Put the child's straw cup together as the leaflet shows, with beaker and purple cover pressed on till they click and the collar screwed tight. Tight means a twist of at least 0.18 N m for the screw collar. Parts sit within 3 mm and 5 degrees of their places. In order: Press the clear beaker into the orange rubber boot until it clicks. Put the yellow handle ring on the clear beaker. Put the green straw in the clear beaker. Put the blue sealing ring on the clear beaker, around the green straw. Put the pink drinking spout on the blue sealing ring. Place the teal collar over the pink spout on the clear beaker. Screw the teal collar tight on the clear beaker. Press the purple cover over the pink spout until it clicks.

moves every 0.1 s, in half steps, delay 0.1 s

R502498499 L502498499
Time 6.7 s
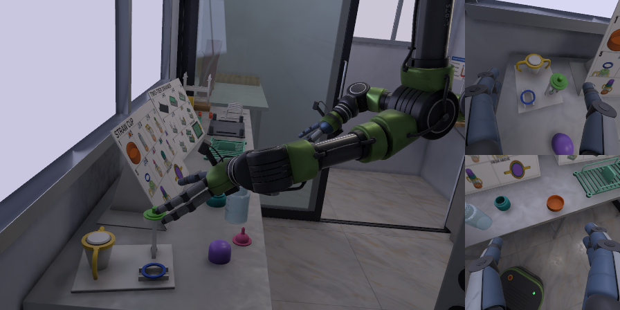C518 R565584560435572523528495596126t500425646i512574647m488574647e670530507 L479584441416553513512494599126t500575645i512426647m488426647e600528445

B504498502
B513491507
R501500502 B525483513
B536476519
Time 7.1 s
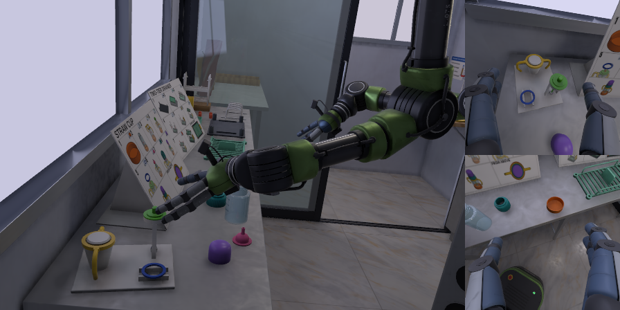C518 R563584562435572522527494596126t500425646i512574647m488574647e669530510 L479584441416553512510493599126t500575645i512426647m488426647e599528448

B544471523
B549468526
B550468526
B546471524
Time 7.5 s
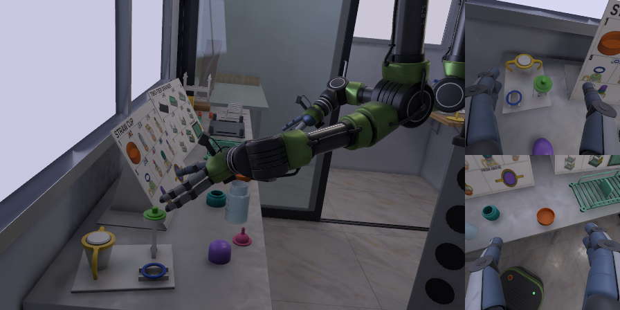C518 R552584581433572517520495598126t500425646i512574647m488574647e662530533 L477584455416553506503494600126t500575645i512426647m488426647e597528466

B539475521
B529481516
L503500489 B517489509
hold
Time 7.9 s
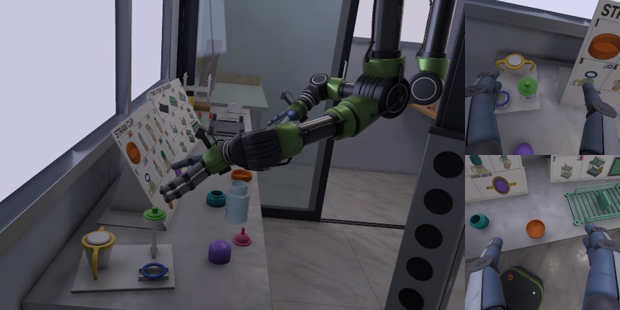C518 R542585595432573513514495599126t500425646i512574647m488574647e654530556 L474584465416554501497495600126t500575645i512426647m488426647e593528486

hold
hold
hold
hold
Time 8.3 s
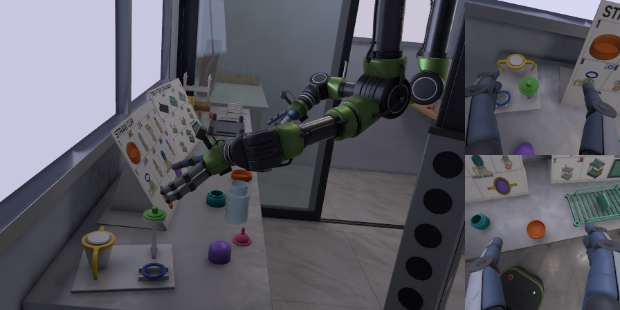C518 R543584593432572514514495599126t500425646i512574647m488574647e654530556 L475584463415553501497494600126t500575645i512426647m488426647e593528486

hold
hold
hold
hold
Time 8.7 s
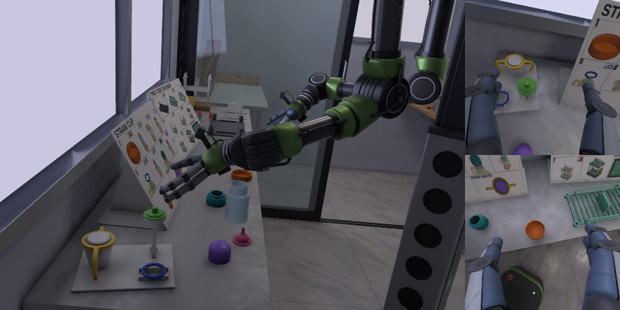C518 R542585595432572513514495599126t500425646i512574647m488574647e653530557 L474584464416554501497494600126t500575645i512426647m488426647e593528486

hold
hold
hold
hold
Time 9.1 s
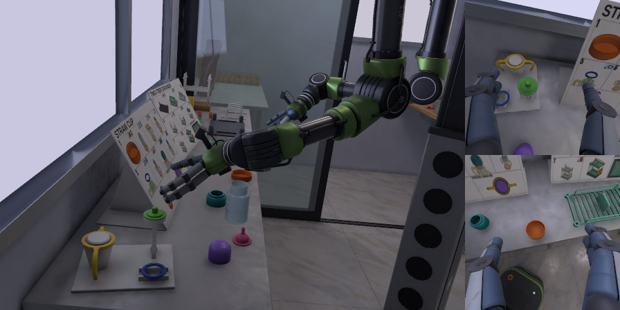C518 R542584594432572513514495599126t500425646i512574647m488574647e653530557 L474584464415553501497494600126t500575645i512426647m488426647e593528486

R496500482500500498500 L495502497499494496500t500493500i500507500m500507500
R490500463497500497500 L490504490499488494500t500488500i500512500m500512500
R483502434497500495500 L480506484499480488500t500488500i500512500m500512500
R474502413496500493500 L473510479499472486500t500489500i500511500m500511500
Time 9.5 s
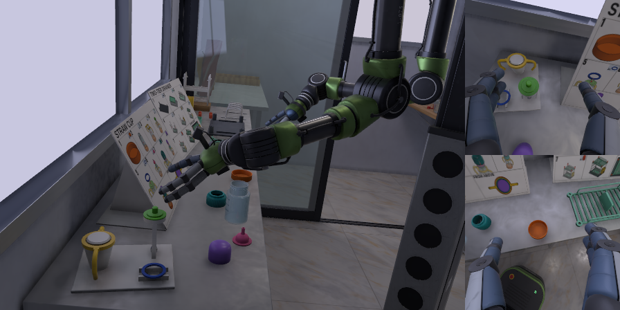C518 R541585589434574513514496599126t500425646i512574647m488574647e654530557 L472585463417556496492495600110t500564646i512437647m488437647e593528485

R468502392496500491500 L468512474500466482500t500489500i500511500m500511500
R463502381493500489500t500504500i500496500m500496500 L463514473501462479500t500496500i500503500m500503500
R462504375493500489500t500512500i500488500m500488500 L463514473503460479500t500485501i500511501m500511501
R463504373493500487500 L463514473503460479500t500499500i500500499m500500499
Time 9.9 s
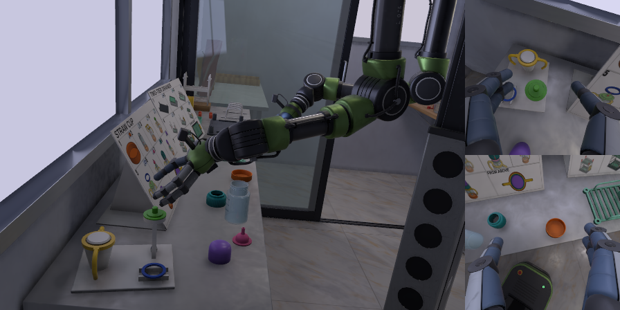C518 R536585573438578511514497599126t500427646i512571647m488571647e654530558 L467588458426564482474496596094t500556646i512445647m488445647e591528482

R463504371495500487500t500511499i500490499m500490499 L463512473504458481500t500487500i500511500m500511500
R463504371495500487500t500508500i500494500m500494500 L463512473506458480500t500502499i500499499m500499499
R461502371495500489500t500509501i500494501m500494501 L462512476508458482500t500503499
R463504371495500489500t500503500i500497500m500497500 L461512474510458481500
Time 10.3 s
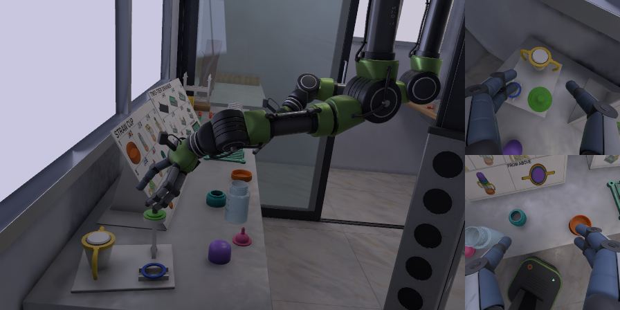C518 R528587549445583510515498599098t500442646i512558647m488558647e647530560 L460591453442574466448499586083t500550646i512450647m488450647e583530478

R463504371495500489500t500507500i500494500m500494500 L461512474513458483500
R461504371495500487500t500520499i500484500m500484500 L461512474513458483500
R461506373495500487500t500503500i500498500m500498500 L465514473513460485500
R464508375495498489500t500494500i500503500m500503500 L465516473515460484500
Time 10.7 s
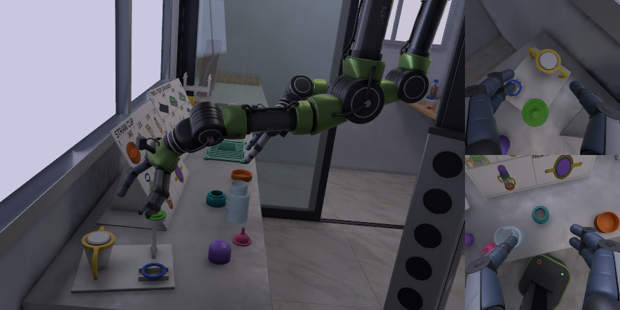C518 R521588528451587508515499599074t500456646i512547647m488547647e635529558 L454594448459582460429499571087t500553645i512448646m488448646e572530475

R469516390498498490500i500507499m500507499 L465516473515458486500
R476526411498498490500t500494499 L463514473517458486500
R485534444 L457508475518458488500
R496536472 L450504476518460490500
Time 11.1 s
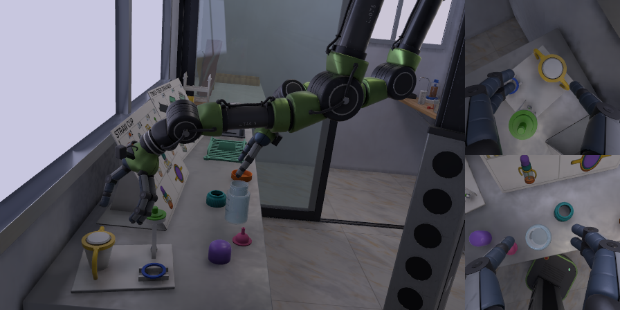C518 R516591512456590507515499599091t500445646i512554647m488554647e626527553 L448597444474588460416500554088t500553645i512448646m488448646e563529474

R502526491498500500500 L449508481517462492500
L454516486513468495500
L470526492510480498500
L485530497504490499500
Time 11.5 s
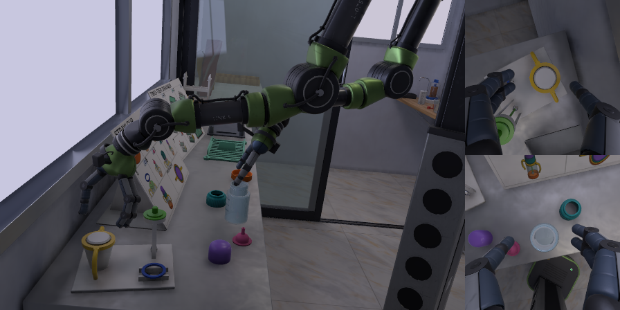C518 R516595510457590507515500599092t500445645i512554646m488554646e623526552 L440599441486592464406500535088t500553645i512448646m488448646e548525471

L498522498
hold
hold
hold
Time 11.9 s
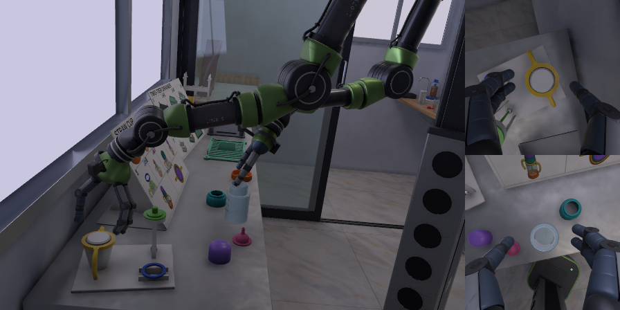C518 R516595510456590507515500599092t500445645i512554646m488554646e623526552 L439603441488593464406500533088t500553645i512448646m488448646e543524470

hold
hold
hold
R504498501 L504496501
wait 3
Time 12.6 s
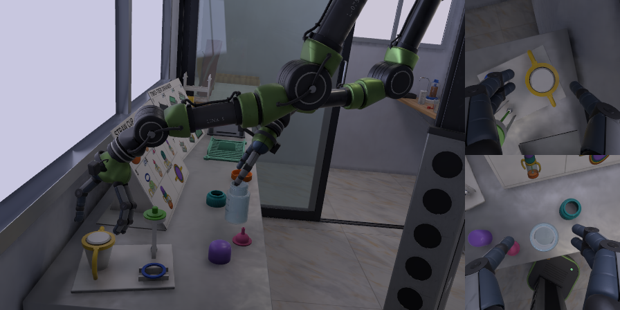C518 R516595511456590507515500599092t500445645i512554646m488554646e623526552 L439603441488593464406500533088t500553645i512448646m488448646e544524470

hold
R504514499
R506530501
R506546501
R504552501
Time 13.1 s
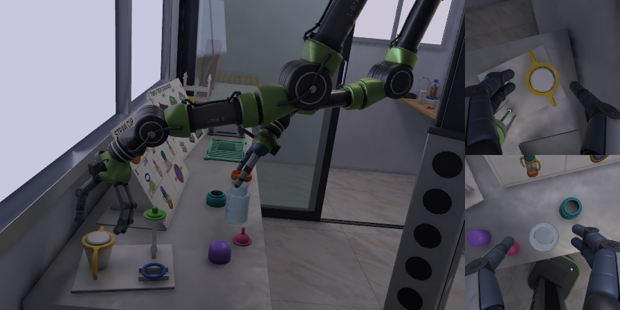C518 R516599511457590507515500599092t500445645i512554646m488554646e622526551 L439603441488593464406500533088t500553645i512448646m488448646e544524470

R504554501
R504554499
R504550499
R502544502
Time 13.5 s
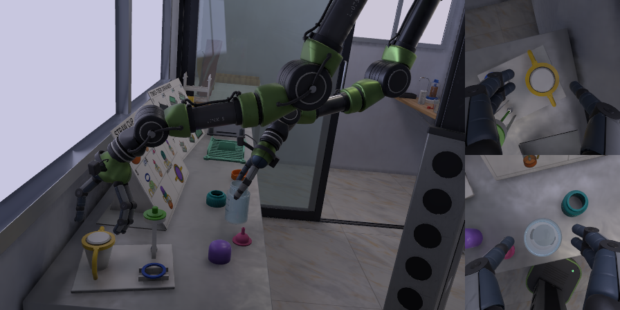C518 R517608511457590507515500599092t500445645i512554646m488554646e619525550 L439603441488593464406500533088t500553645i512448646m488448646e544524470

R502528502
hold
hold
Rt500505500i500495500m500495500
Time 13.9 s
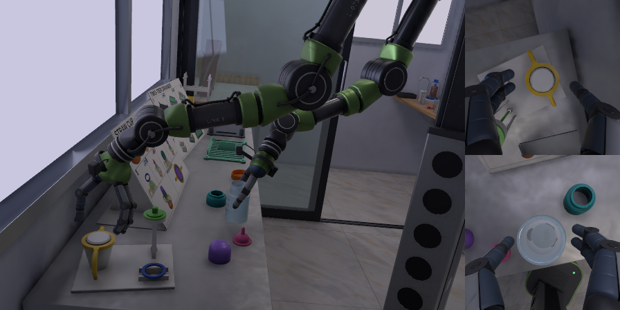C518 R517613511456590507515500599092t500445645i512554646m488554646e617524550 L439603441488593464406500533088t500553645i512448646m488448646e544524470

Rt500506500i500494500m500494500
Rt500506500i500494500m500494500
Rt500506500i500494500m500494500
Rt500506500i500494500m500494500
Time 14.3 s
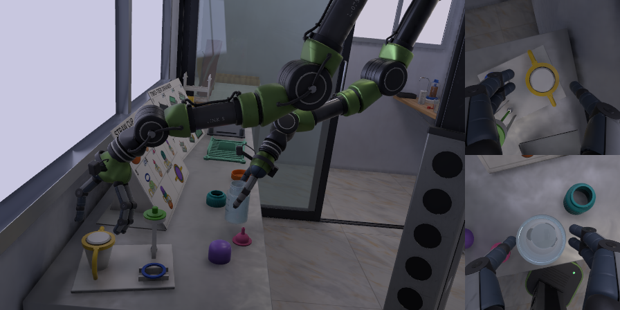C518 R517613511456590507515500599080t500451645i512548646m488548646e617524550 L439603441488593464406500533088t500553645i512448646m488448646e544524470

Rt500506500i500494500m500494500
Rt500506500i500495500m500495500
Rt500505500i500495500m500495500
Rt500505500i500495500m500495500
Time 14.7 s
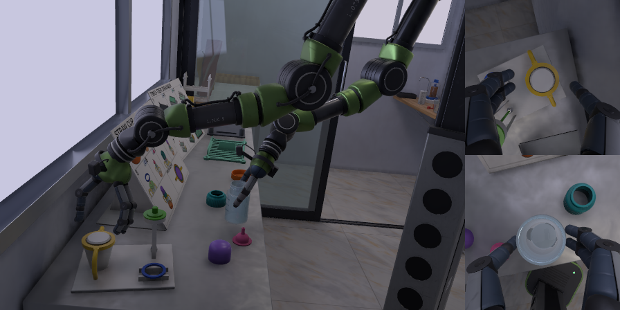C518 R517613511456590507515500599067t500458645i512542646m488542646e617524550 L439603441488593464406500533088t500553645i512448646m488448646e544524470

Rt500501500i500495500m500495500
Rt500505500i500496500m500496500
Rt500518497i500487499m500488499
Rt500530493i500479497m500480497
Rt500532491i500476495m500476495
Rt500531491i500474495m500474495
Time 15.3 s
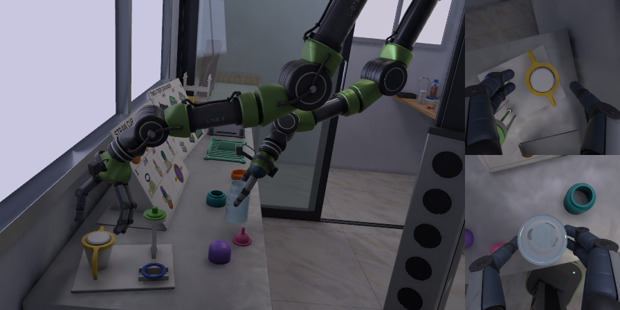C518 R517613511456590507515500599061t500461645i512540647m488539646e617524550 L439603441488593464406500533088t500553645i512448646m488448646e544524470

Ri500473494
hold
R502490500
R502476500
R504456507
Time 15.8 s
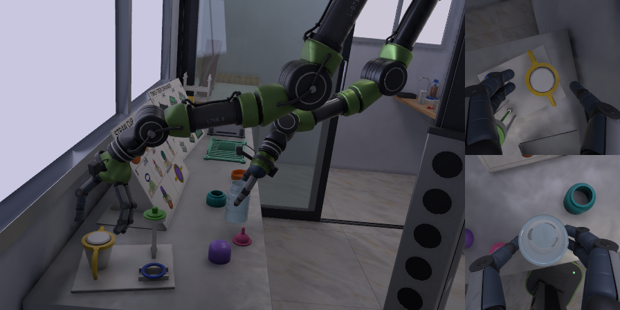C518 R517612511457590507515500599060t500462645i512540646m488539646e618524550 L439603441488593464406500533088t500553645i512448646m488448646e544524470

R505440523500500500500
R509430547
R512430573500500498500
R513434593
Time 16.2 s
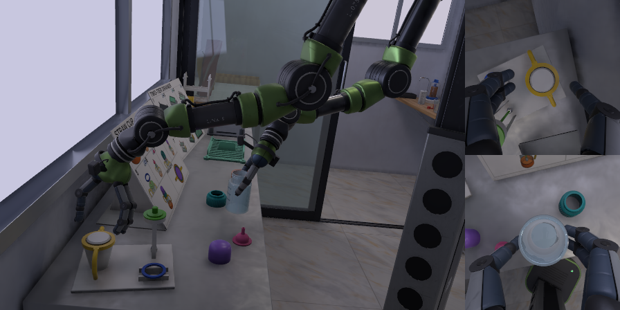C518 R517604514457590506515500599060t500462645i512540646m488539646e622526552 L439603441488593464406500533088t500553645i512448646m488448646e544524470

R513438602
R510444600
R506454593
R505464577
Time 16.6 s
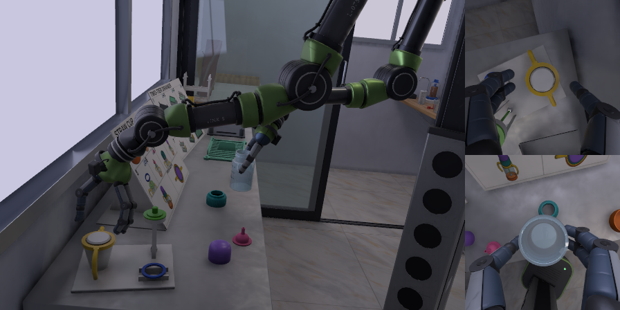C518 R519594530457590506515501599060t500462645i512540646m488539646e629528557 L439603441488593464406500533088t500553645i512448646m488448646e544524470

R503476559502502498500
R502484538
hold
R502494508500500500500
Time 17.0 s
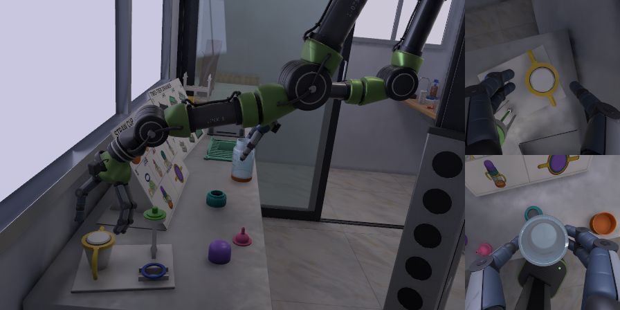C518 R519589541458591506515500599060t500462645i512540646m488539646e631528559 L439603441488593464406500533088t500553645i512448646m488448646e544524470

hold
hold
hold
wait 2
R503492516
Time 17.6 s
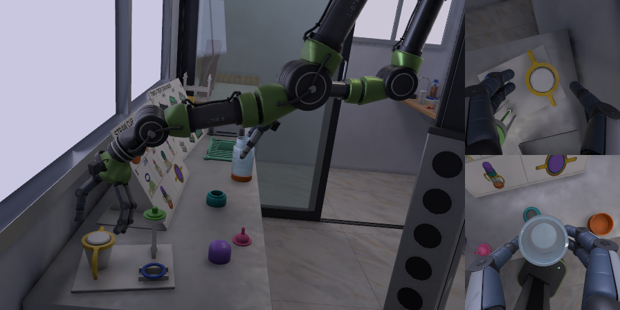C518 R519588542458591506515500599060t500462645i512540646m488539646e631528560 L439603441488593464406500533088t500553645i512448646m488448646e544524470

R506486536
R508482564
R509484588
R509496605
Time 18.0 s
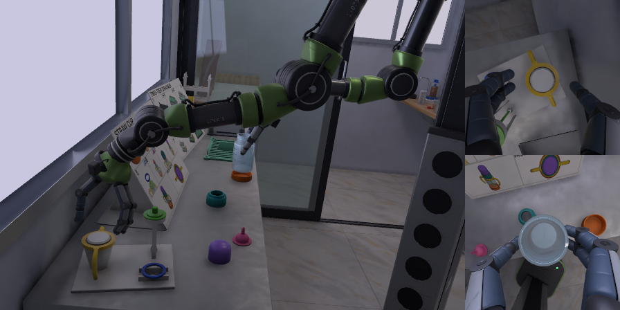C518 R519586548458591506515500599060t500462645i512540646m488539646e632528560 L439603441488593464406500533088t500553645i512448646m488448646e544524470

R511510612502500500500
R509526613
R509538613
R508546611
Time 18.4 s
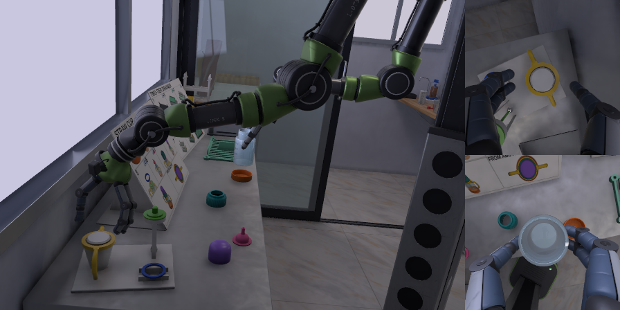C518 R521590569458591506515500599060t500462645i512540646m488539646e630528564 L439603441488593464406500533088t500553645i512448646m488448646e544524470

R511550606
R510552600502500502500
R509554588
R508556562
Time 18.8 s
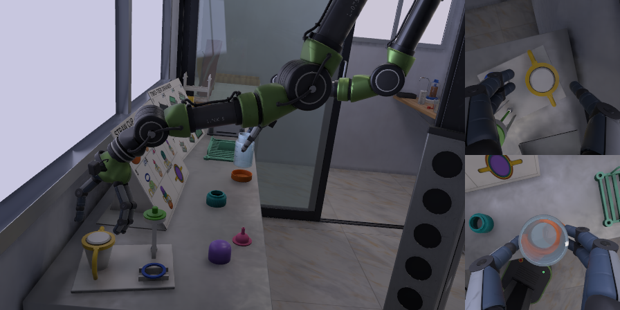C518 R522599586458590506515500599060t500462645i512540646m488539646e626527569 L439603441488593464406500533088t500553645i512448646m488448646e544524470

R505554534502502500500
R505548511
R505540503
R504534501
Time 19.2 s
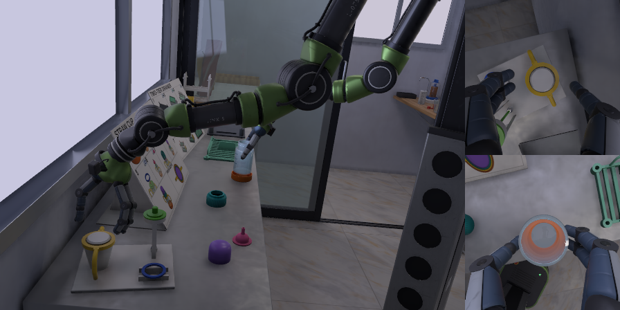C518 R522607590458590507515499599060t500462645i512540646m488539646e623526571 L439603441488593464406500533088t500553645i512448646m488448646e544524470

R504528501
R502524502
R502520500
R502514500
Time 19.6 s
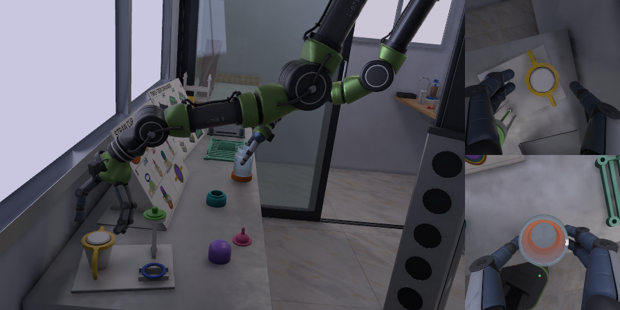C518 R522612591458590508515499599060t500462645i512540646m488539646e620525572 L439603441488593464406500533088t500553645i512448646m488448646e544524470

hold
hold
hold
R504498501
R504490501
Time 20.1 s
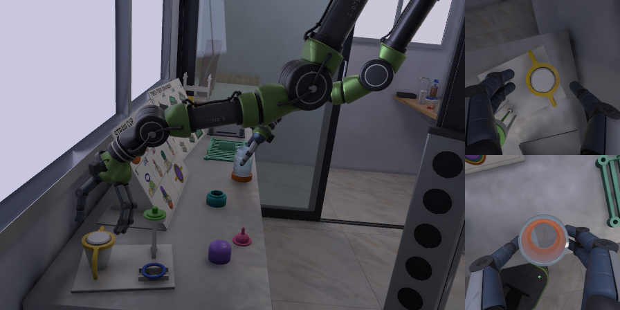C518 R522612591458590508515499599060t500463644i512540646m488539646e620525572 L439603441487593464406500533088t500553645i512448646m488448646e543524470

R504482499
R504478499
R504480499
hold
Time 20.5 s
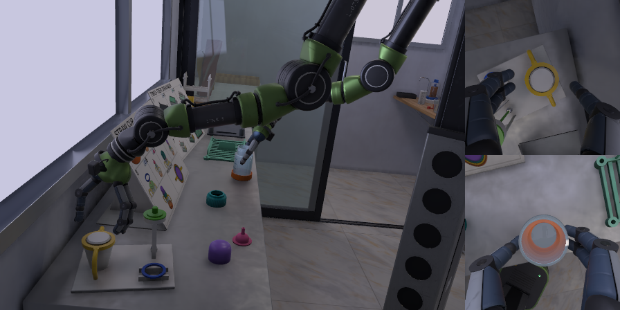C518 R522610591458590508515499599060t500463644i512540646m488539646e621525572 L439603441488593464406500533088t500553645i512448646m488448646e544524470

hold
hold
hold
R502504500t500527493i500476495m500476495 L502510500
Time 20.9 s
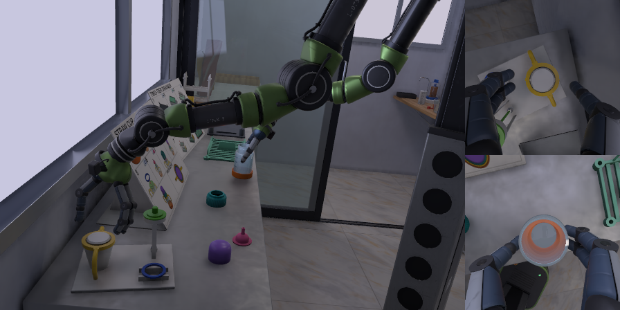C518 R522609591458590508515499599060t500463644i512540646m488539646e622525572 L439603441488593464406500533088t500553645i512448646m488448646e544524470

R502508500t500521496i500480497m500481497 L500524498
R504512499t500517497i500483497m500484497 L502536498502500500500
R502510500t500512499i500488499m500489499 L500542498
Rt500505500i500496500m500496500 L502542500
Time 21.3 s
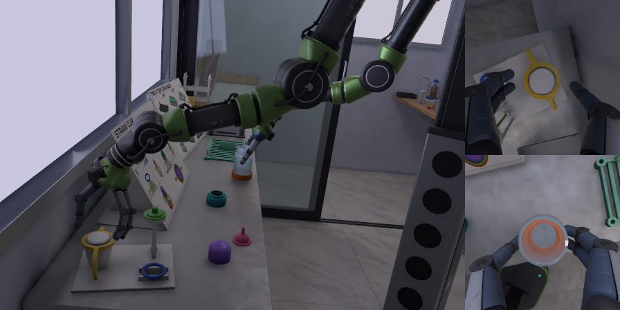C518 R522611590458590508515499599061t500461645i512540647m488539646e621525572 L438608440488593465406500533088t500553645i512448646m488448646e541522469

R502500502t500500499i500501500m500501500 L502534500t500496500i500505500m500505500
R504480501t500499499i500502500m500502500 L504520501t500495500i500506500m500506500
R504458501t500498500i500503500m500503500 Lt500495500
R504430499t500497500i500504500m500504500 Lt500495500i500506500m500506500
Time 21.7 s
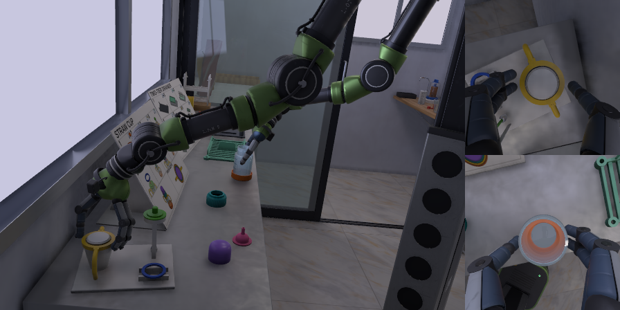C518 R522610591458590508515499599065t500459644i512542647m488541647e621525572 L438613441488593465406500533080t500549645i512453646m488453646e538521469

R508412500t500490501i500509500m500509500 Lt500495500i500506500m500506500
R535414500500510500500i500506500m500506500 Lt500495500
R566426504498520500500t500494501m500504500 L502498500t500495500i500505500m500505500
R601446504498532498500t500498500 Lt500495500i500505500m500505500
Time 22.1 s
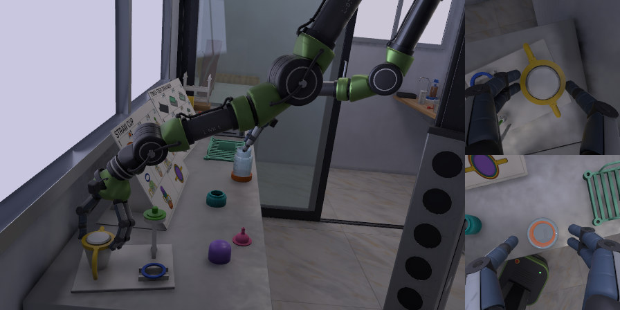C518 R525596591458590509518499598081t500451645i512549647m488548647e627527570 L439613441488593465406500533068t500544645i512458646m488458646e538521469

R624460505498538498500 Lt500499500i500501500m500505500
R636472504498542498500 Lm500500501
R637476506498542498500 Lt500496500i500503500m500502500
R628480506500540498500 Lt500492500i500506500m500504500
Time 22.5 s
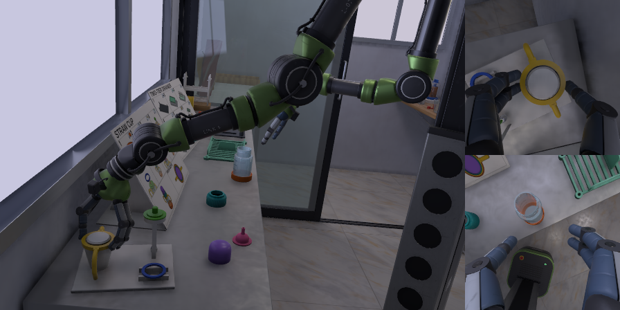C518 R547589592462591517541500591082t500450645i512549647m488549647e652530558 L439613440488593465406500533066t500543645i512459646m488460647e538521469

R614482505500536498500 Lt500489499i500508500m500507499
R589486505500528498500
R564490504500522498500 Li500509499m500508499
R539494501
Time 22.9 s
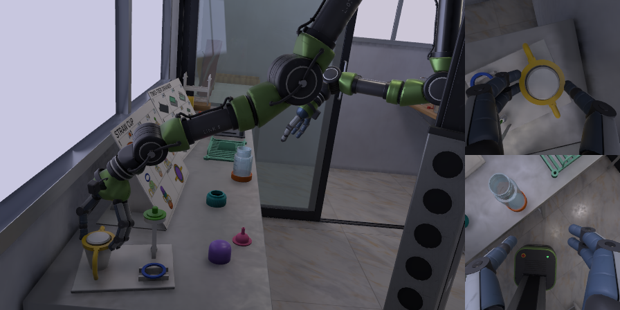C518 R562587593466591522556500583082t500450645i512549647m488549647e663528551 L439613440488593465406500533064t500541645i512459647m488461647e538521469

hold
hold
hold
hold
hold
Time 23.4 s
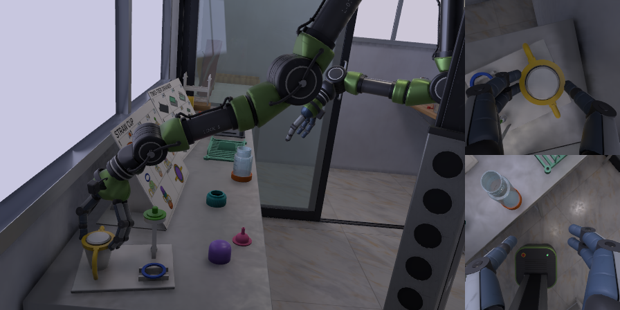C518 R566586593468592524559500581082t500450645i512549647m488549647e667527548 L439613441488593465406500533063t500541645i512460647m488461647e538521469

L502478500
L504456501500502500500
R502500502 L511428502498508500500
L522408507494514501500m500504500
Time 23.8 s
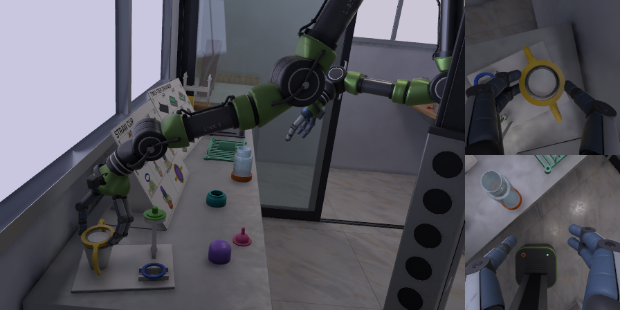C518 R566586593468592524559500581082t500450645i512549647m488549647e667527548 L439607441487593465406500534062t500541645i512460646m488463646e541523469

L537394518492526502500
L551390534490536502500
L559398554490542502500
L561410572493546504500
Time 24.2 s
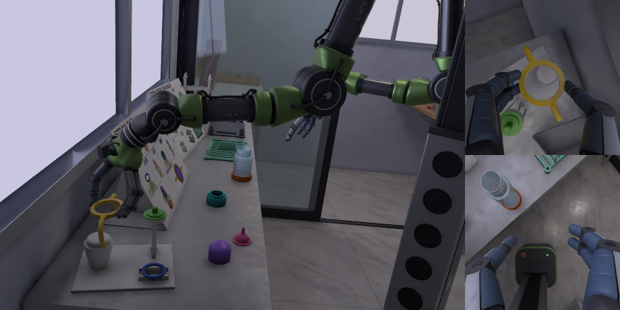C518 R566586593468592524559500581082t500450645i512549647m488549647e667527548 L444592444481591464412501548062t500541645i512460646m488463647e552527472

L559426591495546503500
L559440606496546501500
L555456617498546500500
L554468623500544500500
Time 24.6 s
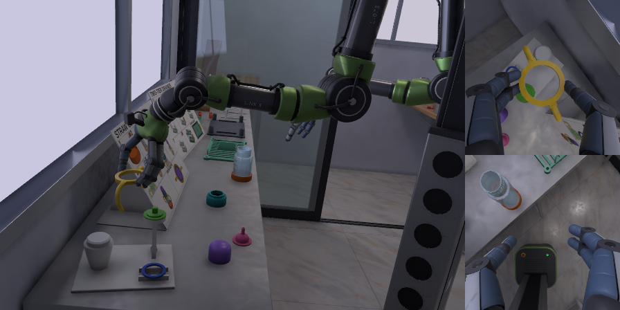C518 R566586593468592524559500581082t500450645i512549647m488549647e667527548 L454580459470589467428501569062t500541645i512460646m488463647e567529475

L553478626502542500500
L553484627504542499500
L555490627504542499500
L557494627503542497500
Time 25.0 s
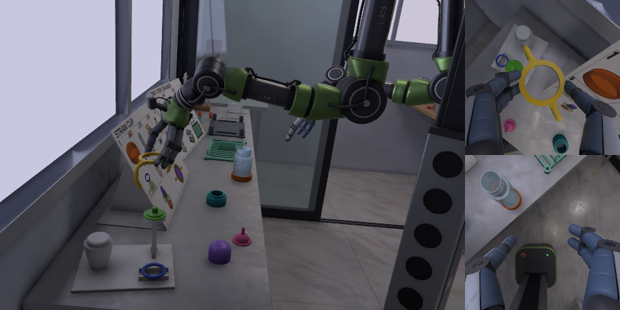C518 R566586593468592524559500581082t500450645i512549647m488549647e667527548 L462576481463590475446501584062t500541645i512460646m488463647e577530476

L561500624503542497500
L564502623502544498500
L568506620502544498500
L572508619502546498500
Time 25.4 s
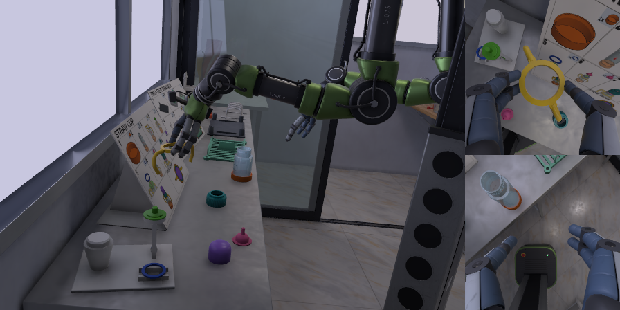C518 R566586593468592524559500581082t500450645i512549647m488549647e667527548 L472576501459590485469501595062t500541645i512460646m488463647e584530475

L573510617503546497500
L573510617503546497500
L575512616503546497500
L573514617502546498500
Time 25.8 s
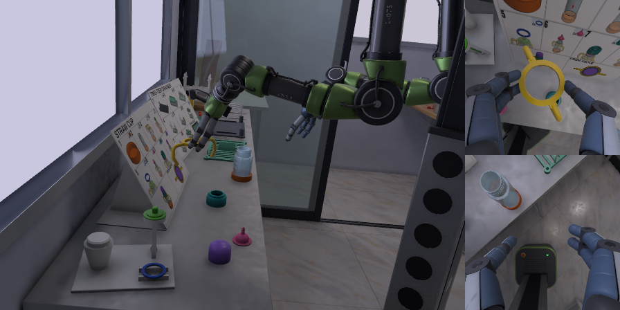C518 R566586593468592524559500581082t500450645i512549647m488549647e667527548 L484577521458591497494501600062t500541645i512460646m488463647e587529472

L573516617502546498500
L571516617502546498500
L571514617501546496500
L570514620501546496500
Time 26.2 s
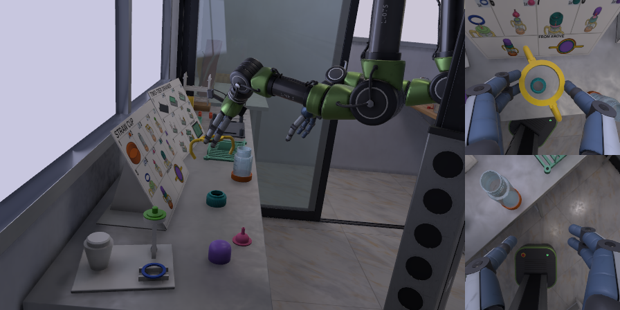C518 R566586593468592524559500581082t500450645i512549647m488549647e667527548 L495580541459591507520501598062t500541645i512459646m488463647e586529470

L568516620501544496500
L566516621502544498500
L566518621501546496500
L566518621501546496500
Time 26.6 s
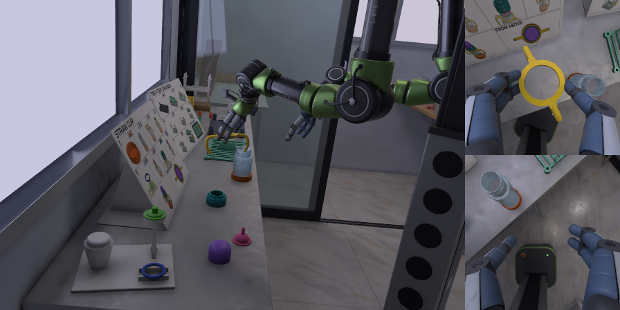C518 R566586593468592524559500581082t500450645i512549647m488549647e667527548 L508583564465592518547501588062t500541645i512459646m488463647e578530475

L564520621501546496500
L564522619500544498500
L557530608500540498500
L547534590500534498500
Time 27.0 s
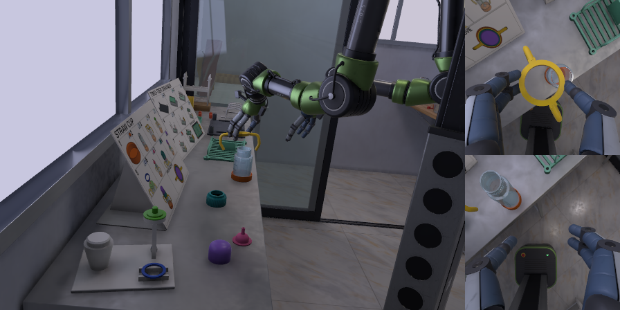C518 R566586593468592524559500581082t500450645i512549647m488549647e667527548 L517586581471592525566501575062t500541645i512459646m488463647e572530482

L531540557502522498500
L516540527502512498500
L508528506
hold
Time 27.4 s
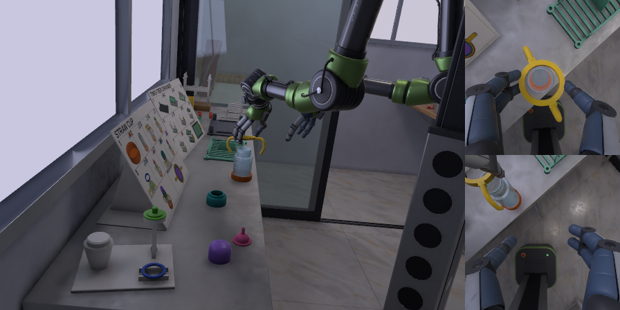C518 R566586593468592524559500581082t500450645i512549647m488549647e667527548 L522593591475593528575500566062t500541645i512459646m488463647e567528491

L500502500
hold
hold
hold
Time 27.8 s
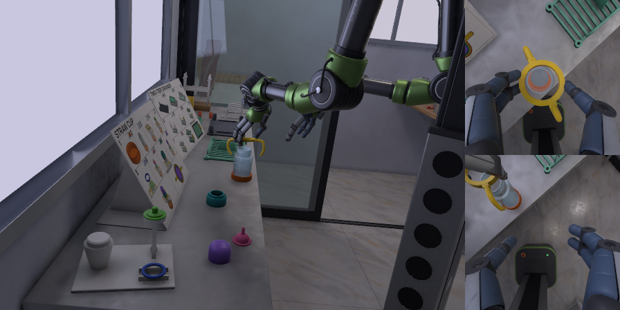C518 R566586593468592524559500581082t500450645i512549647m488549647e667527548 L522594591475593528575500566062t500541645i512459646m488463647e567528491

hold
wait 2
L501500496
hold
hold
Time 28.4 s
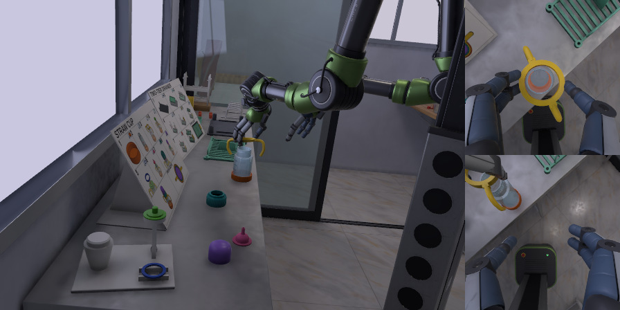C518 R566586593468592524559500581082t500450645i512549647m488549647e667527548 L522594591475593528575500566062t500541645i512459646m488463647e567528491

hold
L501518494
L500536490
L500550490
L499552494
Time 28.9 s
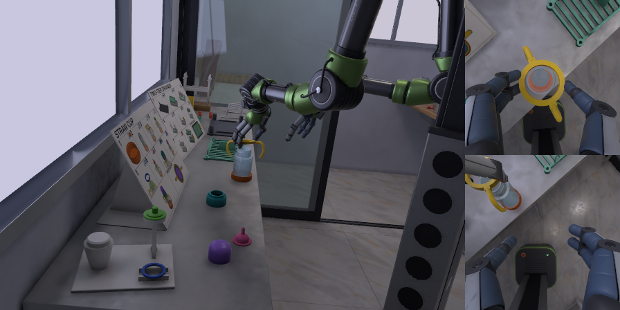C518 R566586593468592524559500581082t500450645i512549647m488549647e667527548 L522598590475593528575500566062t500541645i512459646m488463647e567528491

L500546498
L502538498
L502530498
L502524498
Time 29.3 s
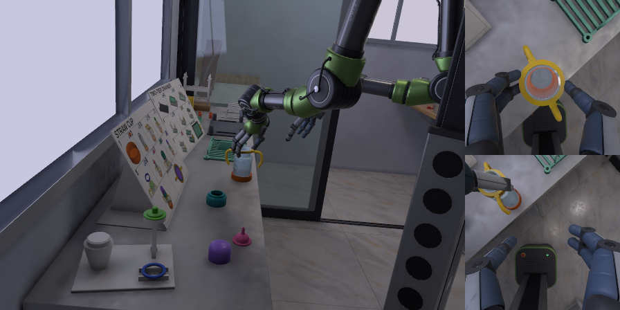C518 R566586593468592524559500581082t500450645i512549647m488549647e667527548 L522605590475593528575500566062t500541645i512459646m488463647e566528492

L502518498
hold
L502506498498500500500
hold
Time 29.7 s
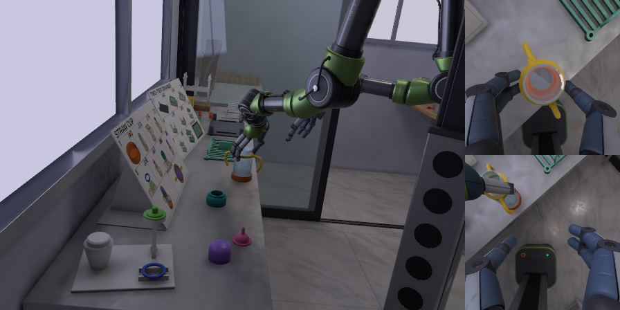C518 R566586593468592524559500581082t500450645i512549647m488549647e667527548 L522607590475593529575500566063t500541645i512460646m488462647e566528493

L502504498
hold
Lt500496500i500504500m500503500
L502502498t500501500i500501500m500501500
L502500498t500502500i500499500m500498500
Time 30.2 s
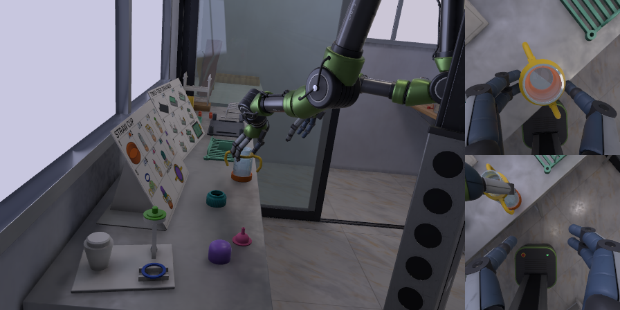C518 R566586593468592524559500581082t500450645i512549647m488549647e667527548 L522608590475593528575500566064t500542645i512459646m488462647e566528493

Lt500502500i500497500m500497500
L502486500t500503500i500496500m500495500
L502466500t500507500i500493500m500491500
L498440492t500506500i500495500
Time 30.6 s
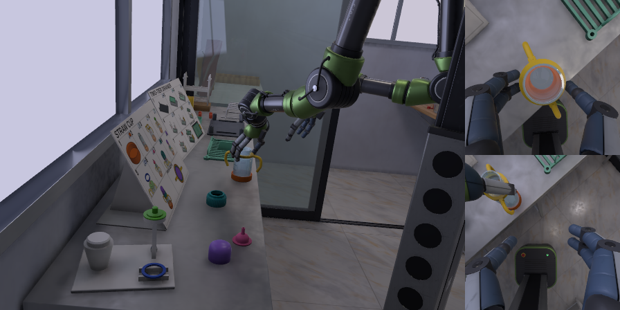C518 R566586593468592524559500581082t500450645i512549647m488549647e667527548 L522606590475593528575500566072t500545645i512455646m488457647e566528493

L494420483500496500500
L484416456500488500500t500501500
L470428423500478498500
L457446391500472498500
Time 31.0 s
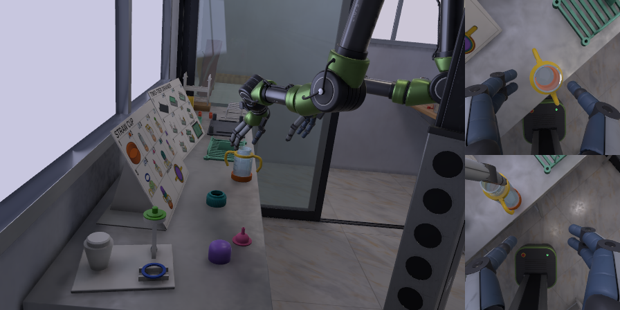C518 R566586593468592524559500581082t500450645i512549647m488549647e667527548 L519593584474593526571500570080t500549645i512452646m488452647e570529486

L450462376500468498500
L446472371498466498500
L446480369498464498500
L446484367497464497500
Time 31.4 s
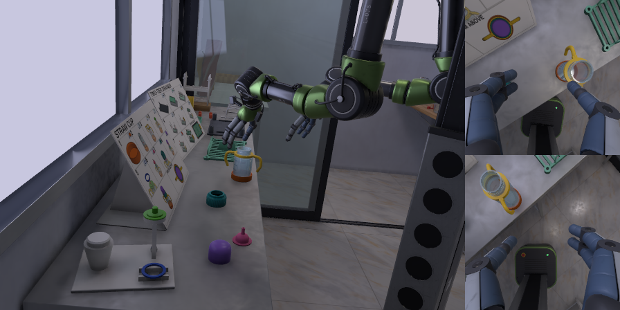C518 R566586593468592524559500581082t500450645i512549647m488549647e667527548 L511588566471593522559499581080t500549645i512452646m488452647e575530478

L446490367497464497500
L446492367495466495500
L446494367495466495500
L444492367494466493500
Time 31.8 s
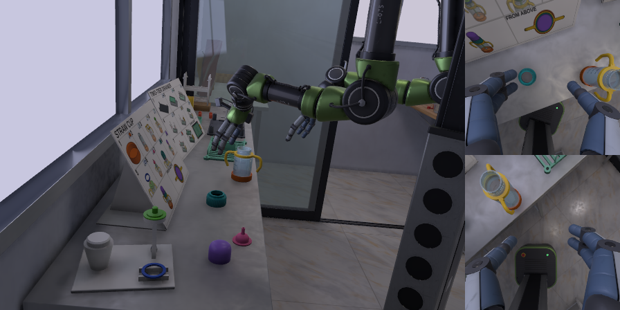C518 R566586593468592524559500581082t500450645i512549647m488549647e667527548 L502586544470594515541499591080t500549645i512452646m488452647e582530472

L444494367494466491500
L444492367496464491500t500491500i500509500m500508500
L444492367495464489500t500488500i500512500m500512500
L441492366495464489500t500488500i500512500m500512500
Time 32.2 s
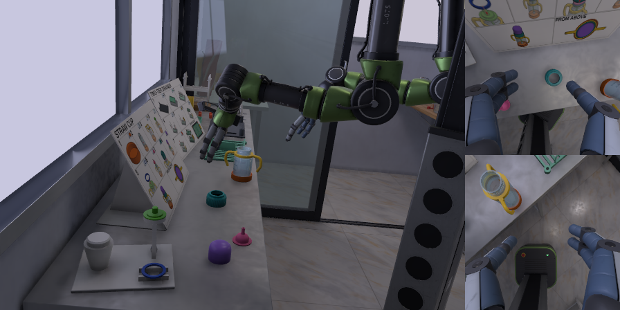C518 R566586593468592524559500581082t500450645i512549647m488549647e667527548 L493585521474596507523499597072t500545645i512456646m488456647e585529473

L441492366495464487500t500488500i500512500m500512500
L441494366497464486500t500499500i500501500m500501500
L441494366498464484500t500495499i500504499m500504499
L443494365498464484500t500495500i500505500m500505500
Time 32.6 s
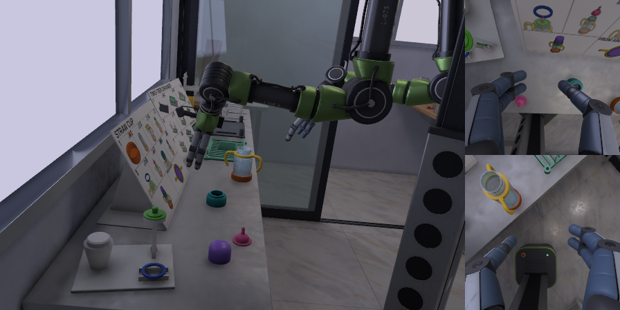C518 R566586593468592524559500581082t500450645i512549647m488549647e667527548 L482584496482598501499499600052t500535645i512466646m488466647e578530476

L443494365500464482500t500495500i500505500m500505500
L443494365500464482500i500504500m500504500
L441494364502464481500t500497500
L444500371502466483500t500499500i500501500
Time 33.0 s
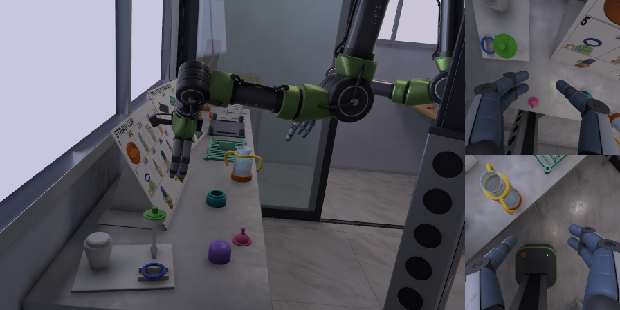C518 R566586593468592524559500581082t500450645i512549647m488549647e667527548 L472583474492600499479499598041t500529645i512471646m488471647e565529474

L451508382503468485500t500497500i500502500m500503500
L464520412502476489500t500501500i500501500m500501500
L480532447t500501500
L493532479
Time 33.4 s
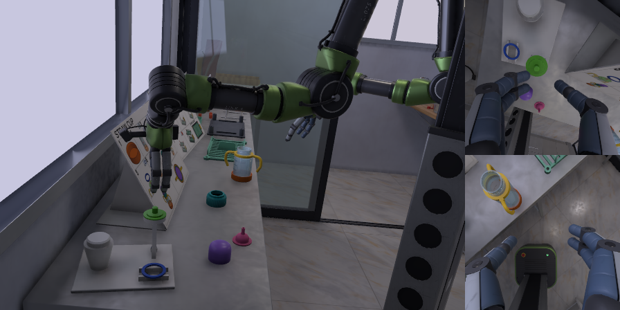C518 R565586593468592524559500581082t500450645i512549647m488549647e667527548 L465585459500600501465499594039t500528645i512472646m488473646e555527469

L501520494498498500500
hold
hold
hold
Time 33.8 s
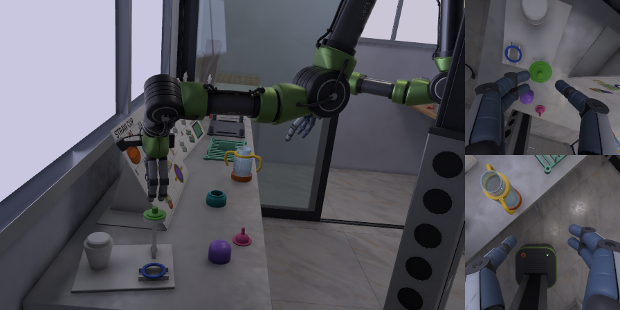C518 R566586593468592524559500581082t500450645i512549647m488549647e667527548 L464589457500600500464500593040t500529645i512472646m488472646e553526468

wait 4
L504498501
L505498503
hold
hold
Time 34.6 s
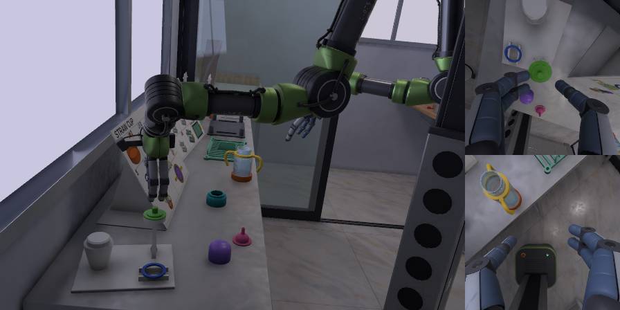C518 R566586593468592524559500581082t500450645i512549647m488549647e667527548 L465589457500600500464500593040t500529645i512472646m488472646e553527468

hold
L507508503
L509520502
L511536504
L509542502
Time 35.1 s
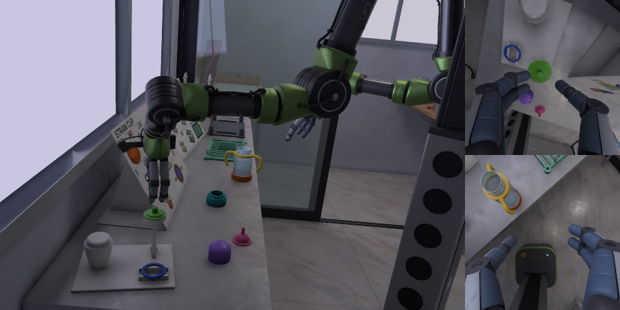C518 R566586593468592524559500581082t500450645i512549647m488549647e667527548 L465591458500600500463500593040t500529645i512472646m488472646e553527468

L506540501
L504532501
L502520500
hold
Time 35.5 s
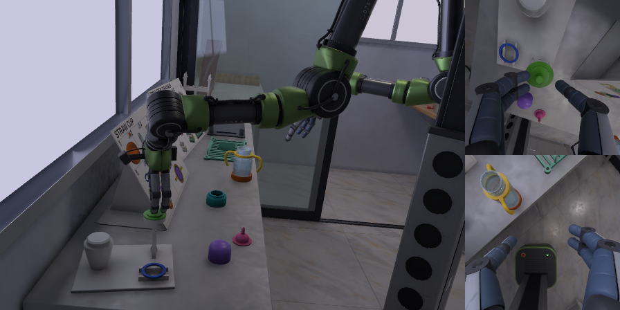C518 R566586593468592524559500581082t500450645i512549647m488549647e667527548 L466598458500600500464500593040t500529645i512472646m488472646e553527468

L502502500
Lt500496500i500503500m500504500
Li500504500m500505500
Lt500496500
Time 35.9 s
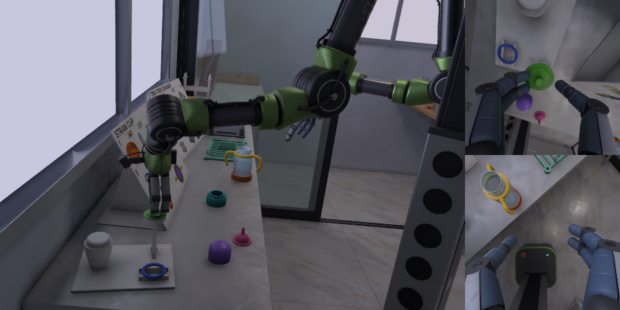C518 R566586593468592524559500581082t500450645i512549647m488549647e667527548 L466599458500600500464500593037t500527645i512474646m488474646e553527468

Lt500496500i500504500m500505500
Lt500496500i500504500m500505500
Lt500496500i500504500m500505500
Lt500496500i500504500m500499500
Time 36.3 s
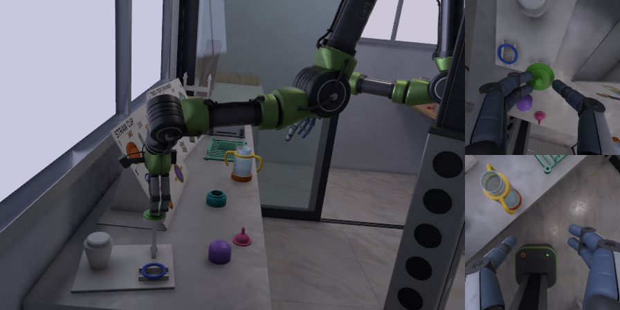C518 R566586593468592524559500581082t500450645i512549647m488549647e667527548 L466599458500600500464500593028t500523645i512478646m488479647e553527468

Lt500496501i500504501m500499500
Lt500496500i500504500
Lt500495500i500504500
Lt500494500i500505500
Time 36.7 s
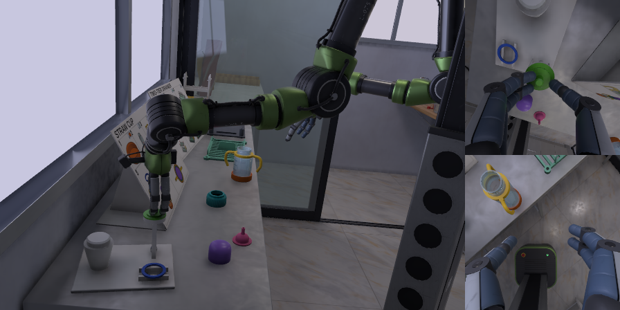C518 R566586593468592524559500581082t500450645i512549647m488549647e667527548 L466599458500600500464500593021t500519646i512482647m488479647e553527468

Li500505500
Lt500495500i500499500
Lt500495500
Lt500499500i500501500
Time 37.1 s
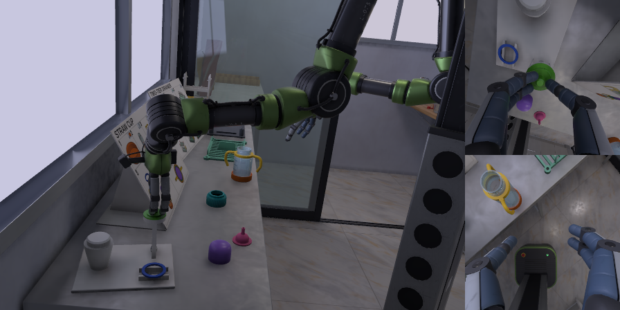C518 R566586593468592524559500581082t500450645i512549647m488549647e667527548 L466599458500600500463500593014t500513646i512485647m488479647e553527468

Lt500497498i500505499m500503499
Lt500496497i500507498m500505499
Lt500495498
Lt500496498i500506498m500504499
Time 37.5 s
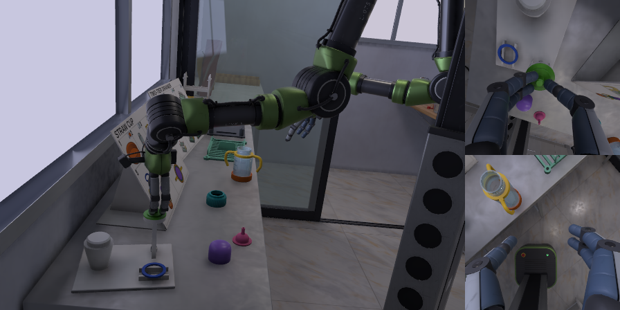C518 R566586593468592524559500581082t500450645i512549647m488549647e667527548 L466599458500600500464500593009t500510644i512486646m488482646e553527468

Lt500498500i500504499m500501500
Lt500499500m500499500
hold
Lt500498499m500499500
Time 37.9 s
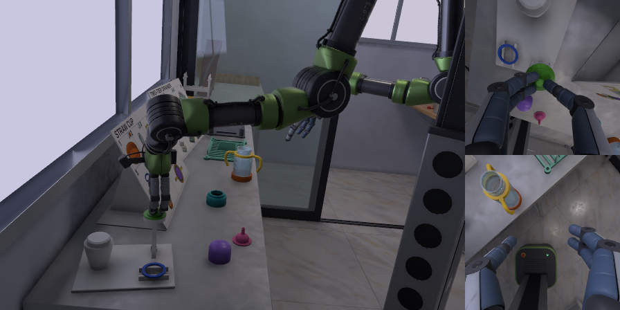C518 R566586593468592524559500581082t500450645i512549647m488549647e667527548 L466599458500600500464500593008t500510645i512486646m488483646e553527468

hold
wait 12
L502478502
L502456502
L502426500
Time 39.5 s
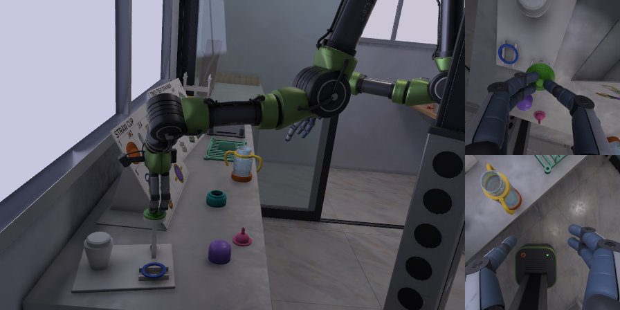C518 R565586593468592524559500581082t500450645i512549647m488549647e667527548 L466596458500600500463500593008t500509644i512486647m488483646e553527469

L504406499
L504392499
L505388503t500497499i500505499m500501500
L513394520500502500500t500496499m500502500
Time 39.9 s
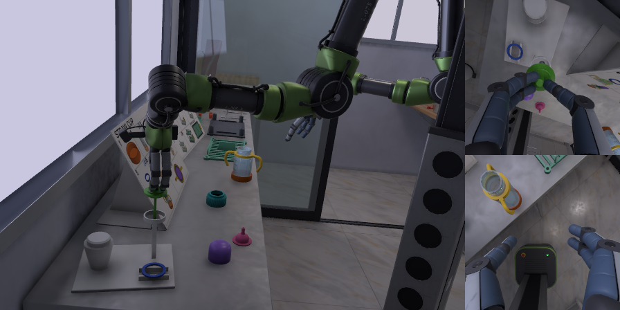C518 R566586593468592524559500581082t500450645i512549647m488549647e667527548 L466580458499600500464500593008t500509644i512486647m488483646e555527469

L520408543500506498500i500506498
L535436576500512498500t500495498i500507497m500502499
L546460604500516500500t500495498i500508497m500502499
L556478623502518500500t500494497m500502499
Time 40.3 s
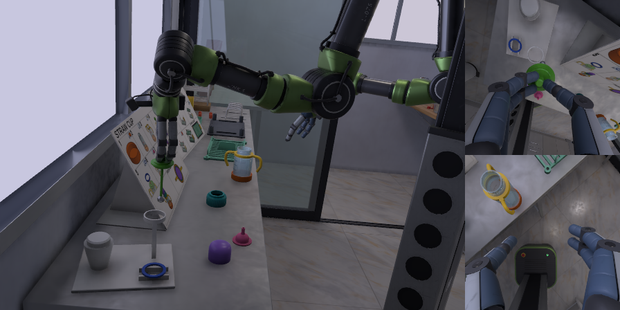C518 R565586593468592524559500581082t500450645i512549647m488549647e667527548 L470568468500600499469501595006t500508644i512486647m488485645e558528472

L558484629502520500500i500508497
L558488630502520500500m500502500
L558490630502520500500t500495498i500509497
L557490629502520500500
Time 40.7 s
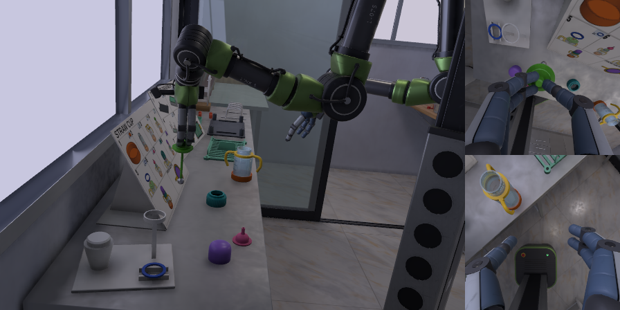C518 R566586593468592524559500581082t500450645i512549647m488549647e667527548 L479565490500600499480501598004t500508644i512486647m488487645e567529476

L557490629502520500500
L557490629502520500500
L558492630502520502500
L558492630502520502500
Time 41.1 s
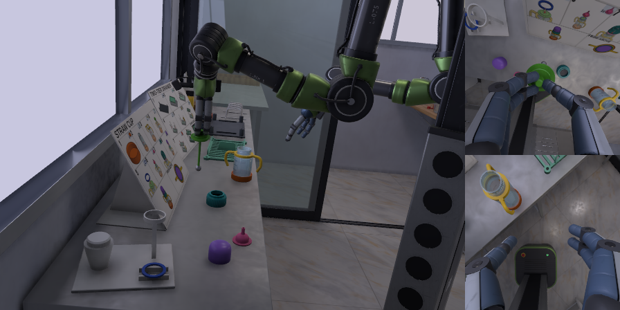C518 R566586593468592524559500581082t500450645i512549647m488549647e667527548 L489564512500600499491501600004t500508644i512486647m488487645e572530477

L558492630502520502500
L557492629502520500500
L556492629502518500500
L556492629502518500500
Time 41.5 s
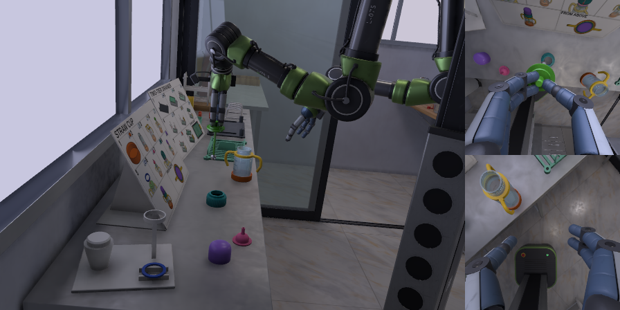C518 R566586593468592524559500581082t500450645i512549647m488549647e667527548 L498563534499600499503501600004t500508644i512486647m488487645e572530479

L556492631502520500500
L556492631502520500500
L556492631502520500500
L556492631502520500500
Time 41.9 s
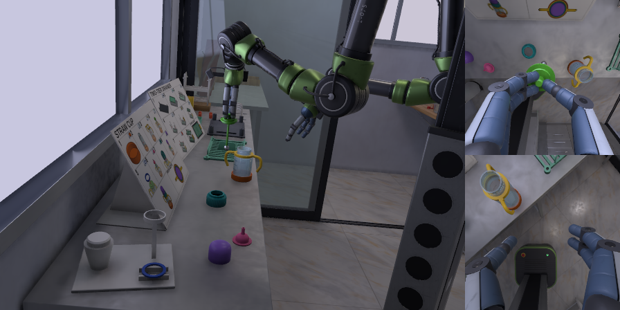C518 R566586593468592524559500581082t500450645i512549647m488549647e667527548 L507562556499600499514501599004t500508644i512486647m488487645e568529484

L556494631502520500500
L556496629502520500500
L555498627502518500500
L551506616502518502500
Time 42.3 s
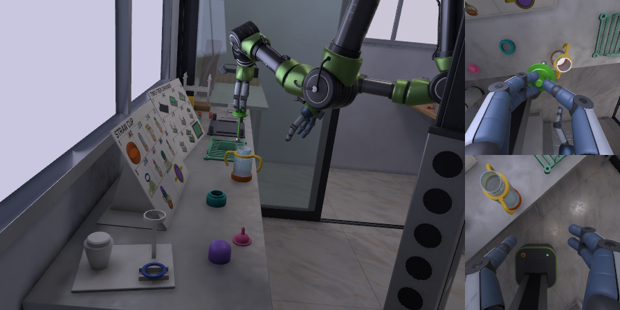C518 R566586593468592524559500581082t500450645i512549647m488549647e667527548 L516561578499600499525501597004t500508644i512486647m488487645e563527494

L545516601502514502500
L529528565502510500500
L515534531
L506528509
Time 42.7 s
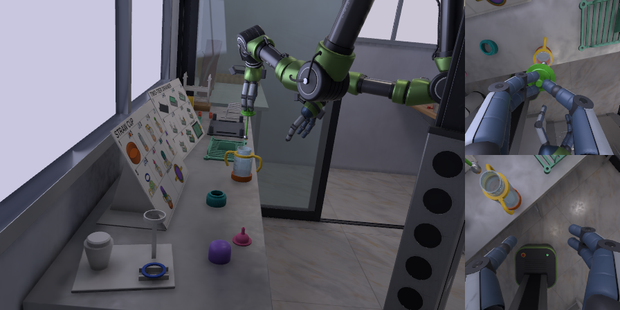C518 R566586593468592524559500581082t500450645i512549647m488549647e667527548 L522565592499600500532501595004t500508644i512487647m488487645e561525502

Lt500497499m500499500
Lt500498500i500506498
hold
hold
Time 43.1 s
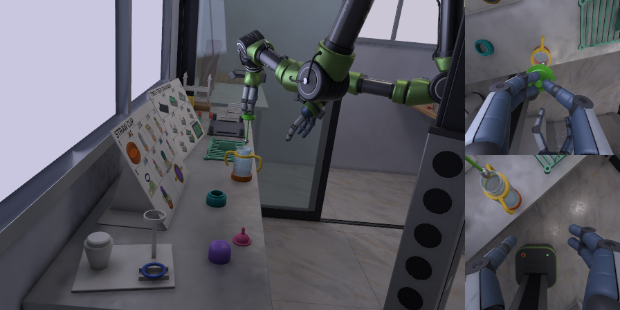C518 R566586593468592524559500581082t500450645i512549647m488549647e667527548 L522567592499600500532500595004t500508645i512488646m488486645e561525502

Lm500501500
hold
hold
hold
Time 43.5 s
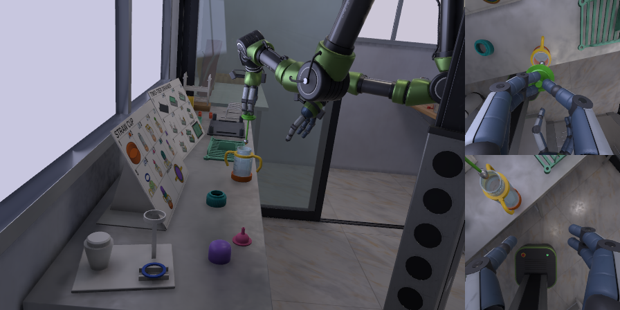C518 R566586593468592524559500581082t500450645i512549647m488549647e667527548 L522567592499600500532500595003t500508645i512489646m488487645e561525502

L499498496
hold
L499498496
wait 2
L500516498498500500500
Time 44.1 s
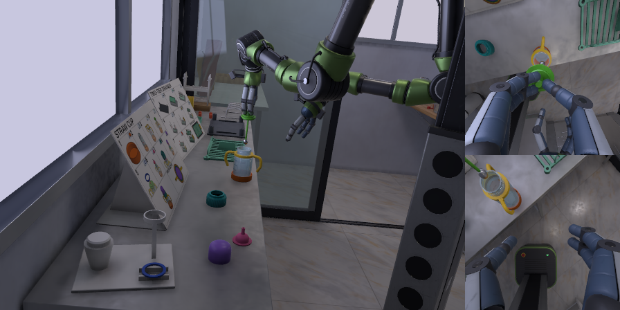C518 R566586593468592524559500581082t500450645i512549647m488549647e667527548 L522567592499600500532500595003t500508645i512489646m488487645e561525501

L498536500496500501500
L498560502
L498576502
L500588500
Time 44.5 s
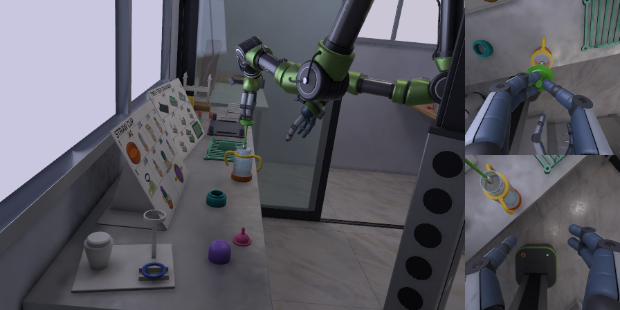C518 R566586593468592524559500581082t500450645i512549647m488549647e667527548 L521576592499600498532502595003t500508645i512489646m488487645e561525502

L502590498500500500500
L502584498t500495498i500506498m500502499
L502574498m500503499
L502556498t500494498i500507498
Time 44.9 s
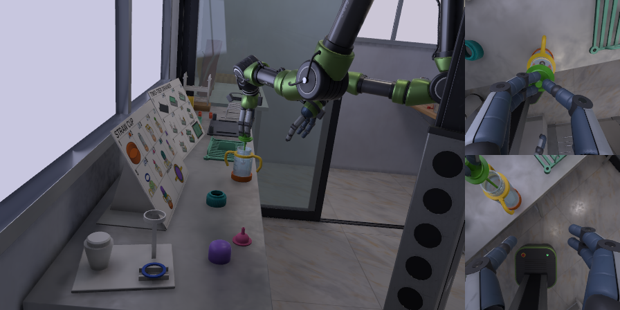C518 R566586593468592524559500581082t500450645i512549647m488549647e667527548 L521589592499600498532502595003t500508645i512489646m488487645e561525502

L500540498m500503499
L500528498
L500522498i500507497m500504499
L502514498
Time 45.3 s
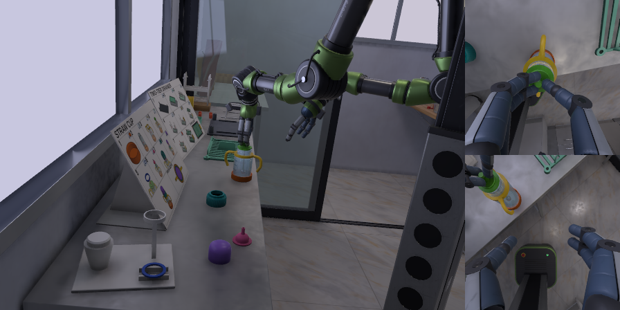C518 R566586593468592524559500581082t500450645i512549647m488549647e667527548 L521596592499600498532502595002t500507645i512489647m488487645e560524503

hold
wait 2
L501504496t500496498i500505498m500502499
L501502496t500499500i500502500m500501500
L501498496t500501500i500499500m500499500
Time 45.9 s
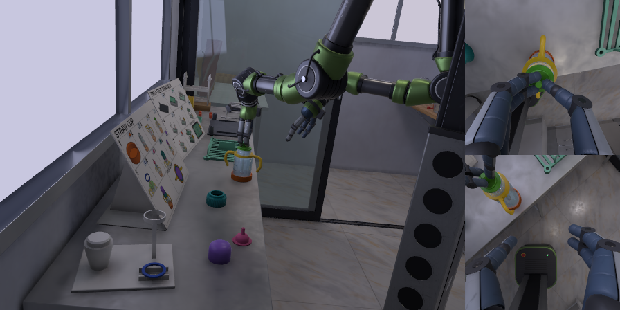C518 R566586593468592524559500581082t500450645i512549647m488549647e667527548 L521597592499600499532502595002t500507645i512489646m488488645e560524504

L501492496t500502500i500498500m500498500
L501476496t500503500i500496500m500496500
L500458492t500504500i500495500m500495500
L491444467502496502500t500515500i500488500m500486501
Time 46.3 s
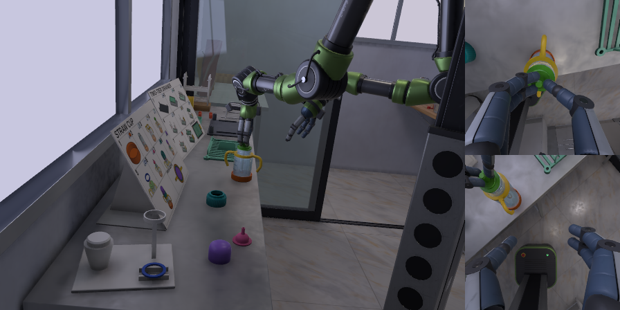C518 R566586593468592524559500581082t500450645i512549647m488549647e667527548 L521594592499600498532502595009t500511645i512486646m488484645e560525503

L479444435503490505500t500513500i500491500m500489501
L468456403504486507500m500494501
L462466384502482510500m500501501
L457478372502480510500
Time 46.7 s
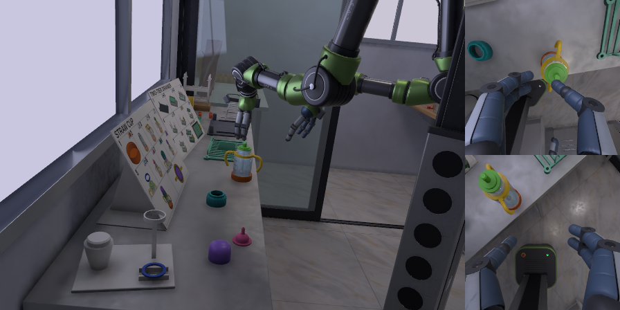C518 R566586593468592524559500581082t500450645i512549647m488549647e667527548 L516586579496600501525501597030t500523645i512477646m488475646e565528491

L456484368503480512500
L454492367503480512500
L454496369500482510500
L454498369500482508500
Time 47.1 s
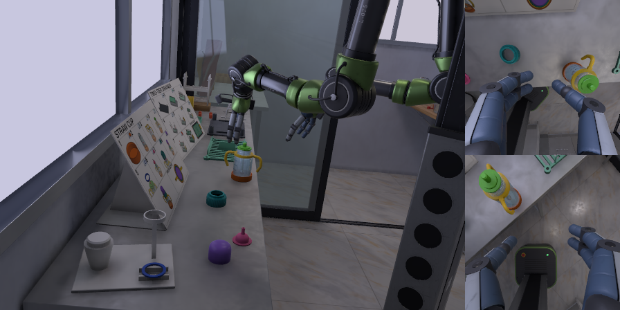C518 R566586593468592524559500581082t500450645i512549647m488549647e667527548 L508584557489599502514500599030t500524645i512477646m488477647e574530478

L456500368498482509500
L456504368500480508500
L456506368497480507500
L456506366499480506500
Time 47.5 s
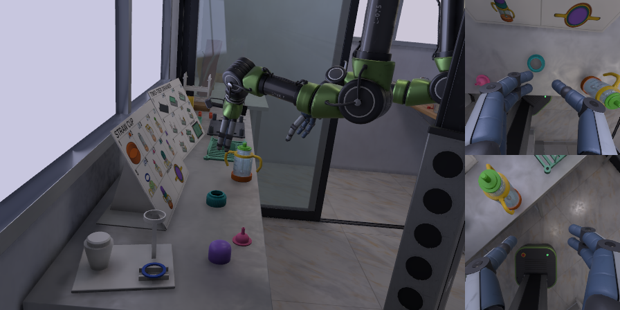C518 R566586593468592524559500581082t500450645i512549647m488549647e667527548 L500584535485599501503500600030t500524645i512477646m488477647e582530473

L458504366499482504500
L458506366498482502500
L458504368498482502500
L460504366498480500500
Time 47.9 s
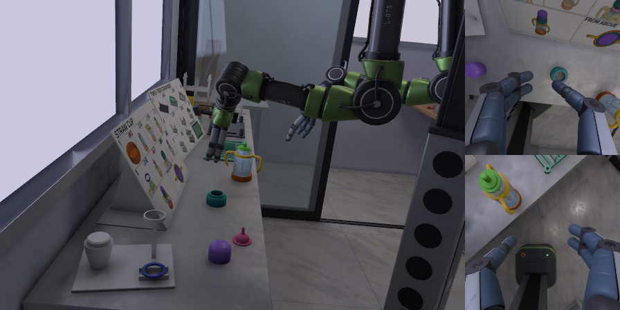C518 R566586593468592524559500581082t500450645i512549647m488549647e667527548 L494585515484599499494499600030t500524645i512477646m488477647e586529473

L462504365498480500500
L464504365498480498500
L464504365499482496500t500505500i500495500m500495500
L465502364501482496500t500514500i500487500m500487500
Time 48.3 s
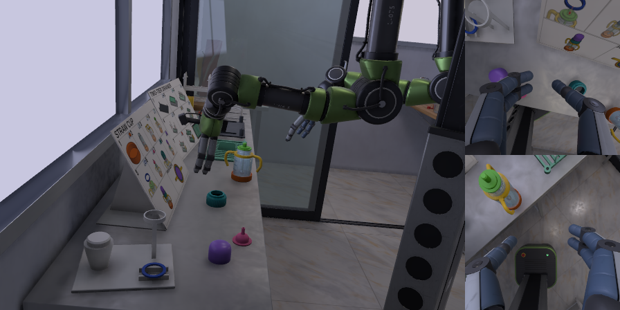C518 R566586593468592524559500581082t500450645i512549647m488549647e667527548 L487586493484599498482499598030t500524645i512477646m488477647e586529476

L465502362501482496500t500515500i500486500m500486500
L467504362501480494500
L467506362501480494500
L467512362502478491500
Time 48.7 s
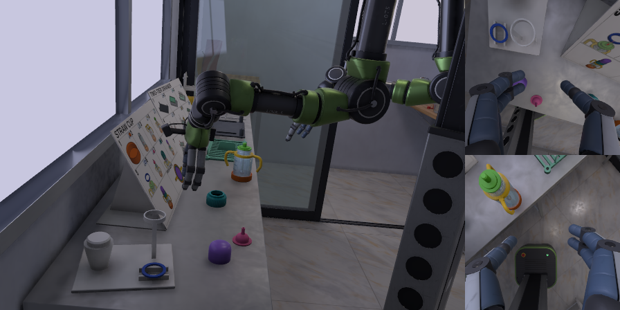C518 R566586593468592524559500581082t500450645i512549647m488549647e667527548 L481587467488599498470499596059t500539645i512463646m488463647e575530476

L467518364502478491500
L466530368502478489500
L466546374504478489500
L467568391504480489500
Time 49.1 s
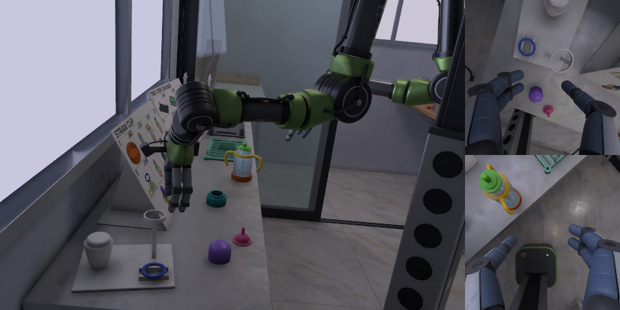C518 R566586593468592524559500581082t500450645i512549647m488549647e667527548 L476591448493600499460498592060t500539645i512463646m488463647e566529471

L470588410502482489500
L480598439500488492500
L490598465499492496500
L497582484
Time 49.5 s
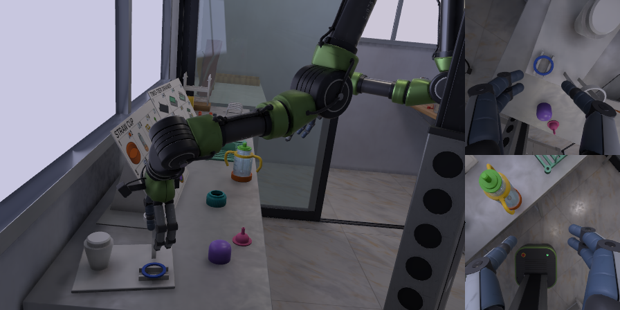C518 R565586593468592524559500581082t500450645i512549647m488549647e667527548 L471606433500600501451499587060t500539645i512463646m488463647e552525461

L501560496
L502534500
hold
hold
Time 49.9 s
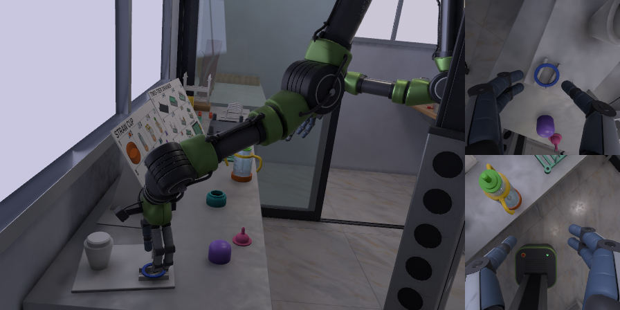C518 R566586593468592524559500581082t500450645i512549647m488549647e667527548 L470616432500600500450500587060t500539645i512463646m488463647e546523457

hold
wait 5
L505498503
hold
hold
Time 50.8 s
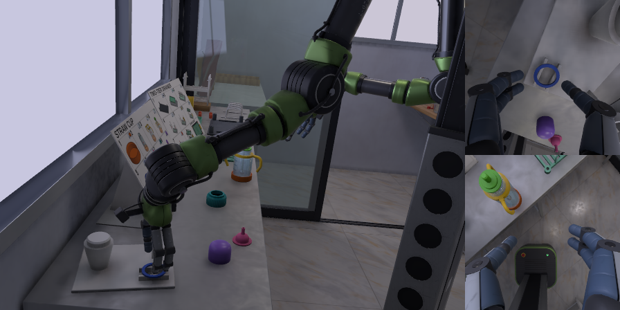C518 R565586593468592524559500581082t500450645i512549647m488549647e667527548 L470616432500600500450500587060t500539645i512463646m488463647e546523458

hold
L502508508
L503518516500498500500
L502530516
L503536514
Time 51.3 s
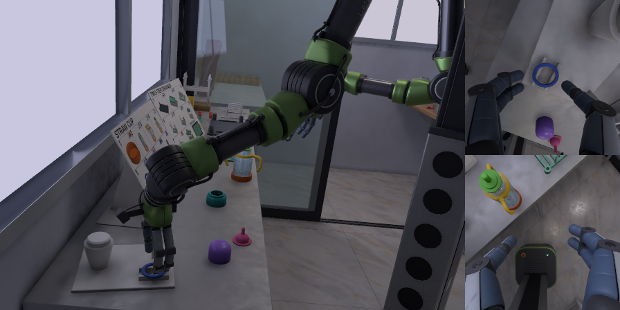C518 R566586593468592524559500581082t500450645i512549647m488549647e667527548 L470618434500600500450500587060t500539645i512463646m488463647e545523458

L502536508
L503532503
L502522502
L502510500500500500500
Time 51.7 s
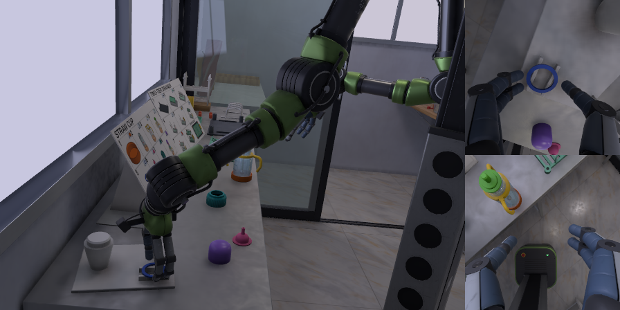C518 R565586593468592524559500581082t500450645i512549647m488549647e667527548 L470623435500600500450500586060t500539645i512463646m488463647e543521456

hold
Lt500496500i500504500m500504500
Lt500495500i500505500m500505500
Li500505500m500505500
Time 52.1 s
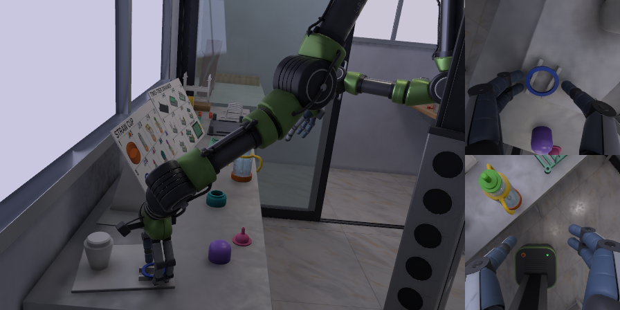C518 R566586593468592524559500581082t500450645i512549647m488549647e667527548 L470625435500600500450500586057t500538645i512464647m488464647e541521456

Lt500495500i500505500m500505500
Lt500495500i500505500m500505500
L502498502i500505500m500501500
Lt500498500i500502500m500502500
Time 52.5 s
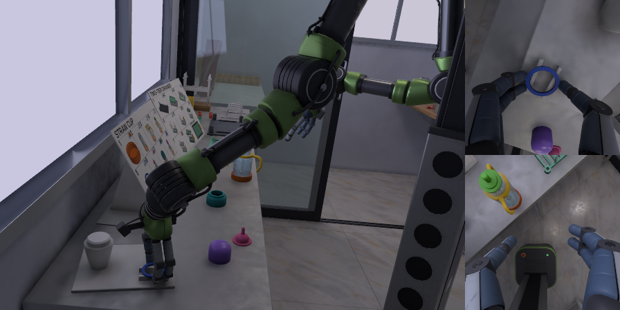C518 R566586593468592524559500581082t500450645i512549647m488549647e667527548 L470625435500600500450500586048t500533645i512468647m488469647e541520456

Lt500495499i500505499m500504499
Lt500492498i500508498m500507498
hold
Lt500492498i500509498
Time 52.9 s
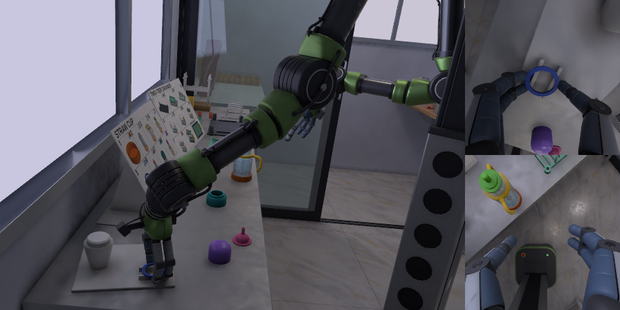C518 R565586593468592524559500581082t500450645i512549647m488549647e667527548 L470625435500600500450500586046t500532645i512468647m488470646e541521456

Lt500492499
hold
hold
L504480499
L512462497500502502500
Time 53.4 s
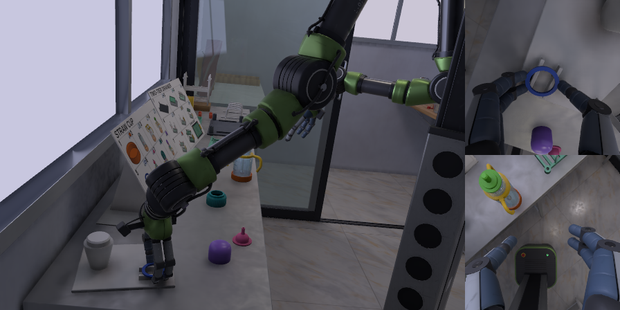C518 R566586593468592524559500581082t500450645i512549647m488549647e667527548 L470625435500600500450500586046t500532645i512468646m488470646e541521456

L539448491501510504500
L567444489501518506500
L587442513502526508500
L589444548500530508500
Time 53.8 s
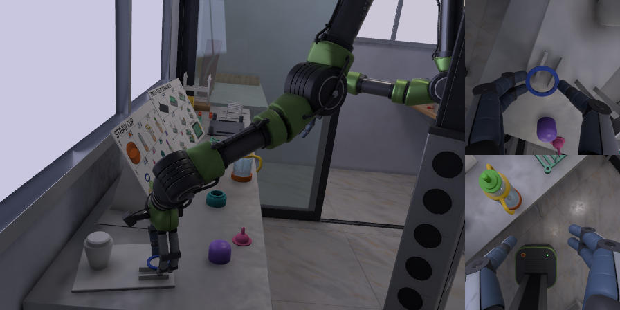C518 R565586593468592524559500581082t500450645i512549647m488549647e667527548 L475618434498600500454499589046t500532645i512469646m488470646e550525459

L573448586497528507500
L554454611497526507500
L534460626497524505500
L525464632499522504500
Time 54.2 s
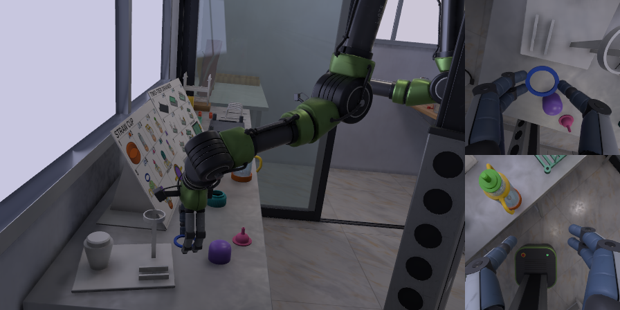C518 R566586593468592524559500581082t500450645i512549647m488549647e667527548 L487609445494600500468498595046t500532645i512469646m488470646e567529471

L520468633499520504500
L518470633499518504500
L518472633499516504500
L518472633501516504500
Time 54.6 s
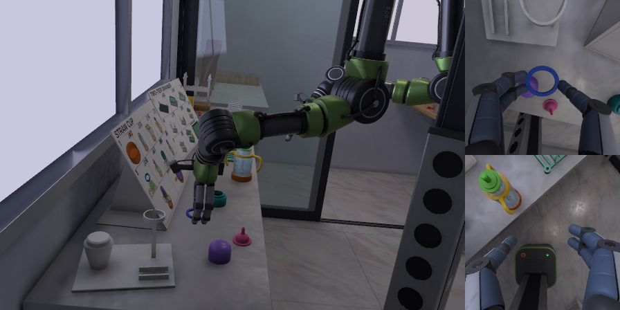C518 R566586593468592524559500581082t500450645i512549647m488549647e667527548 L491603470491600499481499598046t500532645i512469646m488470646e581530477

L518472635500516502500
L520474635500518502500
L522474634500518502500
L524474634502518502500
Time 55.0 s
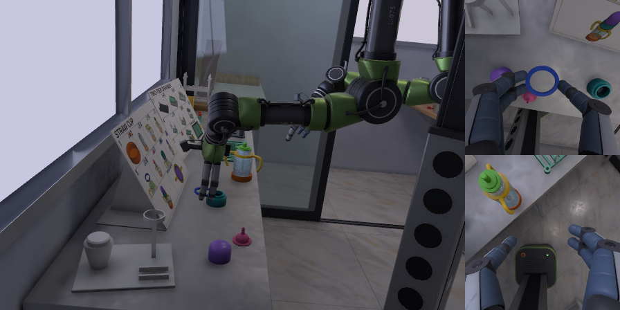C518 R566586593468592524559500581082t500450645i512549647m488549647e667527548 L494599493490599499491500600046t500532645i512469646m488470646e587529476

L526474634502516502500
L530474633502516500500
L531472630502516500500
L534472632502516500500
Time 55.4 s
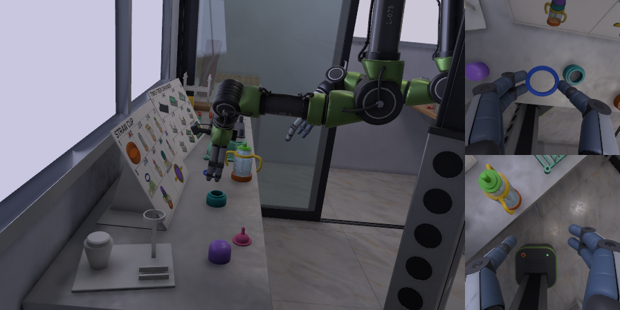C518 R566586593468592524559500581082t500450645i512549647m488549647e667527548 L497595512489599499499501600046t500532645i512469646m488470646e587529474

L536472631504516499500
L538470631503516497500
L541470628503516495500
L541472628501516496500m500504500
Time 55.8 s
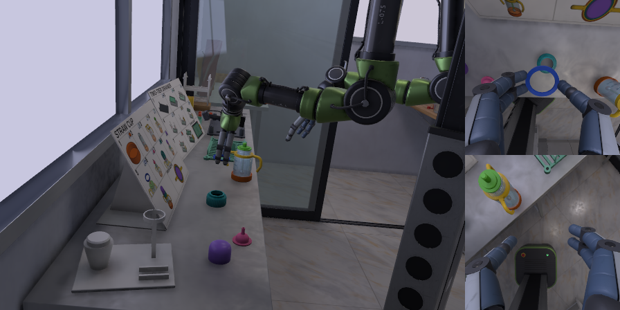C518 R566586593468592524559500581082t500450645i512549647m488549647e667527548 L503590534490599501509500600046t500532645i512469646m488470646e582530473

L543476630501516496500
L543478630501516494500
L544480632501514494500
L543484630500514492500
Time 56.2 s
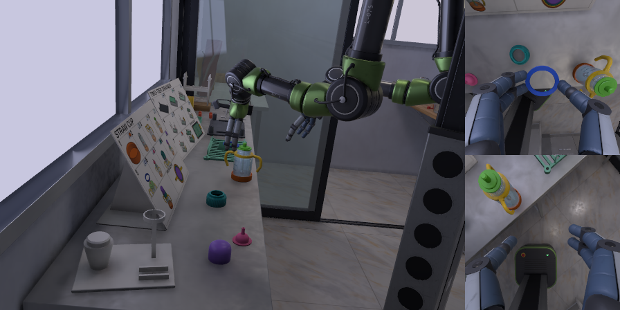C518 R566586593468592524559500581082t500450645i512549647m488549647e667527548 L511586559493600501519500598046t500532645i512468646m488470646e572530481

L543492630500516492500
L543498628500516492500
L540508616500514492500
L534520597498512492500
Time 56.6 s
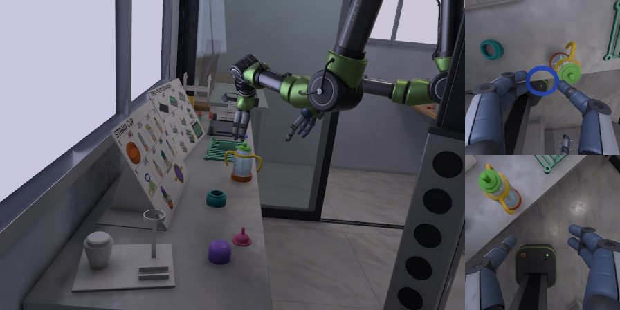C518 R566586593468592524559500581082t500450645i512549647m488549647e667527548 L518585581497600501527500596046t500532645i512468646m488470646e564527494

L522530563
L511534530
L506526507502502500500
hold
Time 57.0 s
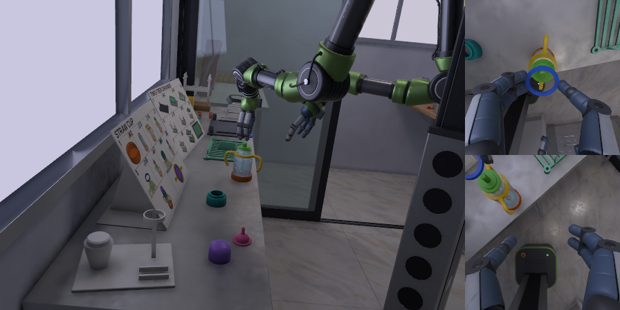C518 R566586593468592524559500581082t500450645i512549647m488549647e667527548 L521589591500600499531501595046t500532645i512468646m488470646e561525501

hold
hold
hold
hold
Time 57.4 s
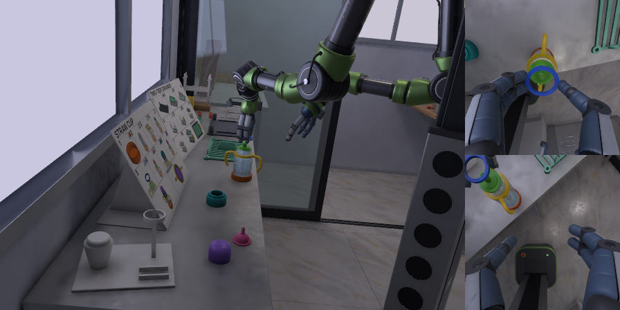C518 R566586593468592524559500581082t500450645i512549647m488549647e667527548 L522591591500600500532500595046t500532645i512468646m488470646e561525501

hold
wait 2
L499498496
hold
hold
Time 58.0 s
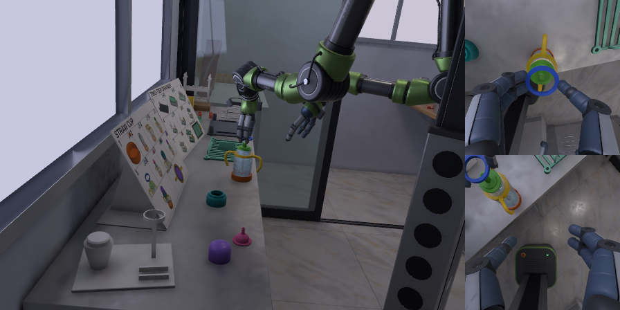C518 R566586593468592524559500581082t500450645i512549647m488549647e667527548 L521591591500600500532500595046t500532645i512468646m488470646e561525501

hold
L502516498
L503534495500500502500
L503540495
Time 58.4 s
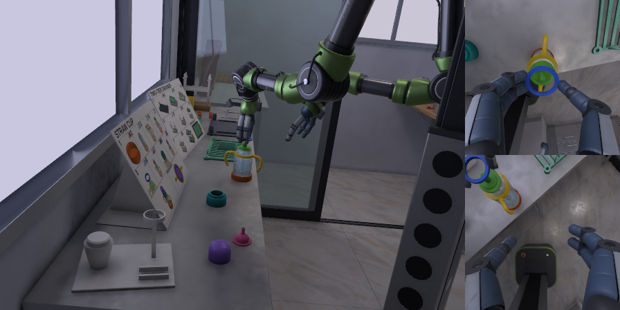C518 R566586593468592524559500581082t500450645i512549647m488549647e667527548 L521594591500600500532500595046t500532645i512468646m488470646e561525501

L503538497
L502530498
L502526498
hold
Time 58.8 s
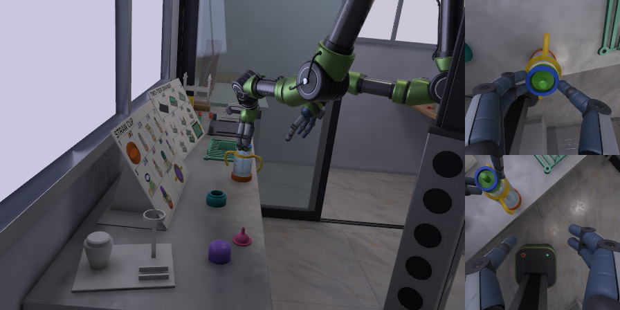C518 R566586593468592524559500581082t500450645i512549647m488549647e667527548 L521599590499600500532500595046t500532645i512469646m488470646e561525502

L502508498
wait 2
L502502498t500493499i500507499m500503500
L502500498t500498500i500502500m500501500
L502498498t500501500i500499500m500499500
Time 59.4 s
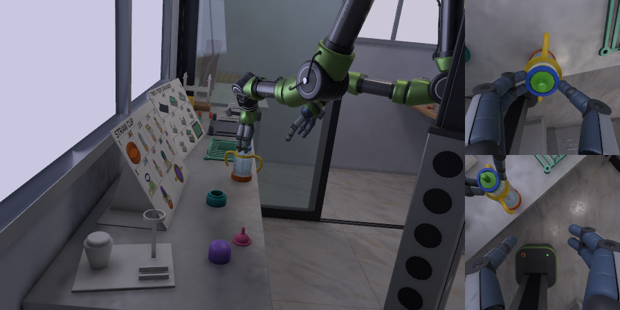C518 R566586593468592524559500581082t500450645i512549647m488549647e667527548 L522600591499600501532500595046t500532645i512468646m488470646e561525502

L502494498t500502500i500498500m500498500
L502478498t500503500i500497500m500496500
L501458494t500504500i500496500m500495500
L502440471500502502500t500504500i500496500m500494500
L499432443503506503500
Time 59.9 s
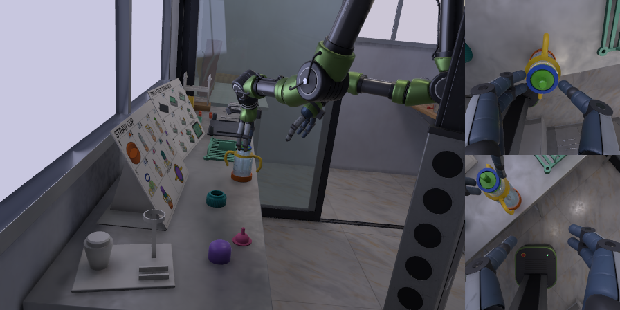C518 R566586593468592524559500581082t500450645i512549647m488549647e667527548 L522596590499600501532500595054t500536645i512465646m488466646e562526500

L499444406503508505500
L497464378504512507500
L494490362504514509500
L492508356504514509500
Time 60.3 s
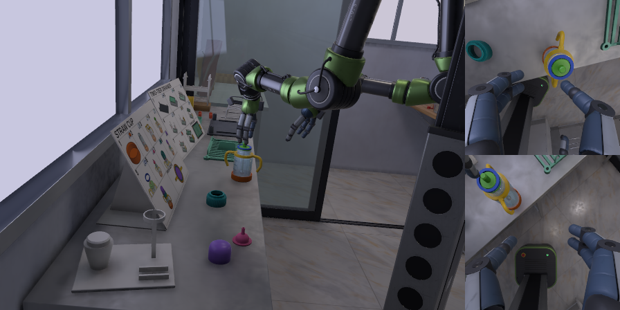C518 R566586593468592524559500581082t500450645i512549647m488549647e667527548 L521588575496600503537499593058t500538645i512463646m488463646e570529485

L490520357502514508500
L491528359501514506500t500499500i500501500m500501500
L489534361501514504500t500496500i500503500m500503500
L489536361500512502500t500500501i500501500m500500501
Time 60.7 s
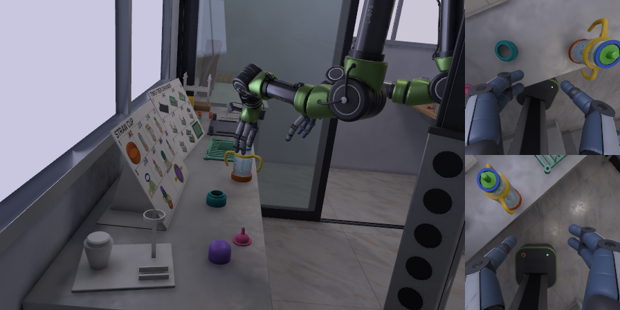C518 R566586593468592524559500581082t500450645i512549647m488549647e667527548 L519590554492600505543498590058t500538645i512463646m488463646e578530475

L491538359498512500500t500500501m500501500
L491536361498512498500t500501500
L491538361495512495500
L491538361495512495500
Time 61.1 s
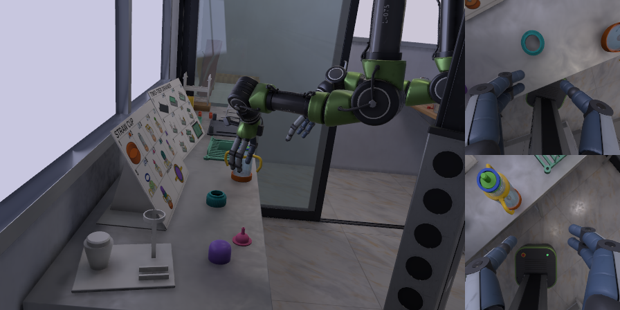C518 R566586593468592524559500581082t500450645i512549647m488549647e667527548 L517597528493600507551498586056t500537646i512464646m488464647e589529470

L493538360492512494500
L500538361492514494500
L508536361492512492500
L516534363490512494500
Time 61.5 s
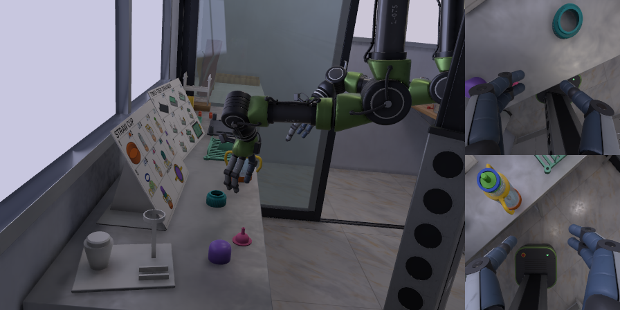C518 R566586593468592524559500581082t500450645i512549647m488549647e667527548 L516604504496600505557498582056t500537645i512464646m488465647e591529474

L521538374490510494500
L523544394491510496500
L517546431
L510546463
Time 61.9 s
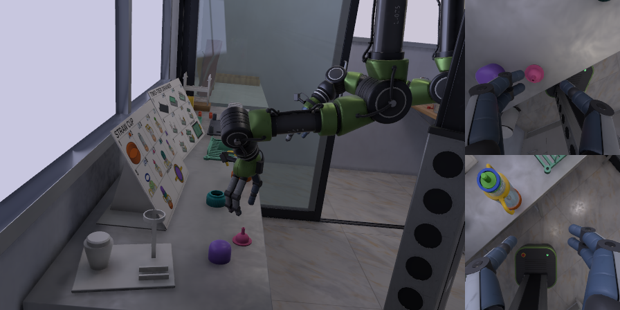C518 R566586593468592524559500581082t500450645i512549647m488549647e667527548 L519609486499600502561499579056t500537645i512464646m488465647e591529477

L503532487
hold
hold
hold
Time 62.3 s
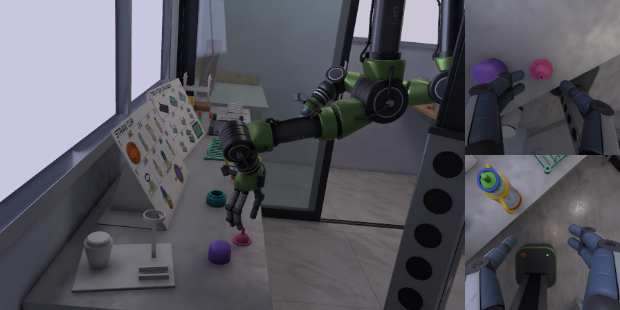C518 R566586593468592524559500581082t500450645i512549647m488549647e667527548 L520615482500600500562500578056t500537645i512464646m488465647e589529478

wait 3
L502500500
hold
hold
L502502500
hold
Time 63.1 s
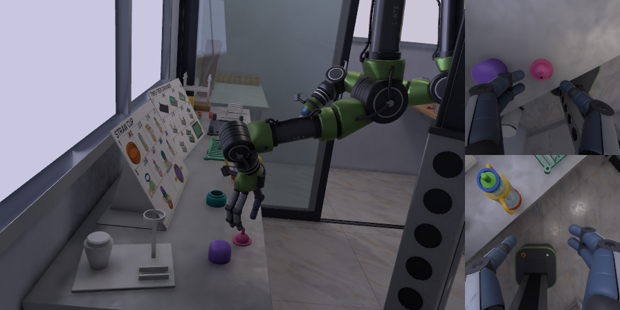C518 R566586593468592524559500581082t500450645i512549647m488549647e667527548 L520616482500600500562500578056t500537645i512464646m488465647e589529478

hold
hold
L502512500
L503528497
L503546497
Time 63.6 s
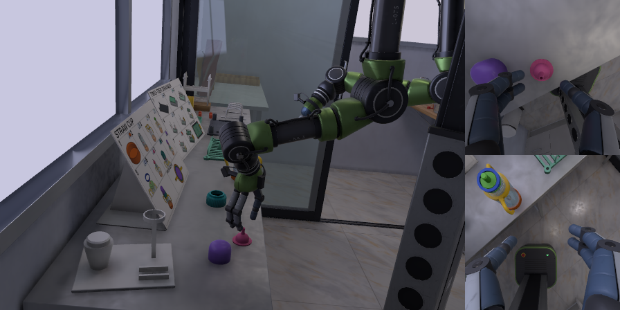C518 R566586593468592524559500581082t500450645i512549647m488549647e667527548 L520616482500600500562500578056t500537645i512464646m488465647e589529478

L503554497
L502552498
L502544498502500502500
L502528500
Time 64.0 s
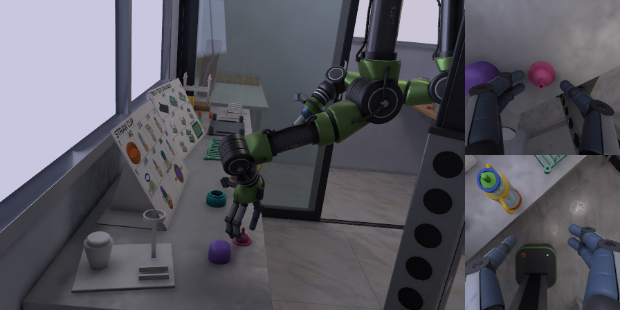C518 R566586593468592524559500581082t500450645i512549647m488549647e667527548 L520625481500600500562500578056t500537645i512464646m488465647e585529477

hold
hold
Lt500496500i500504500m500504500
Lt500495500i500505500m500505500
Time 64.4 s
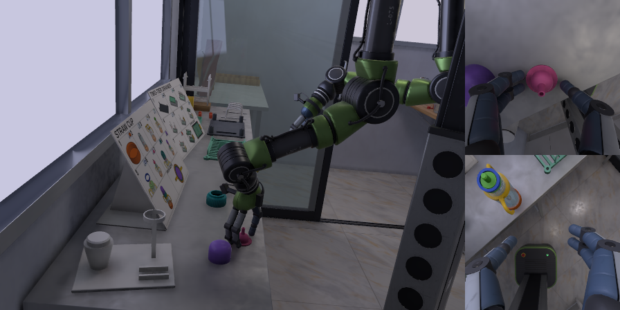C518 R566586593468592524559500581082t500450645i512549647m488549647e667527548 L520628481500600501562500578056t500537645i512464646m488465646e584530477

Lt500495500
Lt500495500i500505500m500505500
Lt500495500i500505500m500505500
Lt500495500i500505500
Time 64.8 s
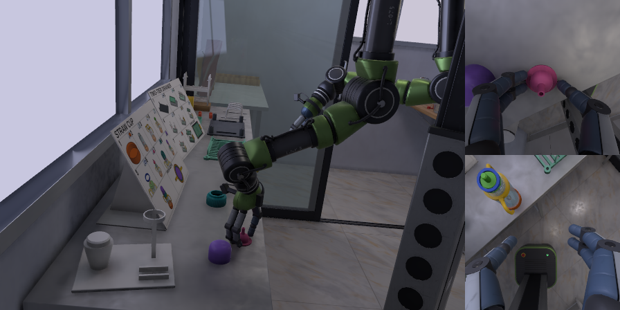C518 R566586593468592524559500581082t500450645i512549647m488549647e667527548 L520628481500600501562500578044t500531646i512470646m488470646e584530477

Lt500495500i500505500m500505500
Lt500495500i500505500m500505500
Lt500501500
Lt500501500i500505500m500505500
L502502500i500506500m500505500
Lm500505500
Li500506500m500506500
Li500507500
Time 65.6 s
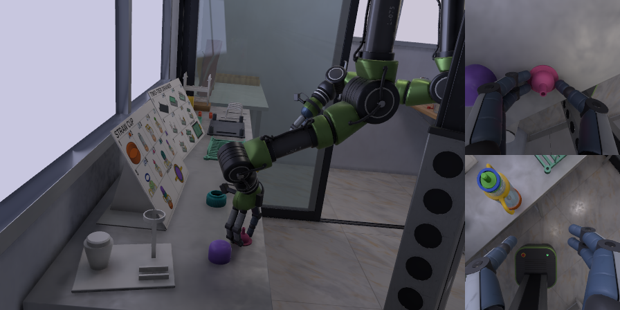C518 R566586593468592524559500581082t500450645i512549647m488549647e667527548 L520628481499600500562500578038t500529646i512473647m488475647e584530477

Li500507499m500506499
Li500507499m500507499
Li500508499
hold
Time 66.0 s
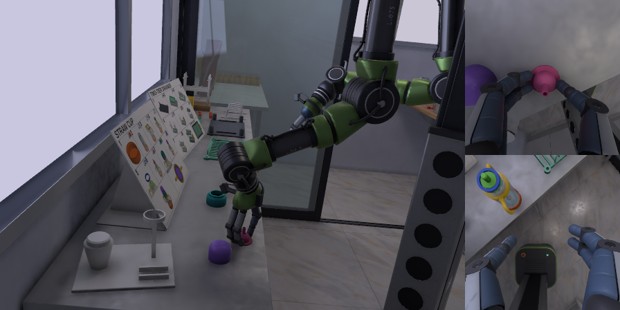C518 R566586593468592524559500581082t500450645i512549647m488549647e667527548 L520628481499600500562500578036t500530646i512476647m488477647e584530477

Lt500499500m500501500
L504500501t500497499i500503499m500502499
L504484501t500493498i500505498m500505498
L503464503t500490497i500508497m500507497
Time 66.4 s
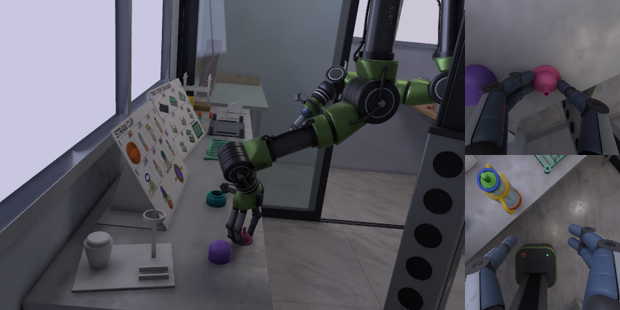C518 R566586593468592524559500581082t500450645i512549647m488549647e667527548 L520628481499600501562500578034t500530646i512479647m488479647e584530477

L492442520m500508498
L485430544502502500500t500492498m500507498
L478428575504502501500t500494499i500507498m500506498
L477434597506502501500t500493499
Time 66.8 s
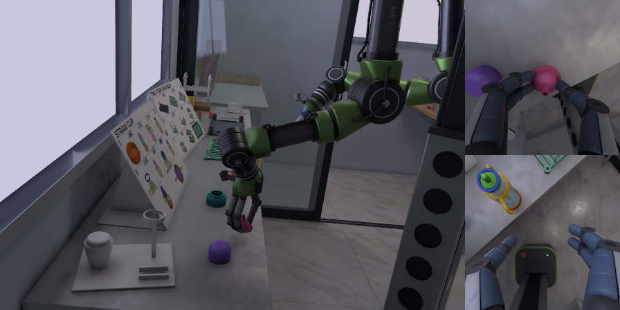C518 R566586593468592524559500581082t500450645i512549647m488549647e667527548 L519618486499600501563500578033t500529645i512478647m488479647e587529477

L480438613507502503500t500492499i500508498m500507498
L485438618507502505500t500491498i500509497m500508498
L495440622508500506500
L503442622508500506500
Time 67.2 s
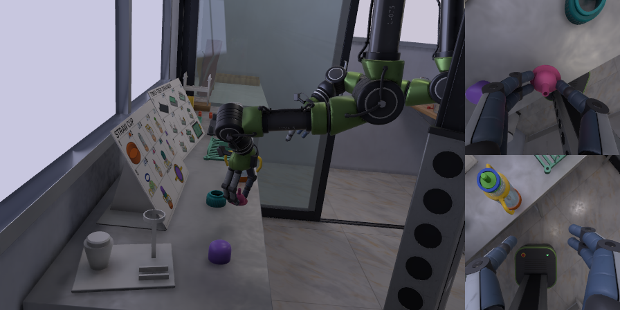C518 R566586593468592524559500581082t500450645i512549647m488549647e667527548 L515607507497600504564499577033t500529645i512478647m488479647e587529474

L508444625508500506500
L510446627507500505500
L512450628505500505500
L512452628
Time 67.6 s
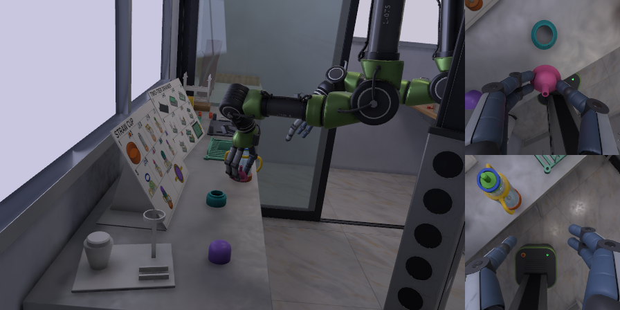C518 R566586593468592524559500581082t500450645i512549647m488549647e667527548 L516598528494600506564499577033t500529645i512478647m488479647e584529472

L512454628502498502500
L510452629
L511452631500498498500
L511452631
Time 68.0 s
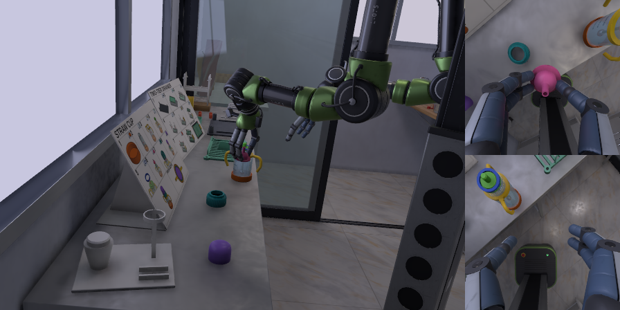C518 R566586593468592524559500581082t500450645i512549647m488549647e667527548 L518591547493600506563499578033t500529645i512478647m488479647e579530475

L513456630497500495500
L513460630497500495500
L513466632494498493500
L513474630494498493500
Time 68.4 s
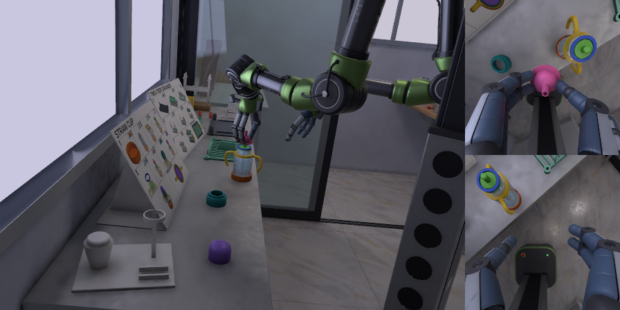C518 R566586593468592524559500581082t500450645i512549647m488549647e667527548 L519584569496600504563500578033t500529645i512478647m488479647e568529486

L512492618494498493500
L510508600497500495500
L508524564
L503530532
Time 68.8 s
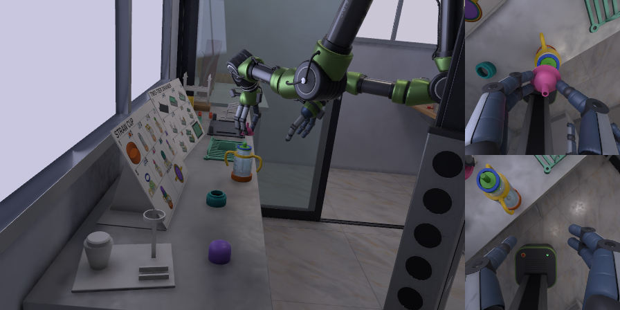C518 R566586593468592524559500581082t500450645i512549647m488549647e667527548 L521583588499600500562501578033t500529645i512478647m488479647e559525501

L502524508
Lt500494499i500507498m500506498
L502504498
hold
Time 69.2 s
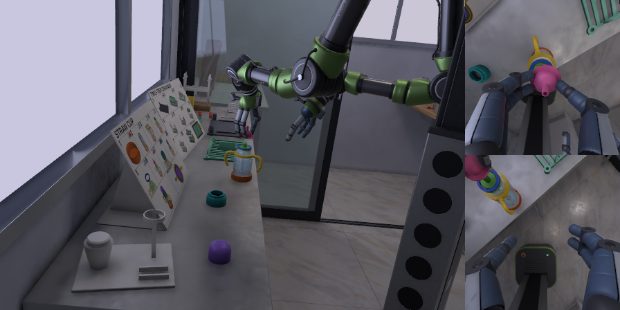C518 R566586593468592524559500581082t500450645i512549647m488549647e667527548 L521587591500600500562500578033t500529645i512478647m488479647e558523505

hold
hold
hold
hold
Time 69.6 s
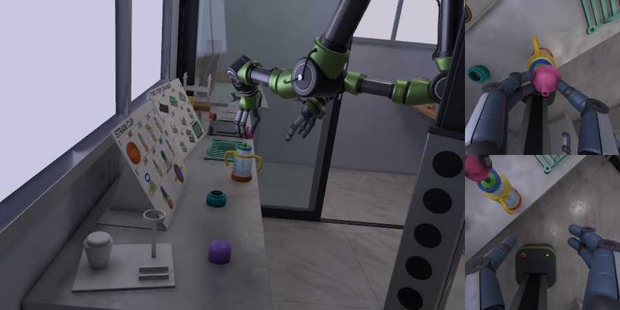C518 R566586593468592524559500581082t500450645i512549647m488549647e667527548 L521588591500600500562500578033t500529645i512478647m488479647e558523505

hold
hold
L499496496
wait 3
L499510494498500500500
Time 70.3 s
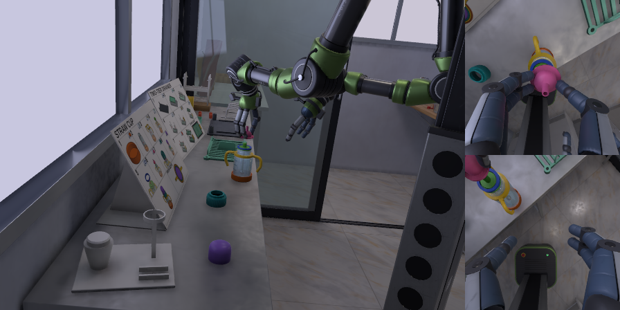C518 R566586593468592524559500581082t500450645i512549647m488549647e667527548 L521587591500600500562500578033t500529645i512478647m488479647e558524505

L496524491497500503500
L496534491
L498536492497500503500
L501530496
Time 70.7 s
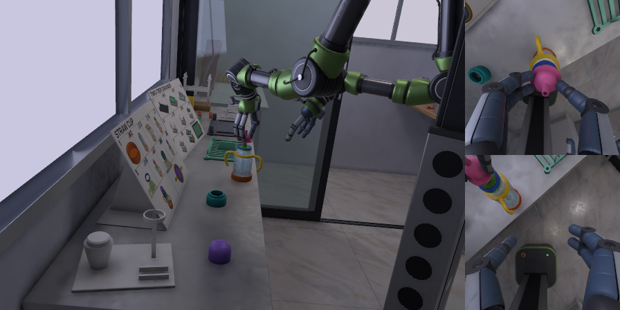C518 R566586593468592524559500581082t500450645i512549647m488549647e667527548 L521591590499600499562502578033t500529645i512478647m488479647e558523505

L502524498
L502520498
L502518498
hold
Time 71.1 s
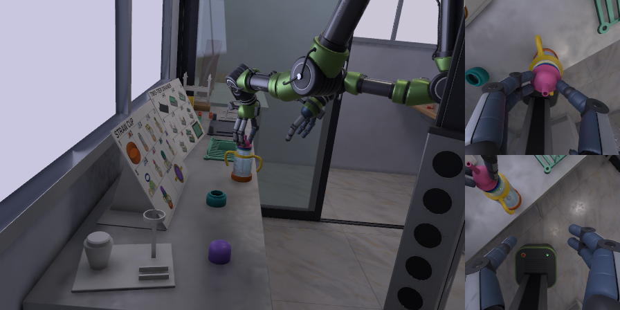C518 R566586593468592524559500581082t500450645i512549647m488549647e667527548 L520596589498600498562503578033t500529645i512478647m488480647e557523506

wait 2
Lt500493499
L502500498t500496499i500503499m500502499
L502496498t500501500i500495499m500494500
L502490498t500504500i500490499m500489499
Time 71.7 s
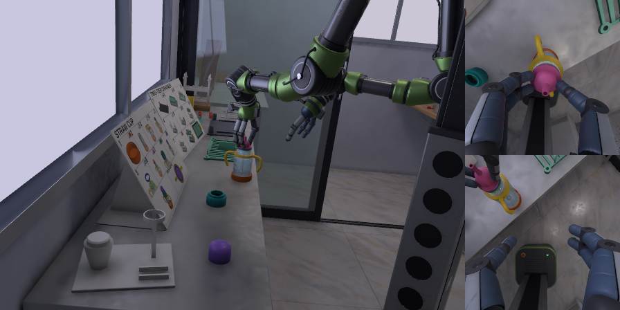C518 R566586593468592524559500581082t500450645i512549647m488549647e667527548 L520596589498600498562503578033t500529645i512478647m488479647e557523506

L502472498i500490500m500489500
L501454496t500504500i500493500
L498432484t500502500m500497500
L495418466502500502500t500504500i500496500m500496500
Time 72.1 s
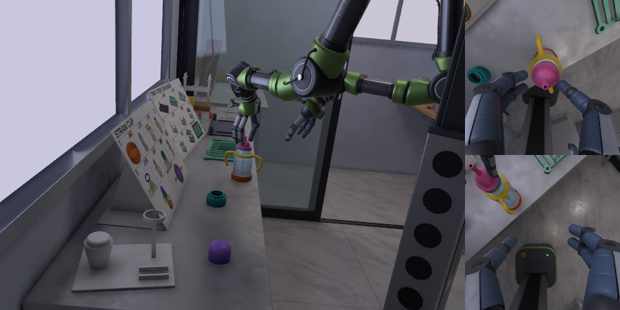C518 R566586593468592524559500581082t500450645i512549647m488549647e667527548 L520590589498600498562503578048t500533645i512468647m488468647e558524504

L487424433506500501500t500512500i500488500m500488500
L482444400509500502500t500516500i500483500m500483500
L472478377509500502500i500486500
L467508370t500507500
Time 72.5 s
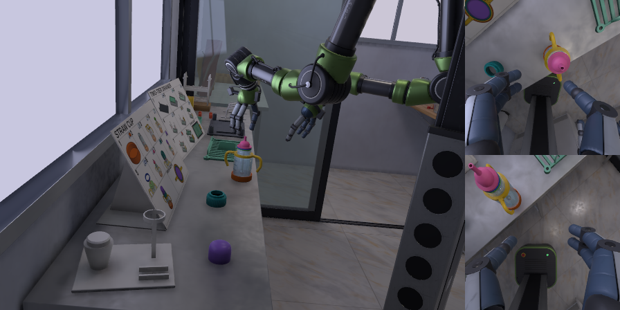C518 R566586593468592524559500581082t500450645i512549647m488549647e667527548 L517580575497600503562500578077t500547645i512454647m488454647e563527493

L462542377502502502500
L459566388
L457582399498500500500
L456588403498498498500
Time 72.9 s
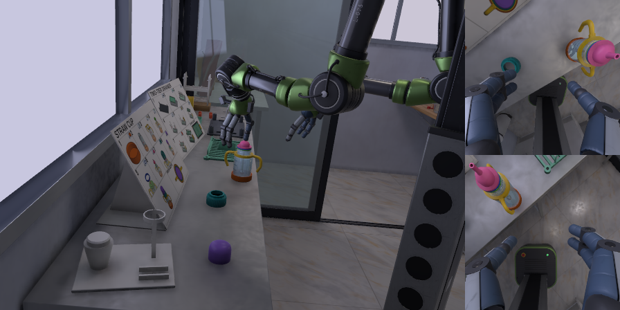C518 R566586593468592524559500581082t500450645i512549647m488549647e667527548 L510589556496600504563499578082t500550645i512451647m488451647e567529484

L456590405495498497500
L459590407495500495500
L463588418493500495500
L471584433
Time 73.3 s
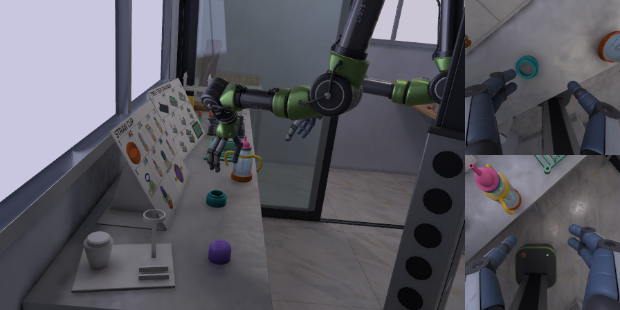C518 R566586593468592524559500581082t500450645i512549647m488549647e667527548 L504602542499600502562499578082t500550645i512451647m488451647e566529483

L483570459496500499500
L493554479
L500534492
hold
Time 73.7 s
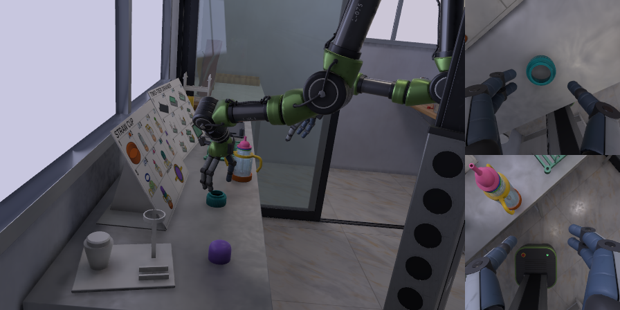C518 R566586593468592524559500581082t500450645i512549647m488549647e667527548 L501615535500600500562500578082t500550645i512451647m488451647e561528484

hold
hold
hold
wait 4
L502498502
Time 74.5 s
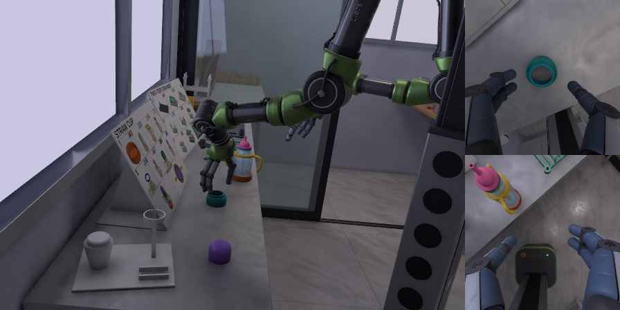C518 R566586593468592524559500581082t500450645i512549647m488549647e667527548 L501616535500600500562500578082t500550645i512451647m488451647e561528484

hold
hold
hold
L502514500
L502528500
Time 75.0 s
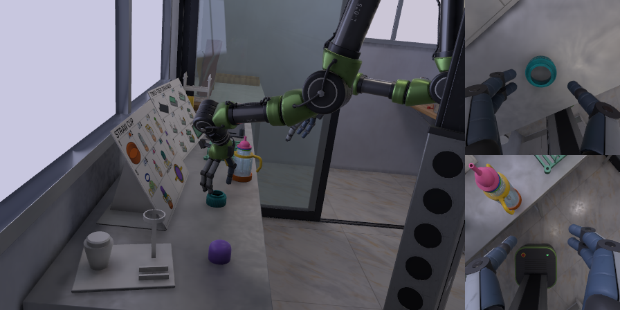C518 R566586593468592524559500581082t500450645i512549647m488549647e667527548 L501616536500600500562500578082t500550645i512451647m488451647e561528484

L502542500
L502546500
L502546500
L502538500
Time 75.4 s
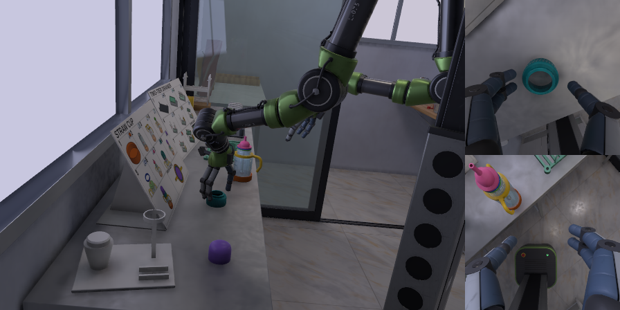C518 R566586593468592524559500581082t500450645i512549647m488549647e667527548 L501624536500600500562500578082t500550645i512451647m488451647e557527486

L503526497
hold
hold
Lt500495500i500504500m500504500
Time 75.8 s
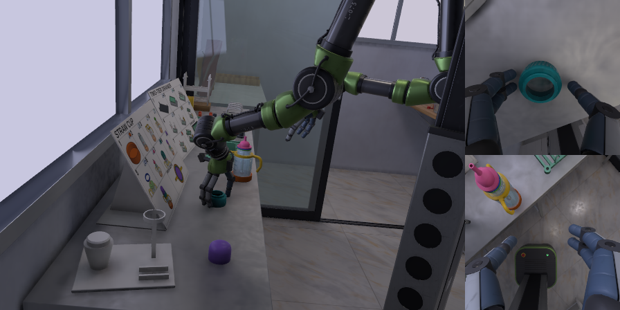C518 R566586593468592524559500581082t500450645i512549647m488549647e667527548 L501627535500600500562500578082t500550645i512451647m488451647e556527487

Li500505500m500505500
Lt500495500m500505500
Lt500495500i500505500m500505500
Lt500495500i500505500m500505500
Lt500495500i500505500m500505500
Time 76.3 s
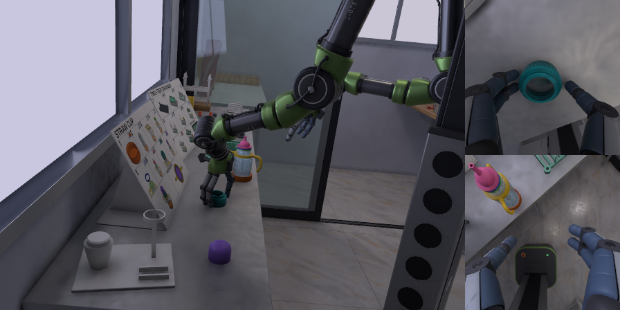C518 R566586593468592524559500581082t500450645i512549647m488549647e667527548 L501627535500600500562500578071t500544645i512456647m488456647e556527487

Lt500495500i500505500m500505500
Lt500495500i500505500m500505500
Lt500495500i500505500m500505500
Lt500500501i500500499m500505500
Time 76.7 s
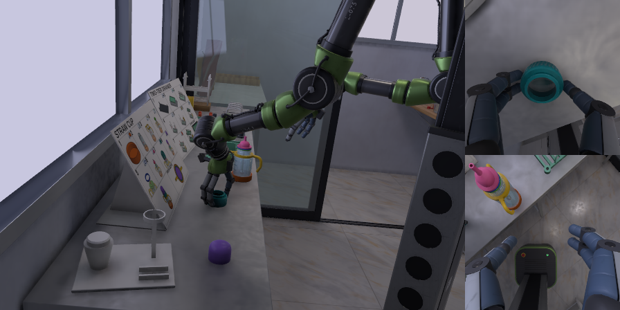C518 R566586593468592524559500581082t500450645i512549647m488549647e667527548 L501627535500600500562500578059t500538645i512461647m488462647e556527487

Lt500495499i500504499
Lt500483496i500513498m500512498
Lt500471491i500521496m500520495
Lt500469490i500525495m500524494
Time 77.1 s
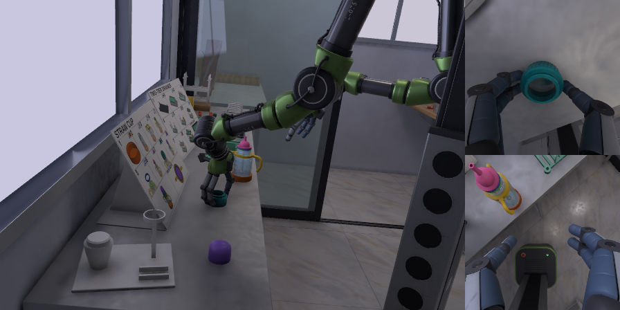C518 R566586593468592524559500581082t500450645i512549647m488549647e667527548 L501627535500600500562500578056t500536645i512462646m488464647e556527487

Lt500470490i500526494m500525494
Li500527494
Lt500471491
L500488500
L500472500
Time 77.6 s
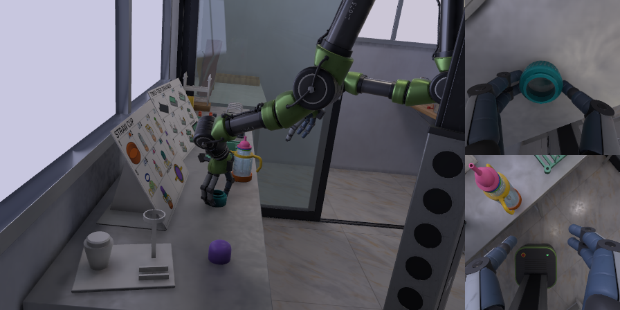C518 R566586593468592524559500581082t500450645i512549647m488549647e667527548 L501627535500600500562500578054t500535644i512462646m488464646e556527487

L503450505502498500500
L508428517502496502500
L518412535503492503500
L524404554503488505500
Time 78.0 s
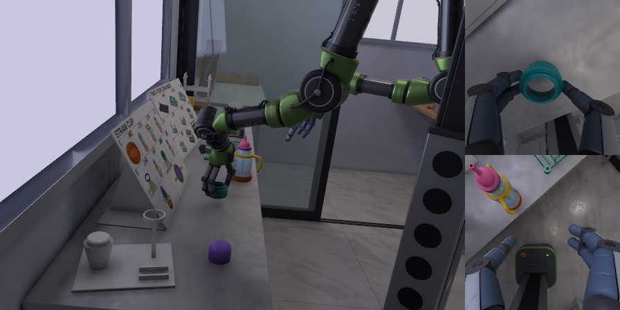C518 R566586593468592524559500581082t500450645i512549647m488549647e667527548 L502616538499600501561500579054t500535644i512462646m488464646e561528485

L530402569505486505500
L532402577505484505500
L532400581505484505500
L534402580503484503500
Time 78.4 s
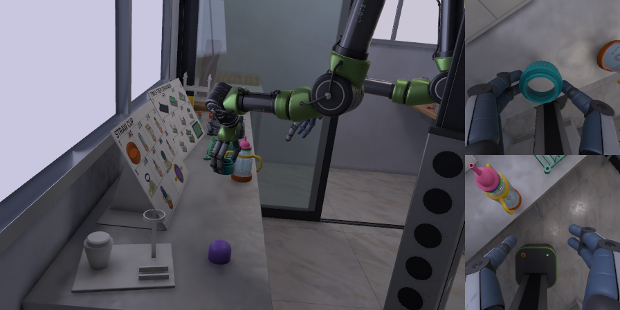C518 R566586593468592524559500581082t500450645i512549647m488549647e667527548 L506600550496600503554500584054t500535644i512462646m488464646e567529483

L535402582502484502500
L533404583502482500500
L534408587502482498500
L535414593499482496500
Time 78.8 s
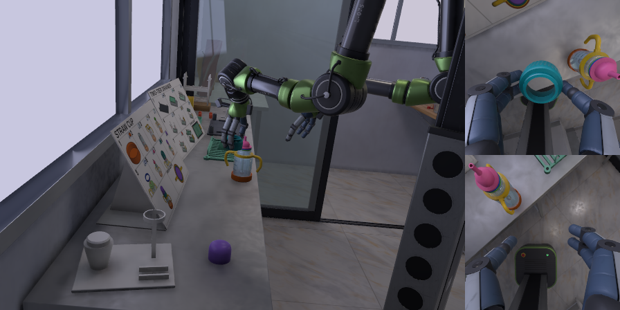C518 R566586593468592524559500581082t500450645i512549647m488549647e667527548 L512584564495600503545500589054t500535644i512462646m488464646e567529485

L539430600499482494500
L539448610498482492500
L538476606498484492500
L533506593499488494500
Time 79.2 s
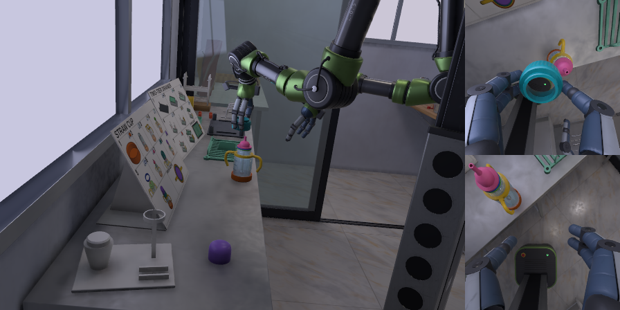C518 R566586593468592524559500581082t500450645i512549647m488549647e667527548 L518575582498600501535500594054t500535644i512462646m488464646e563527495

L525526566499492496500
L514536536
L507532513
hold
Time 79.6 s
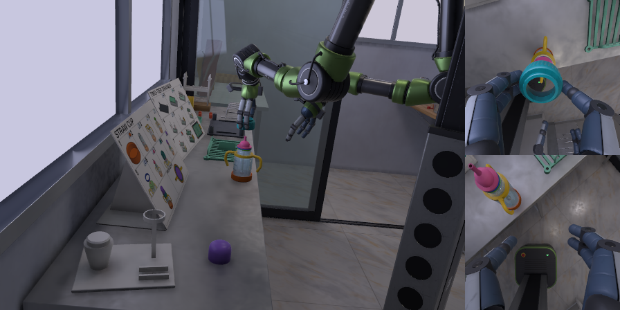C518 R566586593468592524559500581082t500450645i512549647m488549647e667527548 L521579591500600500532500595054t500535644i512462646m488464646e561525500

hold
hold
hold
hold
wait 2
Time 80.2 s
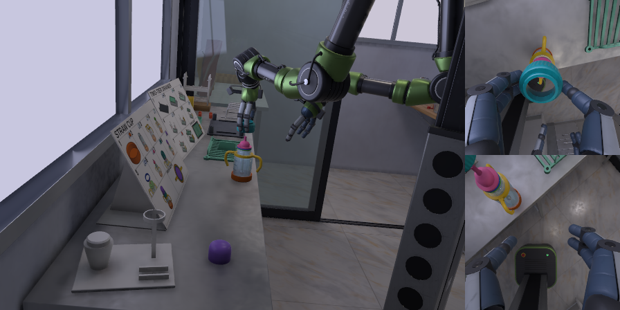C518 R566586593468592524559500581082t500450645i512549647m488549647e667527548 L521581591500600500532500595054t500535644i512462646m488464646e561525501

hold
hold
hold
L501498496
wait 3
L502518500498500498500
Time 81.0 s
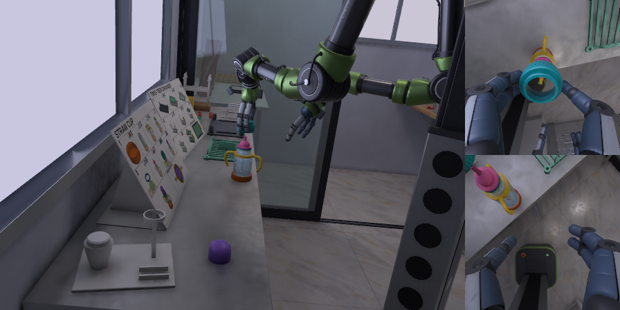C518 R566586593468592524559500581082t500450645i512549647m488549647e667527548 L521581591500600500532500595054t500535644i512462646m488464646e561525500

L504540501495500497500
L506558501
L504562501
L504562499498500500500
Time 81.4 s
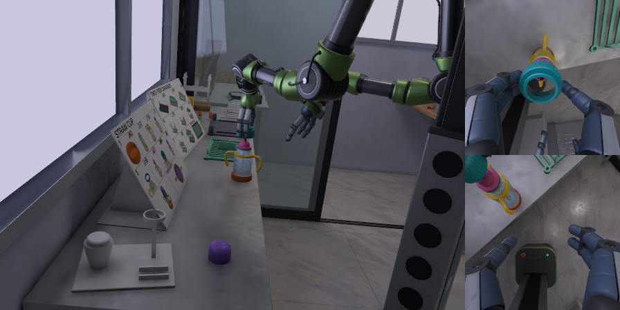C518 R566586593468592524559500581082t500450645i512549647m488549647e667527548 L522589591501600498532502595054t500535644i512462646m488464646e560525502

L502556498
L502546498
L502536498
L502530498
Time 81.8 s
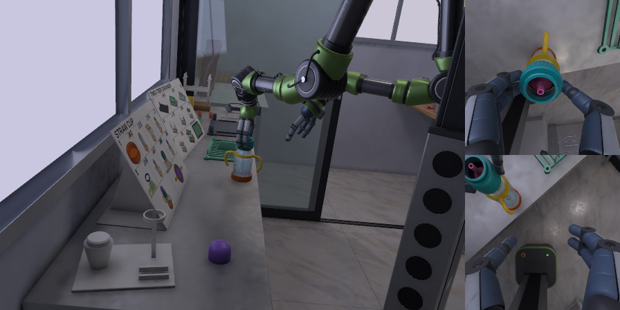C518 R566586593468592524559500581082t500450645i512549647m488549647e667527548 L522597591501600497532502595054t500535644i512462646m488464646e560524503

L502524498
L502516498
hold
hold
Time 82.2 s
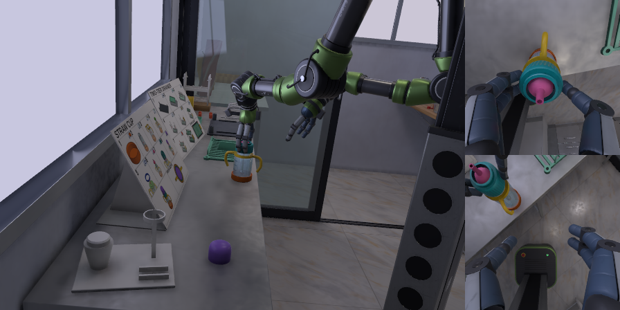C518 R566586593468592524559500581082t500450645i512549647m488549647e667527548 L522600591501600497532502595054t500535644i512462646m488464646e559524504

hold
L502508498500512500500
L502510498500530500500
L501510496500558500500
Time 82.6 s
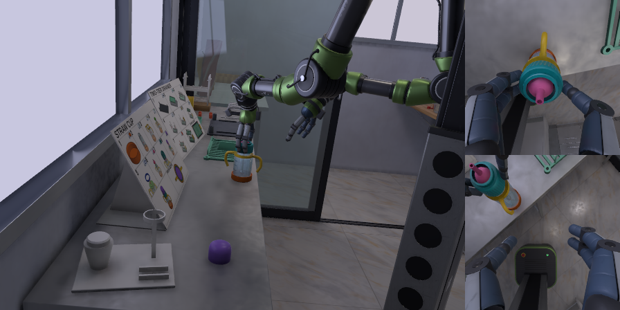C518 R566586593468592524559500581082t500450645i512549647m488549647e667527548 L522600591500600497538502593054t500534644i512462646m488464646e559524505

L503510495500582498500t500472492m500526493
L503510495500600498500
L501510496500610498500
L501510494500616498500
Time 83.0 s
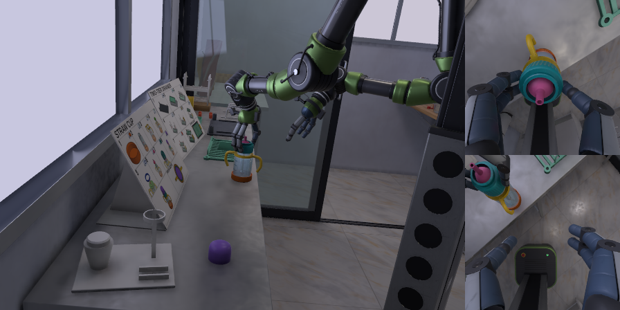C518 R566586593468592524559500581082t500450645i512549647m488549647e667527548 L522600591499600497578503562054t500535644i512462646m488464646e553520512

L501508494500618498500
L503508493500616498500
L503508493500608498500
L503508493498588498500
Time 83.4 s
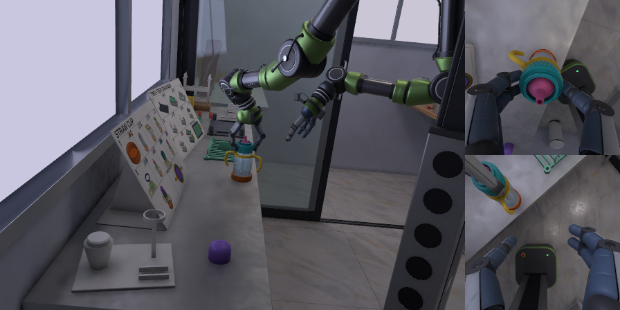C518 R566586593468592524559500581082t500450645i512549647m488549647e667527548 L521601590497600499600503508054t500535644i512462646m488465646e549514520

L503508495498564498500t500478495i500520497m500519496
L503504495498538498500t500492499i500507499m500507499
L503500493t500501500i500499500m500499500
Lt500502500i500498500m500498500
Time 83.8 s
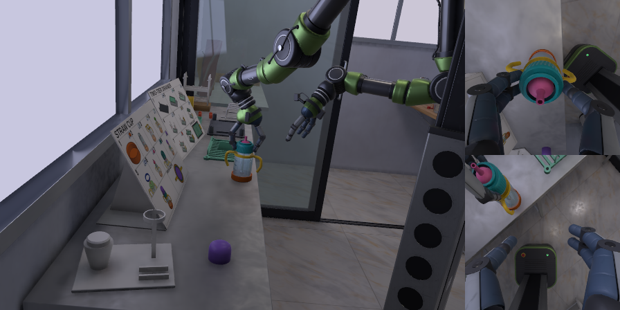C518 R566586593468592524559500581082t500450645i512549647m488549647e667527548 L521600590498600499596502474056t500535644i512462646m488464646e546508528

L503498497500500498500t500503500i500497500m500497500
L502498500502486498500t500504500i500497500m500497500
L502496502503466495500t500509500i500493500m500492500
L502498500502436498500t500508501i500495501
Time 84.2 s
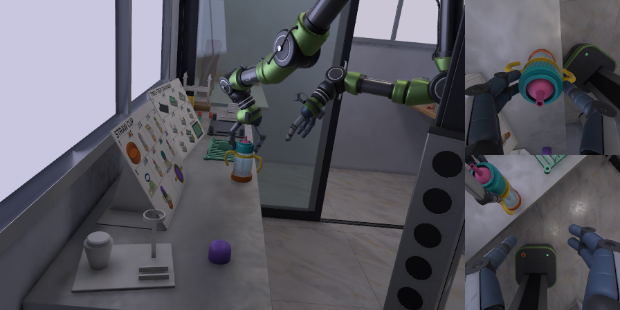C518 R566586593468592524559500581082t500450645i512549647m488549647e667527548 L522601590499600499598501479066t500541644i512457646m488459646e546509527

L502498500502410498500i500498501m500496501
L502498500502390500500
L500498500502378500500i500501500
L500498500502372500500
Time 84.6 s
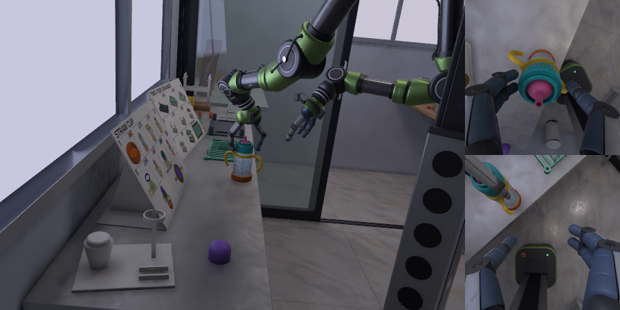C518 R566586593468592524559500581082t500450645i512549647m488549647e667527548 L522601591500600499596501528075t500546645i512455647m488454647e549515519

L500498500502370500500
L502498500502368500500
L500498500502370500500
L500498498502374502500
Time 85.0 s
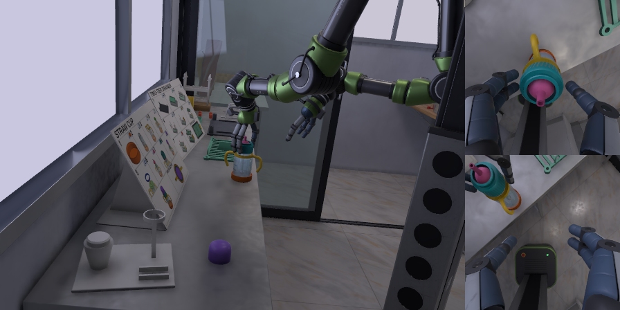C518 R566586593468592524559500581082t500450645i512549647m488549647e667527548 L521601591500600499551501586075t500546645i512455647m488455647e556522507

L500498500502382502500t500497500i500503500m500503500
L500498500502404502500t500492500i500505500m500505500
L500498502502430502500t500497500i500503500m500503500
L500498500502460502500t500491499i500507499m500507499
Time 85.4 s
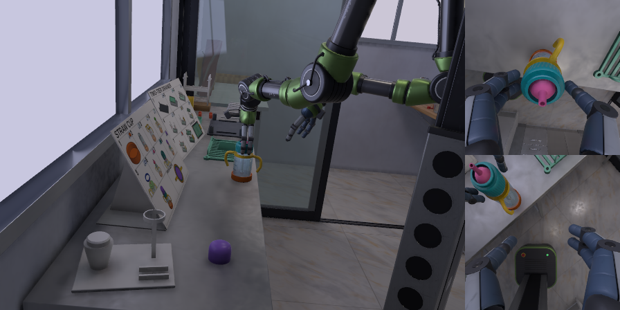C518 R566586593468592524559500581082t500450645i512549647m488549647e667527548 L521600591501600499489501599067t500542645i512458647m488458647e563526500

L502500500500480502500t500502500i500499500m500500499
Li500499500m500499500
Lt500496500i500504500m500504500
Lt500495500i500505500
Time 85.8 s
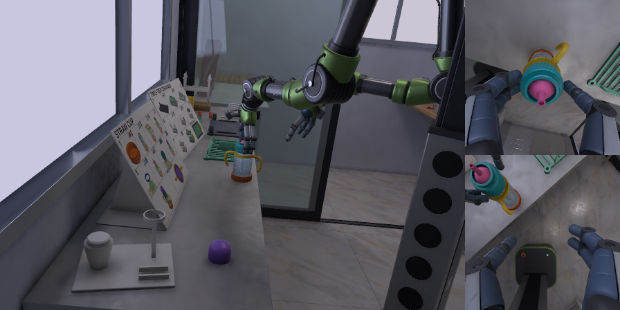C518 R566586593468592524559500581082t500450645i512549647m488549647e667527548 L521600591500600500476500597066t500542645i512459647m488459646e564526499

Li500505500
Lt500501500i500500501m500501500
Lt500489498i500508499m500508499
Lt500477495i500518497m500517497
Lt500468490i500525494m500524495
Lt500470491
Lt500470491i500526494m500526494
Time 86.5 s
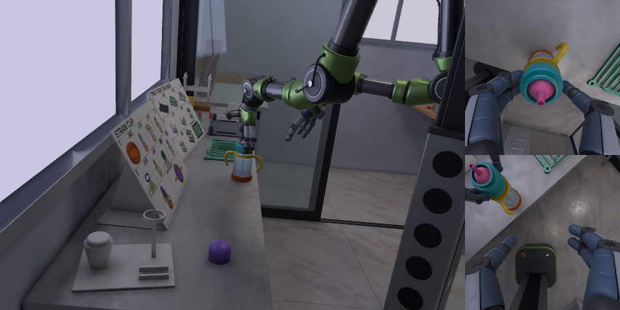C518 R566586593468592524559500581082t500450645i512549647m488549647e667527548 L521601591500600500476500597054t500535644i512463647m488464646e564526499

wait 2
L502504498500516500500
L502508498500534500500
L502508498500562500500
L503508495500588500500
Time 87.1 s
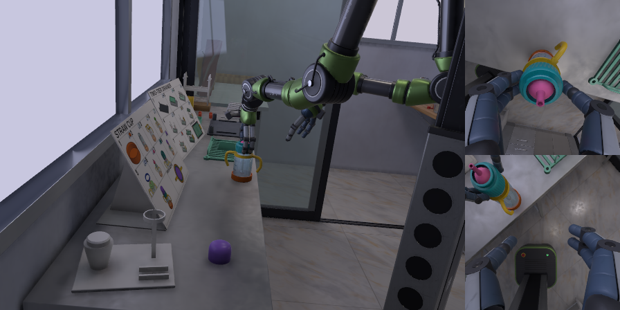C518 R566586593468592524559500581082t500450645i512549647m488549647e667527548 L521601591500600499487501599054t500535644i512463647m488464646e563526500

L503508495500608500500
L503508495502620498500
L503508495502626498500
L503508495502630498500
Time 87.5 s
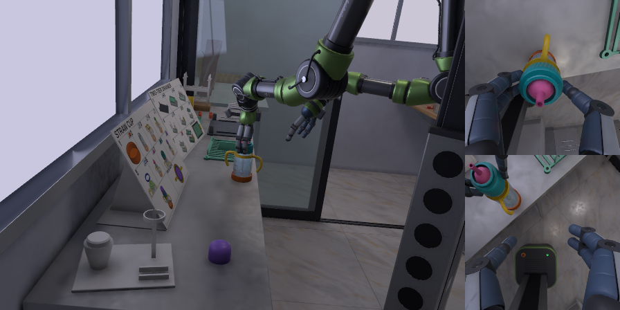C518 R566586593468592524559500581082t500450645i512549647m488549647e667527548 L521601591499600499546501589054t500535644i512463647m488464646e557523506

L503508495500630498500
L503508495500628498500
L501506496499624496500
L501506496499616496500
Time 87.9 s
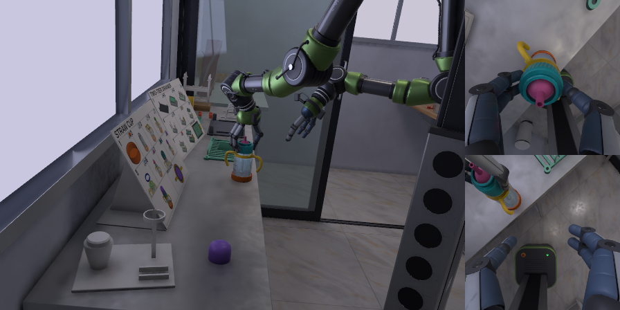C518 R566586593468592524559500581082t500450645i512549647m488549647e667527548 L521601591499600500594501534054t500535644i512463647m488464646e549515518

L503506493497594497500
L503506493498570498500t500477494i500520496m500519496
L503502495498542498500t500492499i500507499m500507499
L503498495t500501500i500499500m500499500
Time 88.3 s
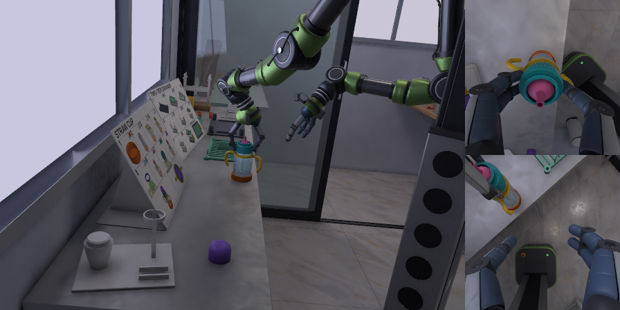C518 R566586593468592524559500581082t500450645i512549647m488549647e667527548 L521601591500600500599500483055t500535644i512463647m488464646e545508527

L503498495t500502500i500498500m500498500
L503498495500500500500t500503500i500497500m500497500
L503498497500486500500t500503500i500496500m500496500
L503498497500468500500t500509500i500492500m500492500
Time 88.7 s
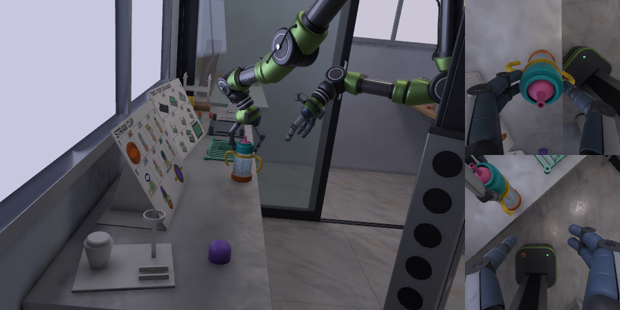C518 R566586593468592524559500581082t500450645i512549647m488549647e667527548 L521601591500600500598500478060t500538645i512461647m488461646e545508528

L502498500500438500500t500507501i500495500m500494500
L502498500500412500500
L502498500500392500500m500499500
L502498498500380500500
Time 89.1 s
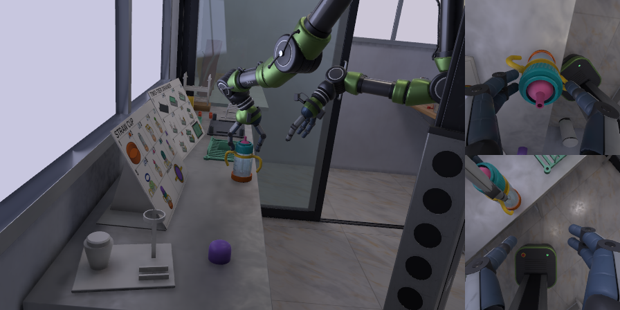C518 R566586593468592524559500581082t500450645i512549647m488549647e667527548 L521601591500600499599500515074t500546645i512455647m488455646e549515519

L500498498502376500500
L500498500502374502500
L500498500502372502500
L502498500502372502500
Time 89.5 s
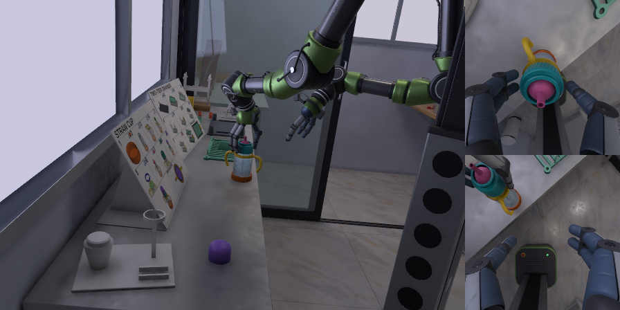C518 R566586593468592524559500581082t500450645i512549647m488549647e667527548 L521601591500600499571501570074t500546646i512455647m488455646e554521510

L500498500502378502500
L500498500502386502500t500497500i500503500m500503500
L500498502502408502500t500493500i500505500m500506500
L500498502502432502500t500498500i500503500m500503500
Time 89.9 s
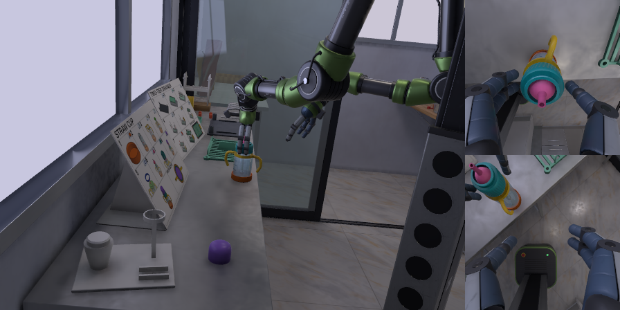C518 R566586593468592524559500581082t500450645i512549647m488549647e667527548 L521601591501600499500501600072t500545646i512456647m488456646e563526500

L500498502502460502500t500491499i500507500m500507500
Lt500502500i500499500m500499500
Lt500502500i500499500
Lt500496500i500504500m500504500
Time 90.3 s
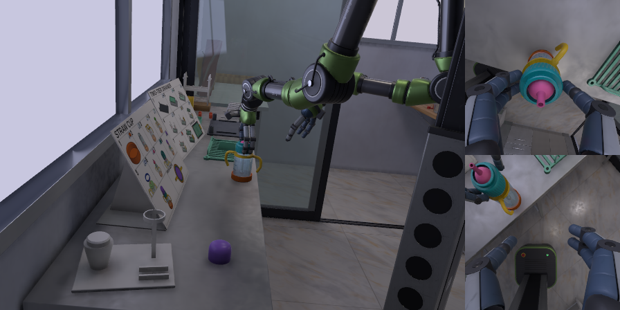C518 R566586593468592524559500581082t500450645i512549647m488549647e667527548 L521601591500600500477500597061t500539645i512461647m488461646e564526500

Lt500495500i500505500
hold
Lt500499500i500501500m500501500
Lt500488498i500509499m500509499
Lt500476494i500518497m500518497
Lt500469490i500525494m500524495
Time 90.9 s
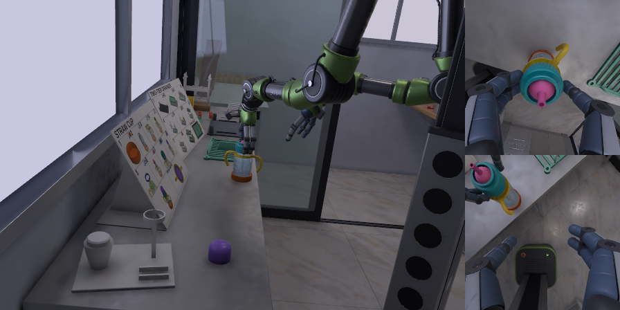C518 R566586593468592524559500581082t500450645i512549647m488549647e667527548 L521601591500600500476500597057t500536645i512462647m488462646e564526499

hold
Lt500470491i500527494m500526494
Lt500471491
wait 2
L502502498500514500500
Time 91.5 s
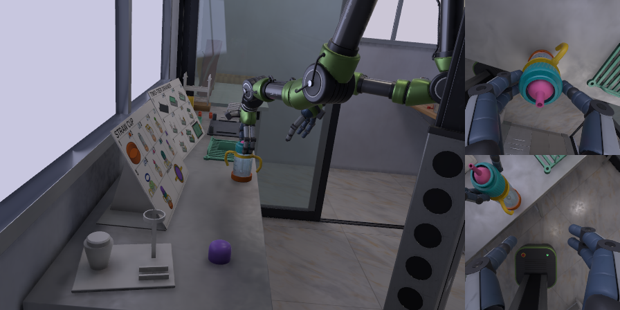C518 R566586593468592524559500581082t500450645i512549647m488549647e667527548 L521601591500600500476500597055t500535644i512462647m488463646e564526500

L502508498500532500500
L503508495500562500500
L503508495500588500500
L503508493500608500500
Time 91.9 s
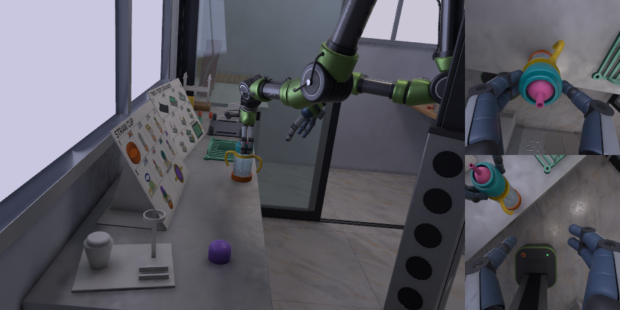C518 R566586593468592524559500581082t500450645i512549647m488549647e667527548 L521601591500600499505501600055t500535644i512463647m488463646e562525501

L503508493502620498500
L503508493502626498500
L503508493502630498500
L503506493500630498500
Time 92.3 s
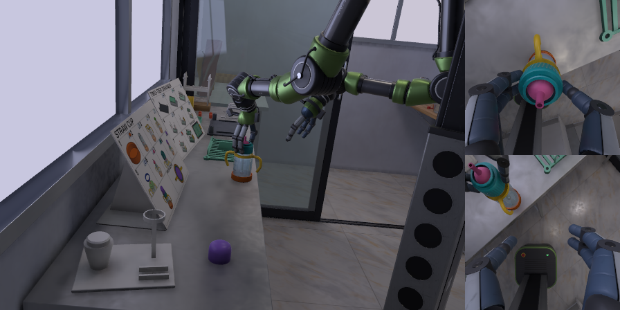C518 R566586593468592524559500581082t500450645i512549647m488549647e667527548 L521601591499600500568501573055t500535644i512463647m488463646e555521509

L500506492500628498500
L500506492498624498500
L501506494498616498500
L501506494498594498500
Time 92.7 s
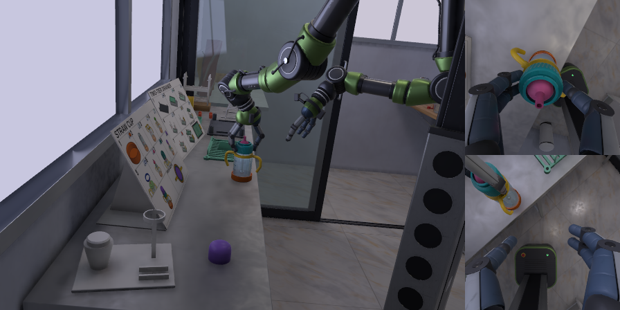C518 R566586593468592524559500581082t500450645i512549647m488549647e667527548 L521601591499600501598501518055t500535644i512463647m488463646e549515518

L501506494498570498500t500477494i500520496m500519496
L501502494498542498500t500492499i500507499m500507499
L501500494t500501500i500499500m500499500
L501498494t500502500i500498500m500498500
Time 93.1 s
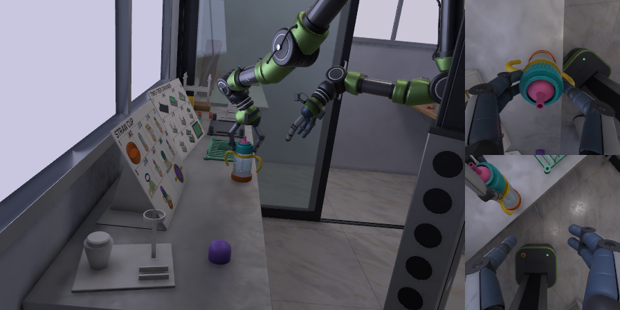C518 R566586593468592524559500581082t500450645i512549647m488549647e667527548 L521601591500600500598500479057t500537645i512462647m488463646e544508528

L503498495500500500500t500502500i500497500m500497500
L503498497500486500500t500503500i500496500m500496500
L504496499500468500500t500508500i500493500m500493500
L502496500500438500500t500508501i500495500m500495501
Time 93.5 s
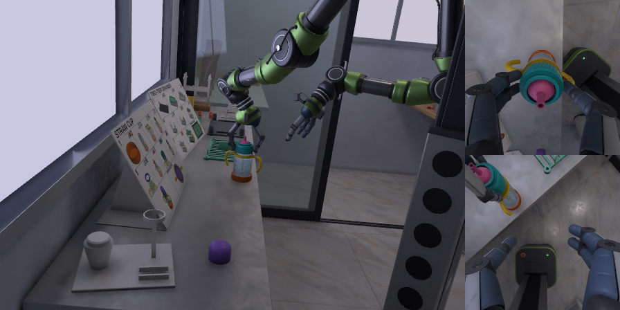C518 R566586593468592524559500581082t500450645i512549647m488549647e667527548 L521601590500600500598500483063t500540645i512459647m488459646e545508527

L500498500500412500500t500505501
L502500500500392500500m500499500
L500498500500382500500
L502498500500376500500
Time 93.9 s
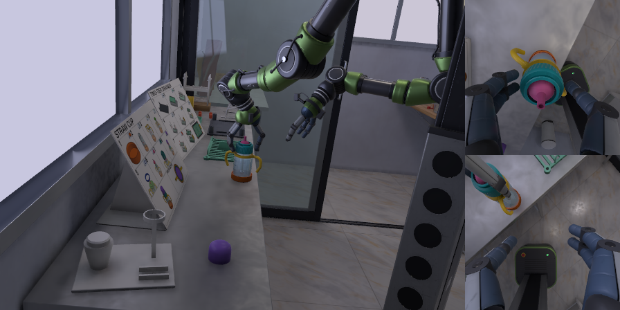C518 R566586593468592524559500581082t500450645i512549647m488549647e667527548 L521601591500600499591500541074t500546645i512455647m488455647e550517516

L502498498502374500500
L502498500502372502500
L500498500502374502500
L500498500502378502500
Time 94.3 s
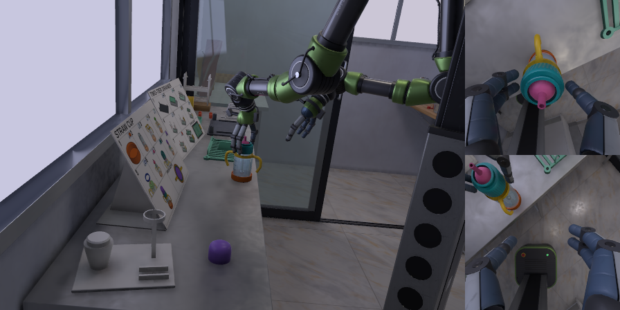C518 R566586593468592524559500581082t500450645i512549647m488549647e667527548 L521601591500600499540501592074t500546645i512455647m488455646e558524505

L500498500502386502500t500497500i500503500m500503500
L500498500502408502500t500493500i500505500m500505500
L500498502502432502500t500497500i500503500m500502500
L500498502502460502500t500492499i500507500m500507500
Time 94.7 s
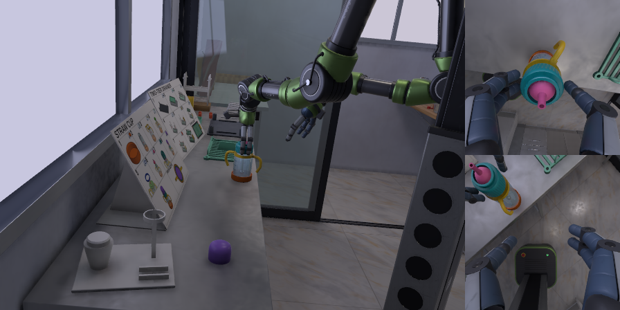C518 R566586593468592524559500581082t500450645i512549647m488549647e667527548 L520601591501600499484501599066t500542646i512459647m488458646e563526500

Lt500502500i500499500m500499500
L502500498i500499500m500499500
Lt500496500i500504500m500504500
Lt500495500i500505500
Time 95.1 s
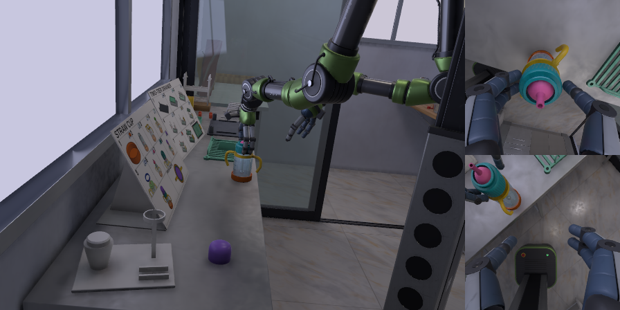C518 R566586593468592524559500581082t500450645i512549647m488549647e667527548 L520601591500600500476500597065t500541645i512460647m488459646e564526500

hold
Lt500499500i500501500m500501500
Lt500488498i500509499m500508499
Lt500477494i500517497m500517497
Lt500469490i500525494m500525494
hold
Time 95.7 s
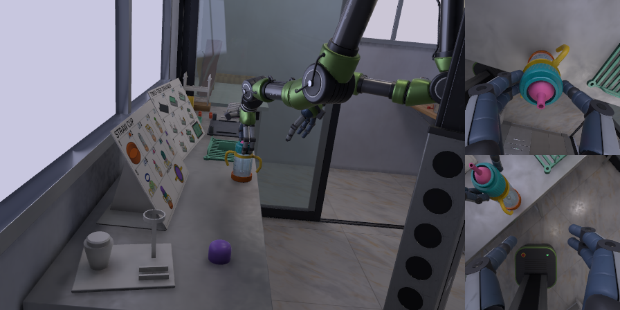C518 R566586593468592524559500581082t500450645i512549647m488549647e667527548 L520601591500600500476500597055t500535645i512463647m488462646e564526500

Lt500471491i500527494m500527494
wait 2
L502502500500514500500
L502506500500534500500
L502508498500562500500
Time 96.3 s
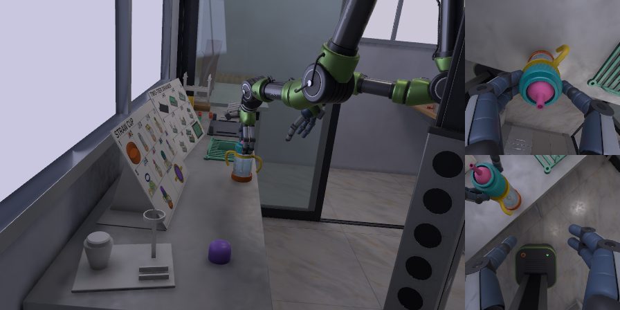C518 R566586593468592524559500581082t500450645i512549647m488549647e667527548 L520601591500600500483500599054t500534644i512463647m488463646e563526500

L503508497500588500500
L503508497500608500500
L503506497502622500500
L503506497502628498500
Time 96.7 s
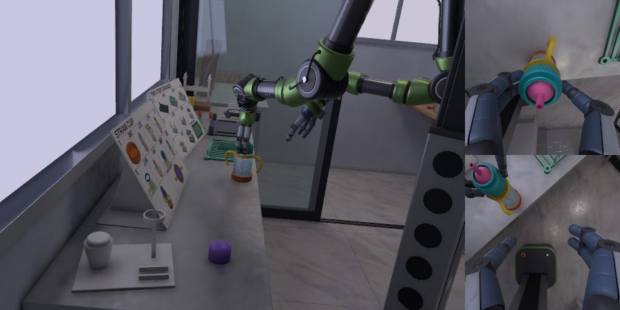C518 R566586593468592524559500581082t500450645i512549647m488549647e667527548 L521601592499600499538501593054t500534644i512463647m488463646e559524505

L505506495502630498500
L505508495500630498500
L505506495500630498500
L505506493500624498500
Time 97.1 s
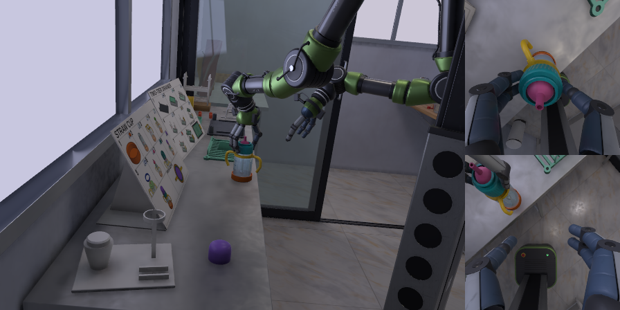C518 R566586593468592524559500581082t500450645i512549647m488549647e667527548 L521602591499600500591501542054t500535644i512464647m488463646e550517516

L505506493497616497500
L503506493497594497500
L503506493498570498500t500478494i500520496m500520496
L503502493498542498500t500492498i500507499m500507499
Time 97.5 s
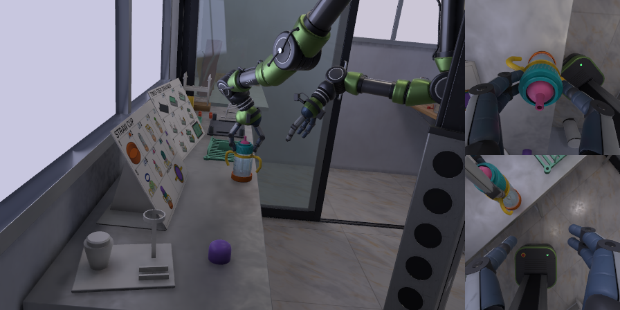C518 R566586593468592524559500581082t500450645i512549647m488549647e667527548 L521602591500600500600500490054t500535644i512464647m488463646e546510525

L503498493t500501500i500499500m500499500
Lt500501500i500498500m500498500
L503496495500500500500t500502500i500497500m500497500
L503496495500486500500t500503500i500496500m500496500
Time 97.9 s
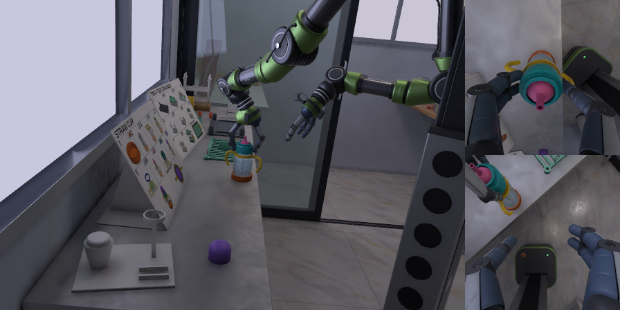C518 R566586593468592524559500581082t500450645i512549647m488549647e667527548 L521601591500600500597500478060t500537644i512461647m488460646e545507529

L501498496500468500500t500510500i500492500m500492500
L501498496500438500500t500509501i500494500m500494500
L500498498500412500500t500506501i500497500m500497500
L502500498500392500500
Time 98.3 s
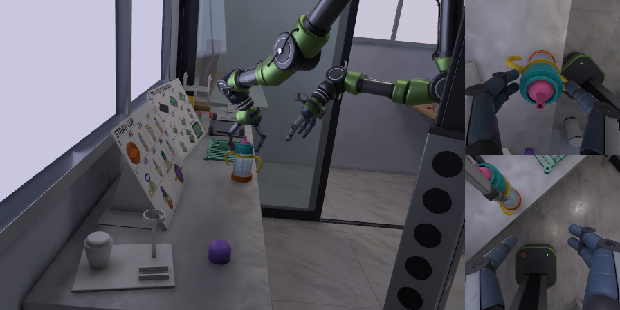C518 R566586593468592524559500581082t500450645i512549647m488549647e667527548 L521601591500600500600500500074t500546645i512455647m488454646e546510525

L500498500500380500500m500501500
L502498500502374500500
L502498500502372500500
L502498500502372502500
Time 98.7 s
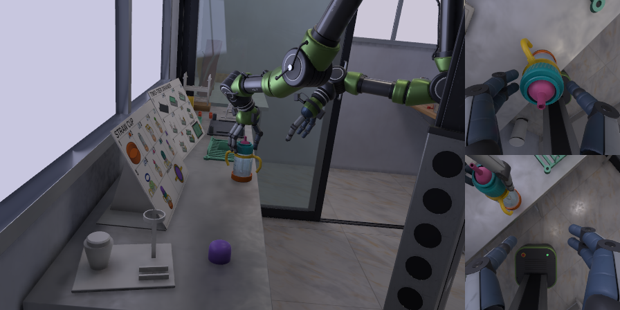C518 R566586593468592524559500581082t500450645i512549647m488549647e667527548 L521601591500600499571501571075t500547645i512455647m488455646e554521510

L500498500502372502500
L500498500502376502500
L500498500502386502500t500497500i500503500m500503500
L500498500502408502500t500492500i500506500m500506500
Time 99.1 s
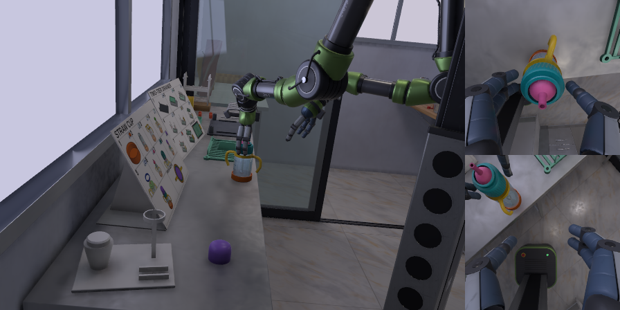C518 R566586593468592524559500581082t500450645i512549647m488549647e667527548 L521601591501600499506501600074t500546645i512455647m488455646e562525501

L500498500502432502500t500497500i500503500m500503500
L500498500502460502500t500491499i500507500m500508500
L502500500500480502500t500502500i500499500m500499500
hold
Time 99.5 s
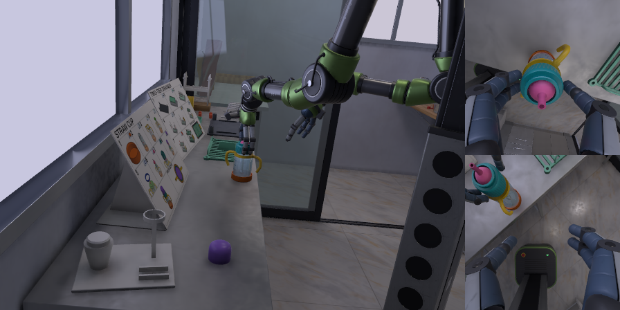C518 R566586593468592524559500581082t500450645i512549647m488549647e667527548 L521601591501600500476500597061t500539645i512461647m488461646e564526499

Lt500496500i500504500m500504500
Lt500495500i500505500m500505500
L500498498
Lt500499500i500501500m500501500
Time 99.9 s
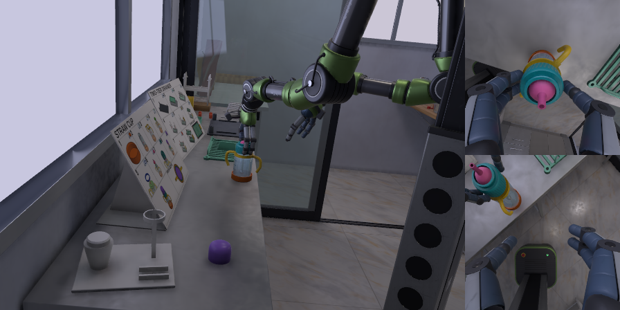C518 R566586593468592524559500581082t500450645i512549647m488549647e667527548 L521601591500600500475500597059t500538645i512462647m488462646e564526500

Lt500488498i500509499m500509499
Lt500476494i500518497m500518497
Lt500469490i500525494m500524494
hold
Lt500470491i500526494m500526494
hold
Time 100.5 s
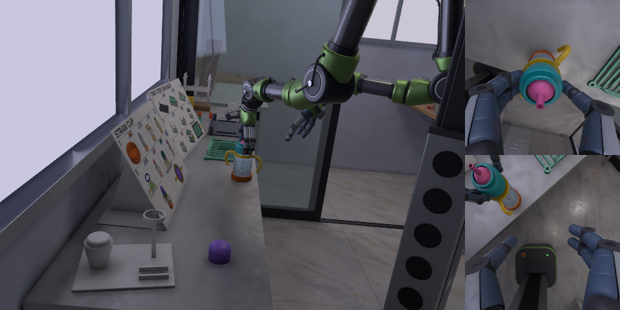C518 R566586593468592524559500581082t500450645i512549647m488549647e667527548 L521601591500600500475501597055t500535644i512463647m488463646e564526500

hold
L502502500502516500500
L502506500502534500500
L502508498500562500500
L503508497500588500500
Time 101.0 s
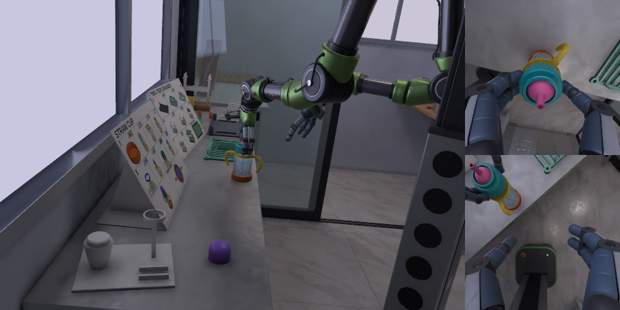C518 R566586593468592524559500581082t500450645i512549647m488549647e667527548 L521602591500600500486500599055t500535644i512463647m488463646e564526500

L503508497500608500500
L503506497502622498500
L503506497502628498500
L503506495502630498500
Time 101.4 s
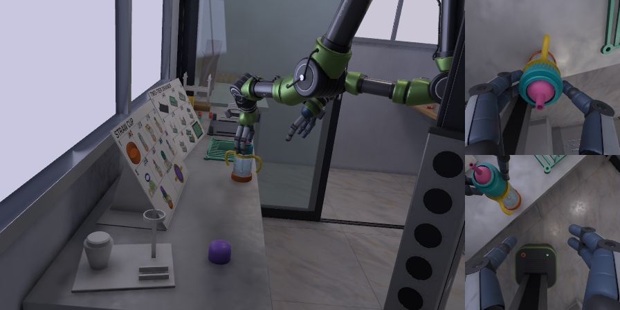C518 R566586593468592524559500581082t500450645i512549647m488549647e667527548 L521602591499600499546501589055t500535644i512463646m488463646e559524505

L503506495502630498500
L503506495500628498500
L503506495499624496500
L503506495499616496500
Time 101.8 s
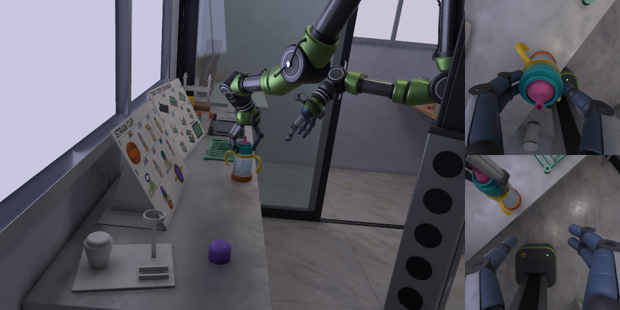C518 R566586593468592524559500581082t500450645i512549647m488549647e667527548 L521602591499600500596501526055t500535644i512463646m488463646e549515519

L503506495499596496500
L503506495498570498500t500478494i500520496m500520496
L505502495498542498500t500492499i500507500m500507500
L505498495t500501500i500499500m500499500
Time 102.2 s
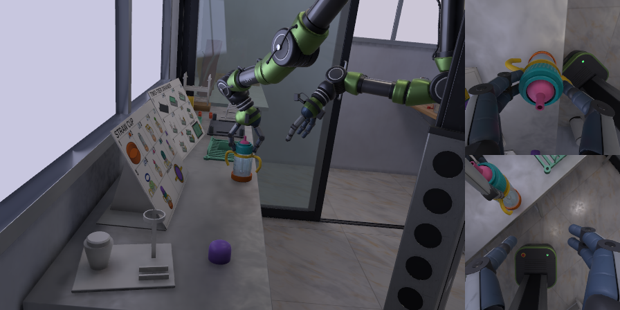C518 R566586593468592524559500581082t500450645i512549647m488549647e667527548 L521602591500600500598500481055t500536644i512463646m488463646e544507529

L503498495t500502500i500498500m500498500
L503498495500500500500t500503500i500497500m500497500
L503496495500486500500t500503500i500496500m500496500
L503496495500468500500t500509501i500493500m500492500
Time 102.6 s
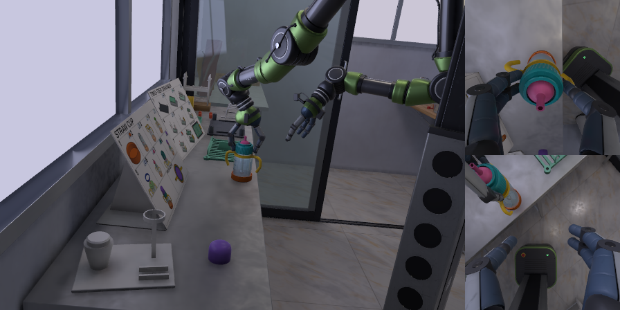C518 R566586593468592524559500581082t500450645i512549647m488549647e667527548 L521602591500600500598500479061t500539644i512460647m488460646e544507529

L503498497500438500500t500507501i500495500m500495500
L502498498500412500500
L502500500500392500500
L500498500500380500500
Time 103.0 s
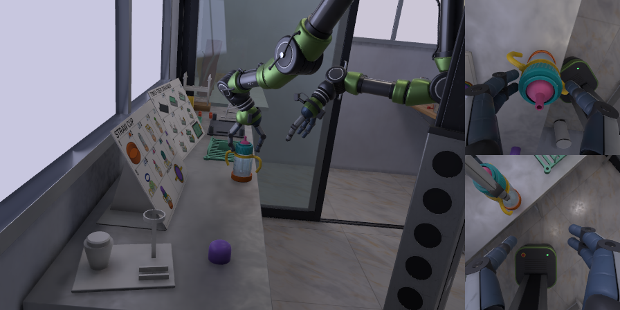C518 R566586593468592524559500581082t500450645i512549647m488549647e667527548 L521602591500600499597500524073t500546645i512455647m488455646e548515519

L500498500502374500500
L500498498502372500500
L502498498502372500500
L502498500502374502500
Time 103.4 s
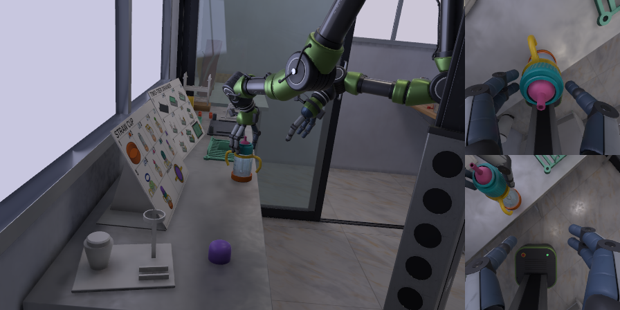C518 R566586593468592524559500581082t500450645i512549647m488549647e667527548 L521602591500600499564501577073t500546645i512455647m488455646e554521510

L500498500502378502500
L500498500502386502500t500497500i500503500m500503500
L500498502502406502500t500494500i500505500m500505500
L500498502502432502500t500498500i500503500m500503500
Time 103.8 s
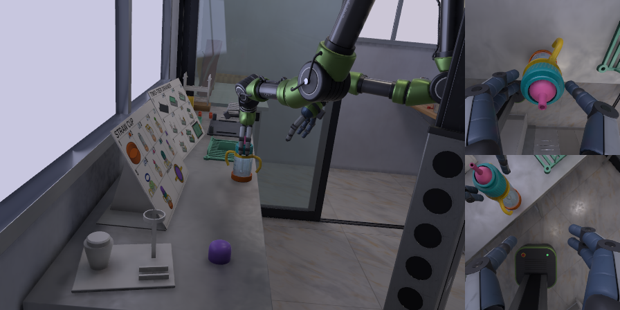C518 R566586593468592524559500581082t500450645i512549647m488549647e667527548 L521601591501600499499501600071t500544645i512456647m488456646e562525501

L500498502502460502500t500492500i500506500m500506500
Lt500501500i500499500m500499500
L502500498i500499500m500499500
Lt500496500i500504500m500504500
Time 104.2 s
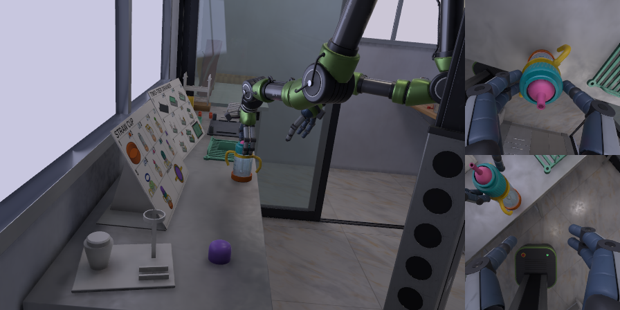C518 R566586593468592524559500581082t500450645i512549647m488549647e667527548 L521601592501600500476500597065t500541645i512459647m488459646e564526500

Lt500495500
hold
Lt500499500i500501500m500501500
Lt500488498i500509499m500508499
Lt500477494i500518497m500517497
Lt500469490i500525495m500524495
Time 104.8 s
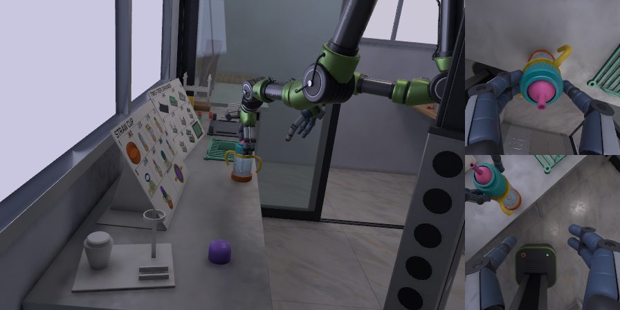C518 R566586593468592524559500581082t500450645i512549647m488549647e667527548 L521602591500600500476500597056t500536645i512463647m488463646e564526500

Li500525494
Lt500470490i500527493m500526494
Lt500471491
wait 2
L502502500500514500500
L502506498500534500500
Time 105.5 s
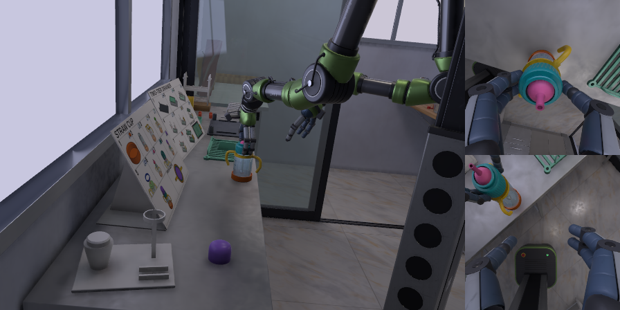C518 R566586593468592524559500581082t500450645i512549647m488549647e667527548 L521602591501600500477500597054t500534644i512463647m488463646e564526500

L502508498500562500500
L503508497500588500500
L503506497500610500500
L503506497502622500500
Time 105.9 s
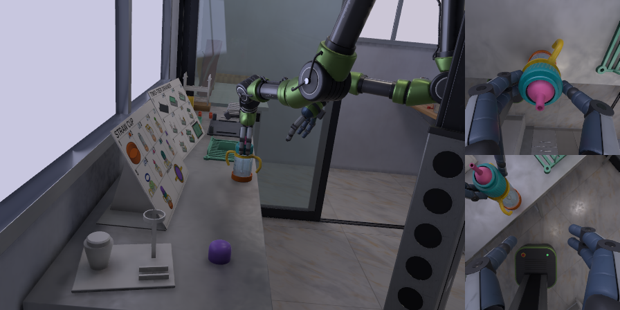C518 R566586593468592524559500581082t500450645i512549647m488549647e667527548 L521602592500600499512501599054t500535644i512463646m488463646e562525502

L503506497502628498500
L503506495502630498500
L503506495500630498500
L503506495500630498500
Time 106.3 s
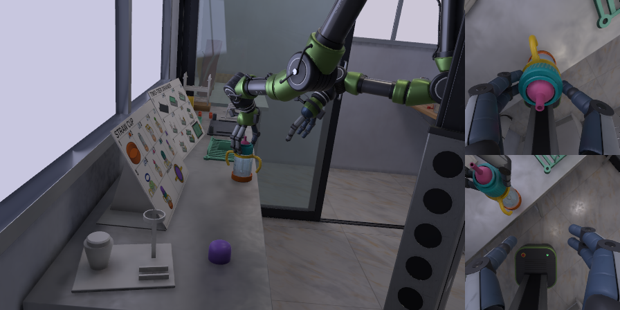C518 R566586593468592524559500581082t500450645i512549647m488549647e667527548 L521602591499600500575501566054t500535644i512463646m488463646e555521510

L503506495500626498500
L503506495499618496500
L503506495499596496500
L503504493498570498500t500477494i500520496m500519496
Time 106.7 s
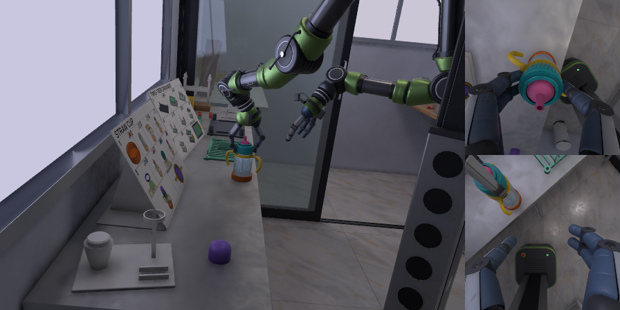C518 R566586593468592524559500581082t500450645i512549647m488549647e667527548 L521602591500600501600500495054t500535644i512463646m488463646e545509526

L505502493498542498500t500492499i500507500m500507500
L505498495t500501500i500499500m500499500
L503496495t500502500i500498500m500498500
L503498495500500500500t500503500i500497500m500497500
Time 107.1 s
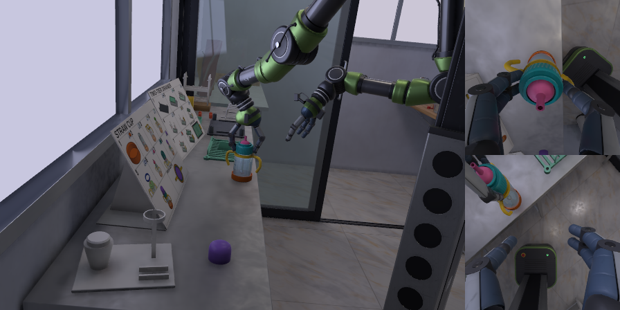C518 R566586593468592524559500581082t500450645i512549647m488549647e667527548 L521602591500600500597500477058t500537645i512462647m488462646e544507529

L503498495500484500500t500503500i500496500m500496500
L502498498500466500500t500509500i500492500m500492500
L502498498500436500500i500495500
L502498498500410500500t500505501m500497501
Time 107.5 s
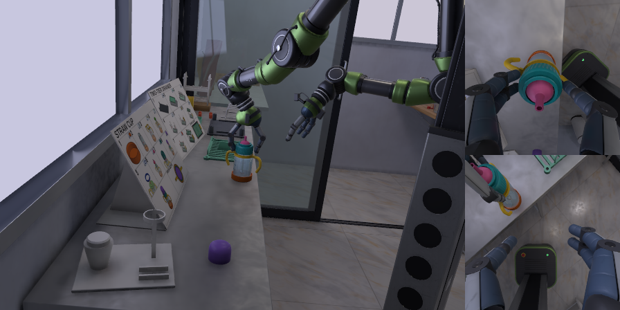C518 R566586593468592524559500581082t500450645i512549647m488549647e667527548 L522602591500600500599500488070t500543645i512456647m488456646e545508527

L502498498500388500500t500502501
L500498498500376500500m500501500
L500498500500370500500
L500498500502368500500
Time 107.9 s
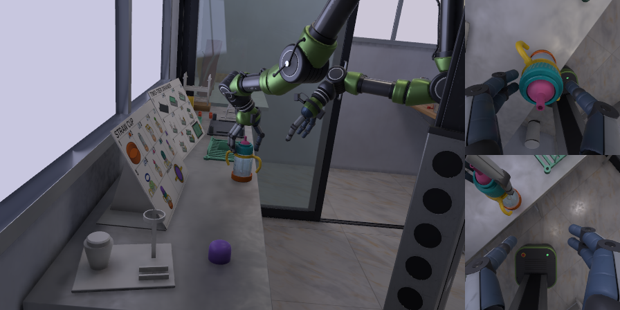C518 R566586593468592524559500581082t500450645i512549647m488549647e667527548 L521602591500600499587501550075t500546646i512455647m488455647e550517516

L502498500502368502500
L502498500502368502500
L500498500502372502500
L500498500502382502500t500497500i500503500m500503500
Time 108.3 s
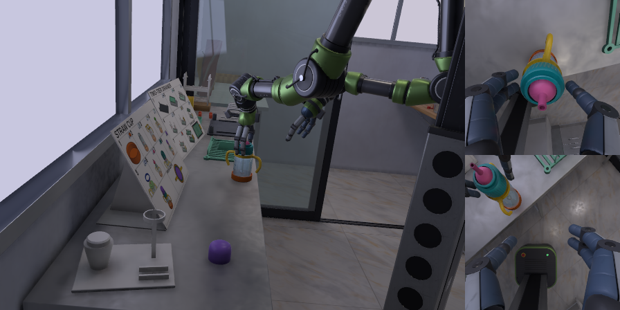C518 R566586593468592524559500581082t500450645i512549647m488549647e667527548 L521602591501600498528501596075t500546646i512455647m488455646e559524504

L498498500503404503500t500492500i500506500m500506500
L500498502503430503500t500497500i500503500m500503500
L500498502502458502500t500490499i500508500m500508500
Lt500502500i500499500m500499500
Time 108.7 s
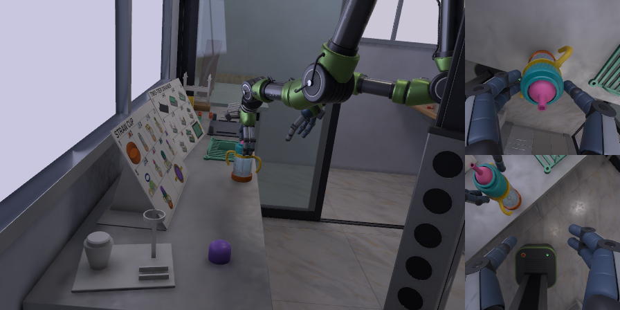C518 R566586593468592524559500581082t500450645i512549647m488549647e667527548 L521602591500600500472500596064t500540646i512459647m488459646e564526500

hold
Lt500500501i500499500m500504500
Lt500499500m500505500
Lt500500499i500501500
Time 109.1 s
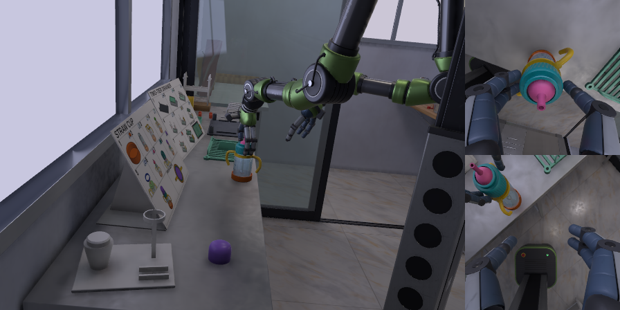C518 R566586593468592524559500581082t500450645i512549647m488549647e667527548 L521602591500600500470500595063t500540646i512459647m488462646e564526500

Lt500495499i500504500m500503500
Lt500483497i500513499m500512499
Lt500472493i500521496m500520496
Lt500471491i500522495m500525494
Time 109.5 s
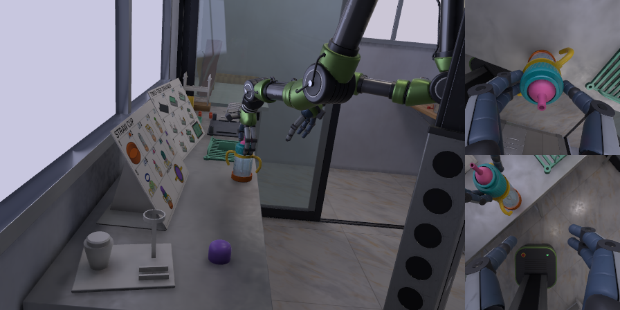C518 R566586593468592524559500581082t500450645i512549647m488549647e667527548 L521602591500600500470500595056t500536645i512463647m488463647e564526500

Lt500470490i500525494m500528493
L502498498t500471491
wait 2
L502506498
L502514498500502500500
L502520498500516500500
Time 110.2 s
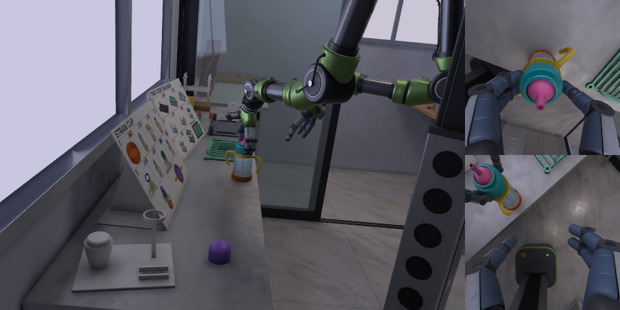C518 R566586593468592524559500581082t500450645i512549647m488549647e667527548 L521602592500600500470500595055t500535644i512463646m488464646e564526500

L502524498500534500500
L501524496500560500500
L503524495500582500500t500470491m500526494
L503524495500596500500
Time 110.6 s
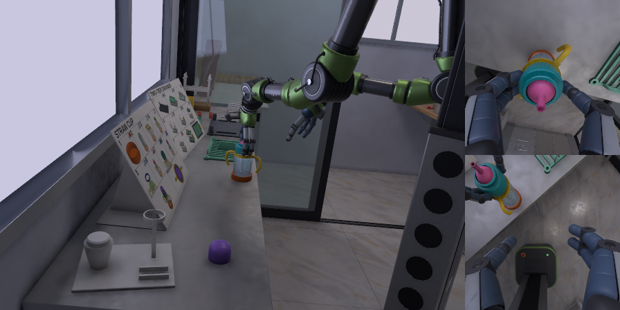C518 R566586593468592524559500581082t500450645i512549647m488549647e667527548 L521602592500600500485500599055t500535644i512463646m488464646e563525501

L503524495500602498500
L503522495500604498500
L503522495502604498500
L503522495502606498500
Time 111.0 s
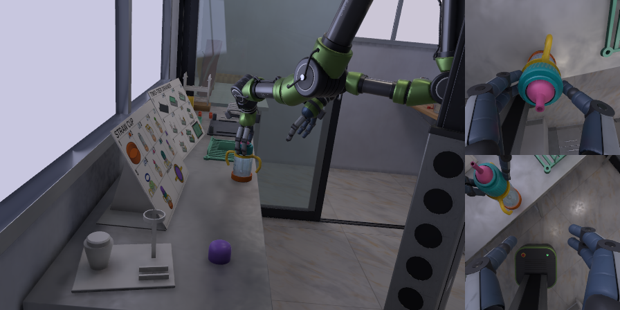C518 R566586593468592524559500581082t500450645i512549647m488549647e667527548 L521603592499600499547501588055t500534644i512462646m488463646e556522508

L503522495501606496500
L501522496499606496500
L501522496499604496500
L503522495500604498500
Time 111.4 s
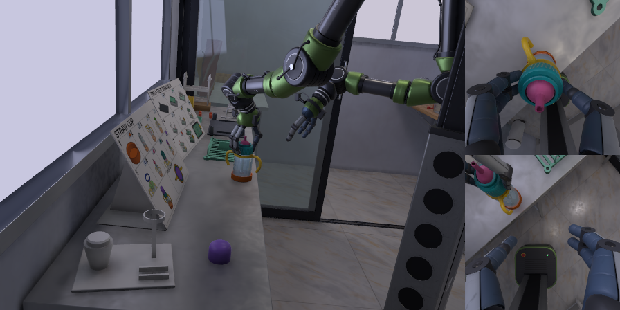C518 R566586593468592524559500581082t500450645i512549647m488549647e667527548 L521603591499600500589501546055t500534644i512462646m488463646e549516518

L503520495500602498500
L505518495497588497500
L505516495497568497500
L507514494497542497500
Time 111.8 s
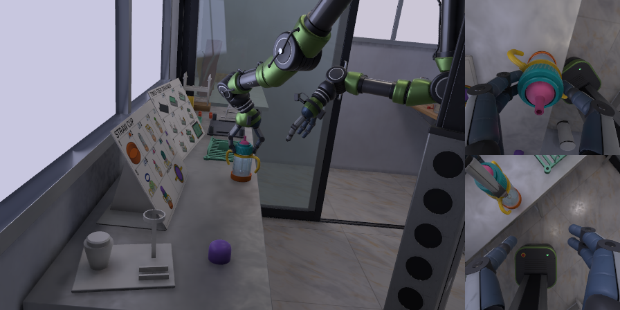C518 R566586593468592524559500581082t500450645i512549647m488549647e667527548 L521604592499600500600501494054t500534644i512463646m488463646e544506529

L508514492
L508514490500510498500
hold
hold
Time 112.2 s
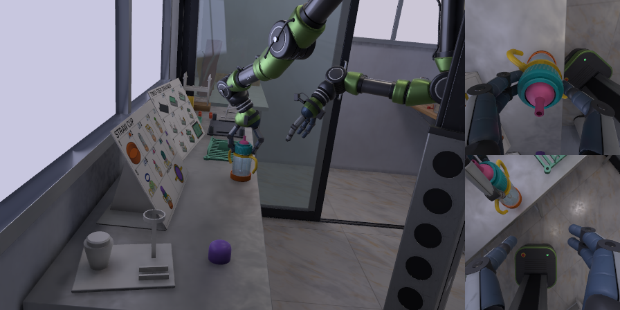C518 R566586593468592524559500581082t500450645i512549647m488549647e667527548 L521604592499600500598501481054t500534644i512463646m488463646e542504532

hold
L508502492
L508494492t500478494i500519497m500520496
L508490492t500492499i500507500m500507500
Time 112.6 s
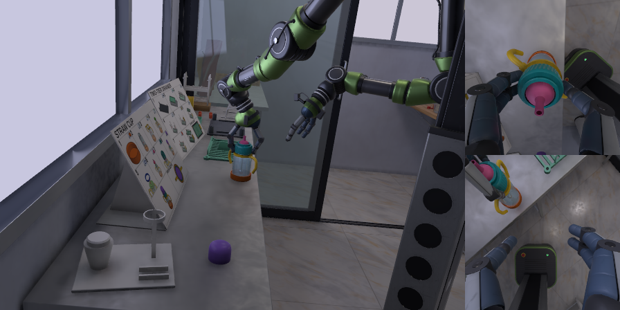C518 R566586593468592524559500581082t500450645i512549647m488549647e667527548 L521603592499600500598501480055t500534644i512463646m488463646e543505530

L506490492t500501500i500499500m500499500
Lt500502500i500498500m500498500
Lt500503500i500497500m500497500
Lt500503500i500496500m500497500
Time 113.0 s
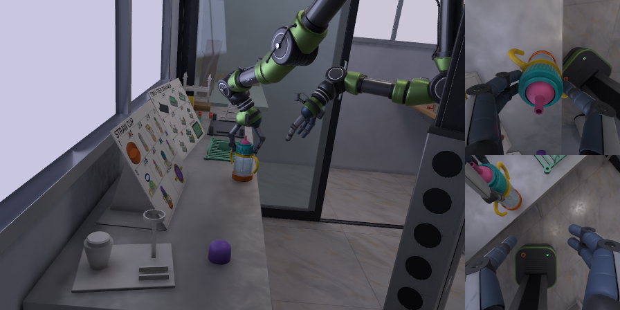C518 R566586593468592524559500581082t500450645i512549647m488549647e667527548 L522602591500600500598500480060t500537644i512460646m488460646e545507529

L502496498t500509501i500493500m500494500
L500484498500494500500t500510501i500496500m500496500
L500468498500488500500t500507501m500497500
L502442498500478500500t500502500
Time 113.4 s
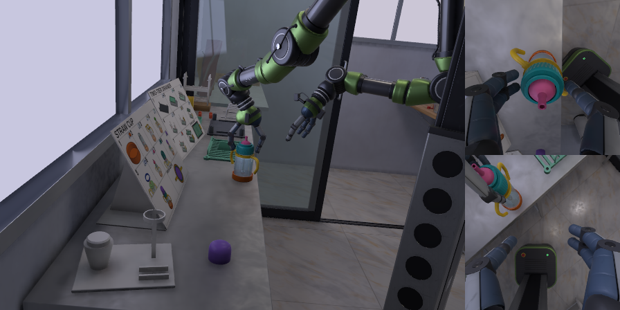C518 R566586593468592524559500581082t500450645i512549647m488549647e667527548 L521600591500600500598500483074t500547645i512455646m488456646e545509527

L503420493500470500500
L500420471504464499500t500499500
L496434444508462500500
L492468408513460501500
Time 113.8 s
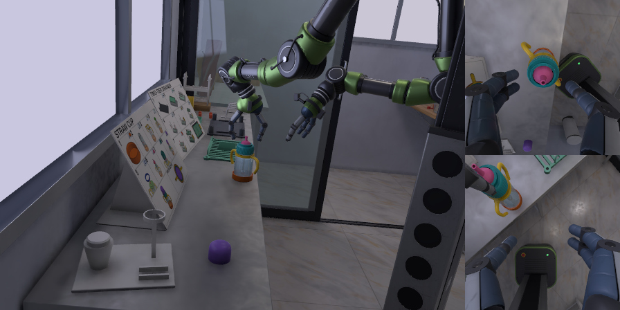C518 R566586593468592524559500581082t500450645i512549647m488549647e667527548 L521588588500600502600500501074t500546645i512455646m488455646e551517515

L485496380516460500500
L482516363517460502500
L476524356517462502500
L474526356517464502500
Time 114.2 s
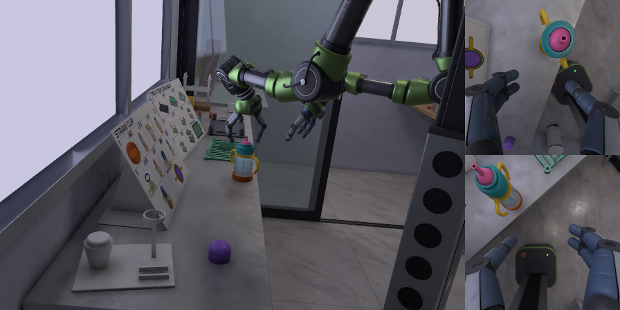C518 R566586593468592524559500581082t500450645i512549647m488549647e667527548 L518588567498599511597500524074t500546645i512455646m488455646e560527493

L472526357515464503500
L470524359515464505500
L471524361513466505500
L471524361512466506500
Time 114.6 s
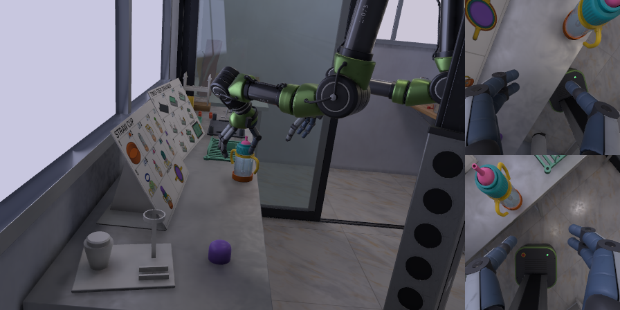C518 R566586593468592524559500581082t500450645i512549647m488549647e667527548 L512593544493598520590498543074t500546645i512455646m488455646e573530479

L471526361511466504500t500501500i500499500m500499500
L473526361509466504500
L473526361509466504500
L475526360508466506500m500499500
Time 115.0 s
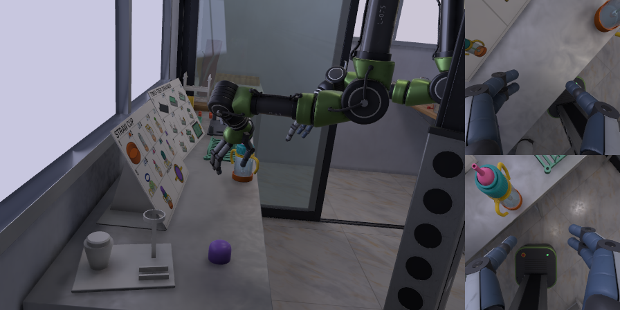C518 R566586593468592524559500581082t500450645i512549647m488549647e667527548 L507597521487596525580496560075t500547645i512455646m488455646e583530475

L476526358505466505500
L479526359503464505500
L483524358503464505500
L488524357501462506500
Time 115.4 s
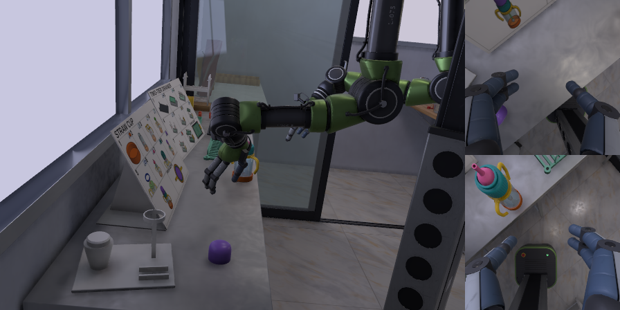C518 R566586593468592524559500581082t500450645i512549647m488549647e667527548 L503601497479594525566495575075t500547645i512455646m488454646e587529477

L499524357501462506500
L509524359499458506500
L520526362496456509500
L528532377494458510500
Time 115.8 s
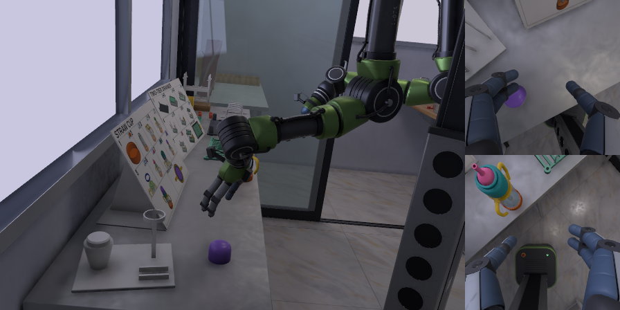C518 R566586593468592524559500581082t500450645i512549647m488549647e667527548 L503605474470593521547496588075t500547645i512454646m488454646e587529481

L530540397494464510500
L522544432495476505500
L513544464
L503532487
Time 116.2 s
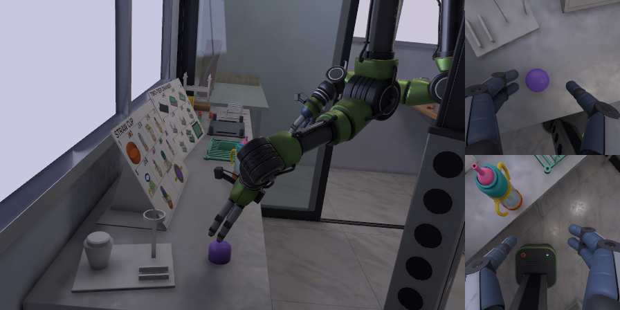C518 R566586593468592524559500581082t500450645i512549647m488549647e667527548 L507612460463592513532499595075t500547645i512454646m488454646e586529483

L501518496498498500500
hold
hold
hold
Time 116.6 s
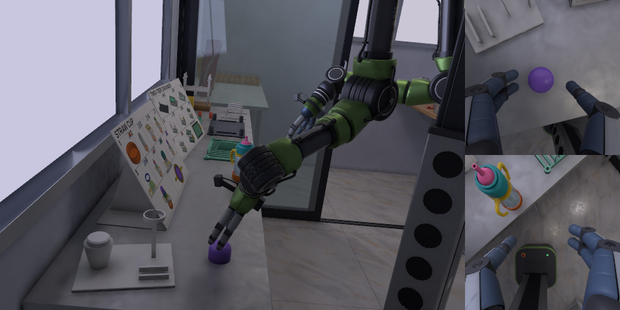C518 R566586593468592524559500581082t500450645i512549647m488549647e667527548 L507614459463592512532500595075t500547645i512454646m488454646e586529483

hold
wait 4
L500500502
hold
hold
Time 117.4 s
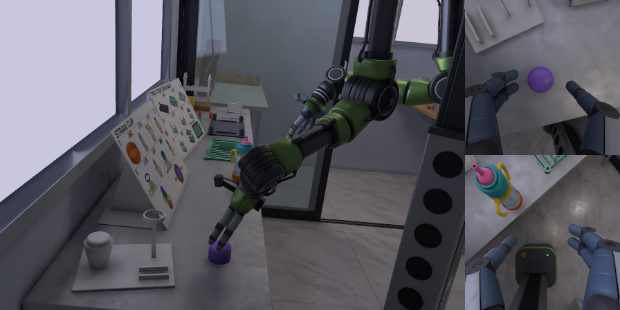C518 R566586593468592524559500581082t500450645i512549647m488549647e667527548 L507614460463592512531500595075t500547645i512454646m488454646e586529483

hold
L500514498
L498530498
L498546498
L500552498
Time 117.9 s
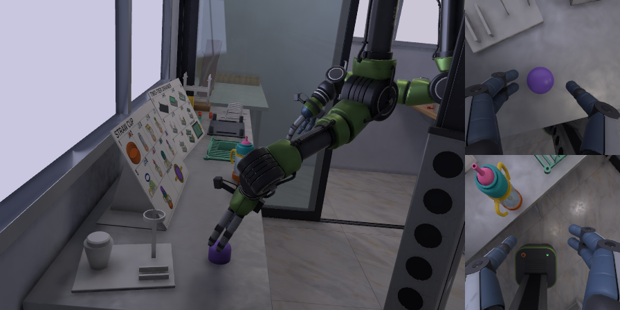C518 R566586593468592524559500581082t500450645i512549647m488549647e667527548 L506616460463592512531500595075t500547645i512454646m488454646e585529482

L500550498
L502544500
L502528500
hold
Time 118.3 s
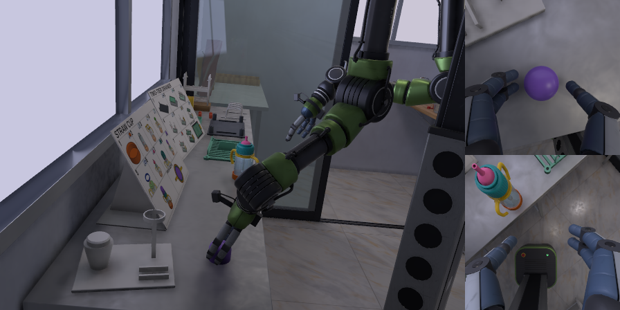C518 R566586593468592524559500581082t500450645i512549647m488549647e667527548 L506625460463592512532500595075t500547645i512454646m488454646e581530480

hold
Lt500495500i500505500m500504500
Lm500505500
Lt500495500i500505500m500505500
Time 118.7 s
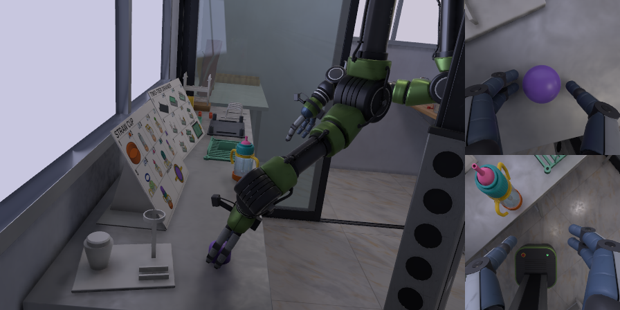C518 R566586593468592524559500581082t500450645i512549647m488549647e667527548 L506627459463592512531500595074t500546645i512455646m488455646e580530479

Lt500495500i500505500m500505500
Lt500495500i500505500m500505500
Lt500495500i500505500m500505500
Lt500495500i500505500m500505500
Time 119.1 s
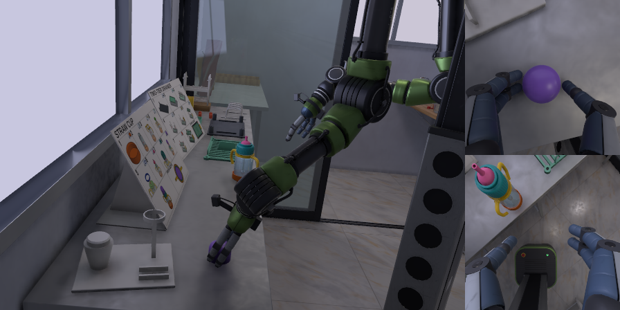C518 R566586593468592524559500581082t500450645i512549647m488549647e667527548 L506627459463592512531500595060t500539645i512462646m488462646e580530479

Lt500495500i500505500m500505500
Lt500495500i500505500m500505500
Lt500495500i500505500m500505500
Li500503500m500504500
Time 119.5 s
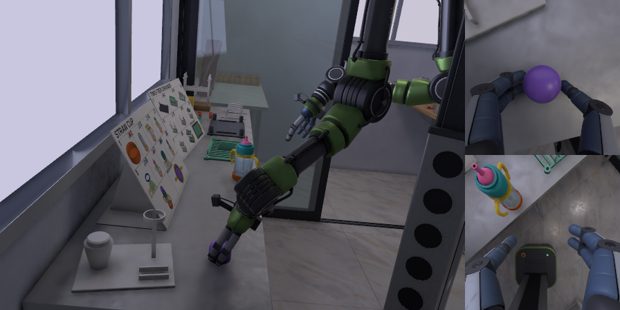C518 R566586593468592524559500581082t500450645i512549647m488549647e667527548 L506627459463592512531500595051t500534646i512467647m488466647e580530479

Lt500483496i500512498m500512498
Lt500473491i500521495m500521495
Lt500470489i500524494m500524494
Lt500471489i500526493m500526493
hold
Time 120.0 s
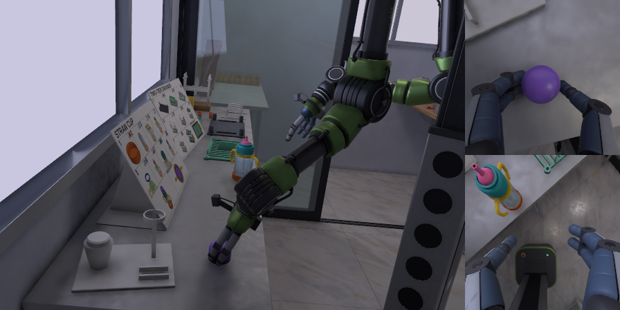C518 R566586593468592524559500581082t500450645i512549647m488549647e667527548 L506627459463592512531500595047t500531644i512467647m488466647e580530479

Lt500472490
L502490500
L502470500
L496448511500502500500
L484430530502506500500
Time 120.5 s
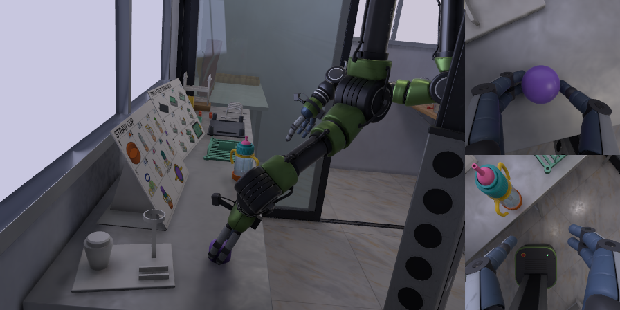C518 R566586593468592524559500581082t500450645i512549647m488549647e667527548 L506624460463592512532500595047t500531644i512467647m488467647e582530480

L472424559503512497500
L464428586503518495500
L460434605503520495500
L461440617505522495500
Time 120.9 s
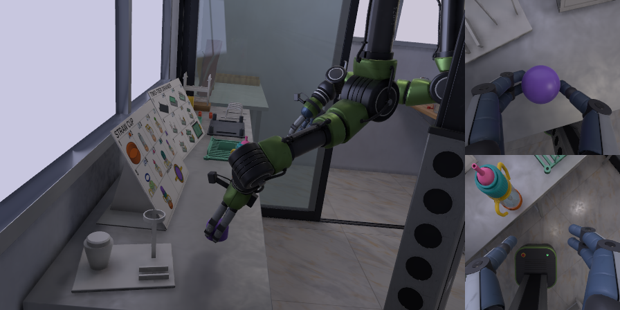C518 R566586593468592524559500581082t500450645i512549647m488549647e667527548 L502613468465593515537499593047t500531644i512467647m488467647e585529481

L468444622505522497500
L475448627503520497500
L486450628502518500500
L495450632502518500500
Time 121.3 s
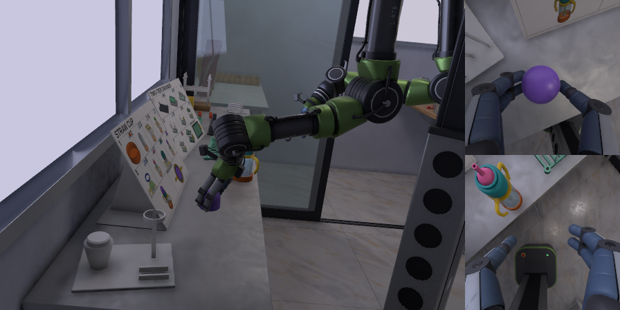C518 R566586593468592524559500581082t500450645i512549647m488549647e667527548 L496603490471593520549496587047t500531644i512467647m488467647e586529478

L505452632502516502500
L513454632502516502500
L521456633502514502500
L527456631500514502500
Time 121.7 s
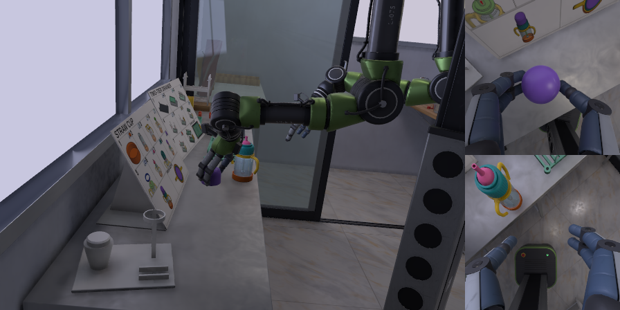C518 R566586593468592524559500581082t500450645i512549647m488549647e667527548 L496596510472593522556497583047t500531644i512467647m488467647e587529475

L533456630501512504500
L537456629501512504500
L539456629501512504500
L539456629500512502500
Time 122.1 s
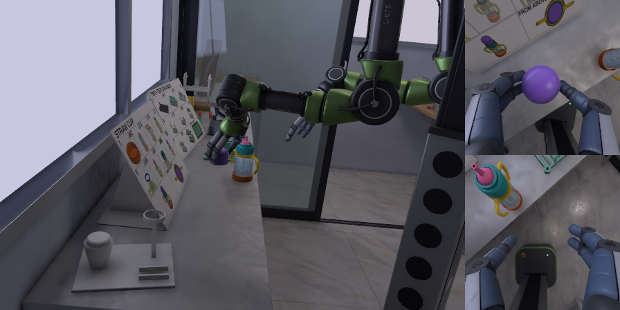C518 R566586593468592524559500581082t500450645i512549647m488549647e667527548 L501589532473593523562498579047t500531644i512467647m488467647e585529473

L539458629500512502500
L541458628500512500500
L541460628500512500500
L543464628498512500500
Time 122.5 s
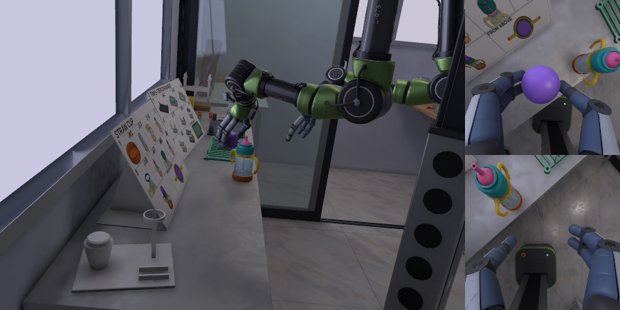C518 R566586593468592524559500581082t500450645i512549647m488549647e667527548 L509581556473593524567500574047t500531644i512467647m488467647e577530476

L542470624498510498500
L540476616498510498500
L532484597500508498500
L525490574500506500500
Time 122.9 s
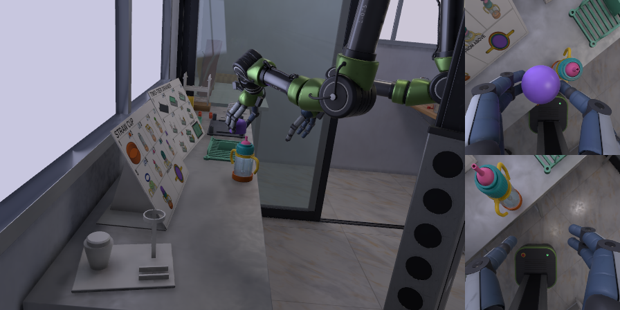C518 R566586593468592524559500581082t500450645i512549647m488549647e667527548 L515576577475594524572501570047t500531644i512467647m488467647e570529485

L516496546500504500500
L511498522
hold
hold
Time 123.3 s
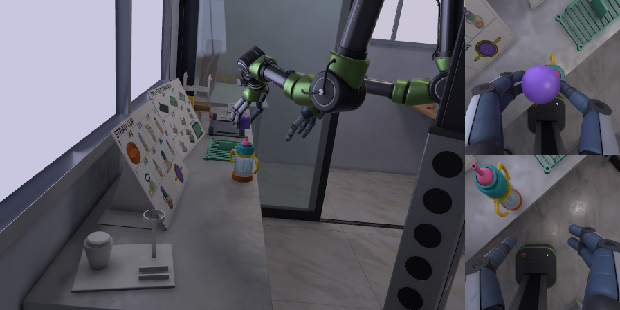C518 R566586593468592524559500581082t500450645i512549647m488549647e667527548 L518576585476594524573502568047t500531644i512467647m488467647e568529489

hold
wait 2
Lt500473491i500527492m500526492
hold
hold
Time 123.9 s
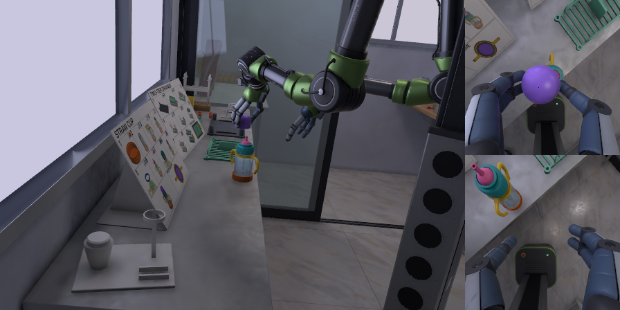C518 R566586593468592524559500581082t500450645i512549647m488549647e667527548 L518576585476594524573501568047t500531644i512467647m488467647e568529489

hold
hold
L502498498
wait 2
L510510508500502500500
L518524518
L527542531500504500500
L530552534498504500500
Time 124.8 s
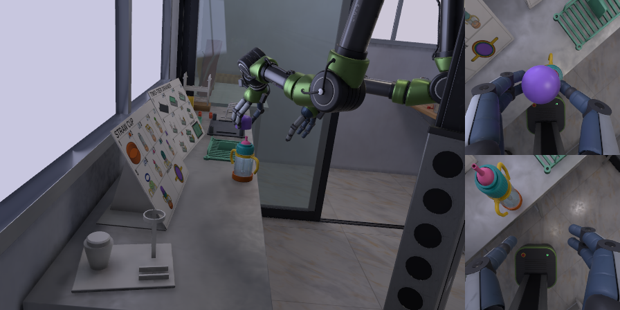C518 R566586593468592524559500581082t500450645i512549647m488549647e667527548 L519578587476594524574501567047t500531644i512467647m488467646e568528490

L522556526
L513554513
L505548503
L503542497
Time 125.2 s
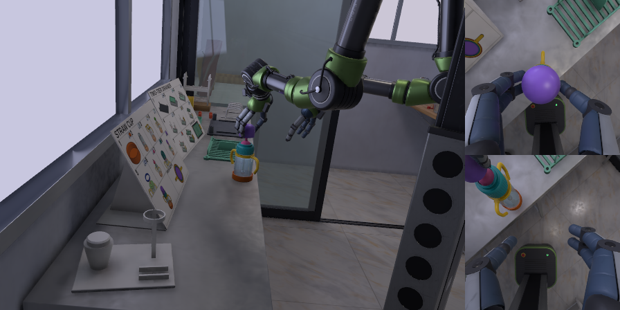C518 R566586593468592524559500581082t500450645i512549647m488549647e667527548 L523588591476594524575502566047t500531644i512467647m488467646e567528492

L502534498
L502528498
L502524500
L502522498
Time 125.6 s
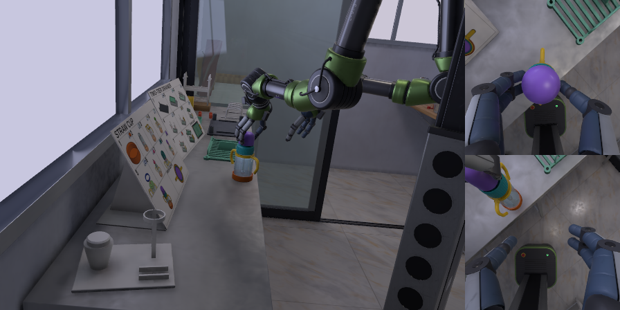C518 R566586593468592524559500581082t500450645i512549647m488549647e667527548 L523594591476594524575502566047t500531644i512467646m488467646e567528493

L503518497
hold
hold
hold
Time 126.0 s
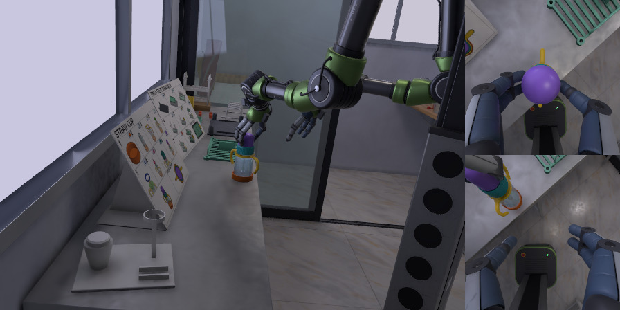C518 R566586593468592524559500581082t500450645i512549647m488549647e667527548 L523594591475594525575502566047t500531644i512467646m488467646e566528493

L503508495t500471490i500525494m500524494
L503498495
L503490495
L503486497
L502486498
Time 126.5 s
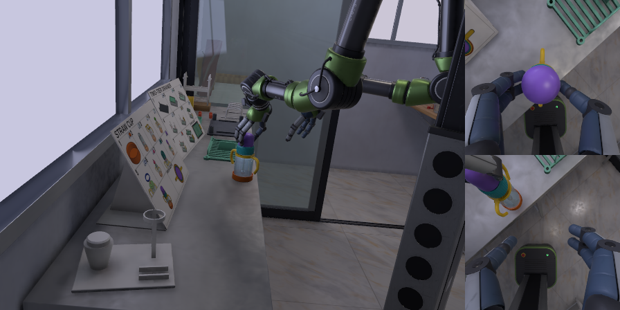C518 R566586593468592524559500581082t500450645i512549647m488549647e667527548 L523594591476594524575502566047t500531644i512467647m488467646e567528492

hold
L502492498
hold
hold
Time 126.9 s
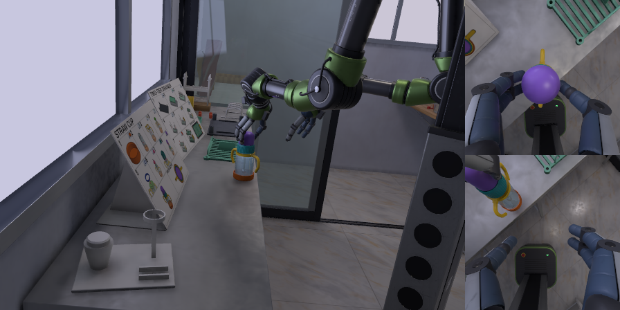C518 R566586593468592524559500581082t500450645i512549647m488549647e667527548 L523592591476594524575502566047t500531644i512467647m488467646e567528492

hold
hold
hold
L502502498
L502506498
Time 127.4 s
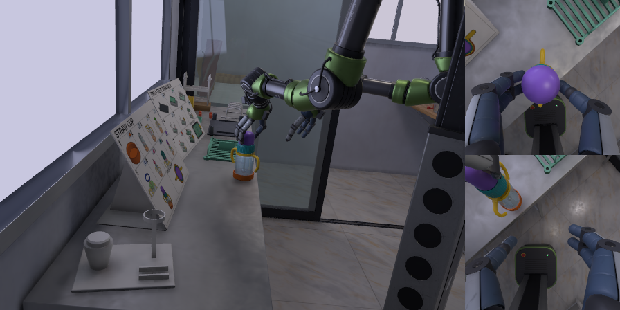C518 R566586593468592524559500581082t500450645i512549647m488549647e667527548 L523592591476594524575502566047t500531644i512467647m488467646e567528492

L502510498
L502510500t500478493i500520495m500519495
L502508500t500492498i500507499m500507499
Lt500501500i500499500m500499500
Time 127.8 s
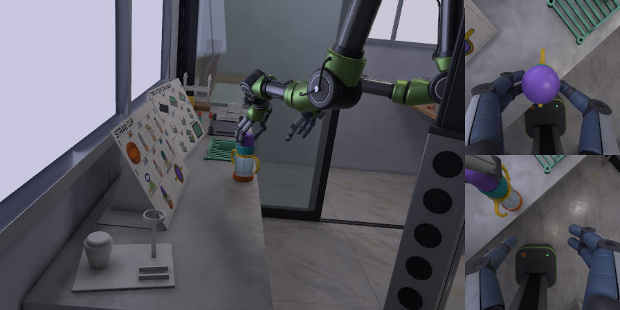C518 R566586593468592524559500581082t500450645i512549647m488549647e667527548 L523594591476594524575502566048t500531644i512466647m488467646e567528493

Lt500502500i500498500m500498500
Lt500503500i500497500m500497500
Lt500504500i500496500m500496500
Lt500511501i500492500m500491500
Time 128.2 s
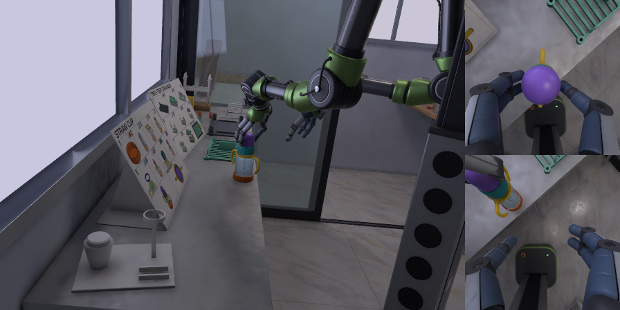C518 R566586593468592524559500581082t500450645i512549647m488549647e667527548 L523594591476594524575502566053t500534644i512464647m488464646e567528493

Lt500509501i500494500m500493500
Lm500496500
hold
L502496498
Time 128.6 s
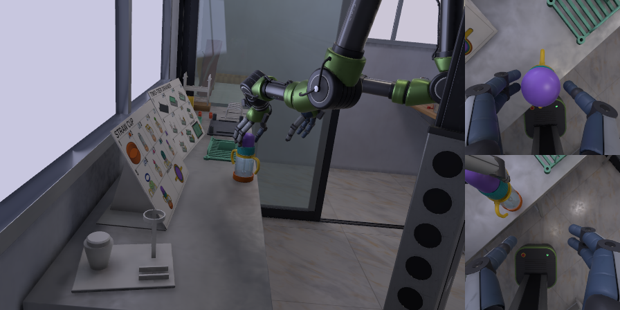C518 R566586593468592524559500581082t500450645i512549647m488549647e667527548 L523594591476594524575502566069t500543645i512458647m488457646e567528493

L502484498
L502466498
L502442498
L503426493
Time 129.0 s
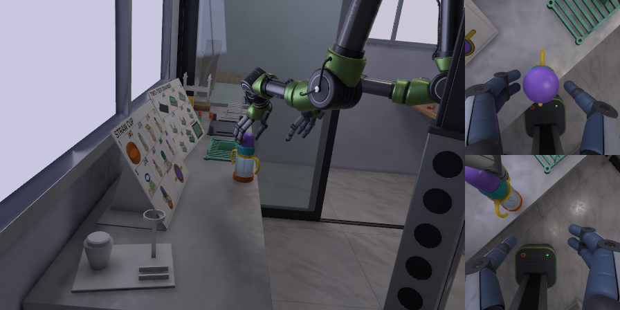C518 R566586593468592524559500581082t500450645i512549647m488549647e667527548 L523591591476594524575502566069t500544645i512458647m488457646e567528492

L512420473502500500500
L525424445
L536432422502500500500
L541440411502500500500
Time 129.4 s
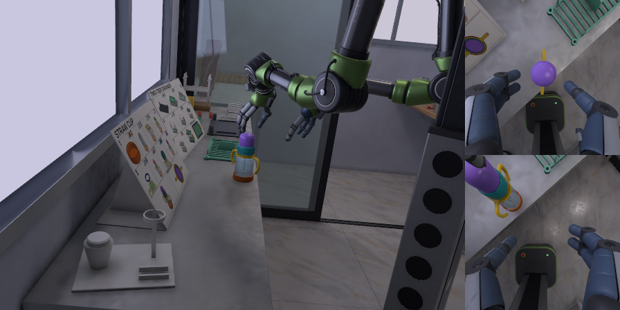C518 R566586593468592524559500581082t500450645i512549647m488549647e667527548 L526577584476594525575501566069t500544645i512458647m488457646e571529485

L540448415
L537456426500500498500
L528466442
L519474459
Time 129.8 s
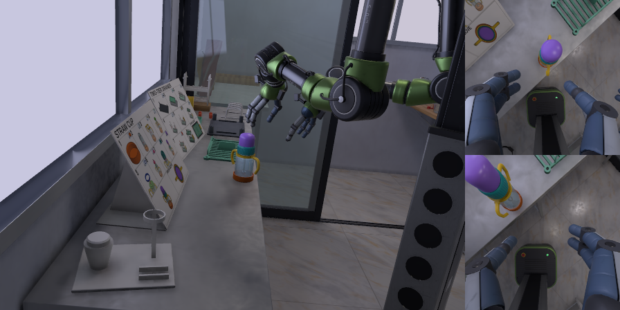C518 R566586593468592524559500581082t500450645i512549647m488549647e667527548 L532570572477594526575500566069t500544645i512458647m488457646e577530475

L511486475
L506492488
hold
hold
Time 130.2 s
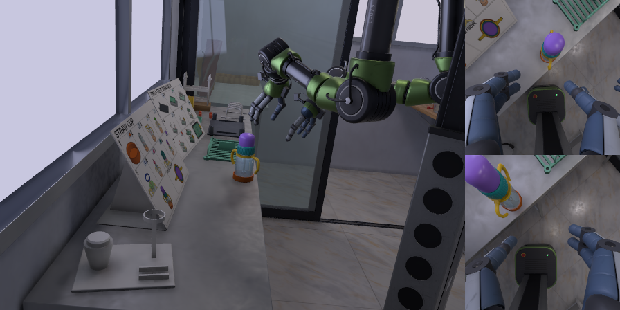C518 R566586593468592524559500581082t500450645i512549647m488549647e667527548 L533567568477594525575500566069t500544645i512458647m488457646e580530471

hold
hold
hold
hold
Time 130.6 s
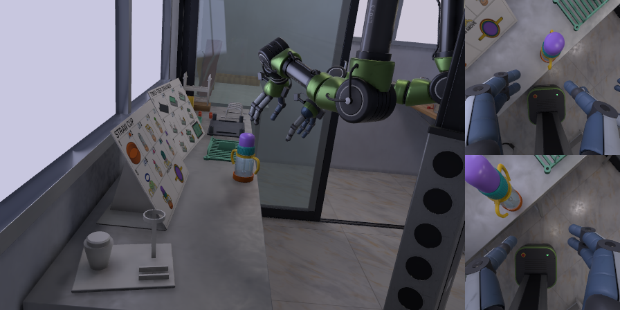C518 R566586593468592524559500581082t500450645i512549647m488549647e667527548 L533567568477594525575500566069t500544645i512458647m488457646e579530471

hold
hold
hold
hold
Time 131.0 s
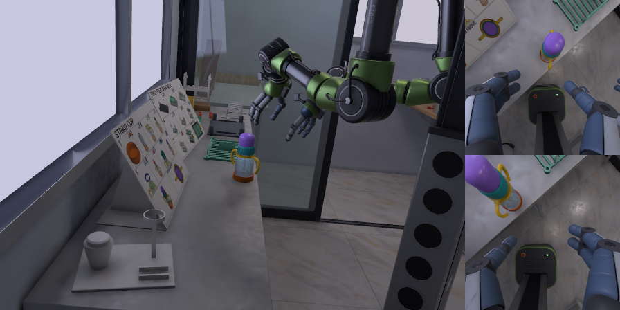C518 R566586593468592524559500581082t500450645i512549647m488549647e667527548 L533567568477594525575500566069t500544645i512458647m488457646e579530471

done
